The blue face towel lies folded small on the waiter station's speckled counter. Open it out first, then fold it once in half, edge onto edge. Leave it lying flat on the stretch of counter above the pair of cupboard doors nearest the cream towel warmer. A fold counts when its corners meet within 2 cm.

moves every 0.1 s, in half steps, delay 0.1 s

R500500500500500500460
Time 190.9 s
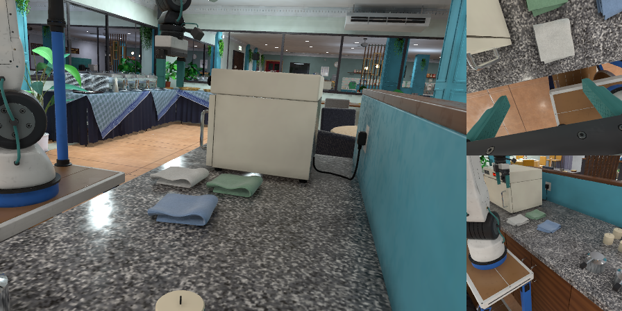C513 R454512501500600500473500404110

R502502495500504500460
R504506485500510500460
R504510476500516500460
R507514472500520500500
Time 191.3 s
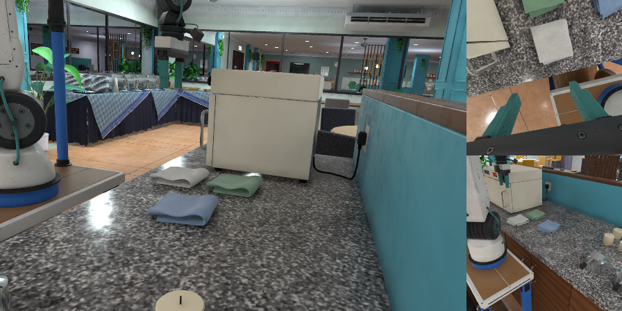C513 R455513499500600500468500405065

R509516472500520500500
R508516470500522500500
R508518465500526500500
R509522463500528500500
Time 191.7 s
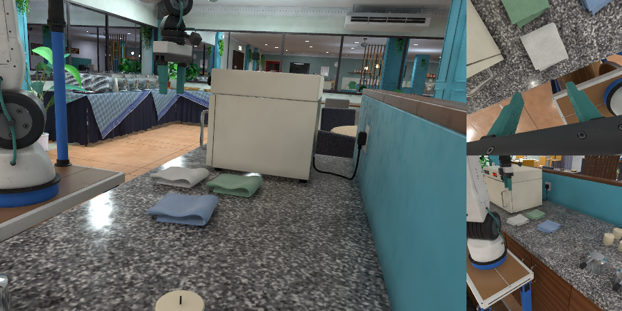C513 R457517492500600500452500412065

R509524463499528498500
R511526462499528498500
R510526460500530500500
R509530458498532501500
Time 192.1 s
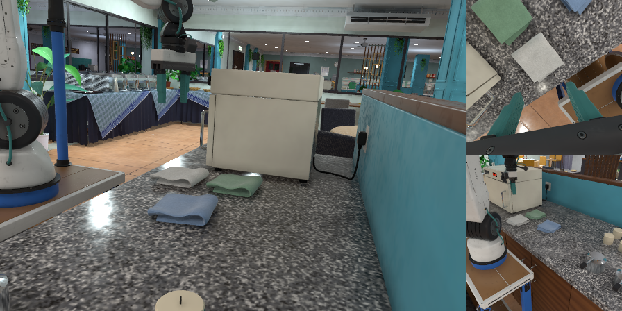C513 R459522484500600500434500425065

R510532460498532501500
R511534462500534500500
R509534463499534498500
R509534463499532498500
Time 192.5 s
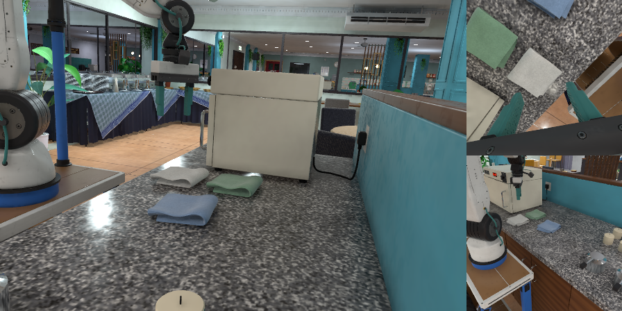C513 R461530475500600500417500444065

R509538463500534500500
R510538464500534500500
R509538467500532500500
R508538470498530501500
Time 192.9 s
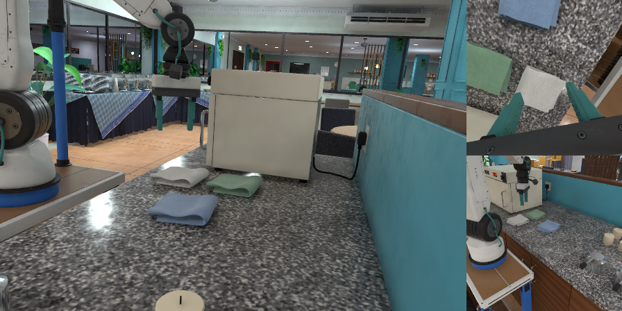C513 R464538467500600500405500468065

R506538471497530499500
R507536472499528498500
R506536475500526500500
R505536478500524500500
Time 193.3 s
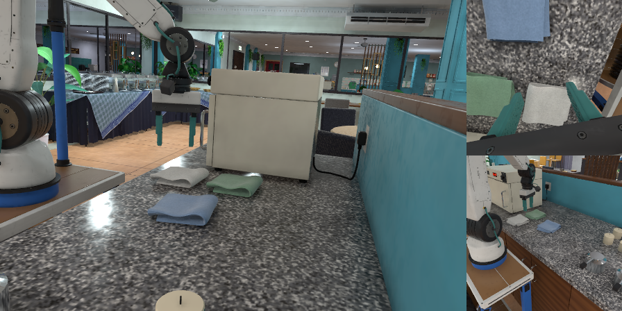C513 R465546461500600500401500489065

R506532480500524500500
R507528481500522500500
R505528482499518498500
R504526485499516498500
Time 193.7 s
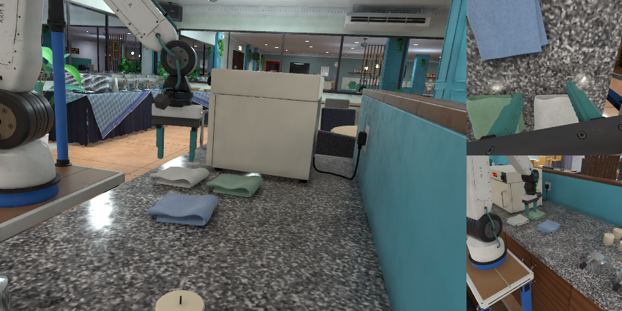C513 R467554456500600500400500508065

R500518491500512500500
hold
hold
R501500497500500500485
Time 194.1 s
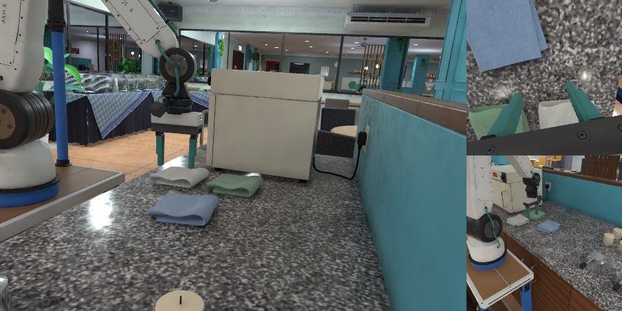C513 R467557454500600500401500514065

R497502484499500498500
R494506469498500496500
R492508460499500494500
R490512456498500492500
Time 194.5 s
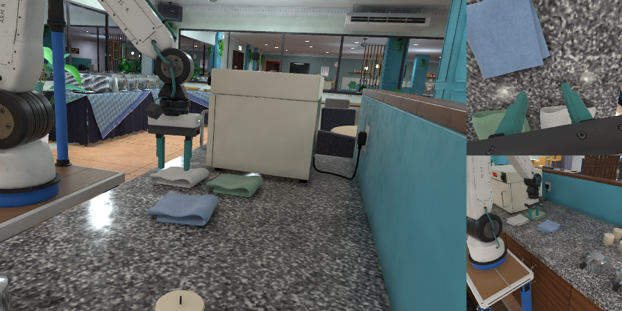C513 R466558450502600500401502514050

R489514452498500492500
R492516451498500492500
R493518452498500490500
R493520457498500490500
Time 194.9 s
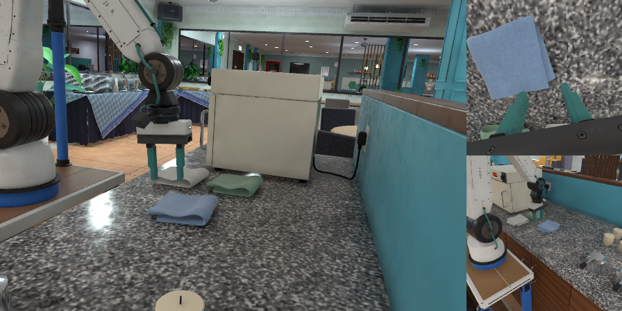C513 R464561439508600499401508514050

R494520463498500492500
R495520467498500492500
R497522475497500493500
R498522481497500493500
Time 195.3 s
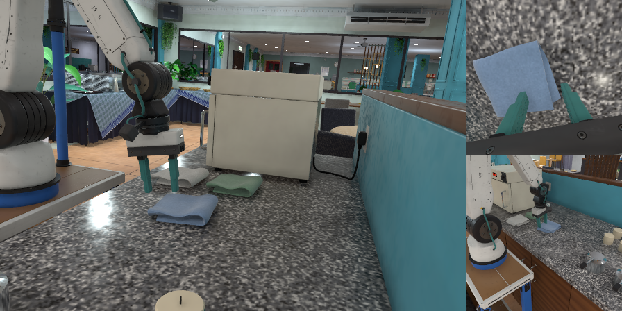C513 R463566431515599498402515514050

R498518487498500492500
R498514490499500494500
R500508496
hold
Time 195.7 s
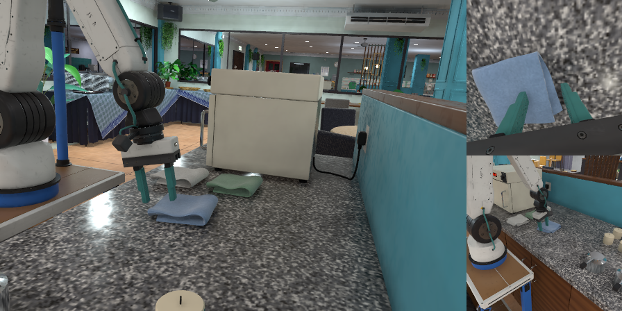C513 R463570428520598497403520514050

R500500500
hold
hold
R500502500
R500504500
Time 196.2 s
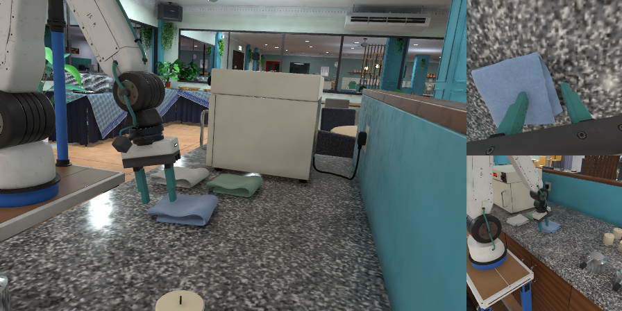C513 R463570428520598497403520514050

R500506500
R500506500
R500506500
R500506500
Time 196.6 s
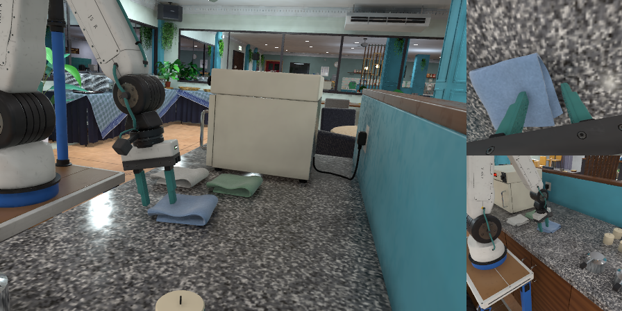C513 R463571428520598497403520514050

R500508500
R501508502
R501506502
R498504501
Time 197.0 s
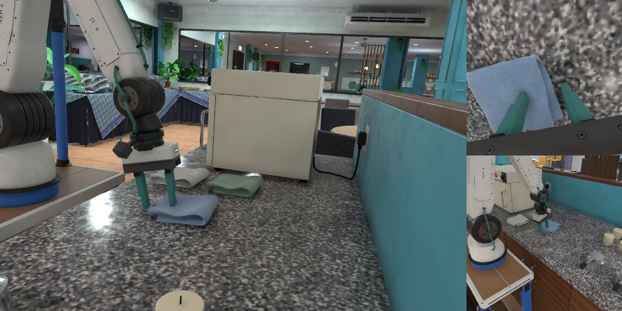C513 R463573429520598497403520514050

hold
R500502500
hold
hold
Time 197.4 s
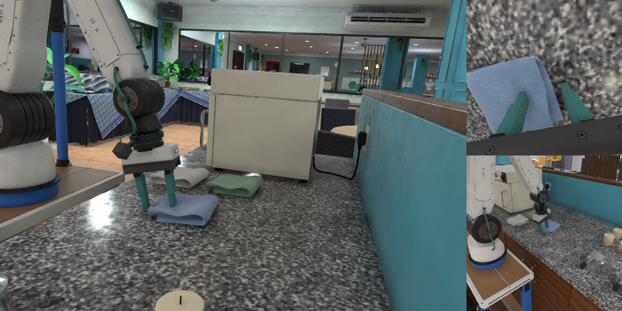C513 R463573429520598497403520514050

hold
R504500500500500500497
R511500499500500500508
R513498498
R513498498
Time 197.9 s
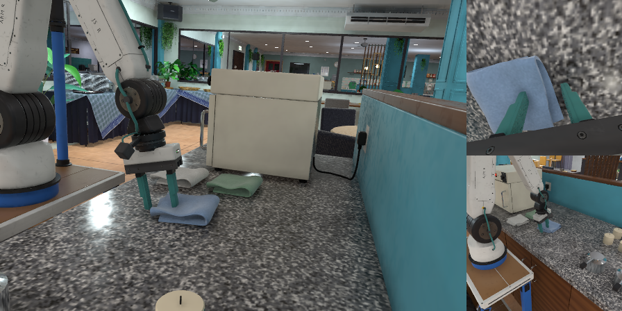C513 R464573428520598497403520514050

R508498498
R504500498
hold
hold
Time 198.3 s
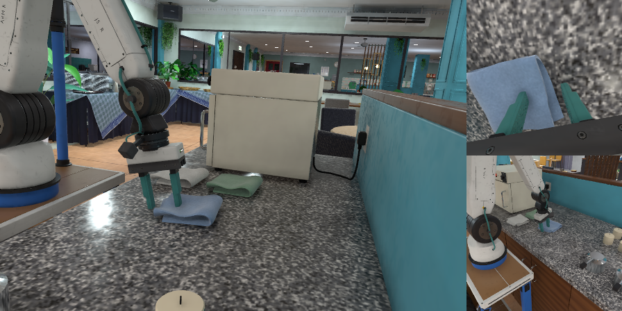C513 R466572428520598497403520514049

R500500500500500500497
hold
hold
hold
R498502501500500500497
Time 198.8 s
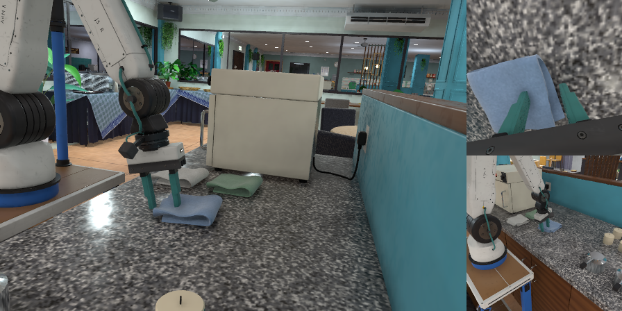C513 R466572428520598497403520514045

hold
R500500500501500502497
hold
R500500500500500500497
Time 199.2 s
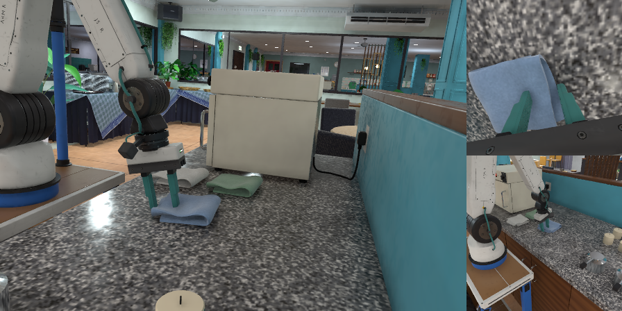C513 R466572428520598497403520514039

hold
R500502500500500500497
hold
R500500500500500500497
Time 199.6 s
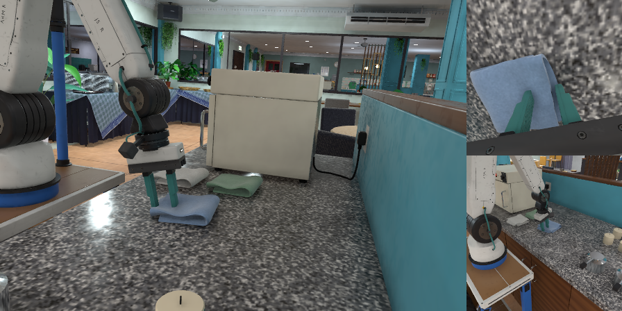C513 R466572428520598497403520514033

hold
R498502501500500500497
R498502501500500500506
hold
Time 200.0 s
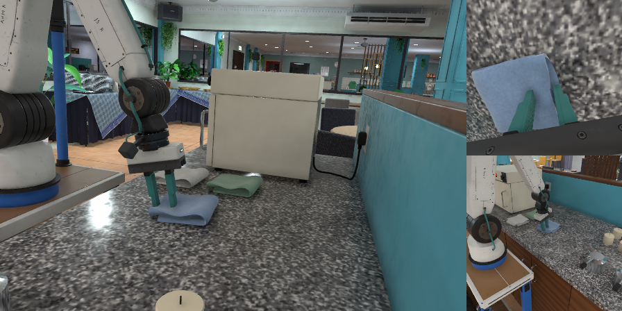C513 R466572428520598497403520514028

R500502500499500498500
R500504500499500494500
R498504501499500494500
R500502500499500494500
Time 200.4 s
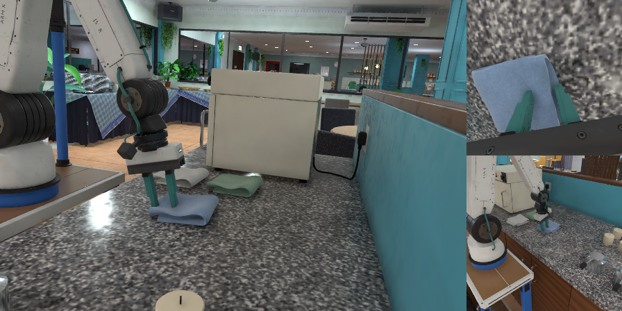C513 R465573428522597497404523513037

R500502500499500494500
hold
hold
hold
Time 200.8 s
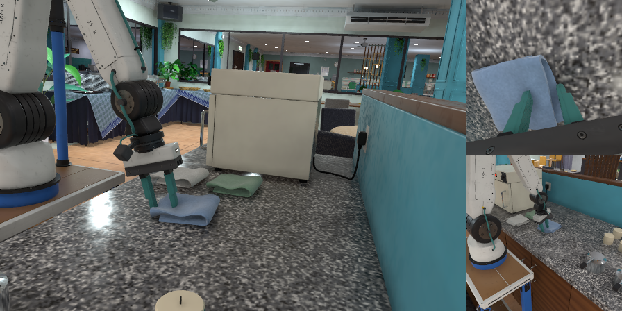C513 R465573428526596496405527513037

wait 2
R500502500500500500497
R502502499500500500496
R502502499500500500508
R503500501
R503500501499500498497
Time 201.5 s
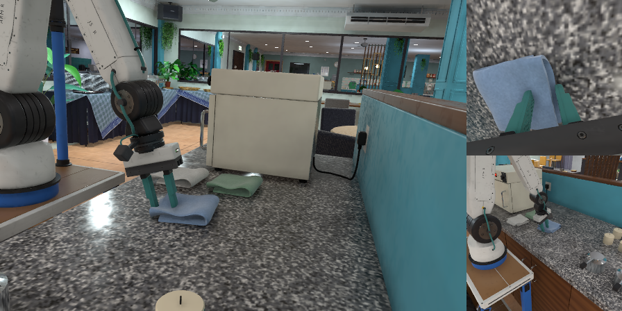C513 R466573428527596496405527514033

hold
R502502499
R504500498
hold
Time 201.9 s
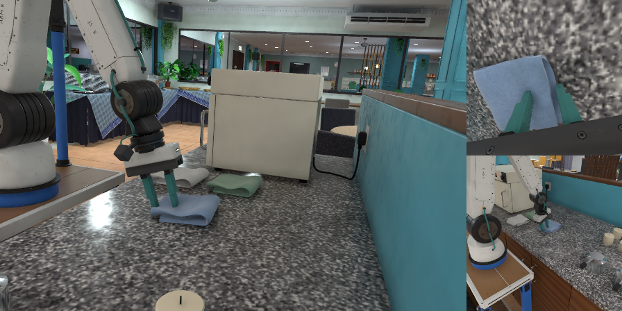C513 R466573428528596496405528513035

R502500499499500498508
R502502499499500498497
R503502501
R503500501
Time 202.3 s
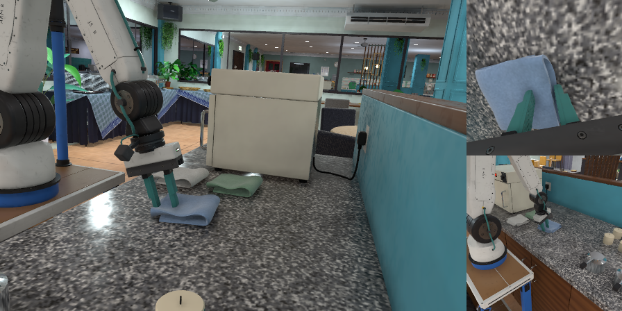C513 R467573428528596496405529513032

R502500499500500500497
R502500499501500497500
R503500501501500497497
hold
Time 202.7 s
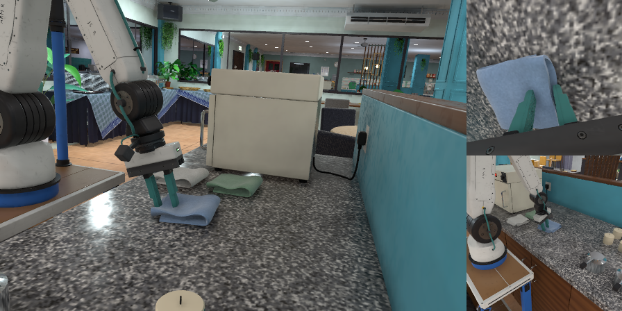C513 R467573428529595496405530513029

hold
hold
R500500500500500500497
hold
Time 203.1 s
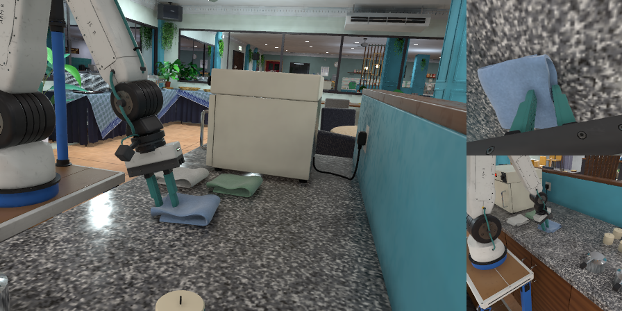C513 R467572428530595496406530513022

R500502500500500500497
hold
hold
hold
R500500500501500502497
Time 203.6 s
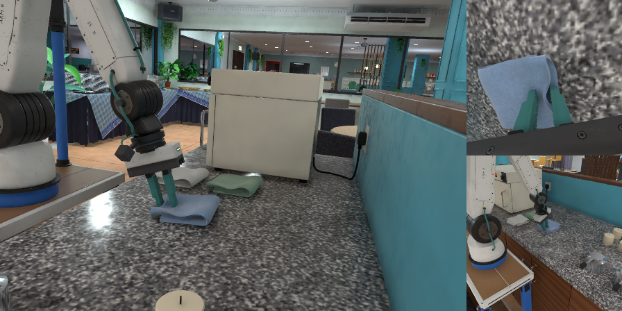C513 R467573428530595496406530513019

R500500500501500502496
R502502499
R500502500500500500497
hold
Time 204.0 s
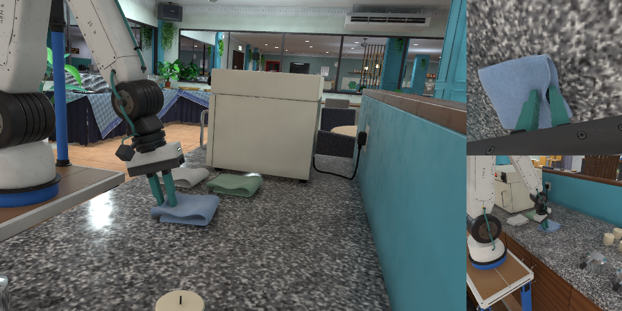C513 R468572428529596496405529513016

R500500500498500501497
hold
R500502500500500500497
hold
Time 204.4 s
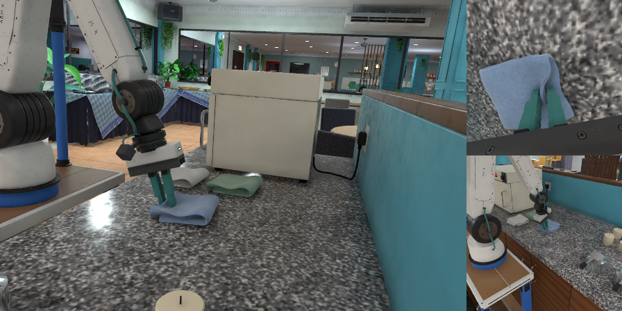C513 R468572428529596496405530513010

R497502499500500500497
hold
R500502500
hold
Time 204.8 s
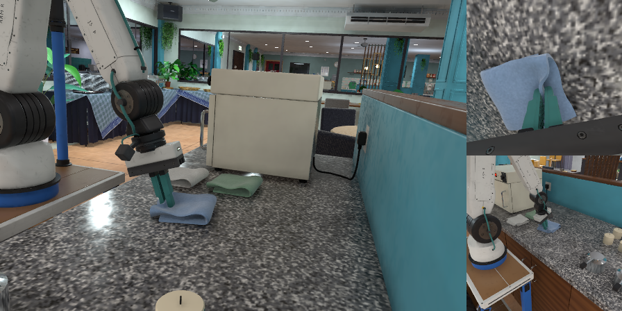C513 R468572428530595496406530513004

hold
R502502499500500500508
R502500499
R502500499
hold
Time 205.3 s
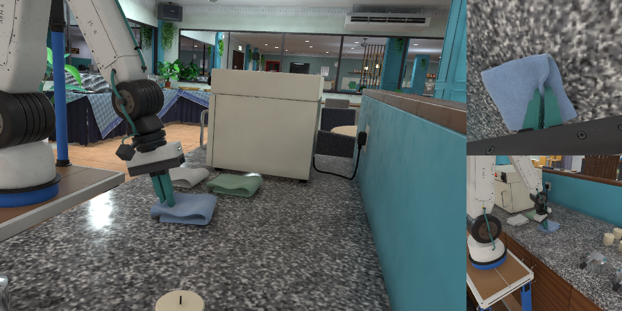C513 R468572428530595496406530514003

R503500501
R504500500
hold
hold
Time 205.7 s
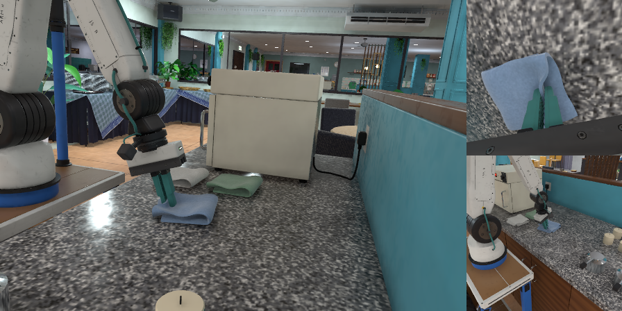C513 R468572428530595496406530513004

R502500499
hold
hold
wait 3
R502494499501500502506
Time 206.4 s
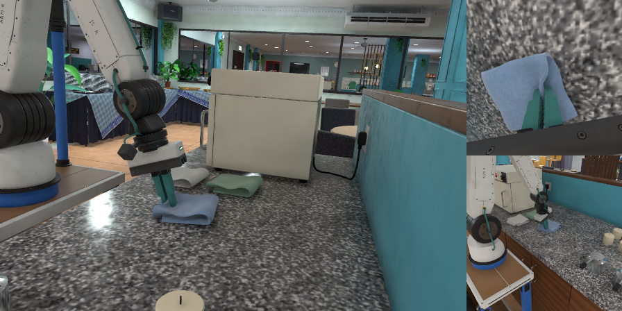C513 R469572428530595496406530513004

R504488500500500504500
R504482500501500506500
R504480500501500506500
R504476498501500506506
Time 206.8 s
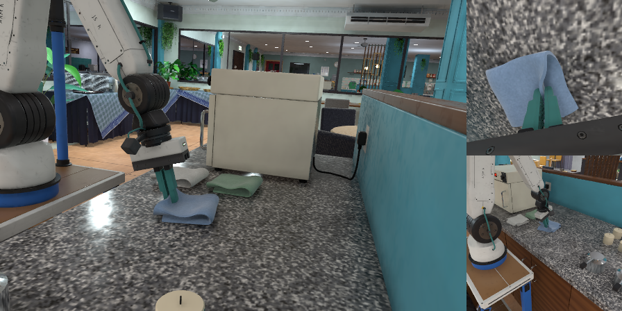C513 R469568428526597496404526514003

R506474499502500508500
R506472499502500510500
R508474498501500511500
R510476498500498509500
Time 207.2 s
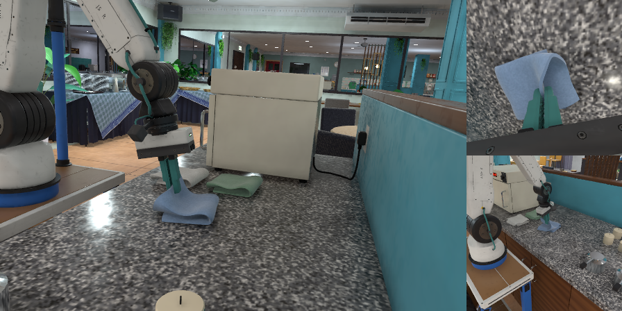C513 R471563428520598497403520514003

R511478499502500508500
R511482499502500508500
R508486498
R504492500501500502500
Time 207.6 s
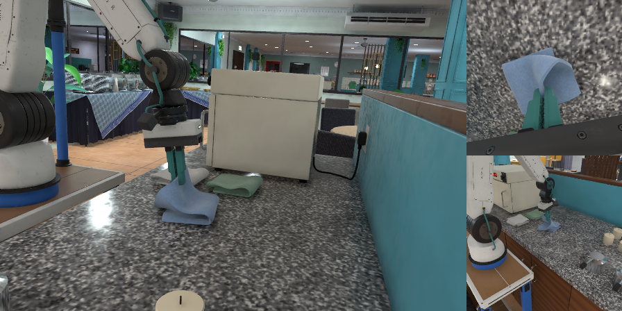C513 R473559427514599498402514513003

hold
hold
hold
R506492499500500504500
R512482497502500508500
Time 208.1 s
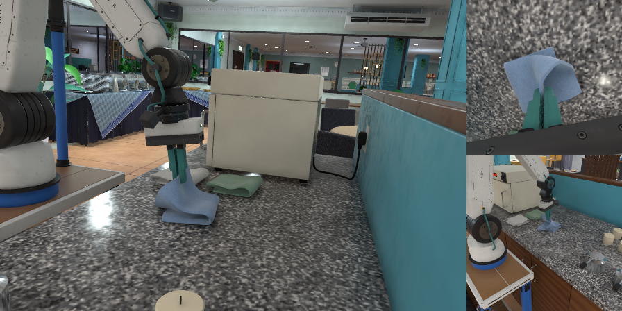C513 R473558427513599498402514514003

R518476496502500513500
R522474499502500514500
R526474499502500514500
R529474495503500516500
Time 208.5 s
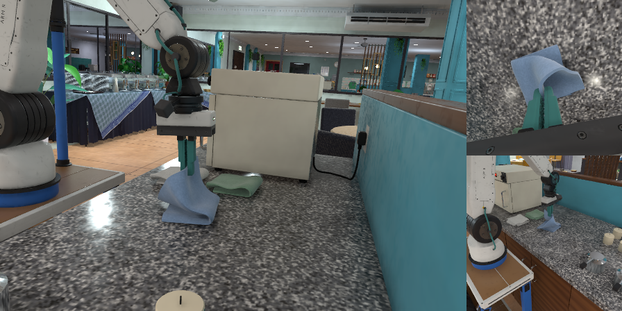C513 R478552427504600499401504514003

R533476495502500519500
R537480494502500519500
R539486493502500519500
R539490495502500519500
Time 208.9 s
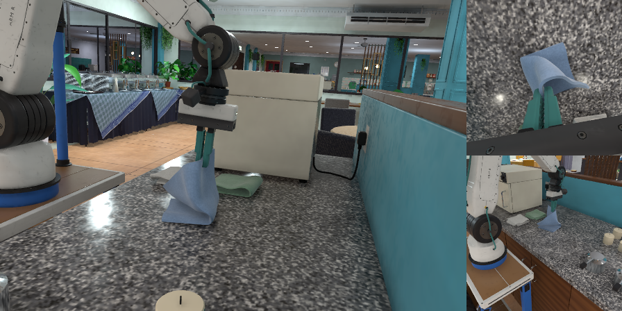C513 R485547426490600501401490514003

R539496495502500519500
R539502495503500516500
R538508495502500514500
R533510495502500514500
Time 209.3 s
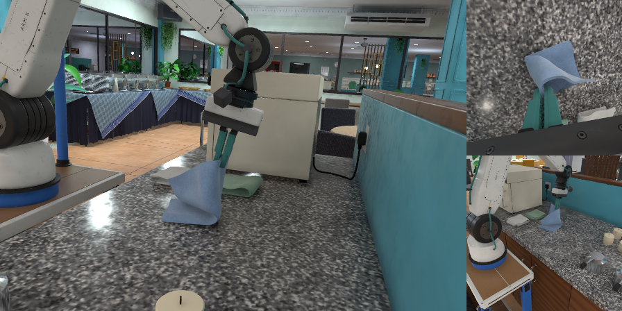C513 R494547424477597503404477513003

R529510495502500513500
R522510496502500508500
R513506498
hold
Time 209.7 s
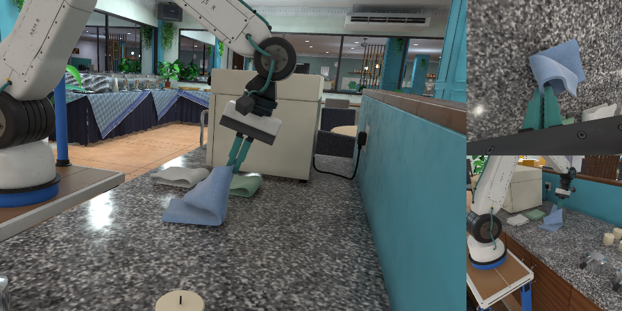C513 R500549424470595504406469513003

R500498500500500500500
R500500500
hold
hold
hold
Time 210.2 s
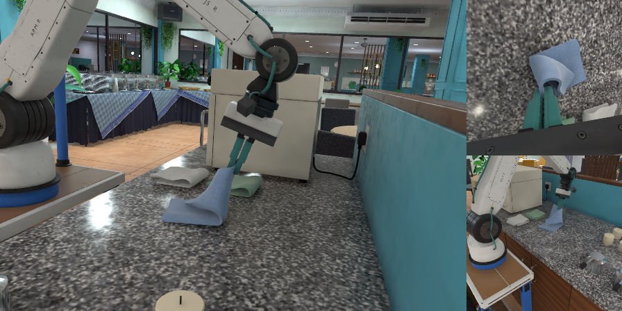C513 R500549424470595504406469513003

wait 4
R509504500500500504500
R519510498501500506500
R529516495502500508500
R533520495501500511500
R536526496501500511500
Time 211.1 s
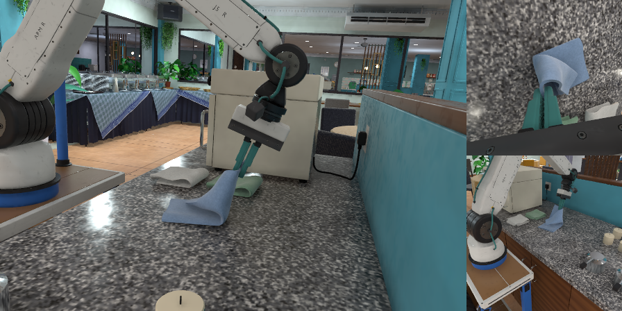C513 R504551423466594505407466513003

R536528496502500510500
R533532495502500508500
R531534494502500508500
R527534496501500506500
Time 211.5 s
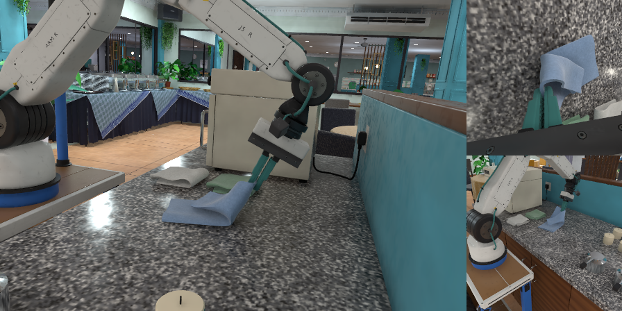C513 R512558422458591506410458512003

R525534497501500506500
R521530497
R516528497500500504500
R512524497
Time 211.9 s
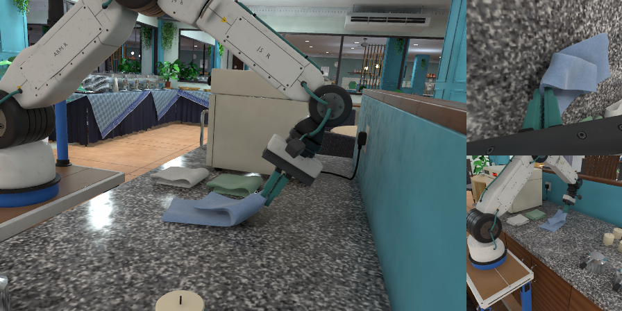C513 R518565421454589506412454512003

R508522498
R504514500
R503510501
R502504499
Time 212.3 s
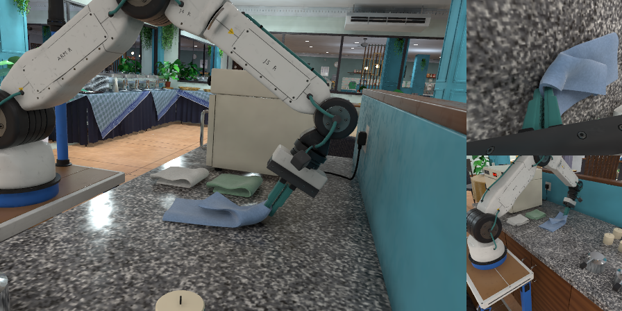C513 R520570421453588506413453512003

hold
hold
hold
hold
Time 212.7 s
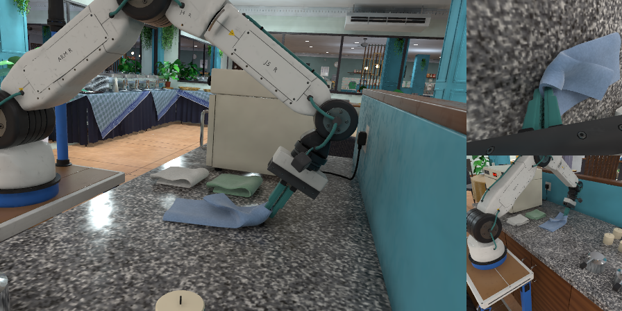C513 R520570421453588506413453512003

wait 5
R504502500500500500527
R508504498
R510504498
R513498498
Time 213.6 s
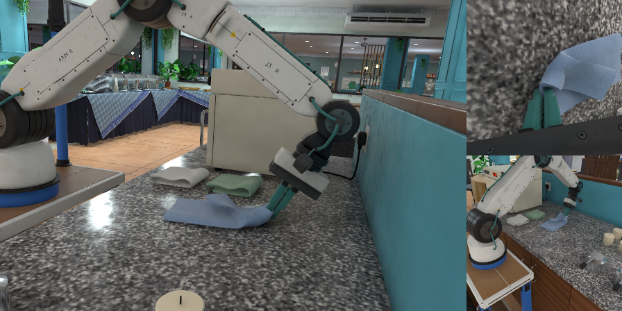C513 R521571421453588506413453512008

R515490499
R517482499
R516470497499500494500
R514462498498500487500
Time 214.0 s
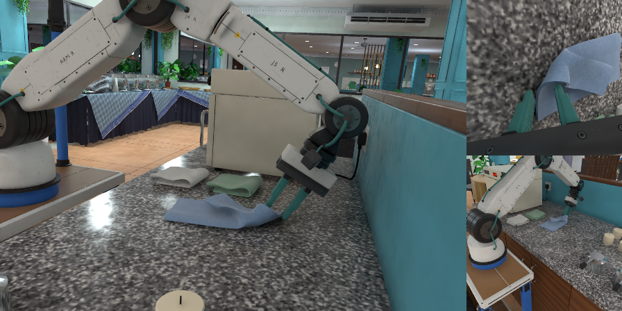C513 R525568420454588506412453512030

R513454498499500483500
R512456501497500479500
R506458504497500479500
R499462507498500481500
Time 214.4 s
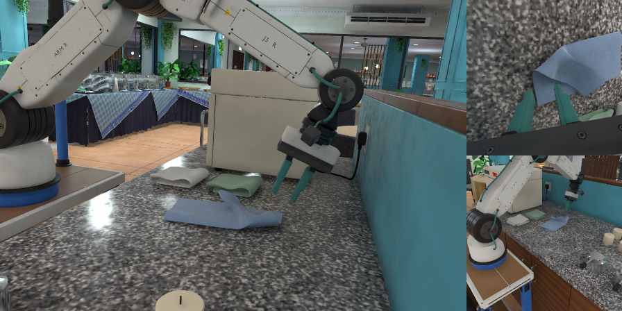C513 R527558420467594504407466513030

R493460514496500478500
R487456524496500473500
R478460533496500473500
R472466535497500475500
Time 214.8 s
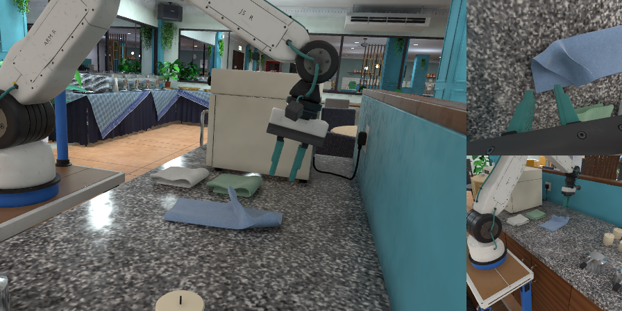C513 R525549424484599502402484514030

R471472536498500477500
R473480532498500481500
R483490521
R494498507499500498500
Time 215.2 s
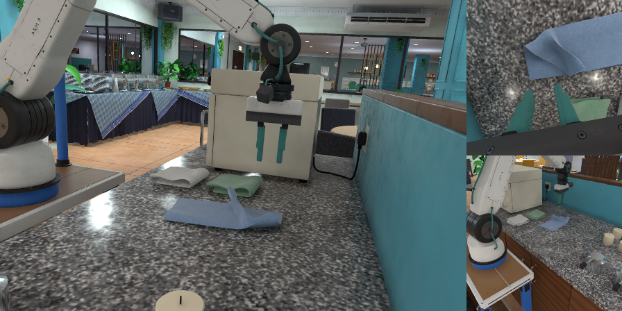C513 R519544432500600500401500514030

hold
hold
R494498501500494500515
R486498504500486500500
R481496507500480500500
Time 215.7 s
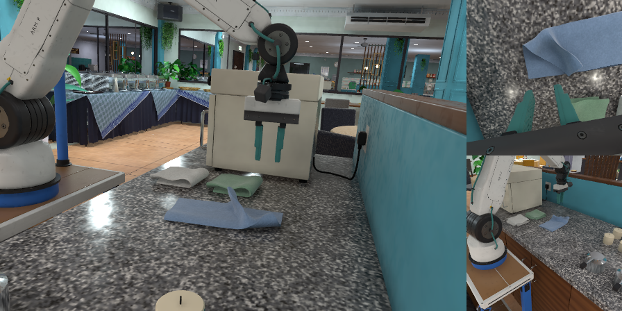C513 R518544432500600500401500512030

R481496507500478500500
R478496506501478502500
R478498506499476503500
R477498507498472501500
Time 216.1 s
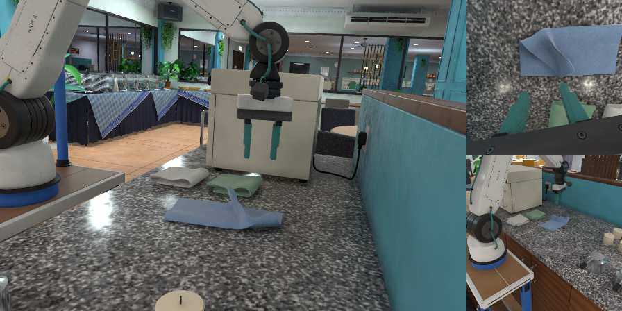C513 R514543433499600500400499496045

R476500509500470500500
R475500507501468502500
R475500507499468503500
R477502507498468501500
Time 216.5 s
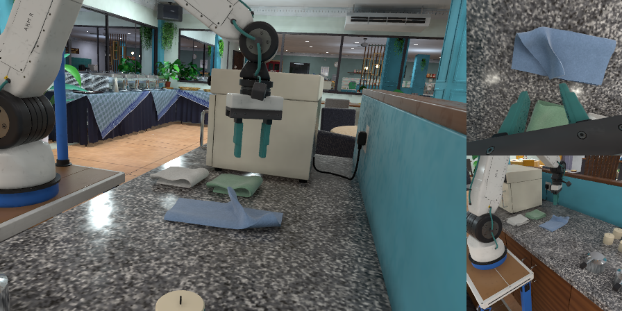C513 R509543435499600499404499473045

R477506507498466501500
R477508507498464501500
R477510507501464502500
R477512507501464502500
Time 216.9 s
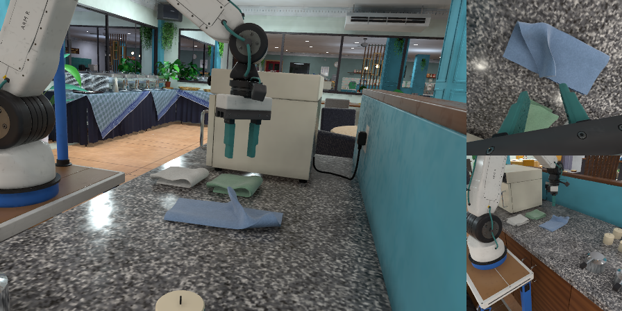C513 R504544437499600497414498449045

R478512506498464501500
R481514507498464501500
R483516506499466503500
R482520504501466502500
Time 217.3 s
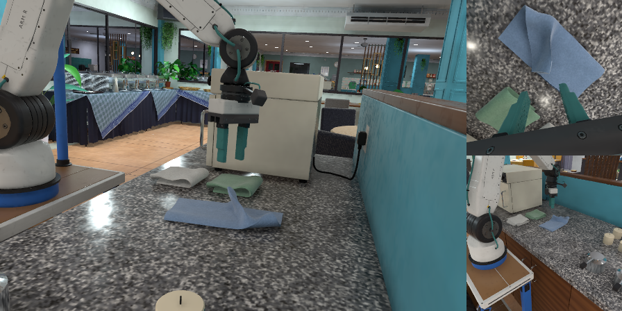C513 R499547438499600497432497427045

R484522503500466500500
R486522504498470501500
R489524505498472501500
R491526504500472500500
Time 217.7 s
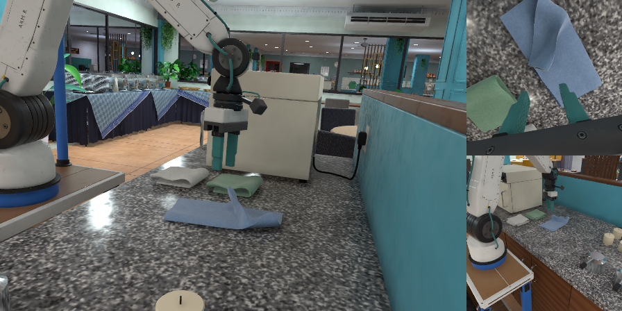C513 R495552439499600496452496412045

R493526503500474500500
R494526501498476501500
R494528501498478501500
R496528500501480502500
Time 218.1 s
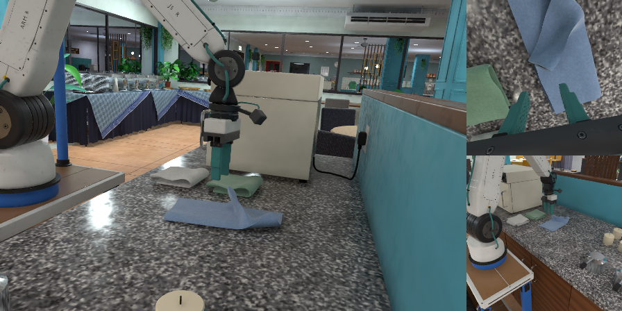C513 R494558439499600495471495404045

R498526501501484502500
R498526501500492500500
R498526501
R498526501
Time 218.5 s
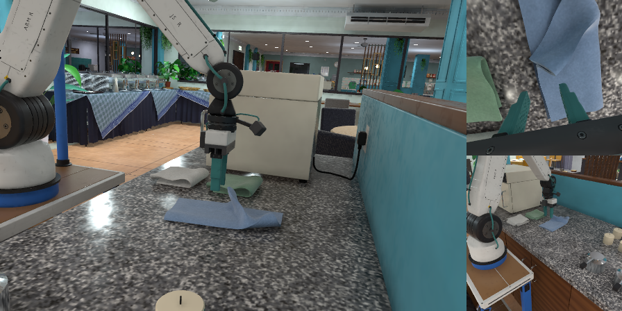C513 R493564440499600495483495402045

R498524501
R500520500
R502518499
hold
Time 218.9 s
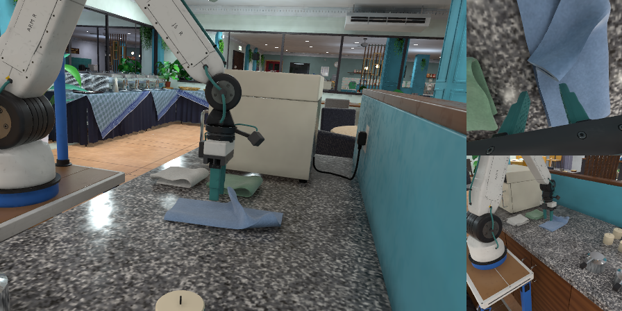C513 R493570440499600495483495402045

hold
hold
hold
R500500500
R500502500
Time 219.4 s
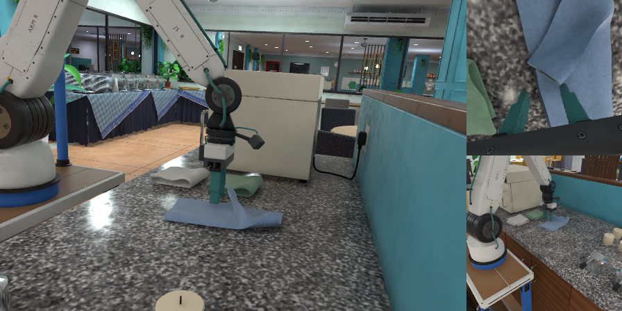C513 R493571440499600495482495402045

R500504500
R500506500
R498506501
R498506501
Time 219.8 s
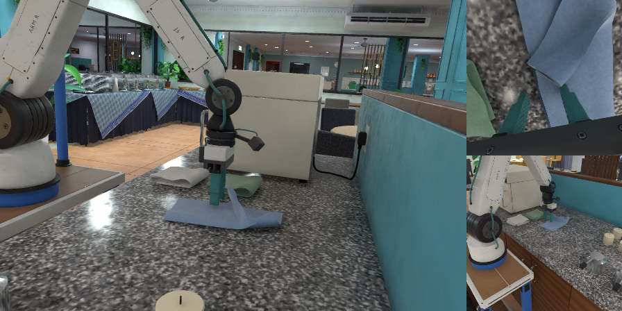C513 R493572440499600495482495402045

R500506500
R502506499
R500504500
hold
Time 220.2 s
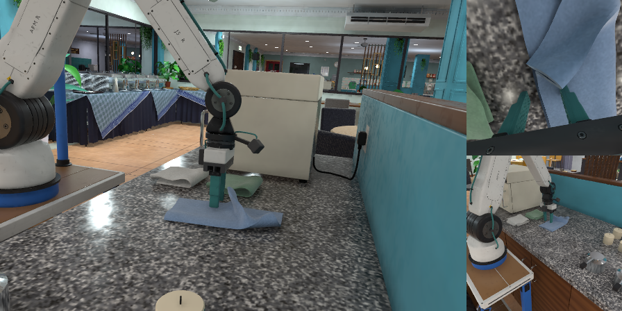C513 R493573440499600495482495402045

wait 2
R499500498500500500497
R499500498500500500508
R499500498
R501500497
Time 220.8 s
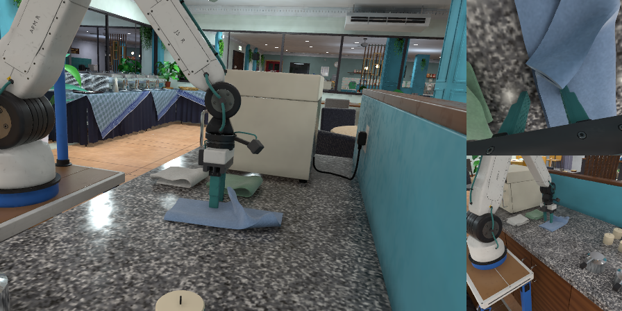C513 R493573440499600495482495402045

R501500497500500500497
R499500498
hold
R499500498500500500508
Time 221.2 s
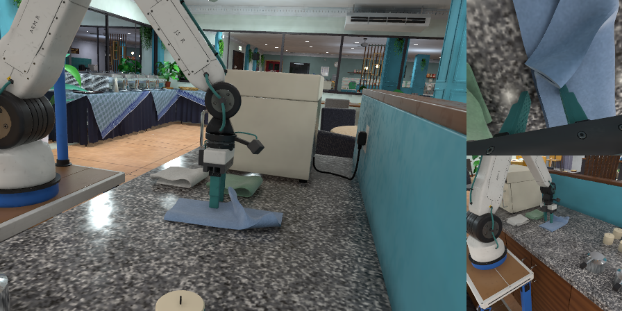C513 R493573439499600495482495402043

R499500498500500500497
R499500498
R499500498
R500500496500500500496
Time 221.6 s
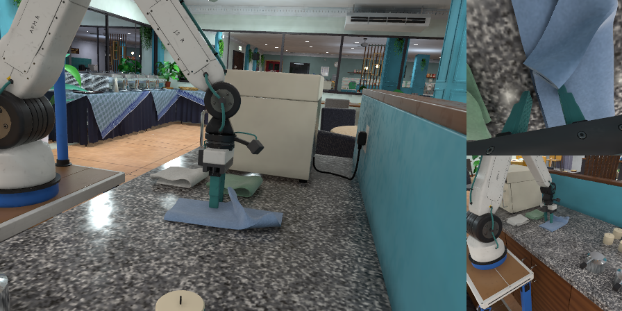C513 R493573439499600495483495402039

R500500496500500500497
hold
R499500498500500500497
hold
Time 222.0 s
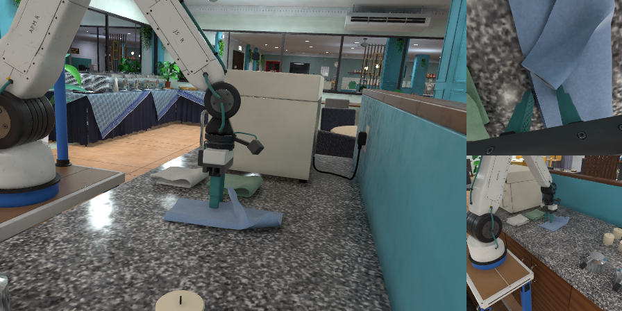C513 R493573438499600495483495402033

R499500498500500500497
R499500498
R499500498500500500497
R499500498
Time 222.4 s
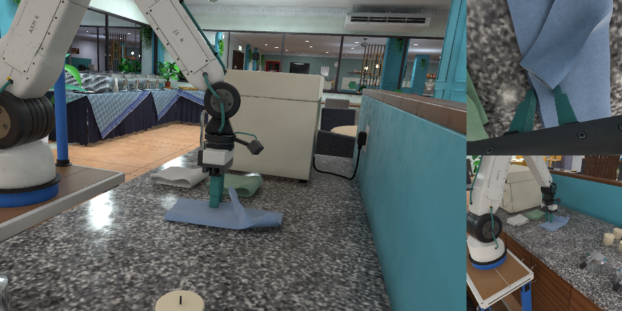C513 R492573438499600495483495402024

R499500498500500500497
R499500498
hold
hold
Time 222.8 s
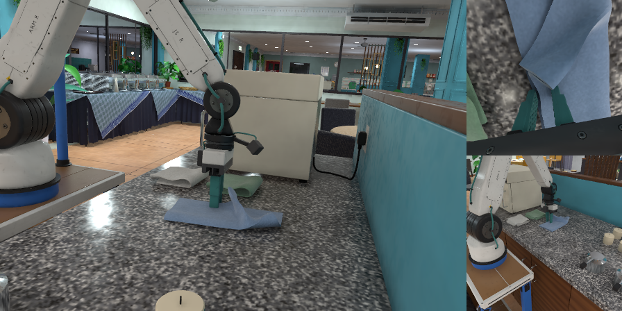C513 R492573437499600495483495402022

R499500498500500500497
R500500496500500500496
R501500497500500500497
R499500498
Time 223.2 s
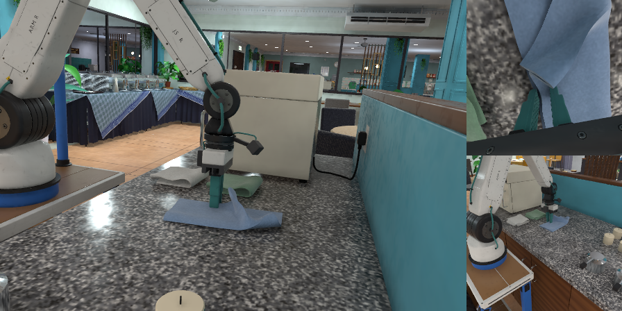C513 R492573437499600495483495402016

R499500498500500500497
R498500496
R499500498500500500497
R499500498
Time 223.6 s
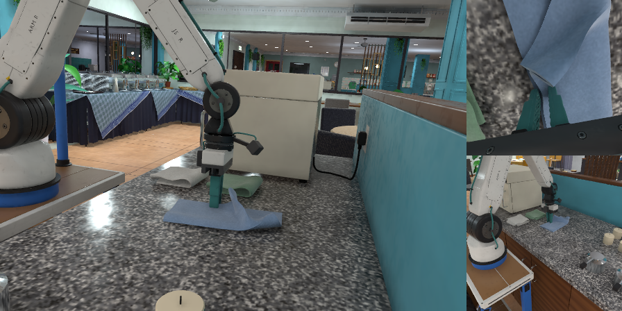C513 R492573436499600495482495402011

R501502497500500500497
R500502496
hold
R499502498
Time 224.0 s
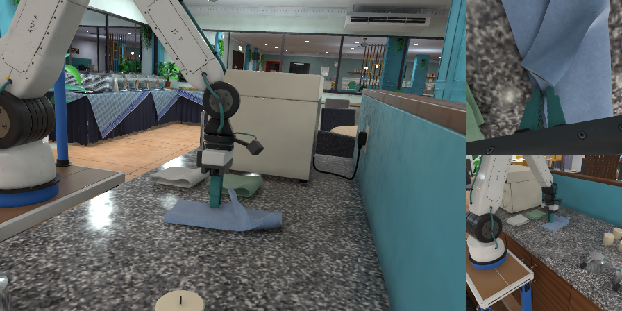C513 R492573436499600495482495402009

R499502498
R498502496
hold
R499502498
hold
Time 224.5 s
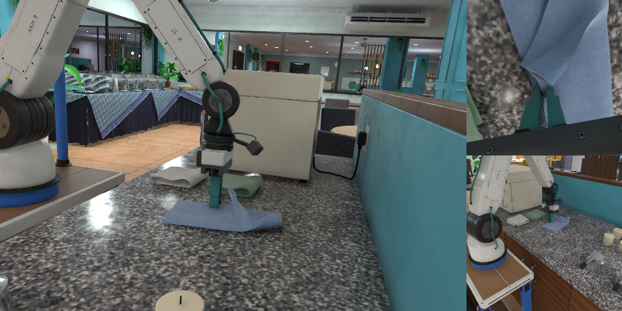C513 R492573435499600495483495402009

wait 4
R500502500500500500497
R500502500500500500505
hold
hold
R498502501500500500505
hold
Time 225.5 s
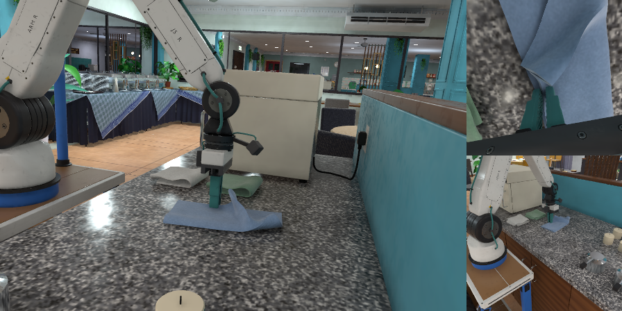C513 R492573435499600495483495402007

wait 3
R500504500
hold
hold
R500500500
R500496500502500499500
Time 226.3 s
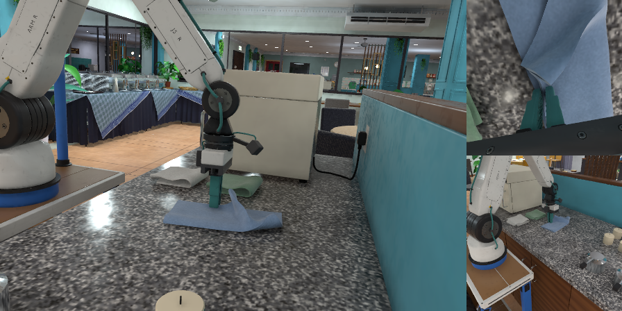C513 R492573435499600495483495402007

R500492500504500500505
R499490498506500499500
R499486498508500498505
R498482496510500498505
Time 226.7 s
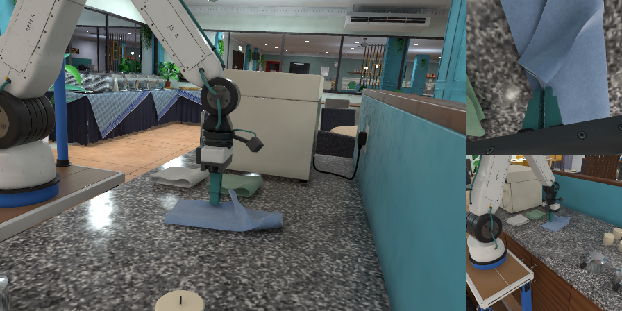C513 R492571434500600498483498402003

R500482496510500498500
R499480494510500498500
R498480492511500499500
R498480492513500498500
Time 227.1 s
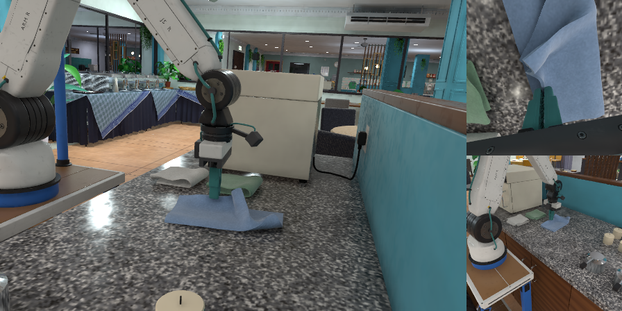C513 R492566433502600506483506402003

R498484492510500498500
R498486492508500498500
hold
R499498498502500499500
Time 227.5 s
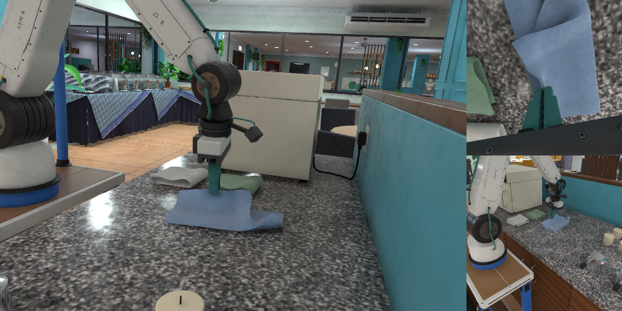C513 R491563432502599513483513402003

hold
hold
R498492496504500500500
R498482490506500499500
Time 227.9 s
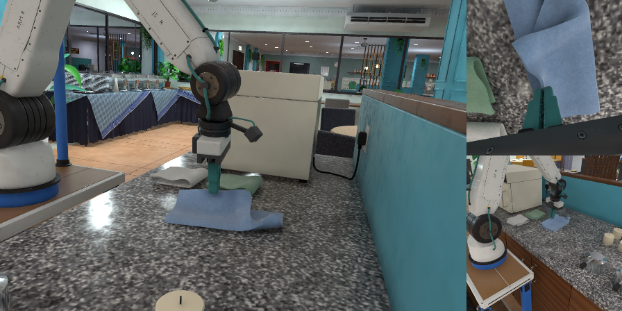C513 R491563431503599514483514402003

R497476484508500498500
R498474481511500499505
R498470477513500498500
R495468471513500498500
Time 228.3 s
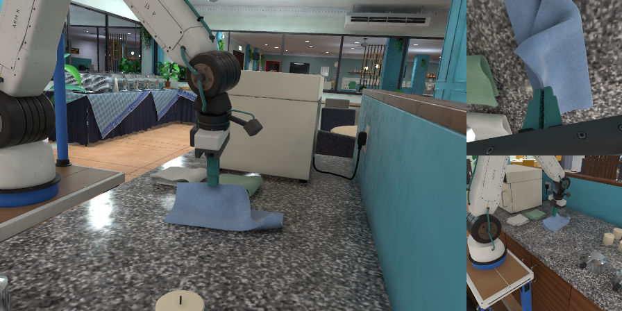C513 R491558428504598521483521404003

R494468468514500498500
R493472466514500498500
R494474463513500498500
R493478461513500498500
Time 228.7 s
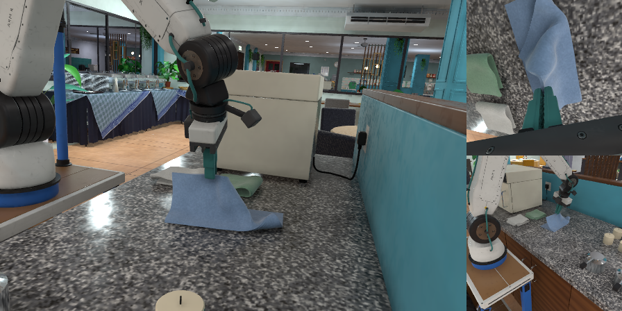C513 R489551420505595531484531406003

R493482461514500498500
R493488461514500496500
R492494464510500498500
R493496466509500500500
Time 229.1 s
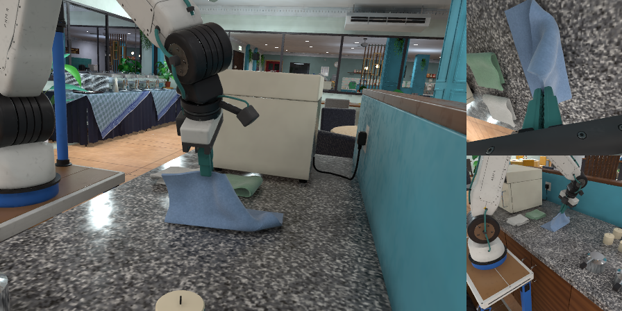C513 R488547412508591540484541410003

R495498471506500499500
R496502478506500499500
R498502487
hold
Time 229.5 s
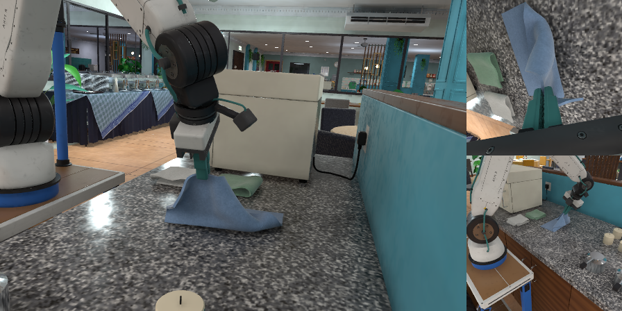C513 R487547406508589545484545412003

hold
hold
hold
hold
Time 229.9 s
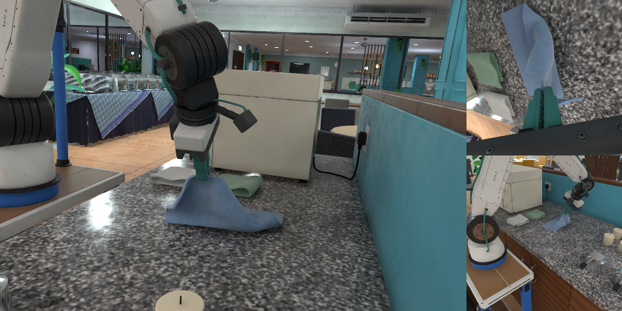C513 R487547406508589545484545412003

hold
hold
hold
hold
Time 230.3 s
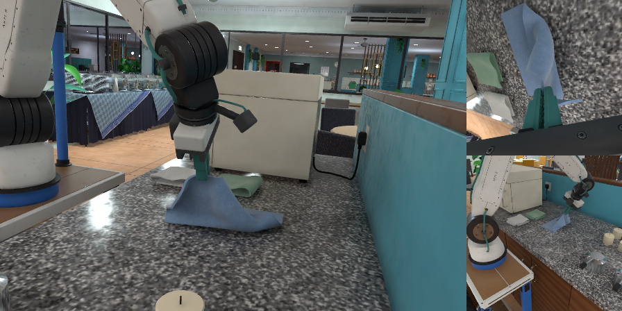C513 R487547406508589545484545412003

hold
hold
hold
hold
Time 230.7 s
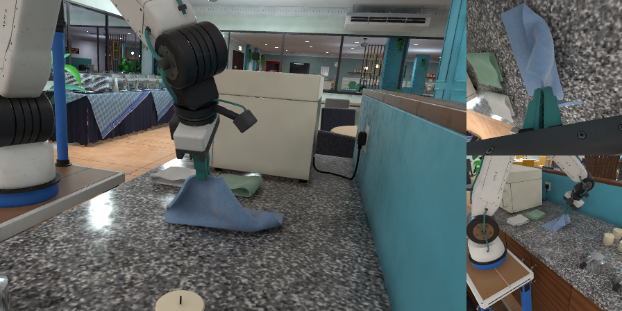C513 R487547406508589545484545412003

hold
hold
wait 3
R498500490502500499500
R497502479504500498500
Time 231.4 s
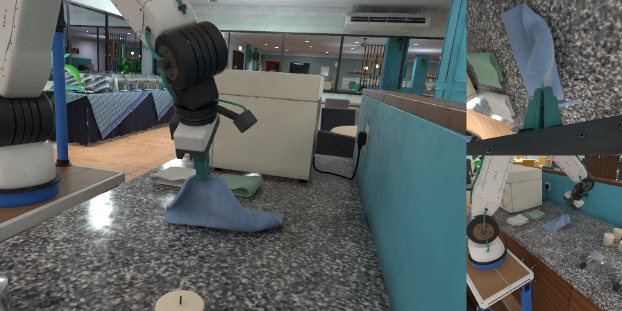C513 R487547406508589545484545412003

R495506471506500499500
R494508468508500498500
R492512464510500498500
R493516461508500498500
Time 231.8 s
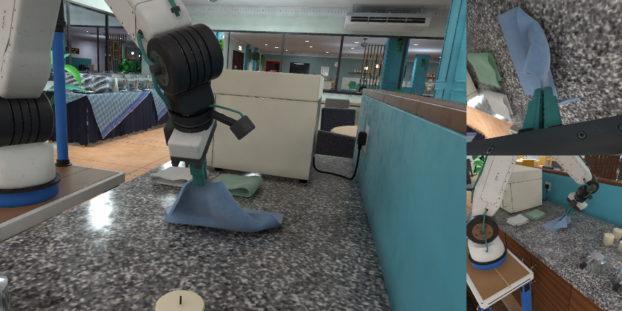C513 R486548400509587549485549414003

R494522463508500498500
R494524463508500498500
R495526465508500498500
R494526469508500498500
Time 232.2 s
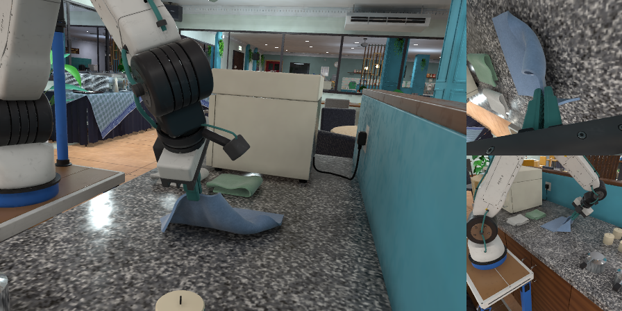C513 R484553391510583554486555418003

R494524474508500498500
R497522479
R498512487503500501500
hold
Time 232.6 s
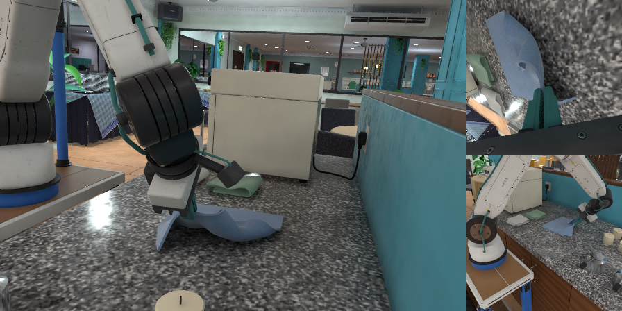C513 R483558386510580559486560421003

hold
hold
hold
hold
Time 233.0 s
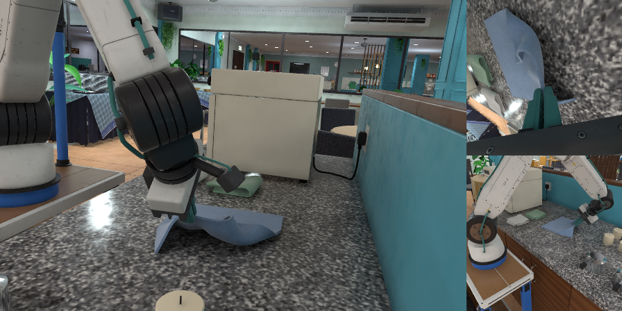C513 R483559385510580559486560421003

hold
hold
hold
hold
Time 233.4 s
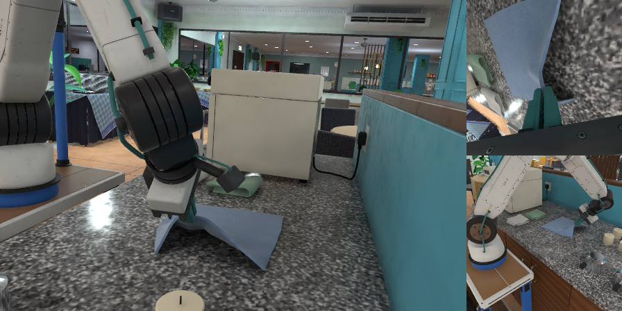C513 R483559385510580559486560421003

hold
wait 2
R498508496497500499500
R498516492496500500500
R500522487494500501500
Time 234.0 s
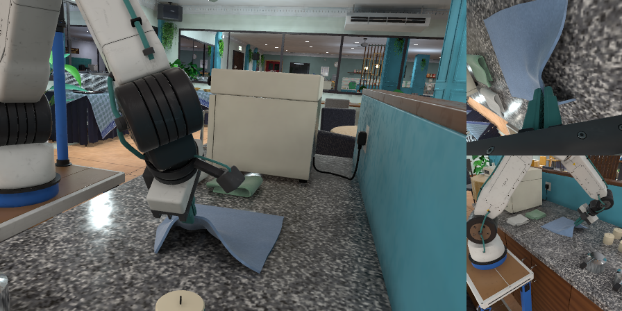C513 R483559385510580558486559421003

R502524486492500502500
R501526488492500502500
R499528489492500502500
R499528489490500502500
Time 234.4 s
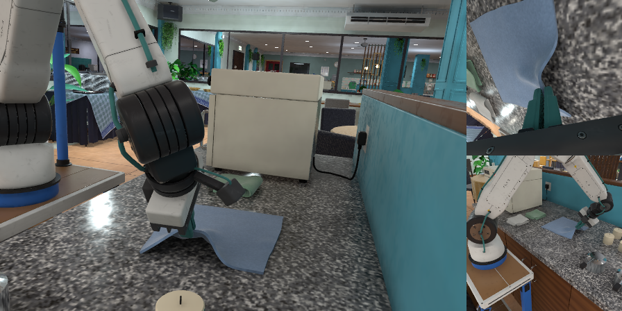C513 R483565382509584554486554417003

R502524490489500501500
R502520495492500502500
R500516496494500501500
R500512496496500500500
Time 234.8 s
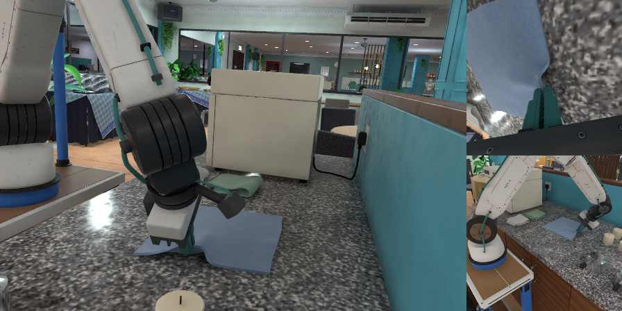C513 R483570380508587549485549414003

R499506498496500500500
R500504500
hold
hold
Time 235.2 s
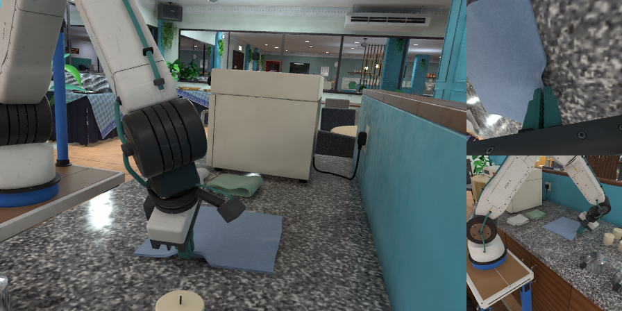C513 R483572380508588546485547413003

hold
R500500500500500500517
R499498498
R498496496498500501500
R500494496
R500492491496500500500
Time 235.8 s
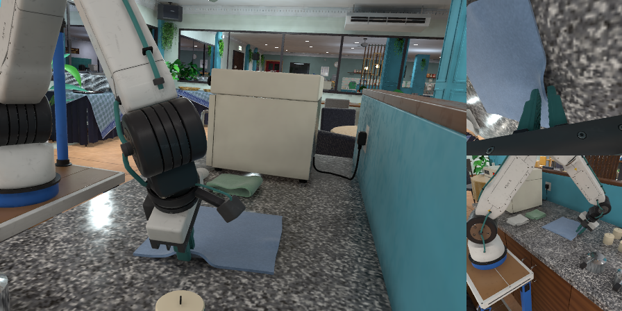C513 R483572379508588546485547413020

R498492487492500502500
R499488489488500503500
R500484491484500503500
R504478494478500504500
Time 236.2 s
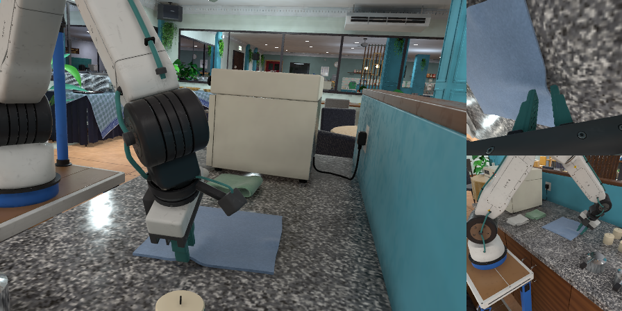C513 R483570377507591541484542410020

R508476498475500503500
R512474503473500504500
R514472507474500506500
R516474510474500506500
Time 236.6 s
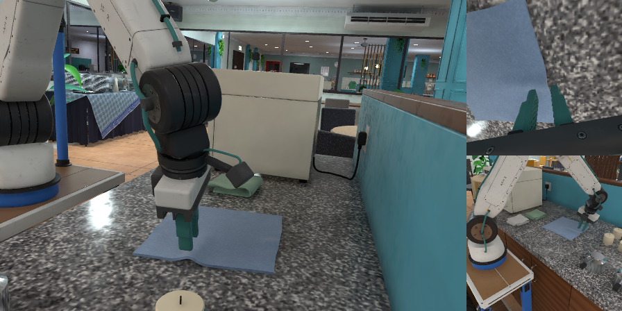C513 R485564376504597524484524404020

R515480513473500504500
R512486512476500505500
R511490508482500504500
R507494506490500502500
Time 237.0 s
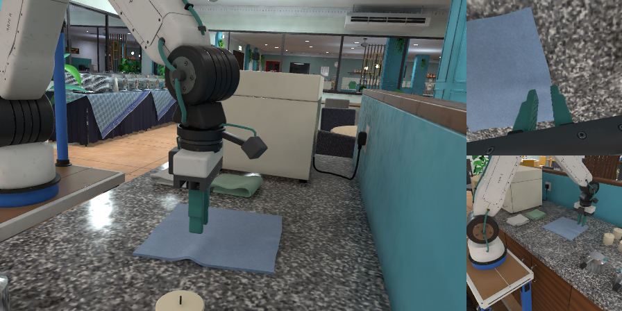C513 R488560379501600504483504402020

hold
hold
hold
R499506498502500499526
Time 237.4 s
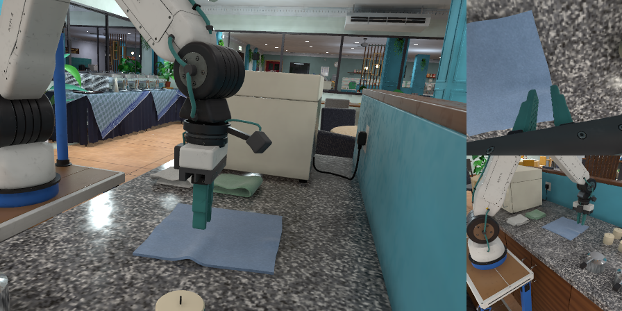C513 R489559380500600500483500401020

R499512498
R499518498
R499520498
R498522496502500499500
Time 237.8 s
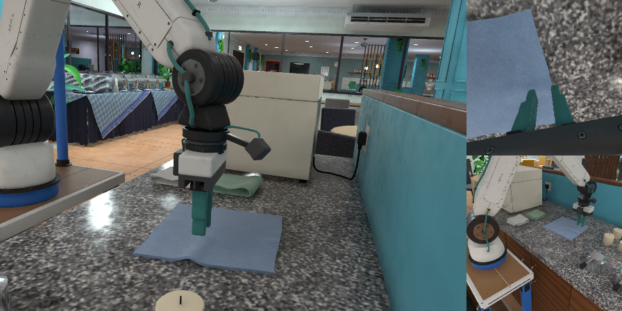C513 R489562379500600501483501401038

R498524496
R499526498502500499500
R498528501
R499526498502500499500
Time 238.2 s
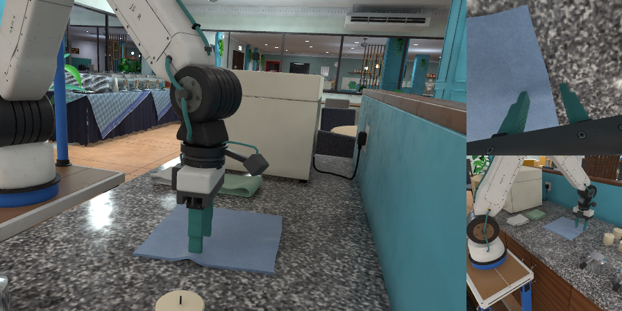C513 R489568379501600502483502401046

R499522498
R499520498
R500516500
R500508500
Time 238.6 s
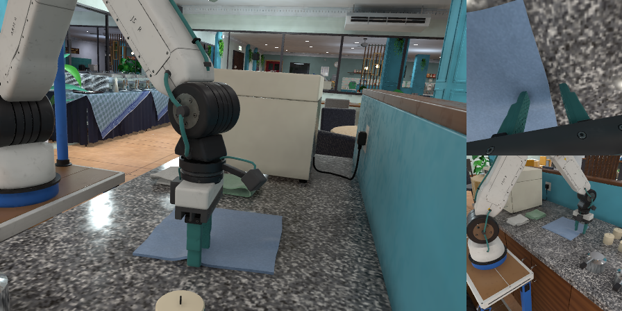C513 R488573378501600503483503401046

R501502502502500499500
hold
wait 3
R500502500
hold
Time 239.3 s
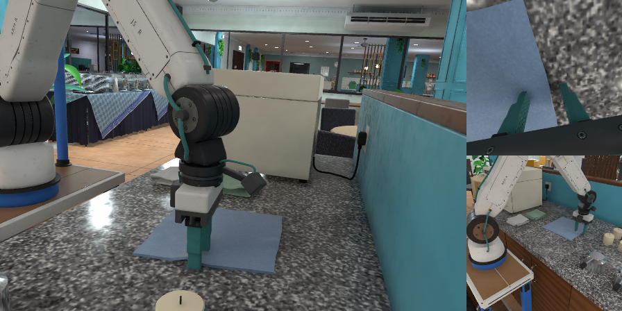C513 R489573379501600503483504402046

R499502498
R500502500
R500504500
R500504500
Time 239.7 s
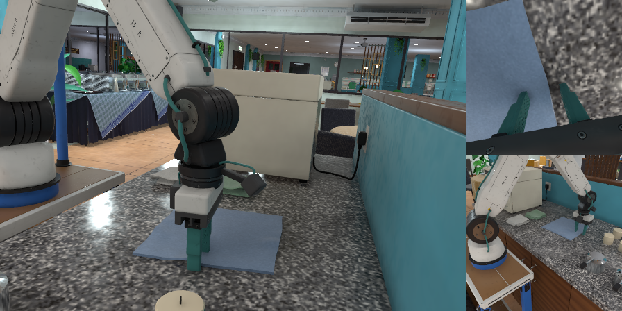C513 R489574378501600503483504402046

R500504500
hold
R498502501
hold
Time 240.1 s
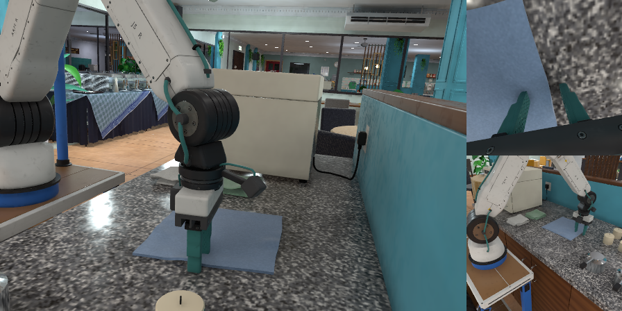C513 R489575378501600503483504402046

hold
hold
R500504500498500501497
R501504502
hold
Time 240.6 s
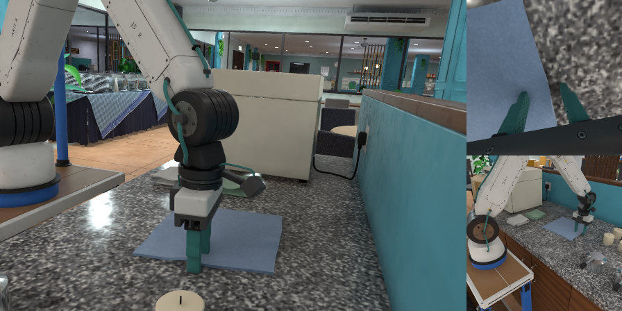C513 R488575378501600503483503402046

R499504503
R499504503500500500497
hold
R501504502500500500497
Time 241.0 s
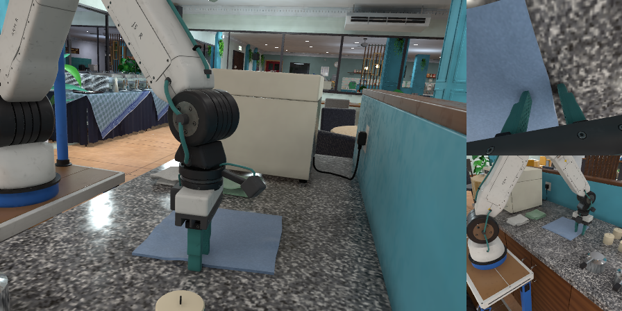C513 R489575379501600503483503402040

R502504504
R499504503500500500497
R499504503
R501504502498500501497
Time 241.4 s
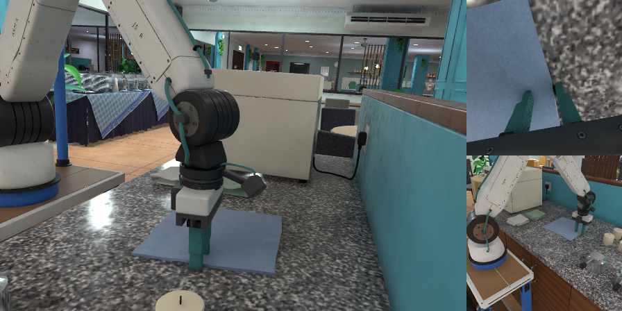C513 R489575380501600504483504402034

hold
R499504503500500500497
R500504504
R499504503500500500497
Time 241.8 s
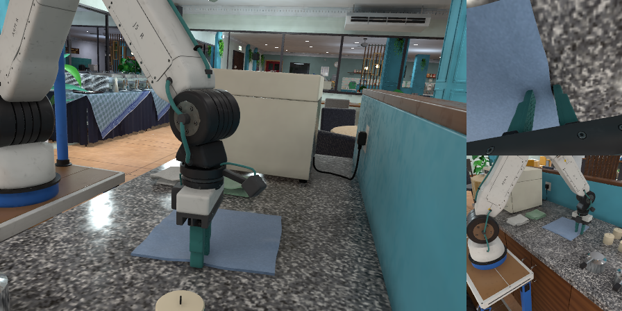C513 R489575380501600503483504402028

R499504503
R499504503498500501497
hold
R501504502
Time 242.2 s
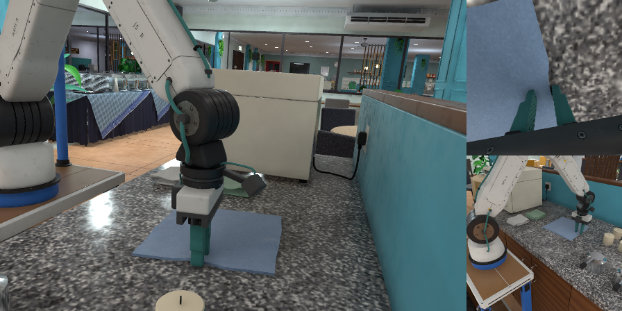C513 R489575380501600503483503402024

R500504504
R500504504
hold
hold
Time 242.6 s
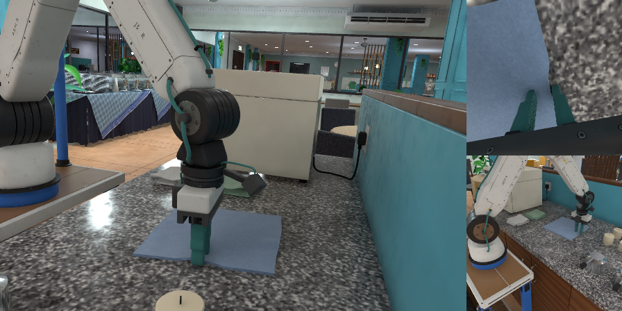C513 R489575381501600503483503402024

R500504504501500502497
R500504504501500502508
R500504504500500500500
hold
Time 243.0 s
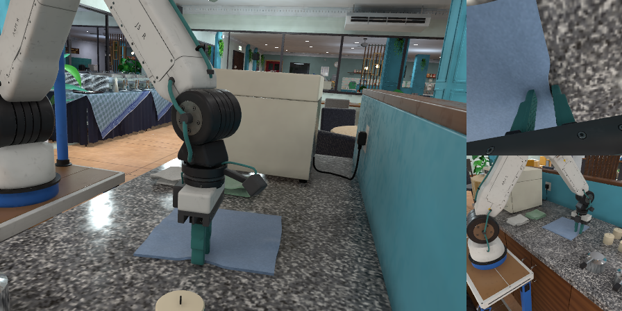C513 R489575381500600503483503402022

R499504503500500500508
hold
R500504504
hold
R502504504
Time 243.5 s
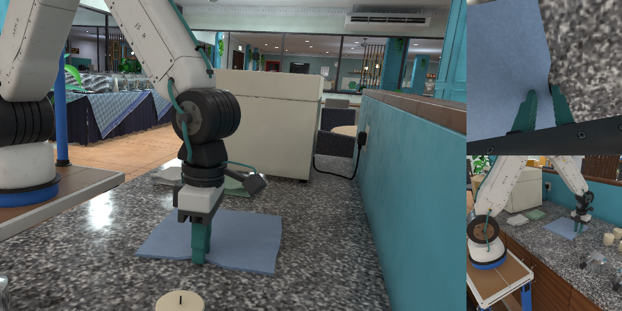C513 R489575382501600503483503402021

R502504504500500500508
hold
R499504503500500500508
R500504504
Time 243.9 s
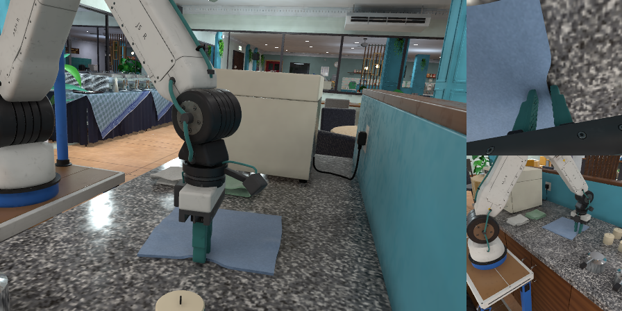C513 R489575382501600503483504402019

R500504504500500500508
hold
R499504503500500500508
R500504504
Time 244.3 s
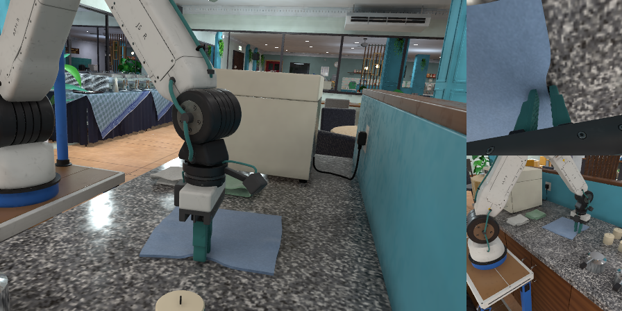C513 R489575383501600504483504402016

R500504504500500500508
hold
R500504500500500500497
hold
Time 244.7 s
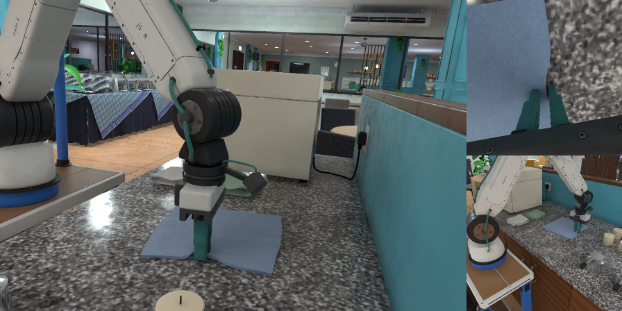C513 R489575384501600504483504402012

R500504500498500501497
hold
R500504500500500500497
hold
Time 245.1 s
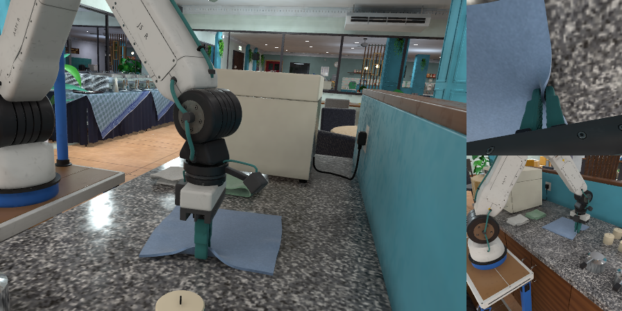C513 R490575384501600503483503402003

hold
hold
hold
R500498500498500501500
R500492500
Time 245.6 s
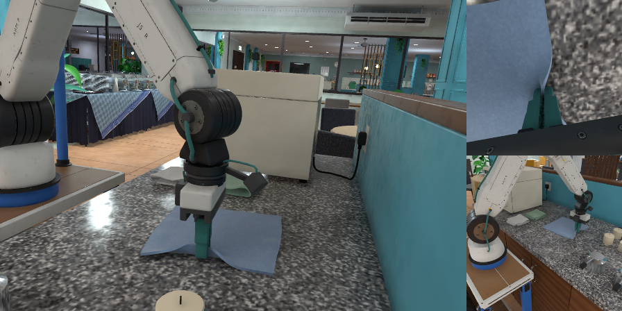C513 R490575384501600503483503402003

R501486502496500502500
R501480502496500500500
R501476506496500500500
R500474509494500501500
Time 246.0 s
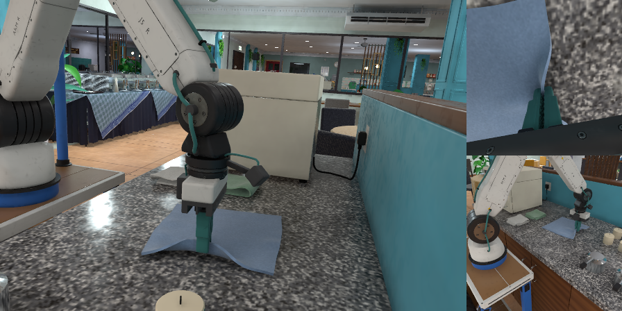C513 R490572384500600501483501402003

R502472513492500502500
R502470514490500502500
R504470518490500502500
R506472522492500502500
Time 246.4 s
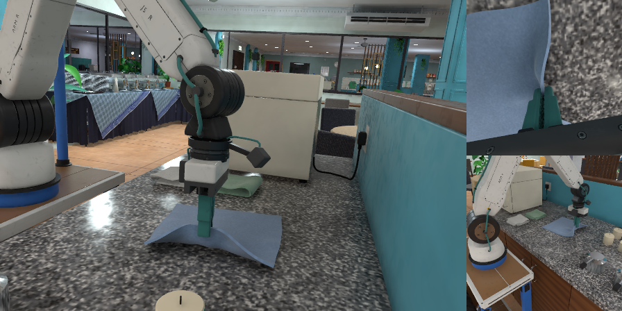C513 R490566386499600495483495402003

R505476524490500502500
R504476527487500502500
R506480531486500502500
R505482533486500504500
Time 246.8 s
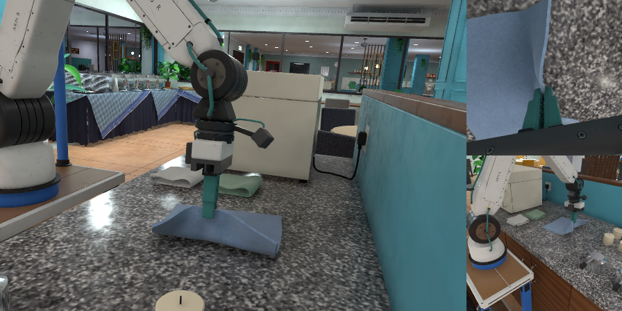C513 R491560392498599487483487402003

R505488535488500503500
R507490534487500502500
R507492534487500502500
R505494533490500502500
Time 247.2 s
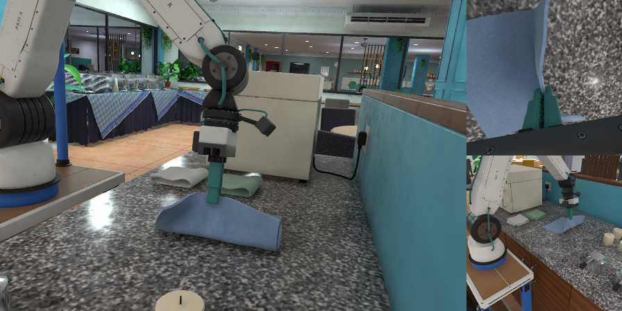C513 R492557399496597477483477404003

R503498530492500502500
R503500525492500502500
R505500520494500501500
R505500515496500500500
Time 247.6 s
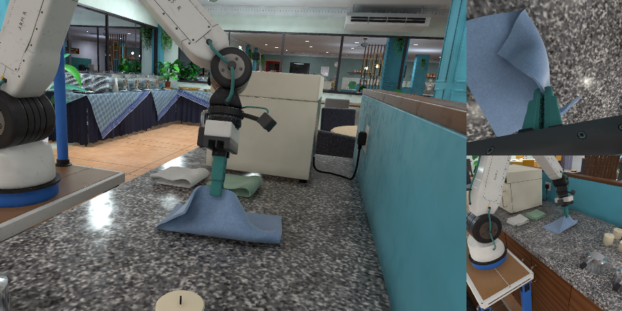C513 R493556406495595470483469406003

R502500508
hold
hold
R500500500
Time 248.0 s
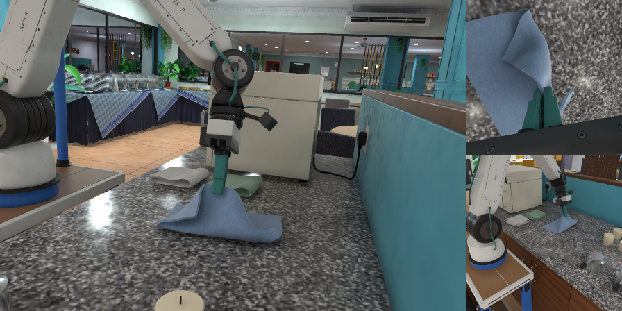C513 R494556408495595468483468407003

hold
hold
R500500500498500501500
hold
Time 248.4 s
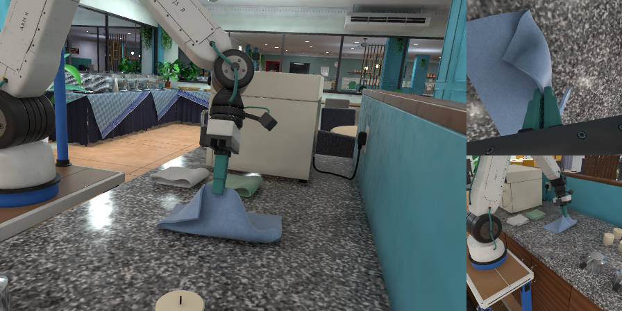C513 R494556408495595468483468407003

hold
hold
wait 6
R500494504498500501500
R501488506496500502500
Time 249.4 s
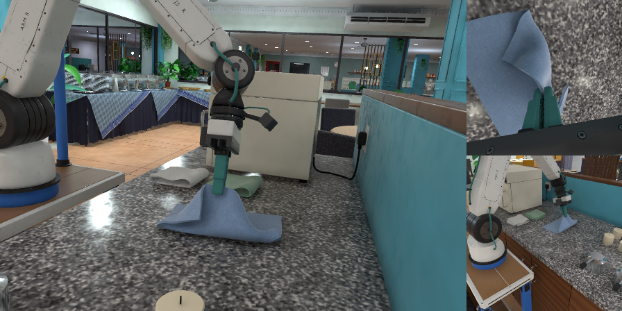C513 R494556408494594467483467407003

R502484510494500501500
R502480513492500502500
R502478519490500502500
R505480520487500502500
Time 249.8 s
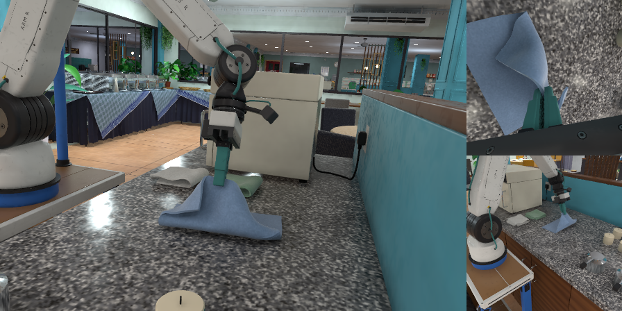C513 R494552410493592463484462409003

R505486524486500502500
R505492529486500502500
R506502531486500502500
R505508529486500504500
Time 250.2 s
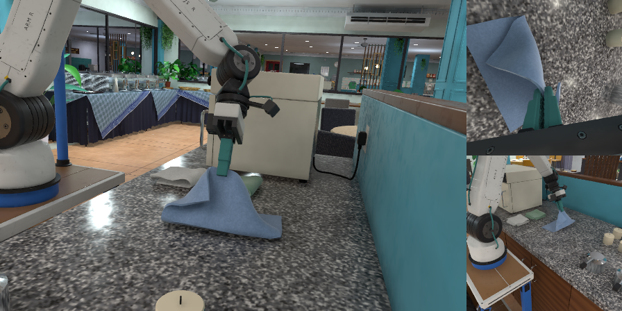C513 R495550416492588453485452413003

R505512529490500502500
R504514527492500502500
R504514522492500502500
R503514516
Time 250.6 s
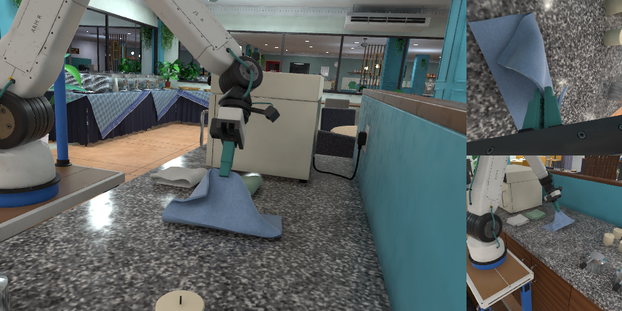C513 R496553422490584446485445417003

R502508508
R499502503
hold
hold
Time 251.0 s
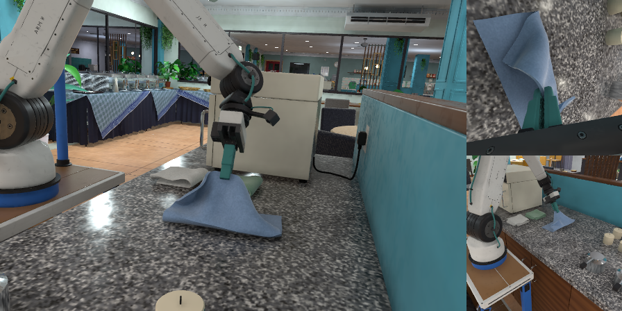C513 R497554424490583445485444418003

hold
hold
hold
hold
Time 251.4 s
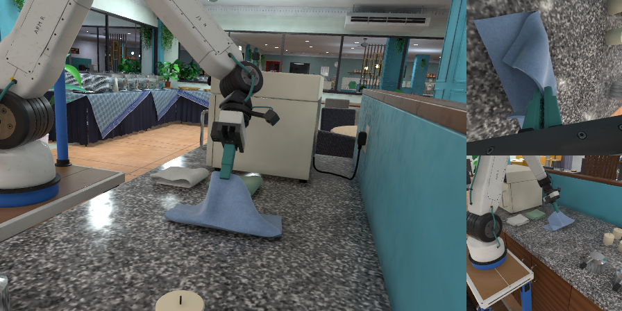C513 R497554424490583445485444418003

hold
hold
hold
hold
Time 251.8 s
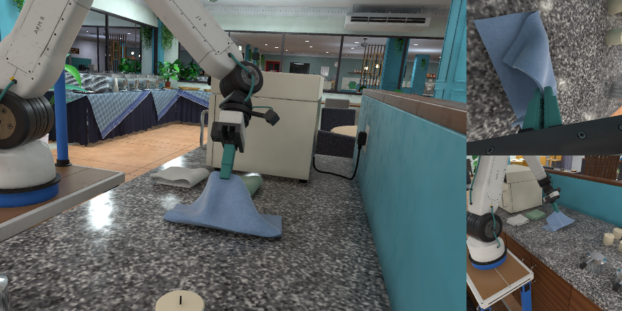C513 R497554424490583445486444418003

hold
R500500500498500501500
hold
R502496504
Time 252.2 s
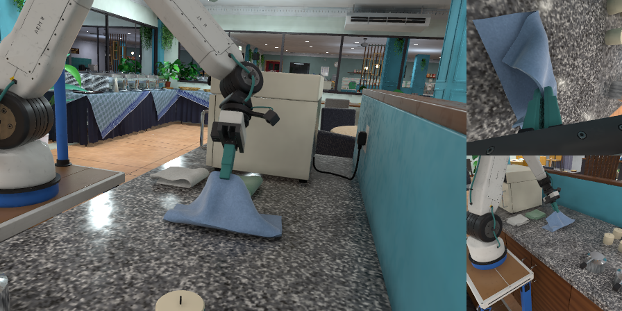C513 R497554424490583445486444418003

R502490508
R502486514497500499500
R503482516496500500500
R504480518496500500500
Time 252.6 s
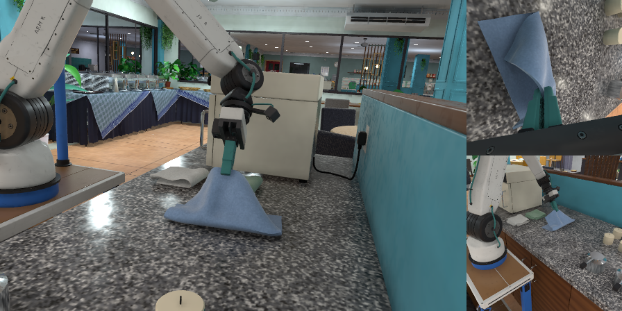C513 R497552426490582444486443419003

R504480518496500500500
R501482517496500502500
R501484515496500502500
R502488513
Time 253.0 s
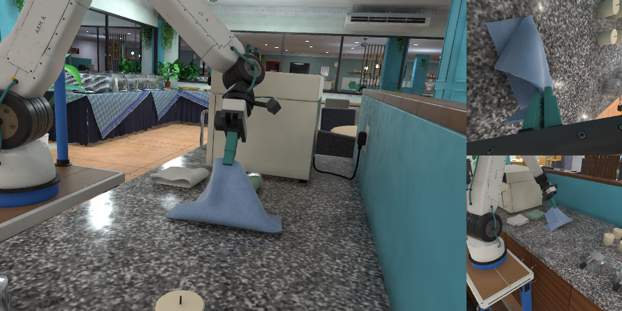C513 R498548430490580441486441421003

R502492508
hold
hold
hold
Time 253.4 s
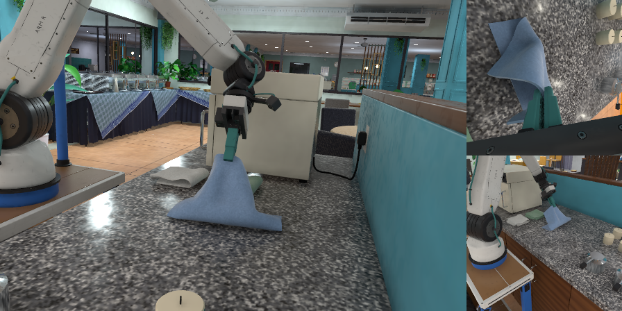C513 R498546432490580441486440421003

hold
hold
hold
hold
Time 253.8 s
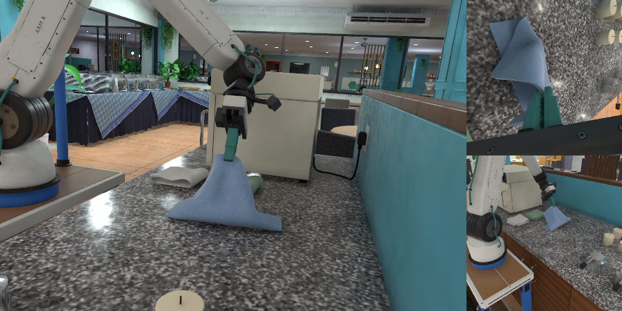C513 R498546432490580441486440421003

hold
hold
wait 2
R500504500
R500508500
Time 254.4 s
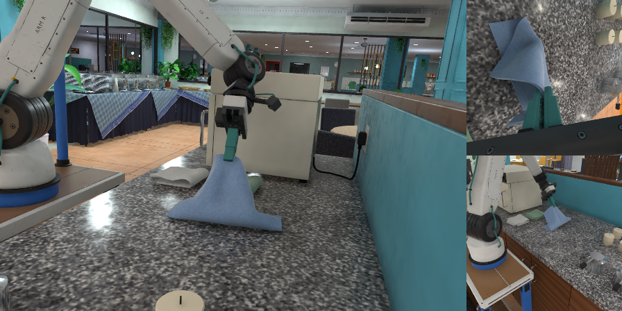C513 R498546432490580441486440421003

R500514500
R498518501
R498522501
R500524500
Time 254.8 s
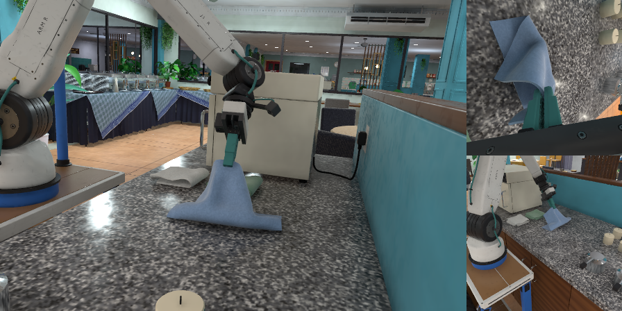C513 R498550432490580441486440421003

R500524500
R500524500
R500522500
R500522500
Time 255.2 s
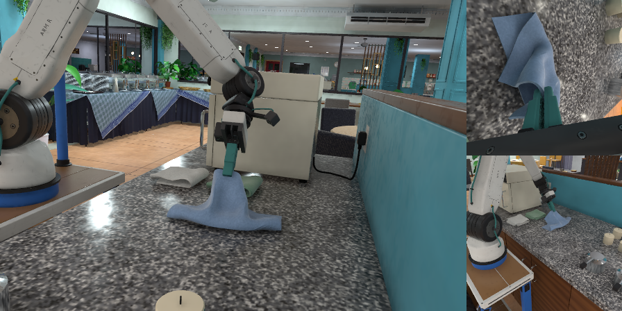C513 R498555432490580441486440421003

R500520500
R500520500
R500516500
R500514500
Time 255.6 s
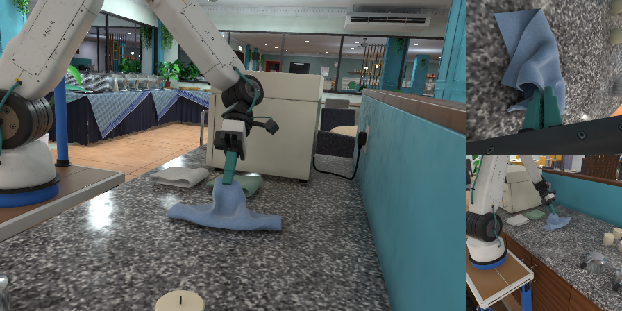C513 R498560432490580441486440421003

R500510500
R500506500
hold
R500502500
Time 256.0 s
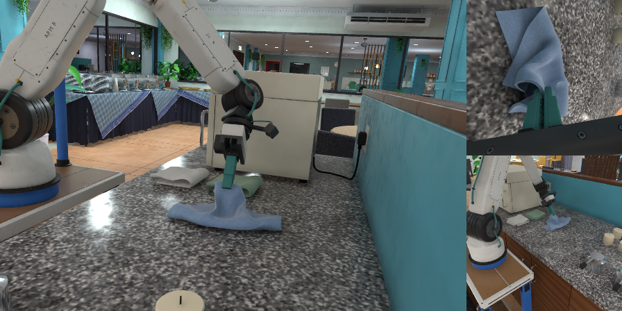C513 R498562432490580441486440421003

hold
hold
R499498498
R498496492504500498500
R498496486506500499500
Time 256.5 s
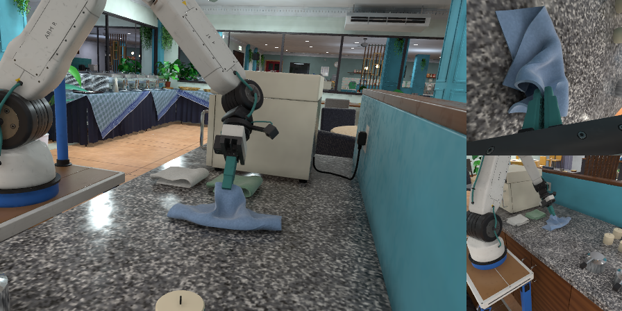C513 R498562432490580441486440421003

R495494480508500498500
R495494476513500498500
R493492470514500498500
R494494469516500497500
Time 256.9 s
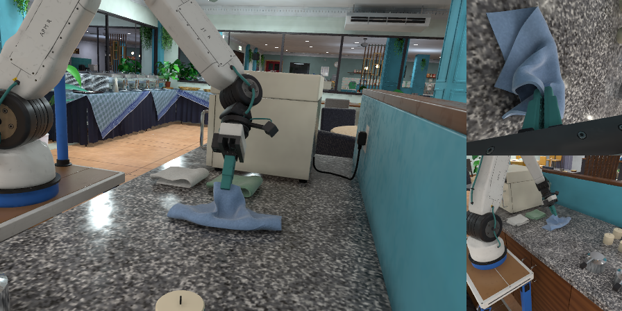C513 R497561427491584447485446417003

R494492469516500497500
R494492469518500496500
R494494469518500496500
R494496469519500498500
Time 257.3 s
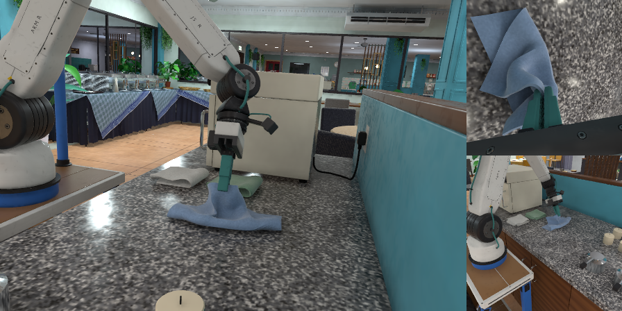C513 R496559421493591458484458411003

R494496469521500497500
R495496467520500495500
R494496468520500495500
R494496469522500496500
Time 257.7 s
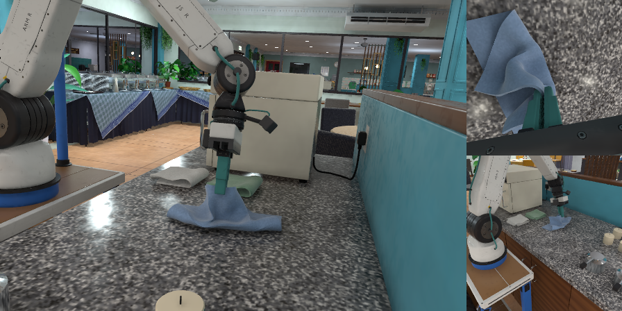C513 R495558413495596472483472406003

R494496469522500496500
R494498469521500497500
R493500470521500497500
R494502469521500497500
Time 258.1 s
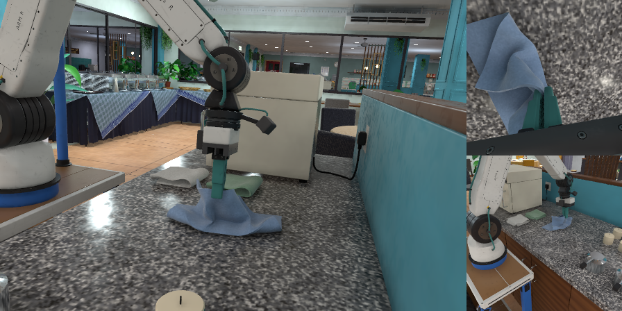C513 R494558407498599488483488402003

R494504469521500497500
R495506471521500497500
R495508471520500495500
R494510469520500495500
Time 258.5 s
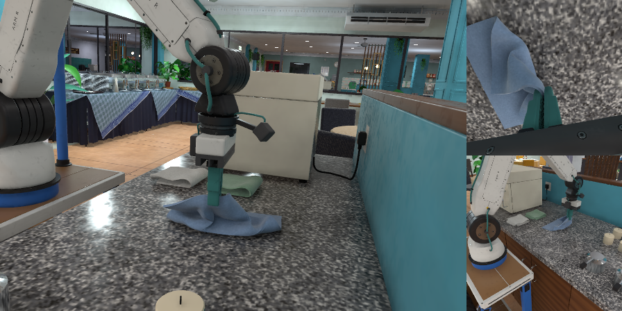C513 R492559400501600504483504402003

R495508471518500496500
R496506482513500498500
R498504490506500499500
hold
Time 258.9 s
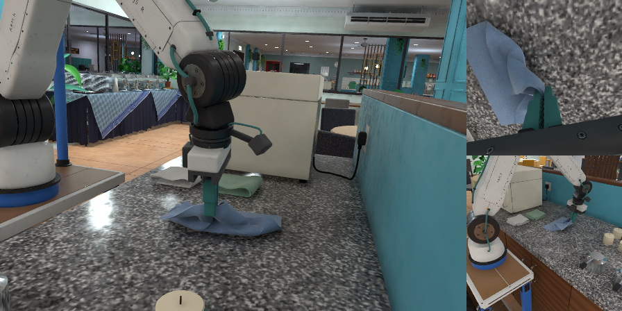C513 R491560394503598517483518403003

hold
hold
hold
R500500500503500501500
hold
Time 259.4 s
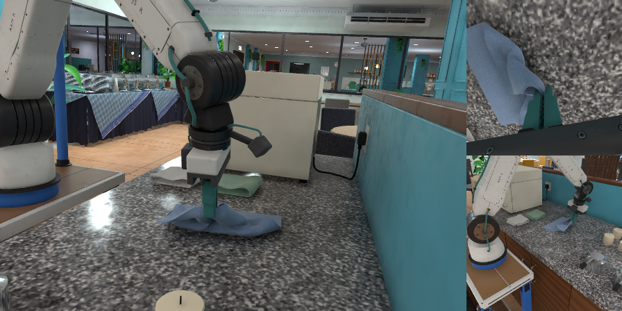C513 R491561394504598518483518403003

R500500500500500500500
R498500501
hold
hold
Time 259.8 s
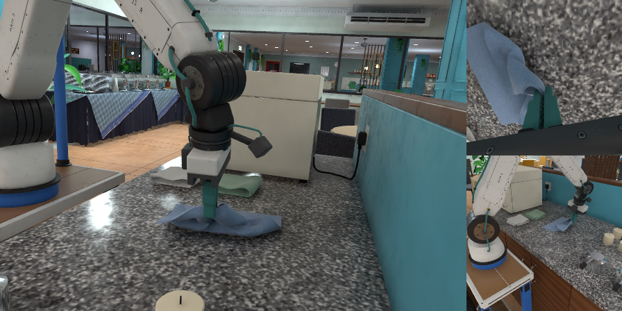C513 R491561394503598519483519403003

hold
R500496496504500500500
R498492492508500498500
R498490487513500498500
R498488486516500497500
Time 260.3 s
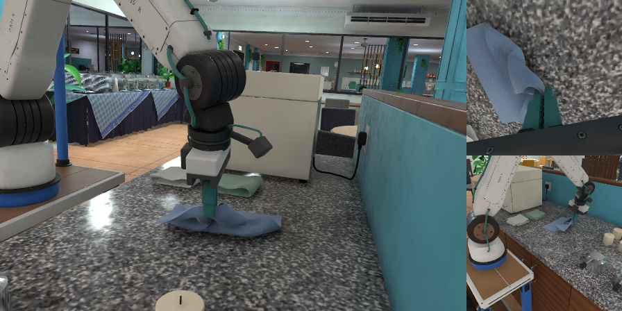C513 R491560393504598521483522404003

R498488481520500495500
R495488480522500496500
R495496480522500496500
R496500482522500496500
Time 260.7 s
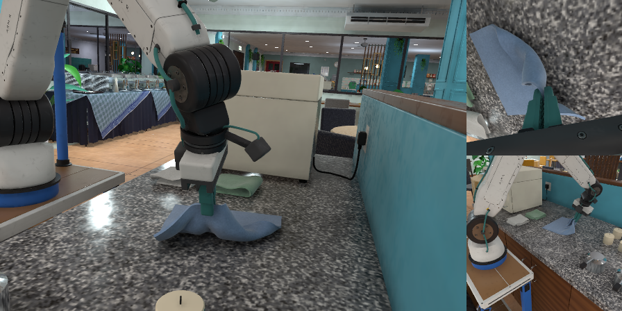C513 R491557389506593535484536408003

R498502481521500497500
R498506481518500496500
R498508486516500497500
R497510488514500498500
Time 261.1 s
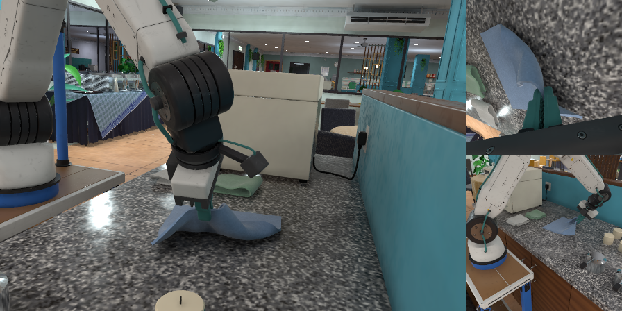C513 R490558385509587549485550415003

R498508492510500498500
R497504495506500499500
hold
hold
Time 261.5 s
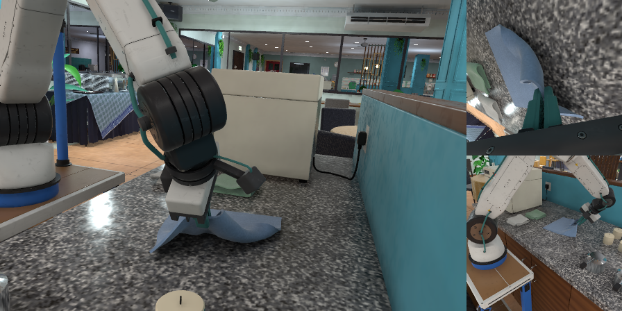C513 R489559383510582556486557419003

hold
hold
hold
hold
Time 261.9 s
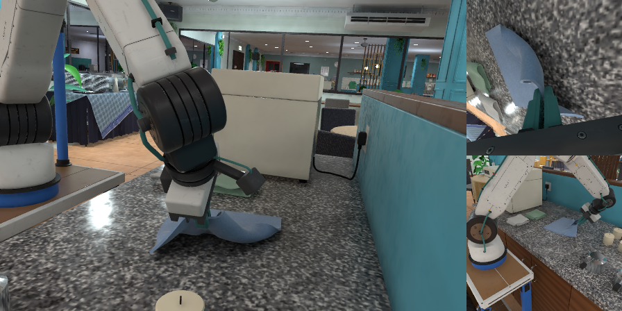C513 R489560383510582556486557419003

hold
R500500500
hold
hold
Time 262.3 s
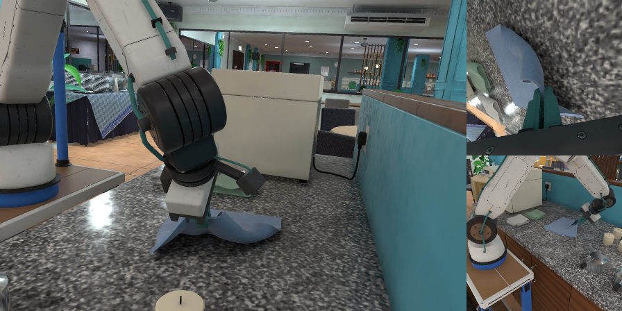C513 R489560383510582556486557419003

hold
hold
hold
R499496503
R499492507498500501500
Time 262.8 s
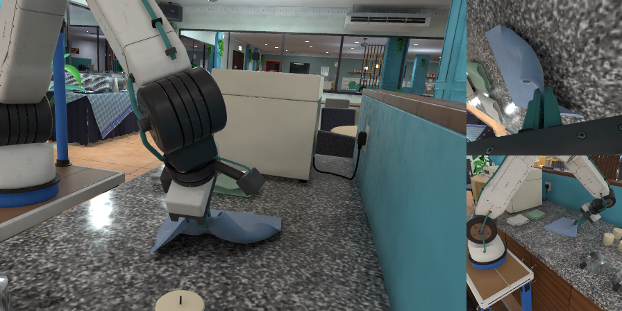C513 R489560383510582556486557419003

R499486512496500500500
R499480516494500501500
R500476518492500502500
R500474520492500502500
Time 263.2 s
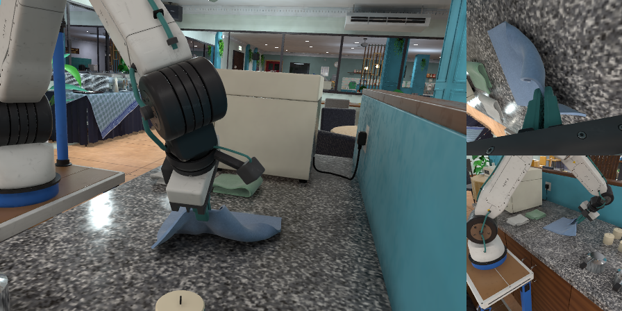C513 R489557385510584554486555417003

R500472524492500502500
R501474526492500502500
R502478528492500502500
R502480528492500502500
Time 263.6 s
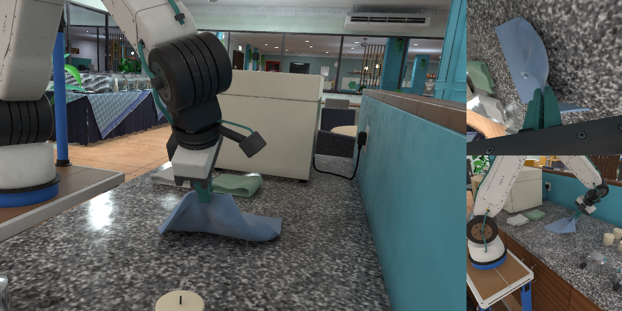C513 R489551390508587548485549414003

R501482526492500502500
R501486526494500501500
R499492521496500500500
R498494514
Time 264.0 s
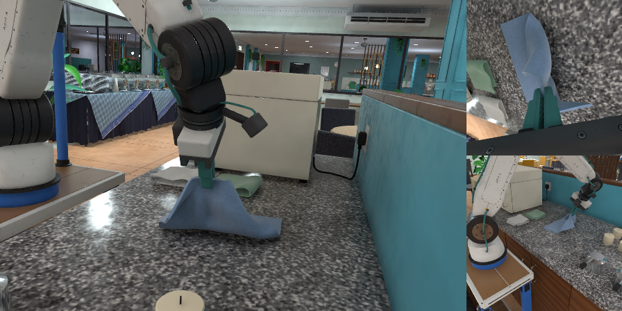C513 R490547396508590543484544411003

R500498509498500501500
hold
hold
hold
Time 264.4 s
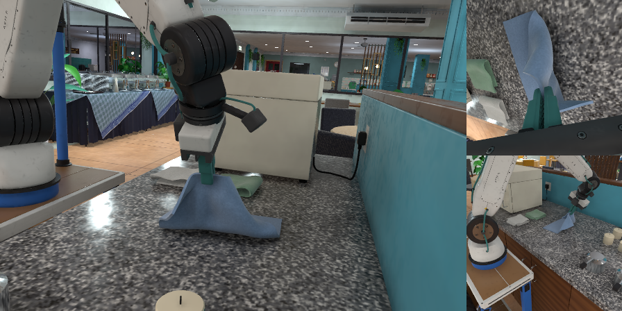C513 R490547398507591541484542411003

hold
hold
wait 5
R498500490504500498500
R495502480508500498500
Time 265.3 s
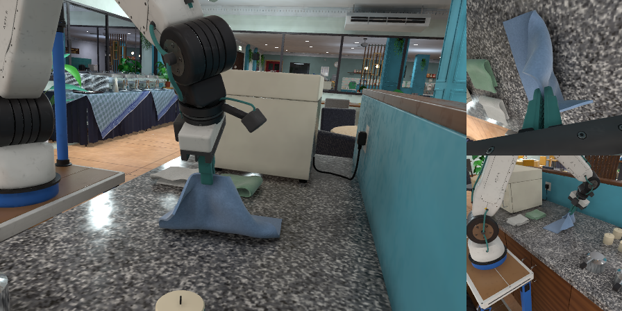C513 R489547398507591542484542411003

R495506471511500499500
R495508467513500498500
R494512463510500498500
R493516461508500498500
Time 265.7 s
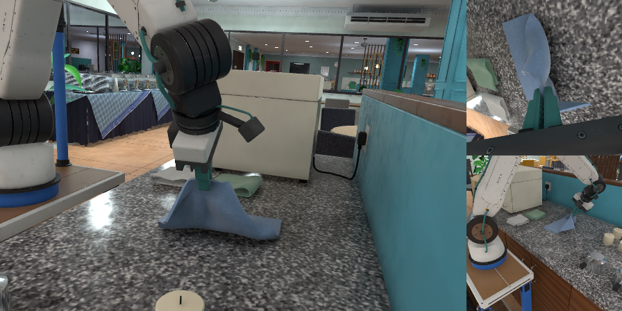C513 R488548392509587549485549414003

R493520461508500498500
R495524461510500498500
R495526465510500498500
R494528469508500498500
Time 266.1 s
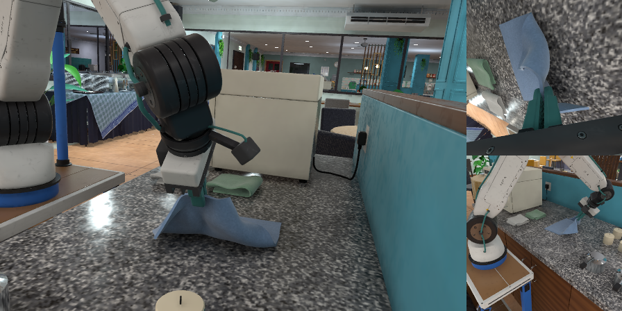C513 R487552384510583554486555418003

R495524476506500499500
R495520480504500500500
R498512487
hold
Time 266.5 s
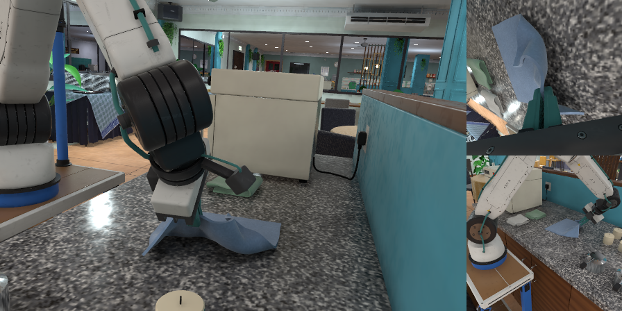C513 R486558378510580559486560421003

hold
hold
hold
hold
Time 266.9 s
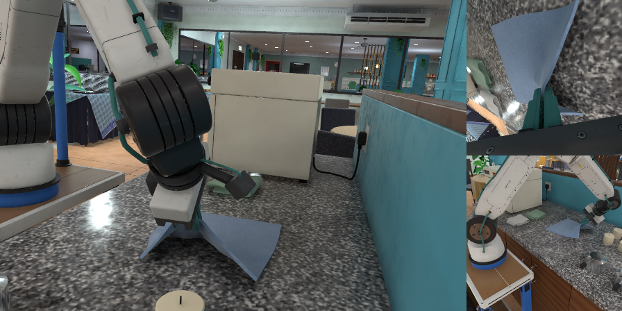C513 R486558377510580559486560421003

hold
R500500500502500499500
hold
hold
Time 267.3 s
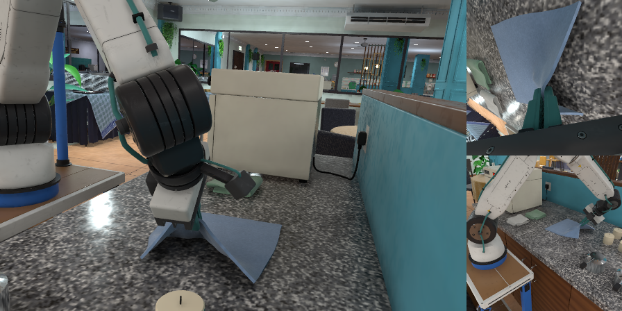C513 R486558377511580559486560421003

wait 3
R499504498496500502500
R499508494494502501500
R498514490490502502500
R496520486486502502500
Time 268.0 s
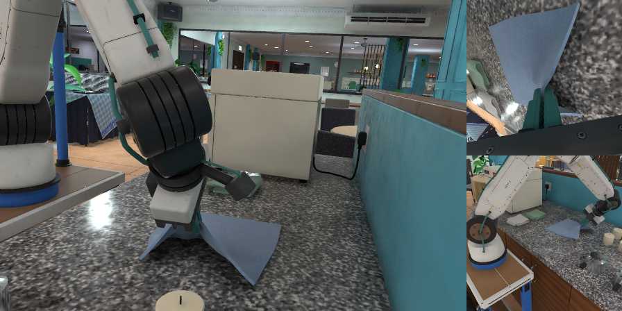C513 R486559377511581557486558420003

R497524488484502503500
R498524490482504504500
R498524492482504504500
R499524494482502504500
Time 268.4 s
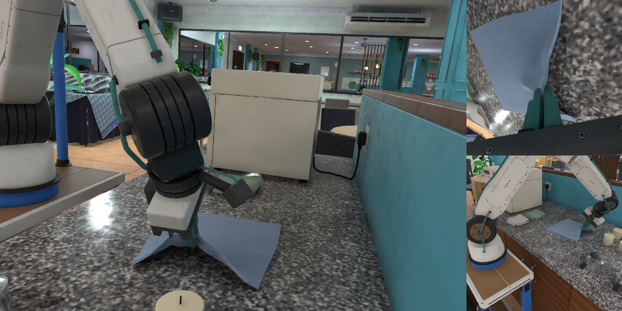C513 R485564374510588547482548414003

R499522494482502504500
R498520496482502504500
R498516496484502503500
R501510497486502502500
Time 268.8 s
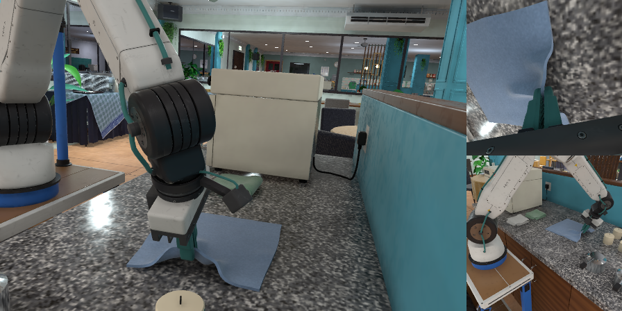C513 R485569373507594535480535409003

R500506500489502501500
R498506501494500501500
hold
hold
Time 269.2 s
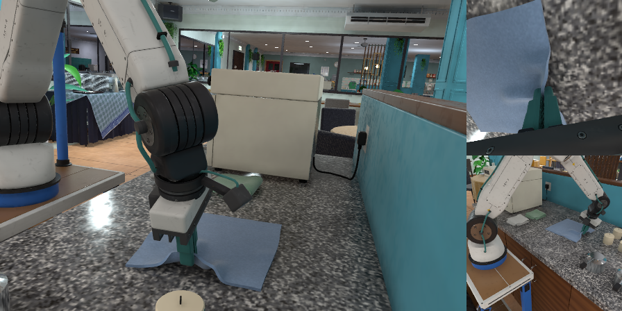C513 R485571372507596527479528406003

hold
R501498502496500502500
R502494504490500502500
R502492508484500503500
R502490510480500505500
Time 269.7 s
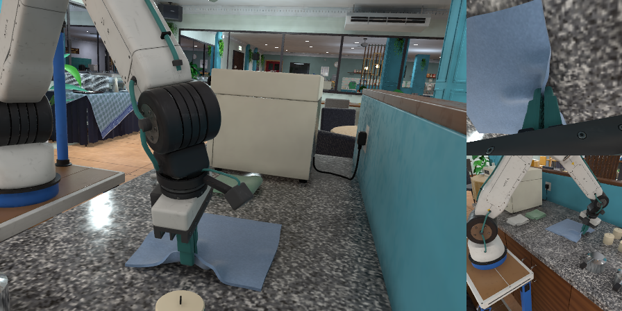C513 R485571373506597524478524405003

R503488512476500505500
R502488514474500506500
R504488518474500506500
R505492520474500506500
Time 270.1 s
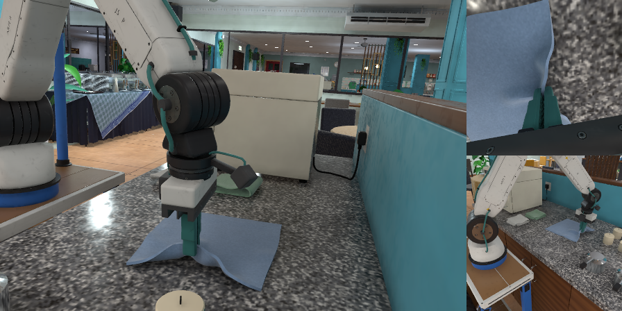C513 R486569376502600507478507403003

R505494520475500507500
R505496520477500507500
R506496522480500505500
R504498522482500504500
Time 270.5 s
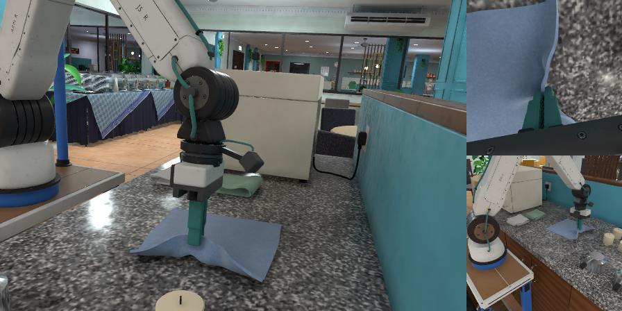C513 R487567380497599488478487403003

R504500522484500503500
R504500522486500504500
R504500522486500504500
R504500522486500504500
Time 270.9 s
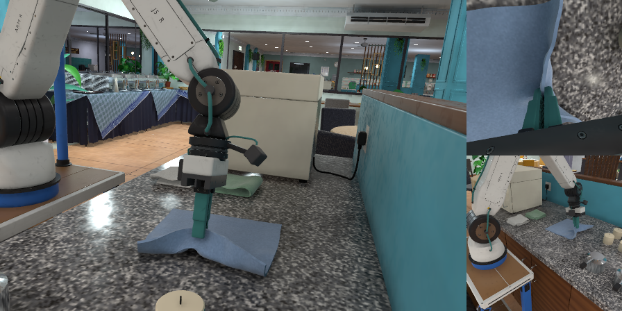C513 R488567385494597475479475406003

R506498522487500502500
R506500522489500501500
R507500523492500502500
R506500522492500502500
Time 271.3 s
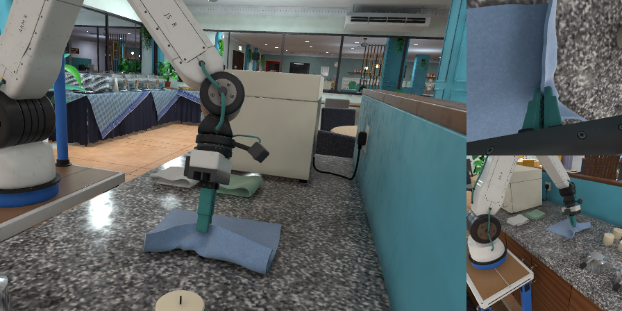C513 R489567390493594466479466408003

R504500522492500502500
R504500522493500503500
R505500520493500503500
R504500518494500501500
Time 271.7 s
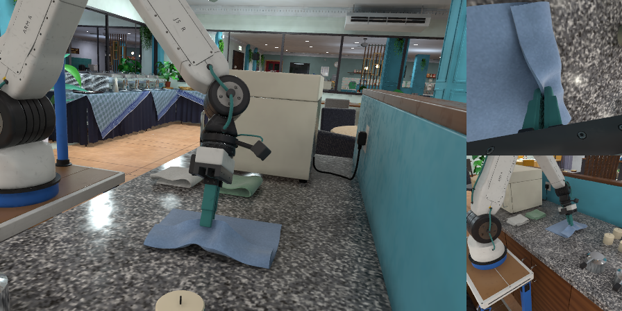C513 R490567395491592461480460411003

R502500514
R502500510498500501500
R503500505
hold
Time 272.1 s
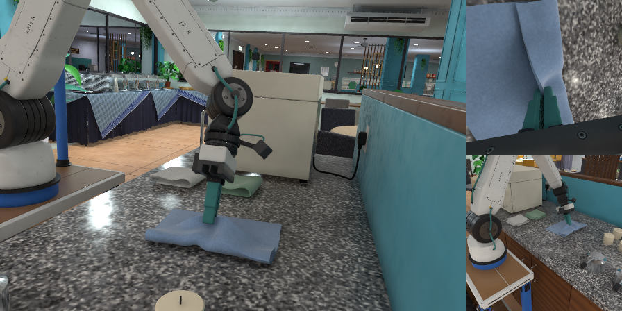C513 R491567398490590458480457412003

hold
hold
R500500504
R502500510498500501500
R505500515496500500500
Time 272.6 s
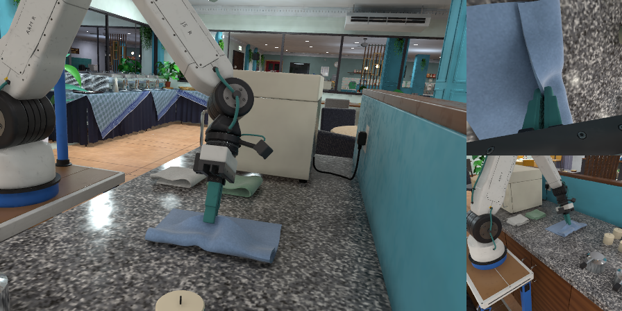C513 R491567399490590458480457412003

R504500518496500500500
R503500521496500502500
R504500522495500503500
R506500522494500501500
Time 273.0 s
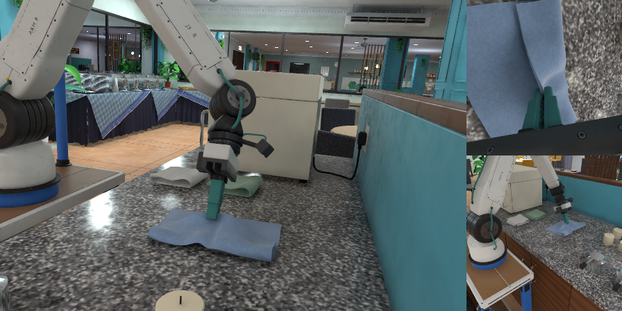C513 R492567403490589455480454414003

R506500522494500501500
R504502522495500503500
R504502522494500501500
R506502522492500502500
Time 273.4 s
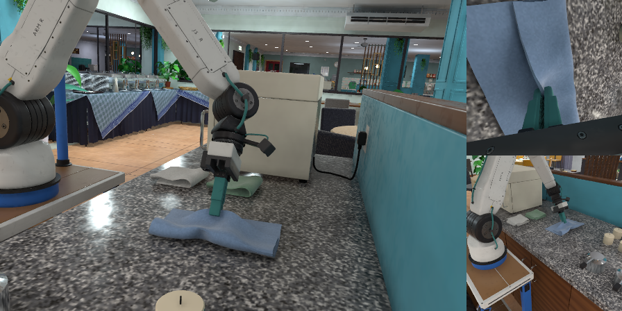C513 R493567408489586451481450416003

R506504522493500503500
R505504520494500501500
R502502519494500501500
R502502519495500503500
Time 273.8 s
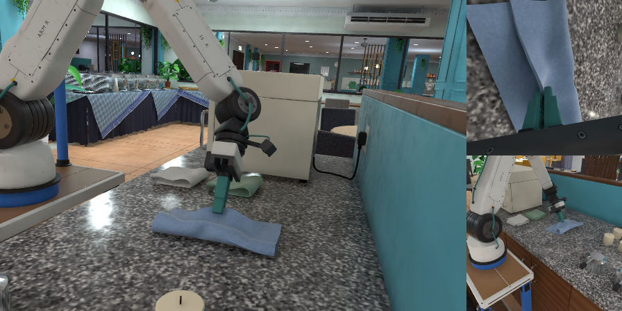C513 R494568413488583446481445419003

R504504518496500502500
R503504516496500500500
R504504514496500500500
R502502510496500502500
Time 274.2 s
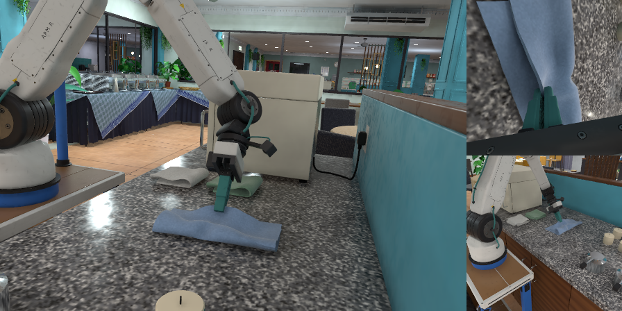C513 R495569417487581443482442421003

R501500506
R502500504
hold
hold
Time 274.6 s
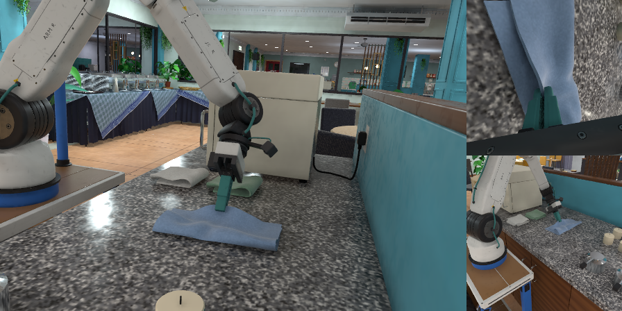C513 R496569418487581442482441421003

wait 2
R499500503
R500500504496500500500
R498502505492500502500
R499504507492500502500
R500504509492500502500
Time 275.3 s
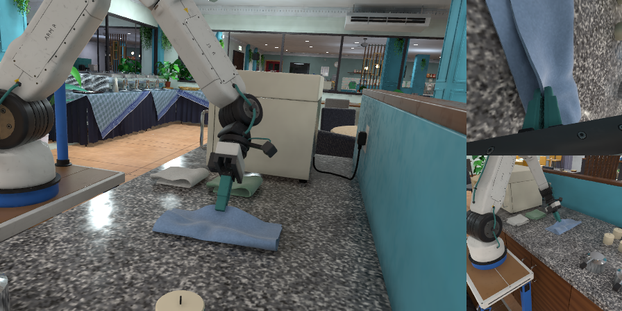C513 R495570419486579440482439423003

R498504510490500502500
R497504508490500502500
R499504507492500502500
R500504504492500502500
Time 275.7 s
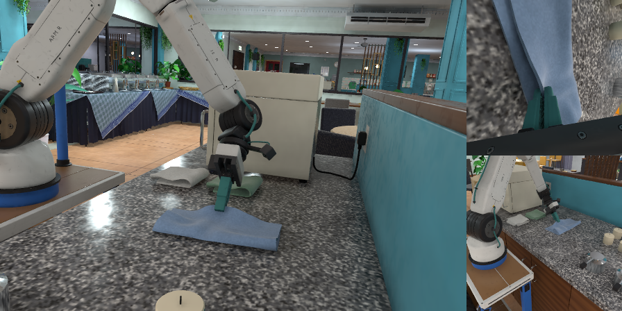C513 R495570421486574435483433428003

R500504504493500503500
R500502504
R499500503498500501500
hold
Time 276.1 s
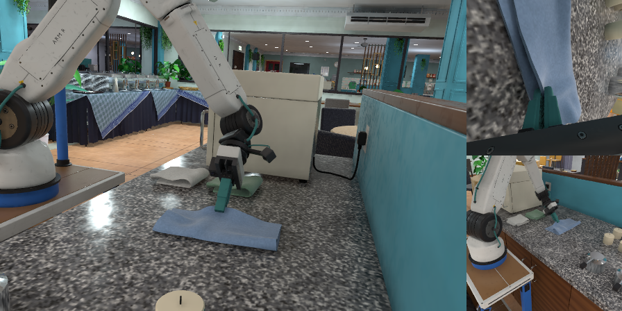C513 R495571422484571431484430431003

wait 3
R500500500500500500513
R500498500
hold
hold
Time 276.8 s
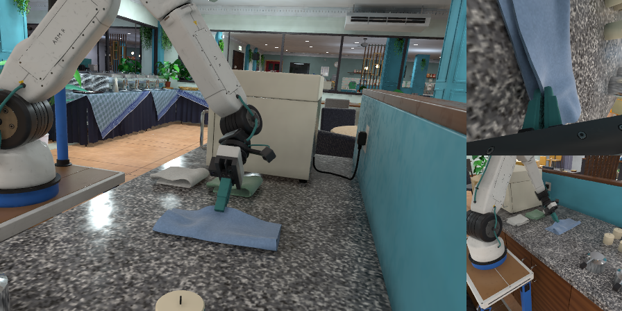C513 R495571422484571431484429431003

hold
hold
hold
R499496503
R500494504
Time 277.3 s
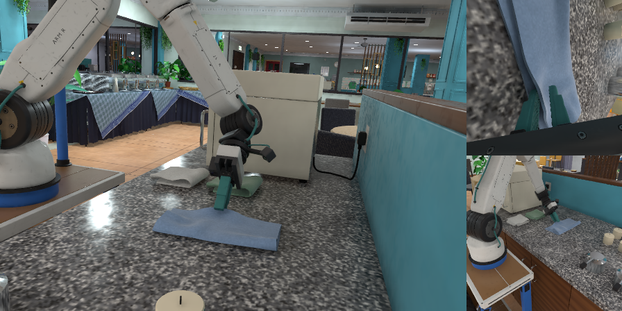C513 R495571422484571431484429431016

R502494504
R502494508
R502492514502500499500
R504492518504500498500
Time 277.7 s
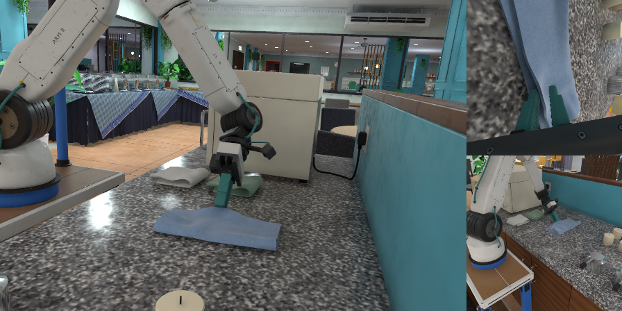C513 R495569423484571431484430431016

R505492520508500498500
R504488522510500498500
R501482522514500496500
R499478522520500495500
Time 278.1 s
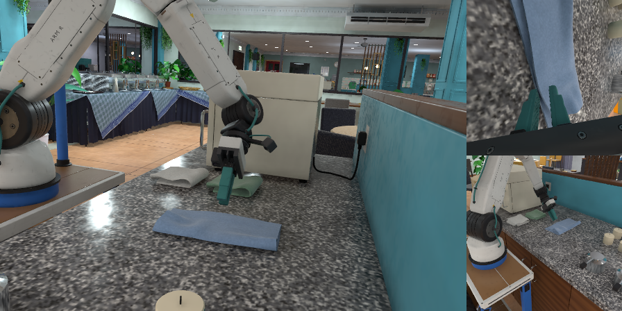C513 R496567428486575436483434427016

R496474520526500494500
R492472515531500494500
R487470510534502493500
R486470509534500493500
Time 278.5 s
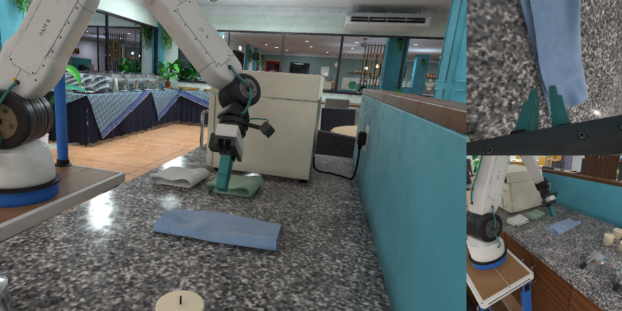C513 R495561432489587453481452415016

R485470505533500491500
R486474502530500493500
R487480502522500496500
R491488500516500497500
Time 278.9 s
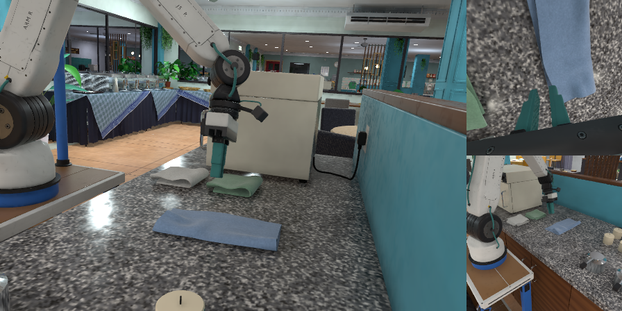C513 R492555433495597475478474406016

hold
hold
hold
hold
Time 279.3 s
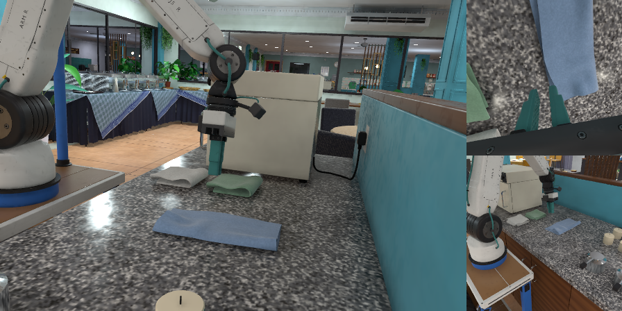C513 R491554433496598480478479405016

R488502494502500499496
R476504487504500500500
R471506481504500500500
R470508479505500497500
R466510480505500497500
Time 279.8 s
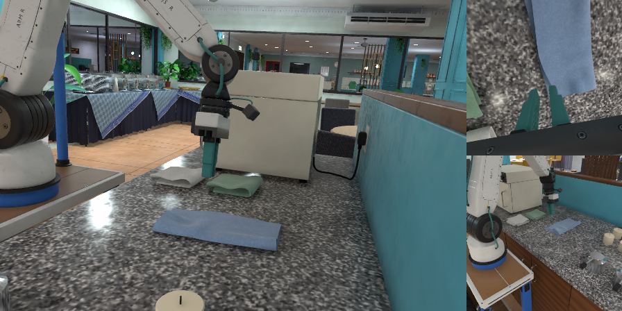C513 R487555430496598482478482404016

R466514479506500499497
R468516480508500498500
R471520481508500498497
R473524484508500498500
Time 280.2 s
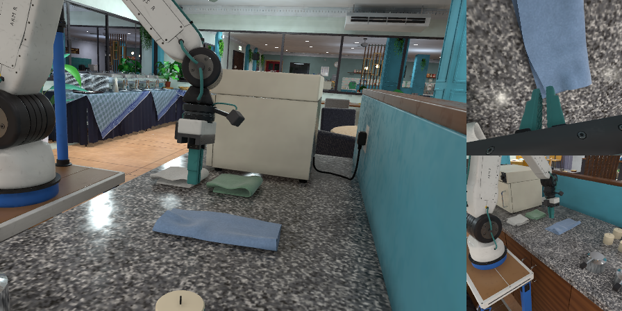C513 R480558426498599487478487403008

R479524488508500498500
R482526491508500498500
R486528493508502498500
R489528496506500499500
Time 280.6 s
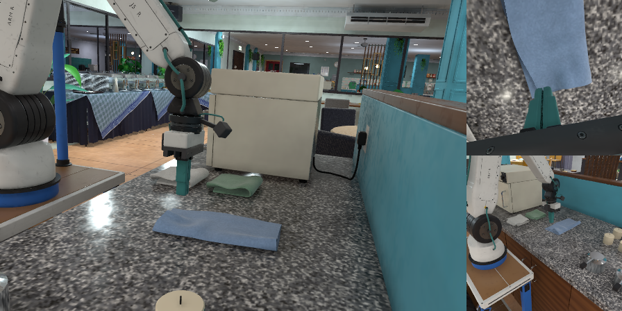C513 R475564423499600494478494403001

R494526496505500497500
R497524499505500497500
R498520501504500500500
hold
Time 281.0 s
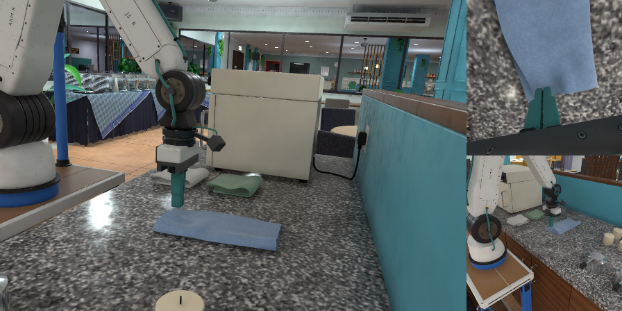C513 R473570422500600499478499403001

R500502500
hold
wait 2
R500502500
R500504500
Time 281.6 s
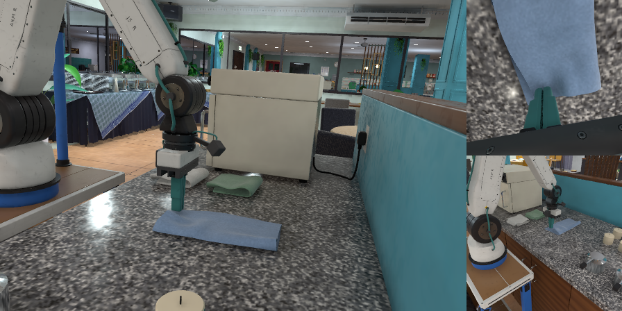C513 R473571422500600500477500403001

R500506500
R499506503
R499506503
R500506500
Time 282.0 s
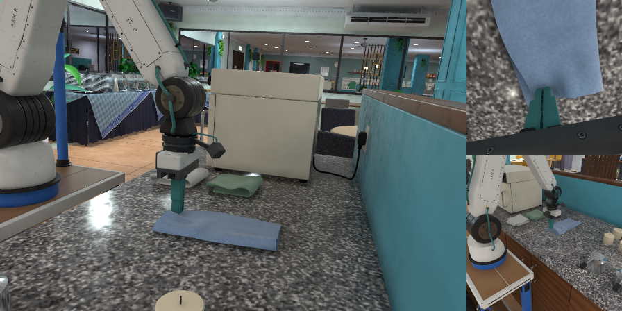C513 R473572422500600500477500403001

hold
R500504500
hold
hold
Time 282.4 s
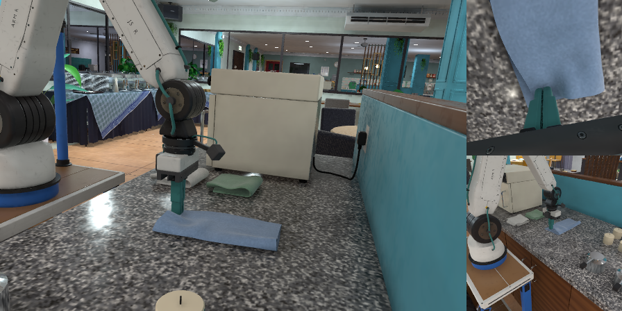C513 R473573422500600500477500403001

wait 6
R499500503
R500500504
R500502504
R500502504
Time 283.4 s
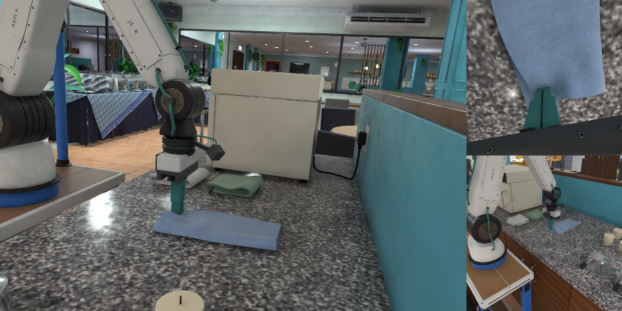C513 R473573423500600500477499403001

R499500507
R499500507
R499502507
R499500507
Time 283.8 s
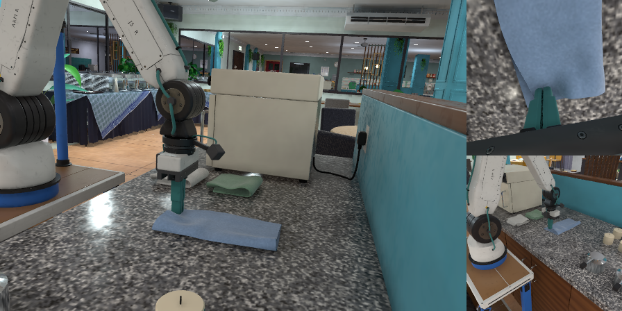C513 R473573424500600499477499403001

R499500507
R499500507
hold
R500502504
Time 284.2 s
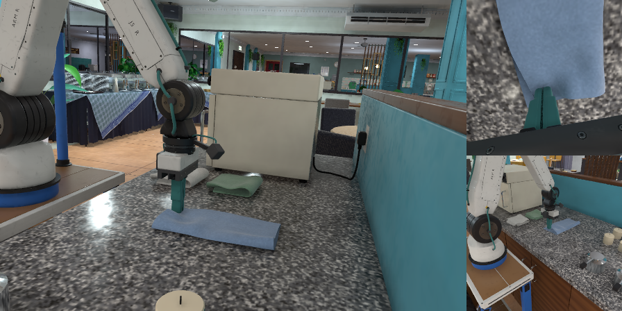C513 R473573426500600499477499403001

R499502503
hold
hold
hold
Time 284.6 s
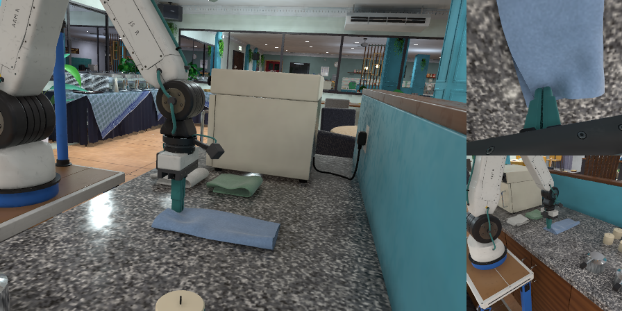C513 R472573426500600500477499403001

R500494500
R500486500
R499478498
R500474496
R498472490
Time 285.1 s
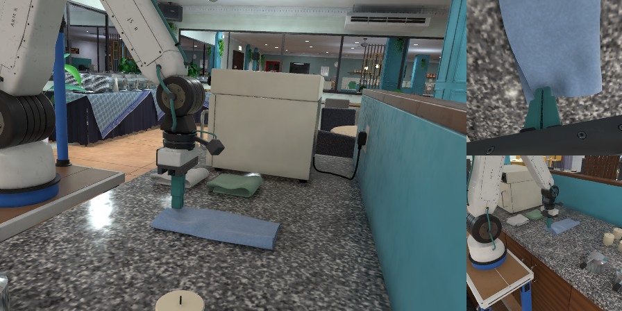C513 R472571426500600500477500403001

R497476484
R495482476
R494490474
R494496483
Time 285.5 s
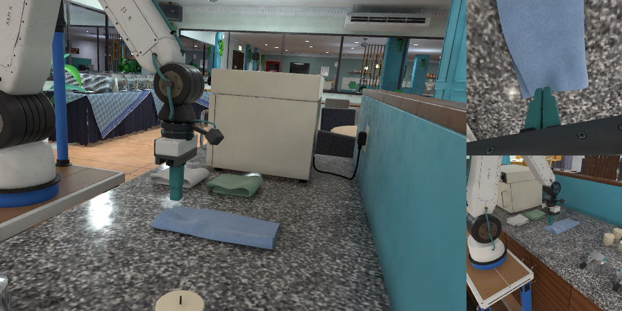C513 R472565422500600500477500403001

R497498495
hold
hold
R498500492500500500540
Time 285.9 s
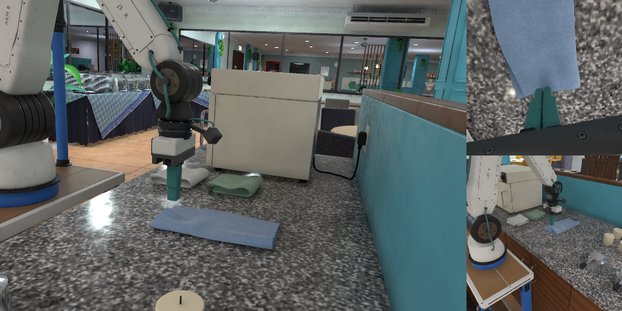C513 R471565420500600500477500403001

R495500485500500500540
R494500483500500500540
R497502488500500500540
R498504492500500500540
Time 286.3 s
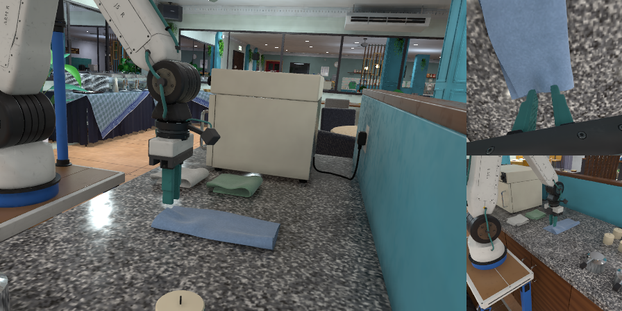C513 R470565417500600500477500403036

R497506495500500500529
R499510498
R500514500
R500516500
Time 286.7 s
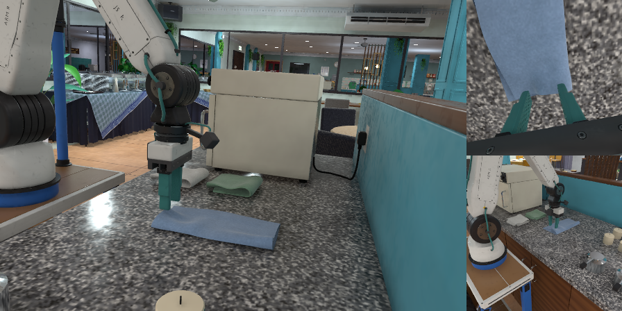C513 R470567416500600500478500403040

R500516500
R500516500
R500514500
R500508500
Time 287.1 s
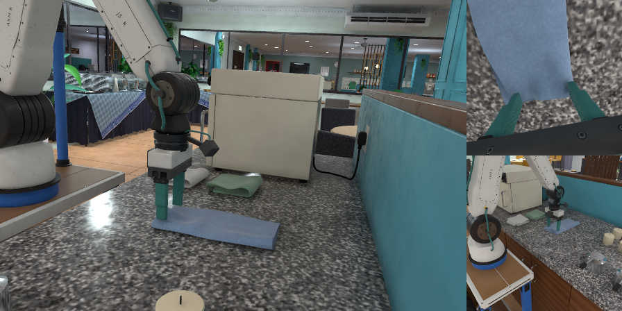C513 R470570416500600500477500403069

hold
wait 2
R500504500
R500508500
R500508500
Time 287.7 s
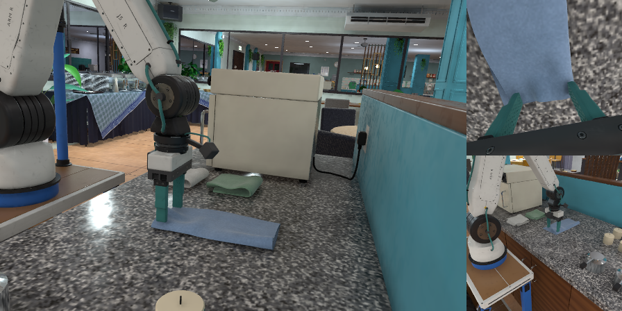C513 R470571416500600500477500403069

R500506500
R500506500
R500504500
R500504500
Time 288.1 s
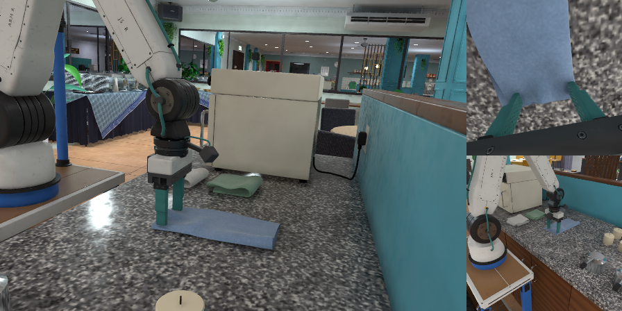C513 R470573416500600500477500403069

R500504500
hold
R500502500
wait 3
R500502500500500500517
hold
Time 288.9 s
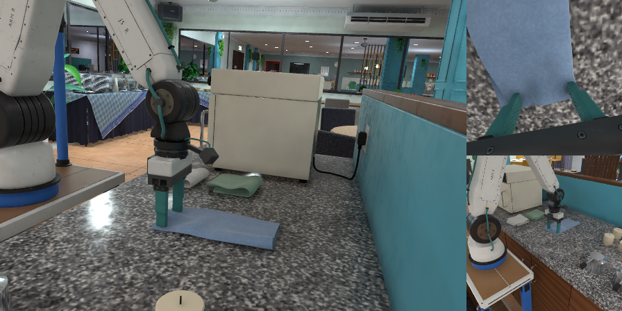C513 R470574416500600500478500403069

hold
hold
hold
hold
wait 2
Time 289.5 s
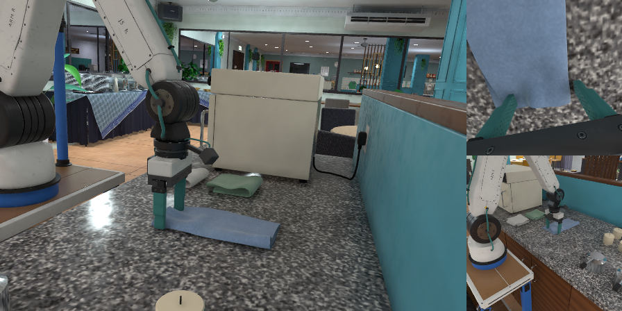C513 R470574416500600500478500403086

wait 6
R499496498
R499488498
R500480500
R502474504
R502472508
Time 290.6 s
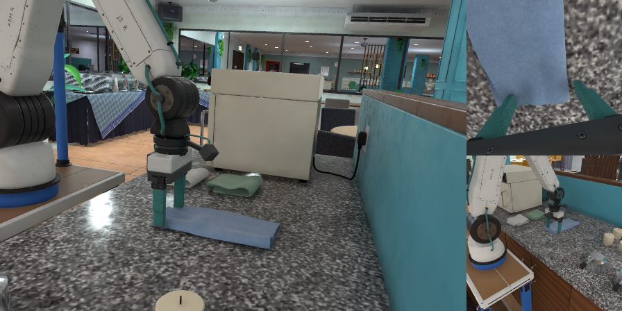C513 R470571416500600500478500403086

R502474513
R501480517497498499500
R503486521
R502494514498500501500
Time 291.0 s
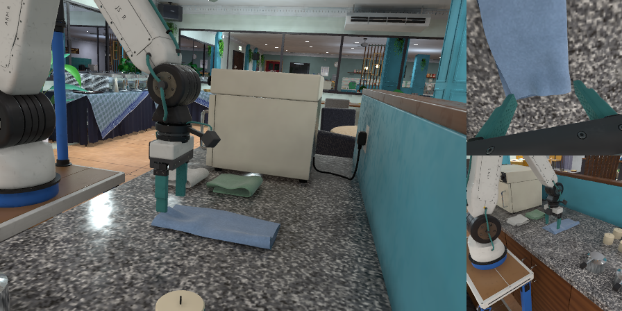C513 R471566419500600499478499402086

hold
hold
hold
R502498514496498502496
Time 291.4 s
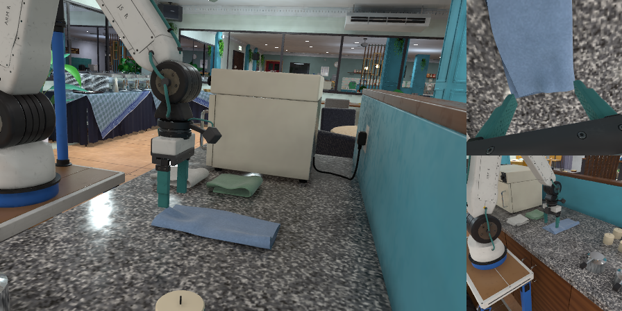C513 R471565421500600498478498402086

R505498529492496502500
R505500533
R506502531
R506504526
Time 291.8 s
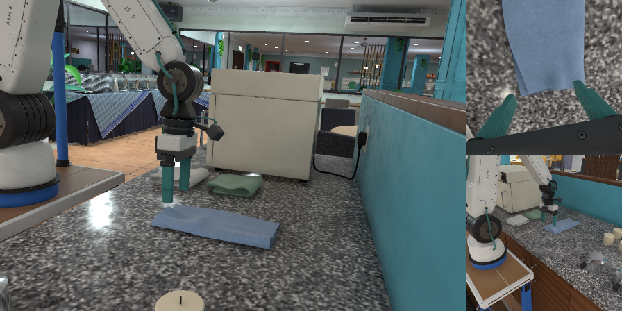C513 R472565426499600494480494402082

R505506520500500500496
R502510514
R502514510502500499496
R501518506
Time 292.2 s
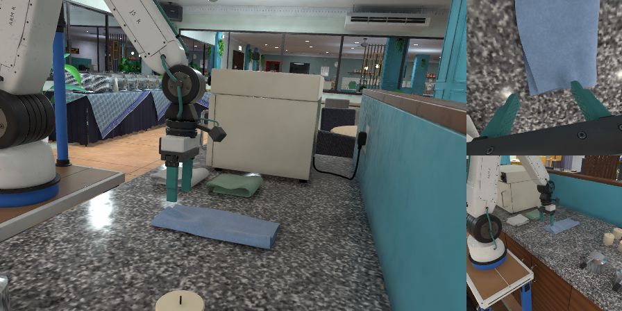C513 R473567430499600494480494402074

R501520502500500500496
R500518500
R500514500500500500496
R500508500
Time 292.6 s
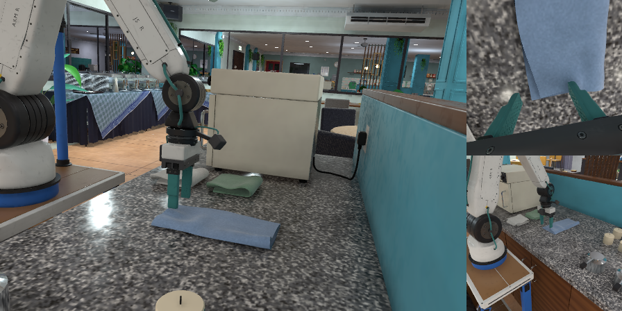C513 R473571431499600495480495402066

R500504500500500500496
hold
R500500500500500500496
hold
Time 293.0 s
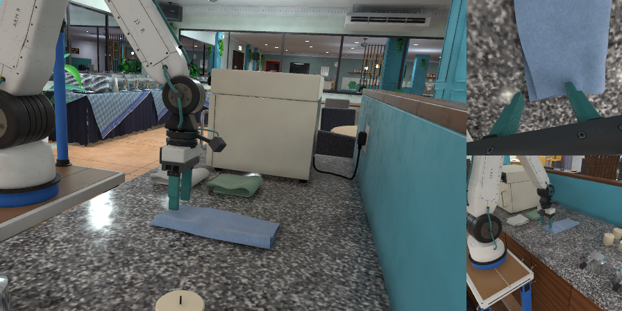C513 R473572431499600495480495402058

R500498500500500500496
R500500500
R500502500500500500496
R498504501
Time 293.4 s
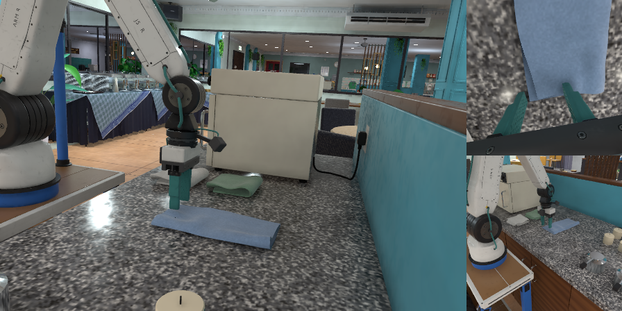C513 R473572431499600495480495402050

R498506501500500500496
R500506500
R500506500500500500496
R500504500
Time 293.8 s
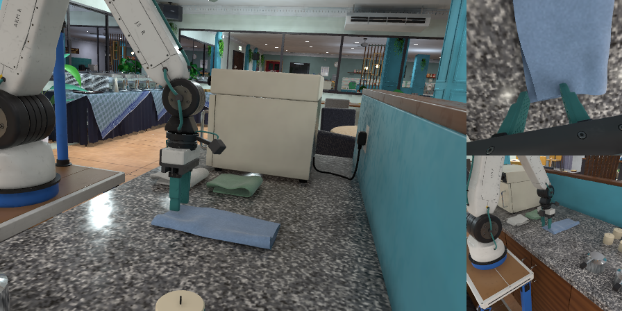C513 R473573431499600495480495402042

R500504500500500500496
R500504500
R498504501
R498504501500500500497
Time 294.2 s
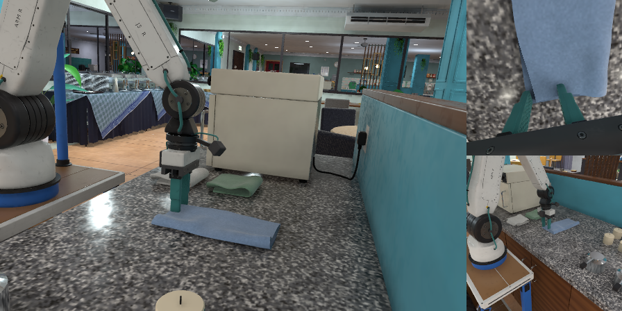C513 R473574431499600495480494402038

R500502500
hold
hold
R500498500
R500494500
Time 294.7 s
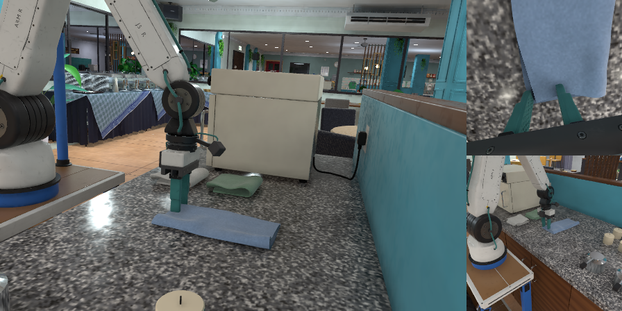C513 R473574431499600494480494402035

R500488500500500500505
R500482500
R500478500
R500476500
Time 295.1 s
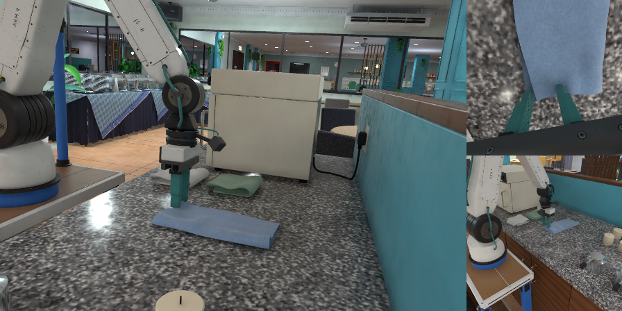C513 R473570431499600494480494402040

R500474500500500500497
R500476500
R500482500
R500486500
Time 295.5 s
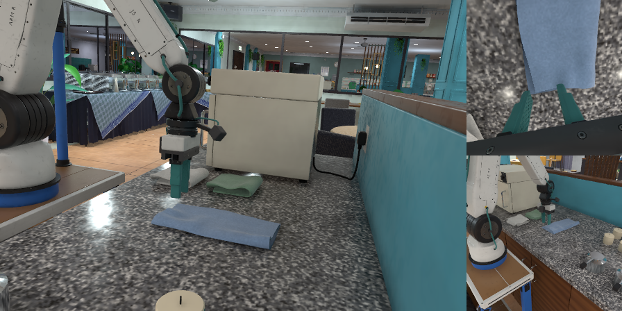C513 R473566431499600494480494402037

hold
R500496500
hold
R500500500
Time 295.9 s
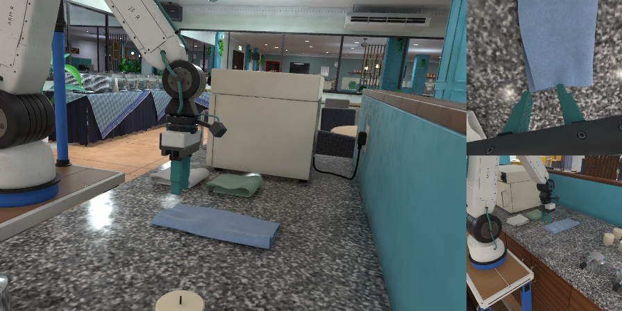C513 R473564431499600494480494402037

hold
hold
hold
hold
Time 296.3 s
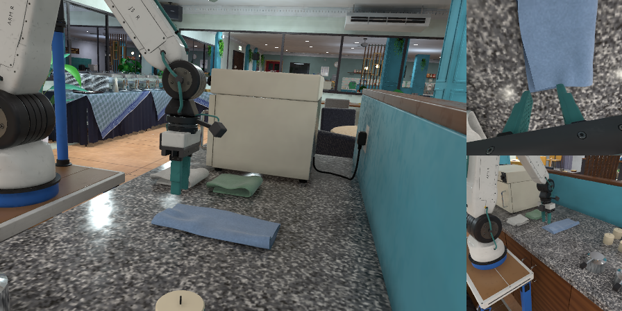C513 R473564431499600494480494402037

hold
hold
hold
hold
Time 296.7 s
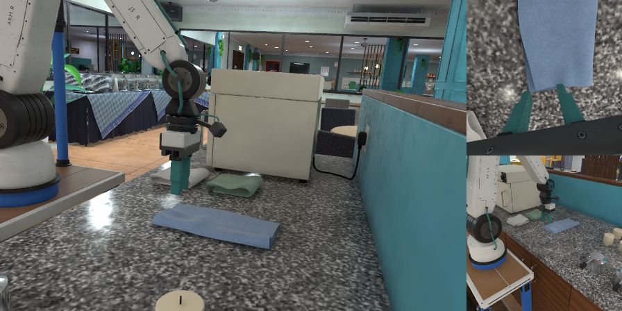C513 R473564431499600494480494402037

hold
hold
hold
hold
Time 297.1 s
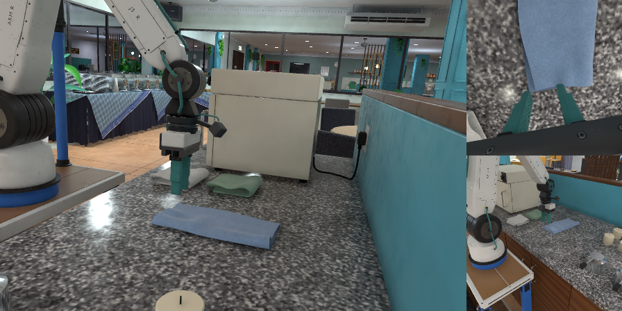C513 R473564431499600494480494402037

hold
hold
hold
hold
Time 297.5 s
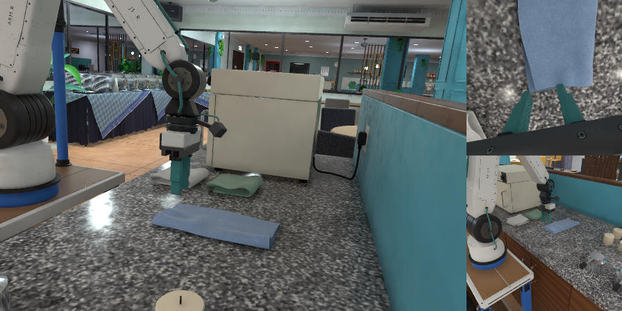C513 R473564431499600494480494402037

hold
hold
R500482504502500499540
R500464509502500499540
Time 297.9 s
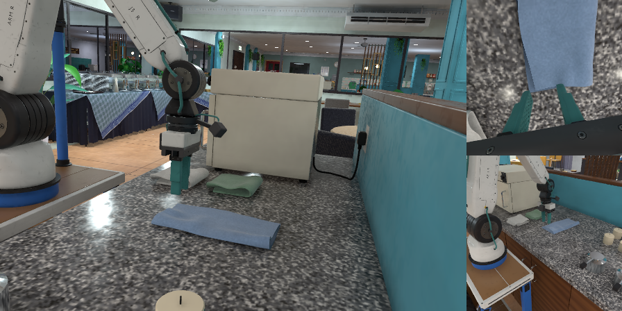C513 R473564431499600495480495402037

R498452514500502500540
R497446517501502502540
R493442523503502501540
R491440528503500501532
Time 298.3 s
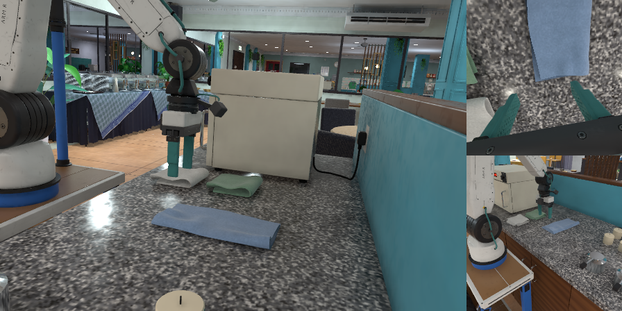C513 R472553434499600495479495402077

R490438536502500499500
R491440542502502499500
R488442550503502501500
R485444553504502500500
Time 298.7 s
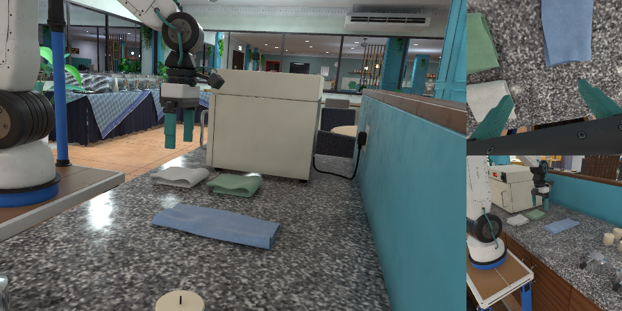C513 R470539443500600497478497403109

R484450556
R485458558
R485464558503500501500
R484468556503502501500
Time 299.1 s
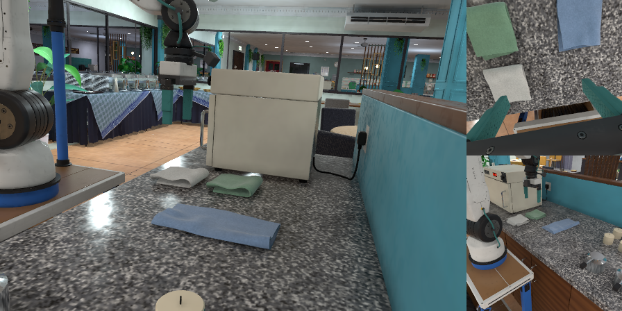C513 R466528456500600498477498403109

R486474551502502499500
R489480543
R493490523
R497498508503500501500
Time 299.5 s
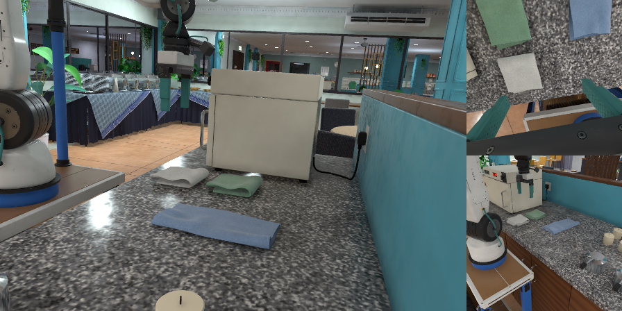C513 R464523466500600499476499403109

hold
hold
hold
hold
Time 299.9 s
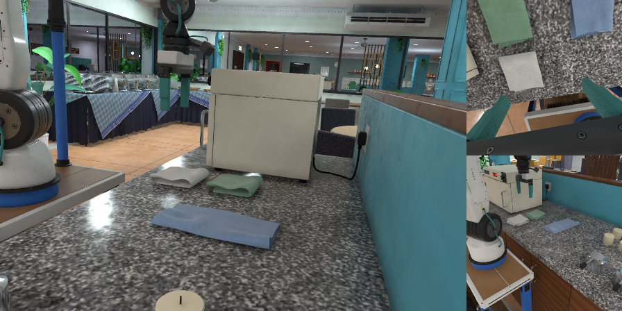C513 R463523466500600500476500403109

hold
hold
hold
hold
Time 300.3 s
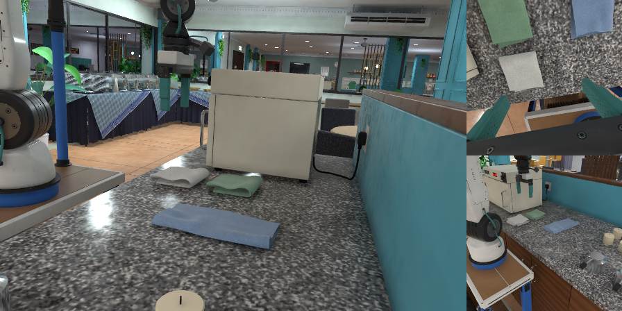C513 R463523466500600500476500403109

hold
hold
hold
hold
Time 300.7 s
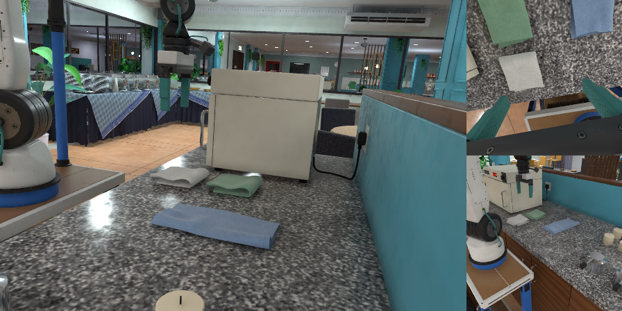C513 R463523466500600500476500403109

hold
hold
hold
hold
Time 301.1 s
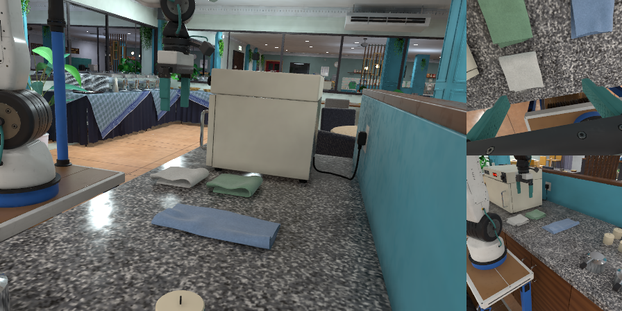C513 R463523466500600500476500403109

hold
hold
hold
hold
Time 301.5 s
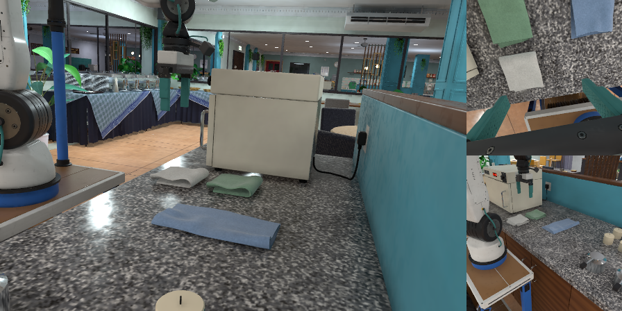C513 R463523466500600500476500403109

hold
hold
hold
hold
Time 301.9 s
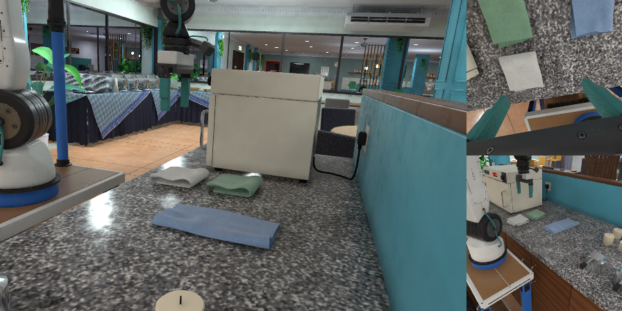C513 R463523466500600500476500403109

hold
hold
hold
hold
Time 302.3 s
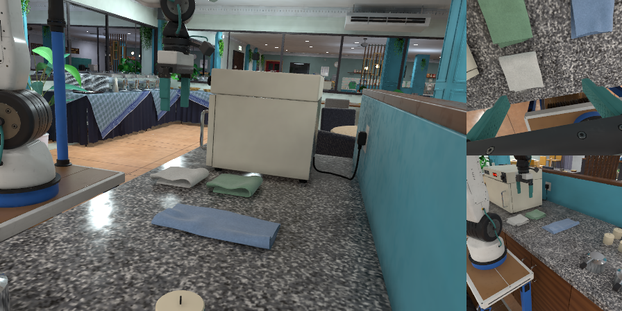C513 R463523466500600500476500403109

hold
hold
hold
hold
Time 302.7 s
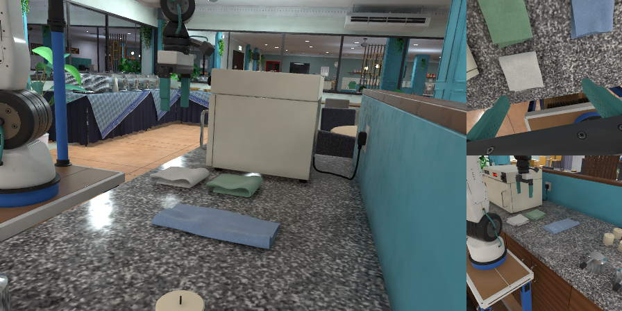C513 R463523466500600500476500403109

hold
hold
hold
hold
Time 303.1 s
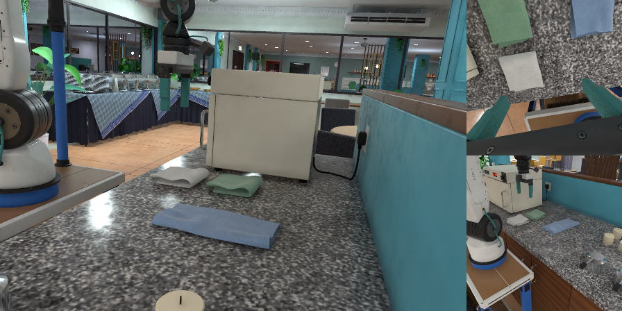C513 R463523466500600500476500403109

hold
hold
hold
hold
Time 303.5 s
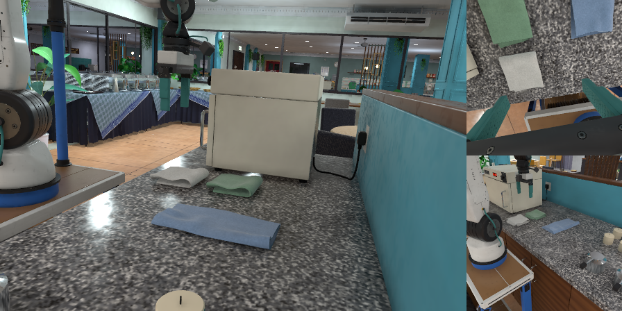C513 R463523466500600500476500403109

hold
hold
hold
hold
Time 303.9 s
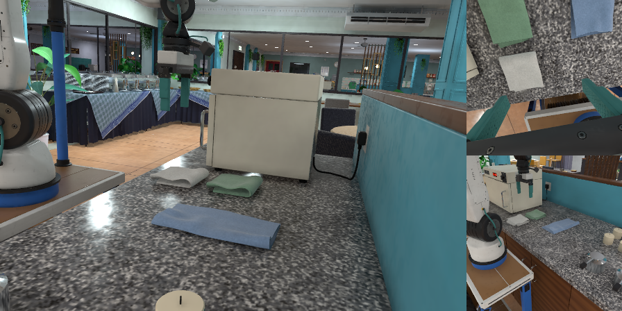C513 R463523466500600500476500403109

done
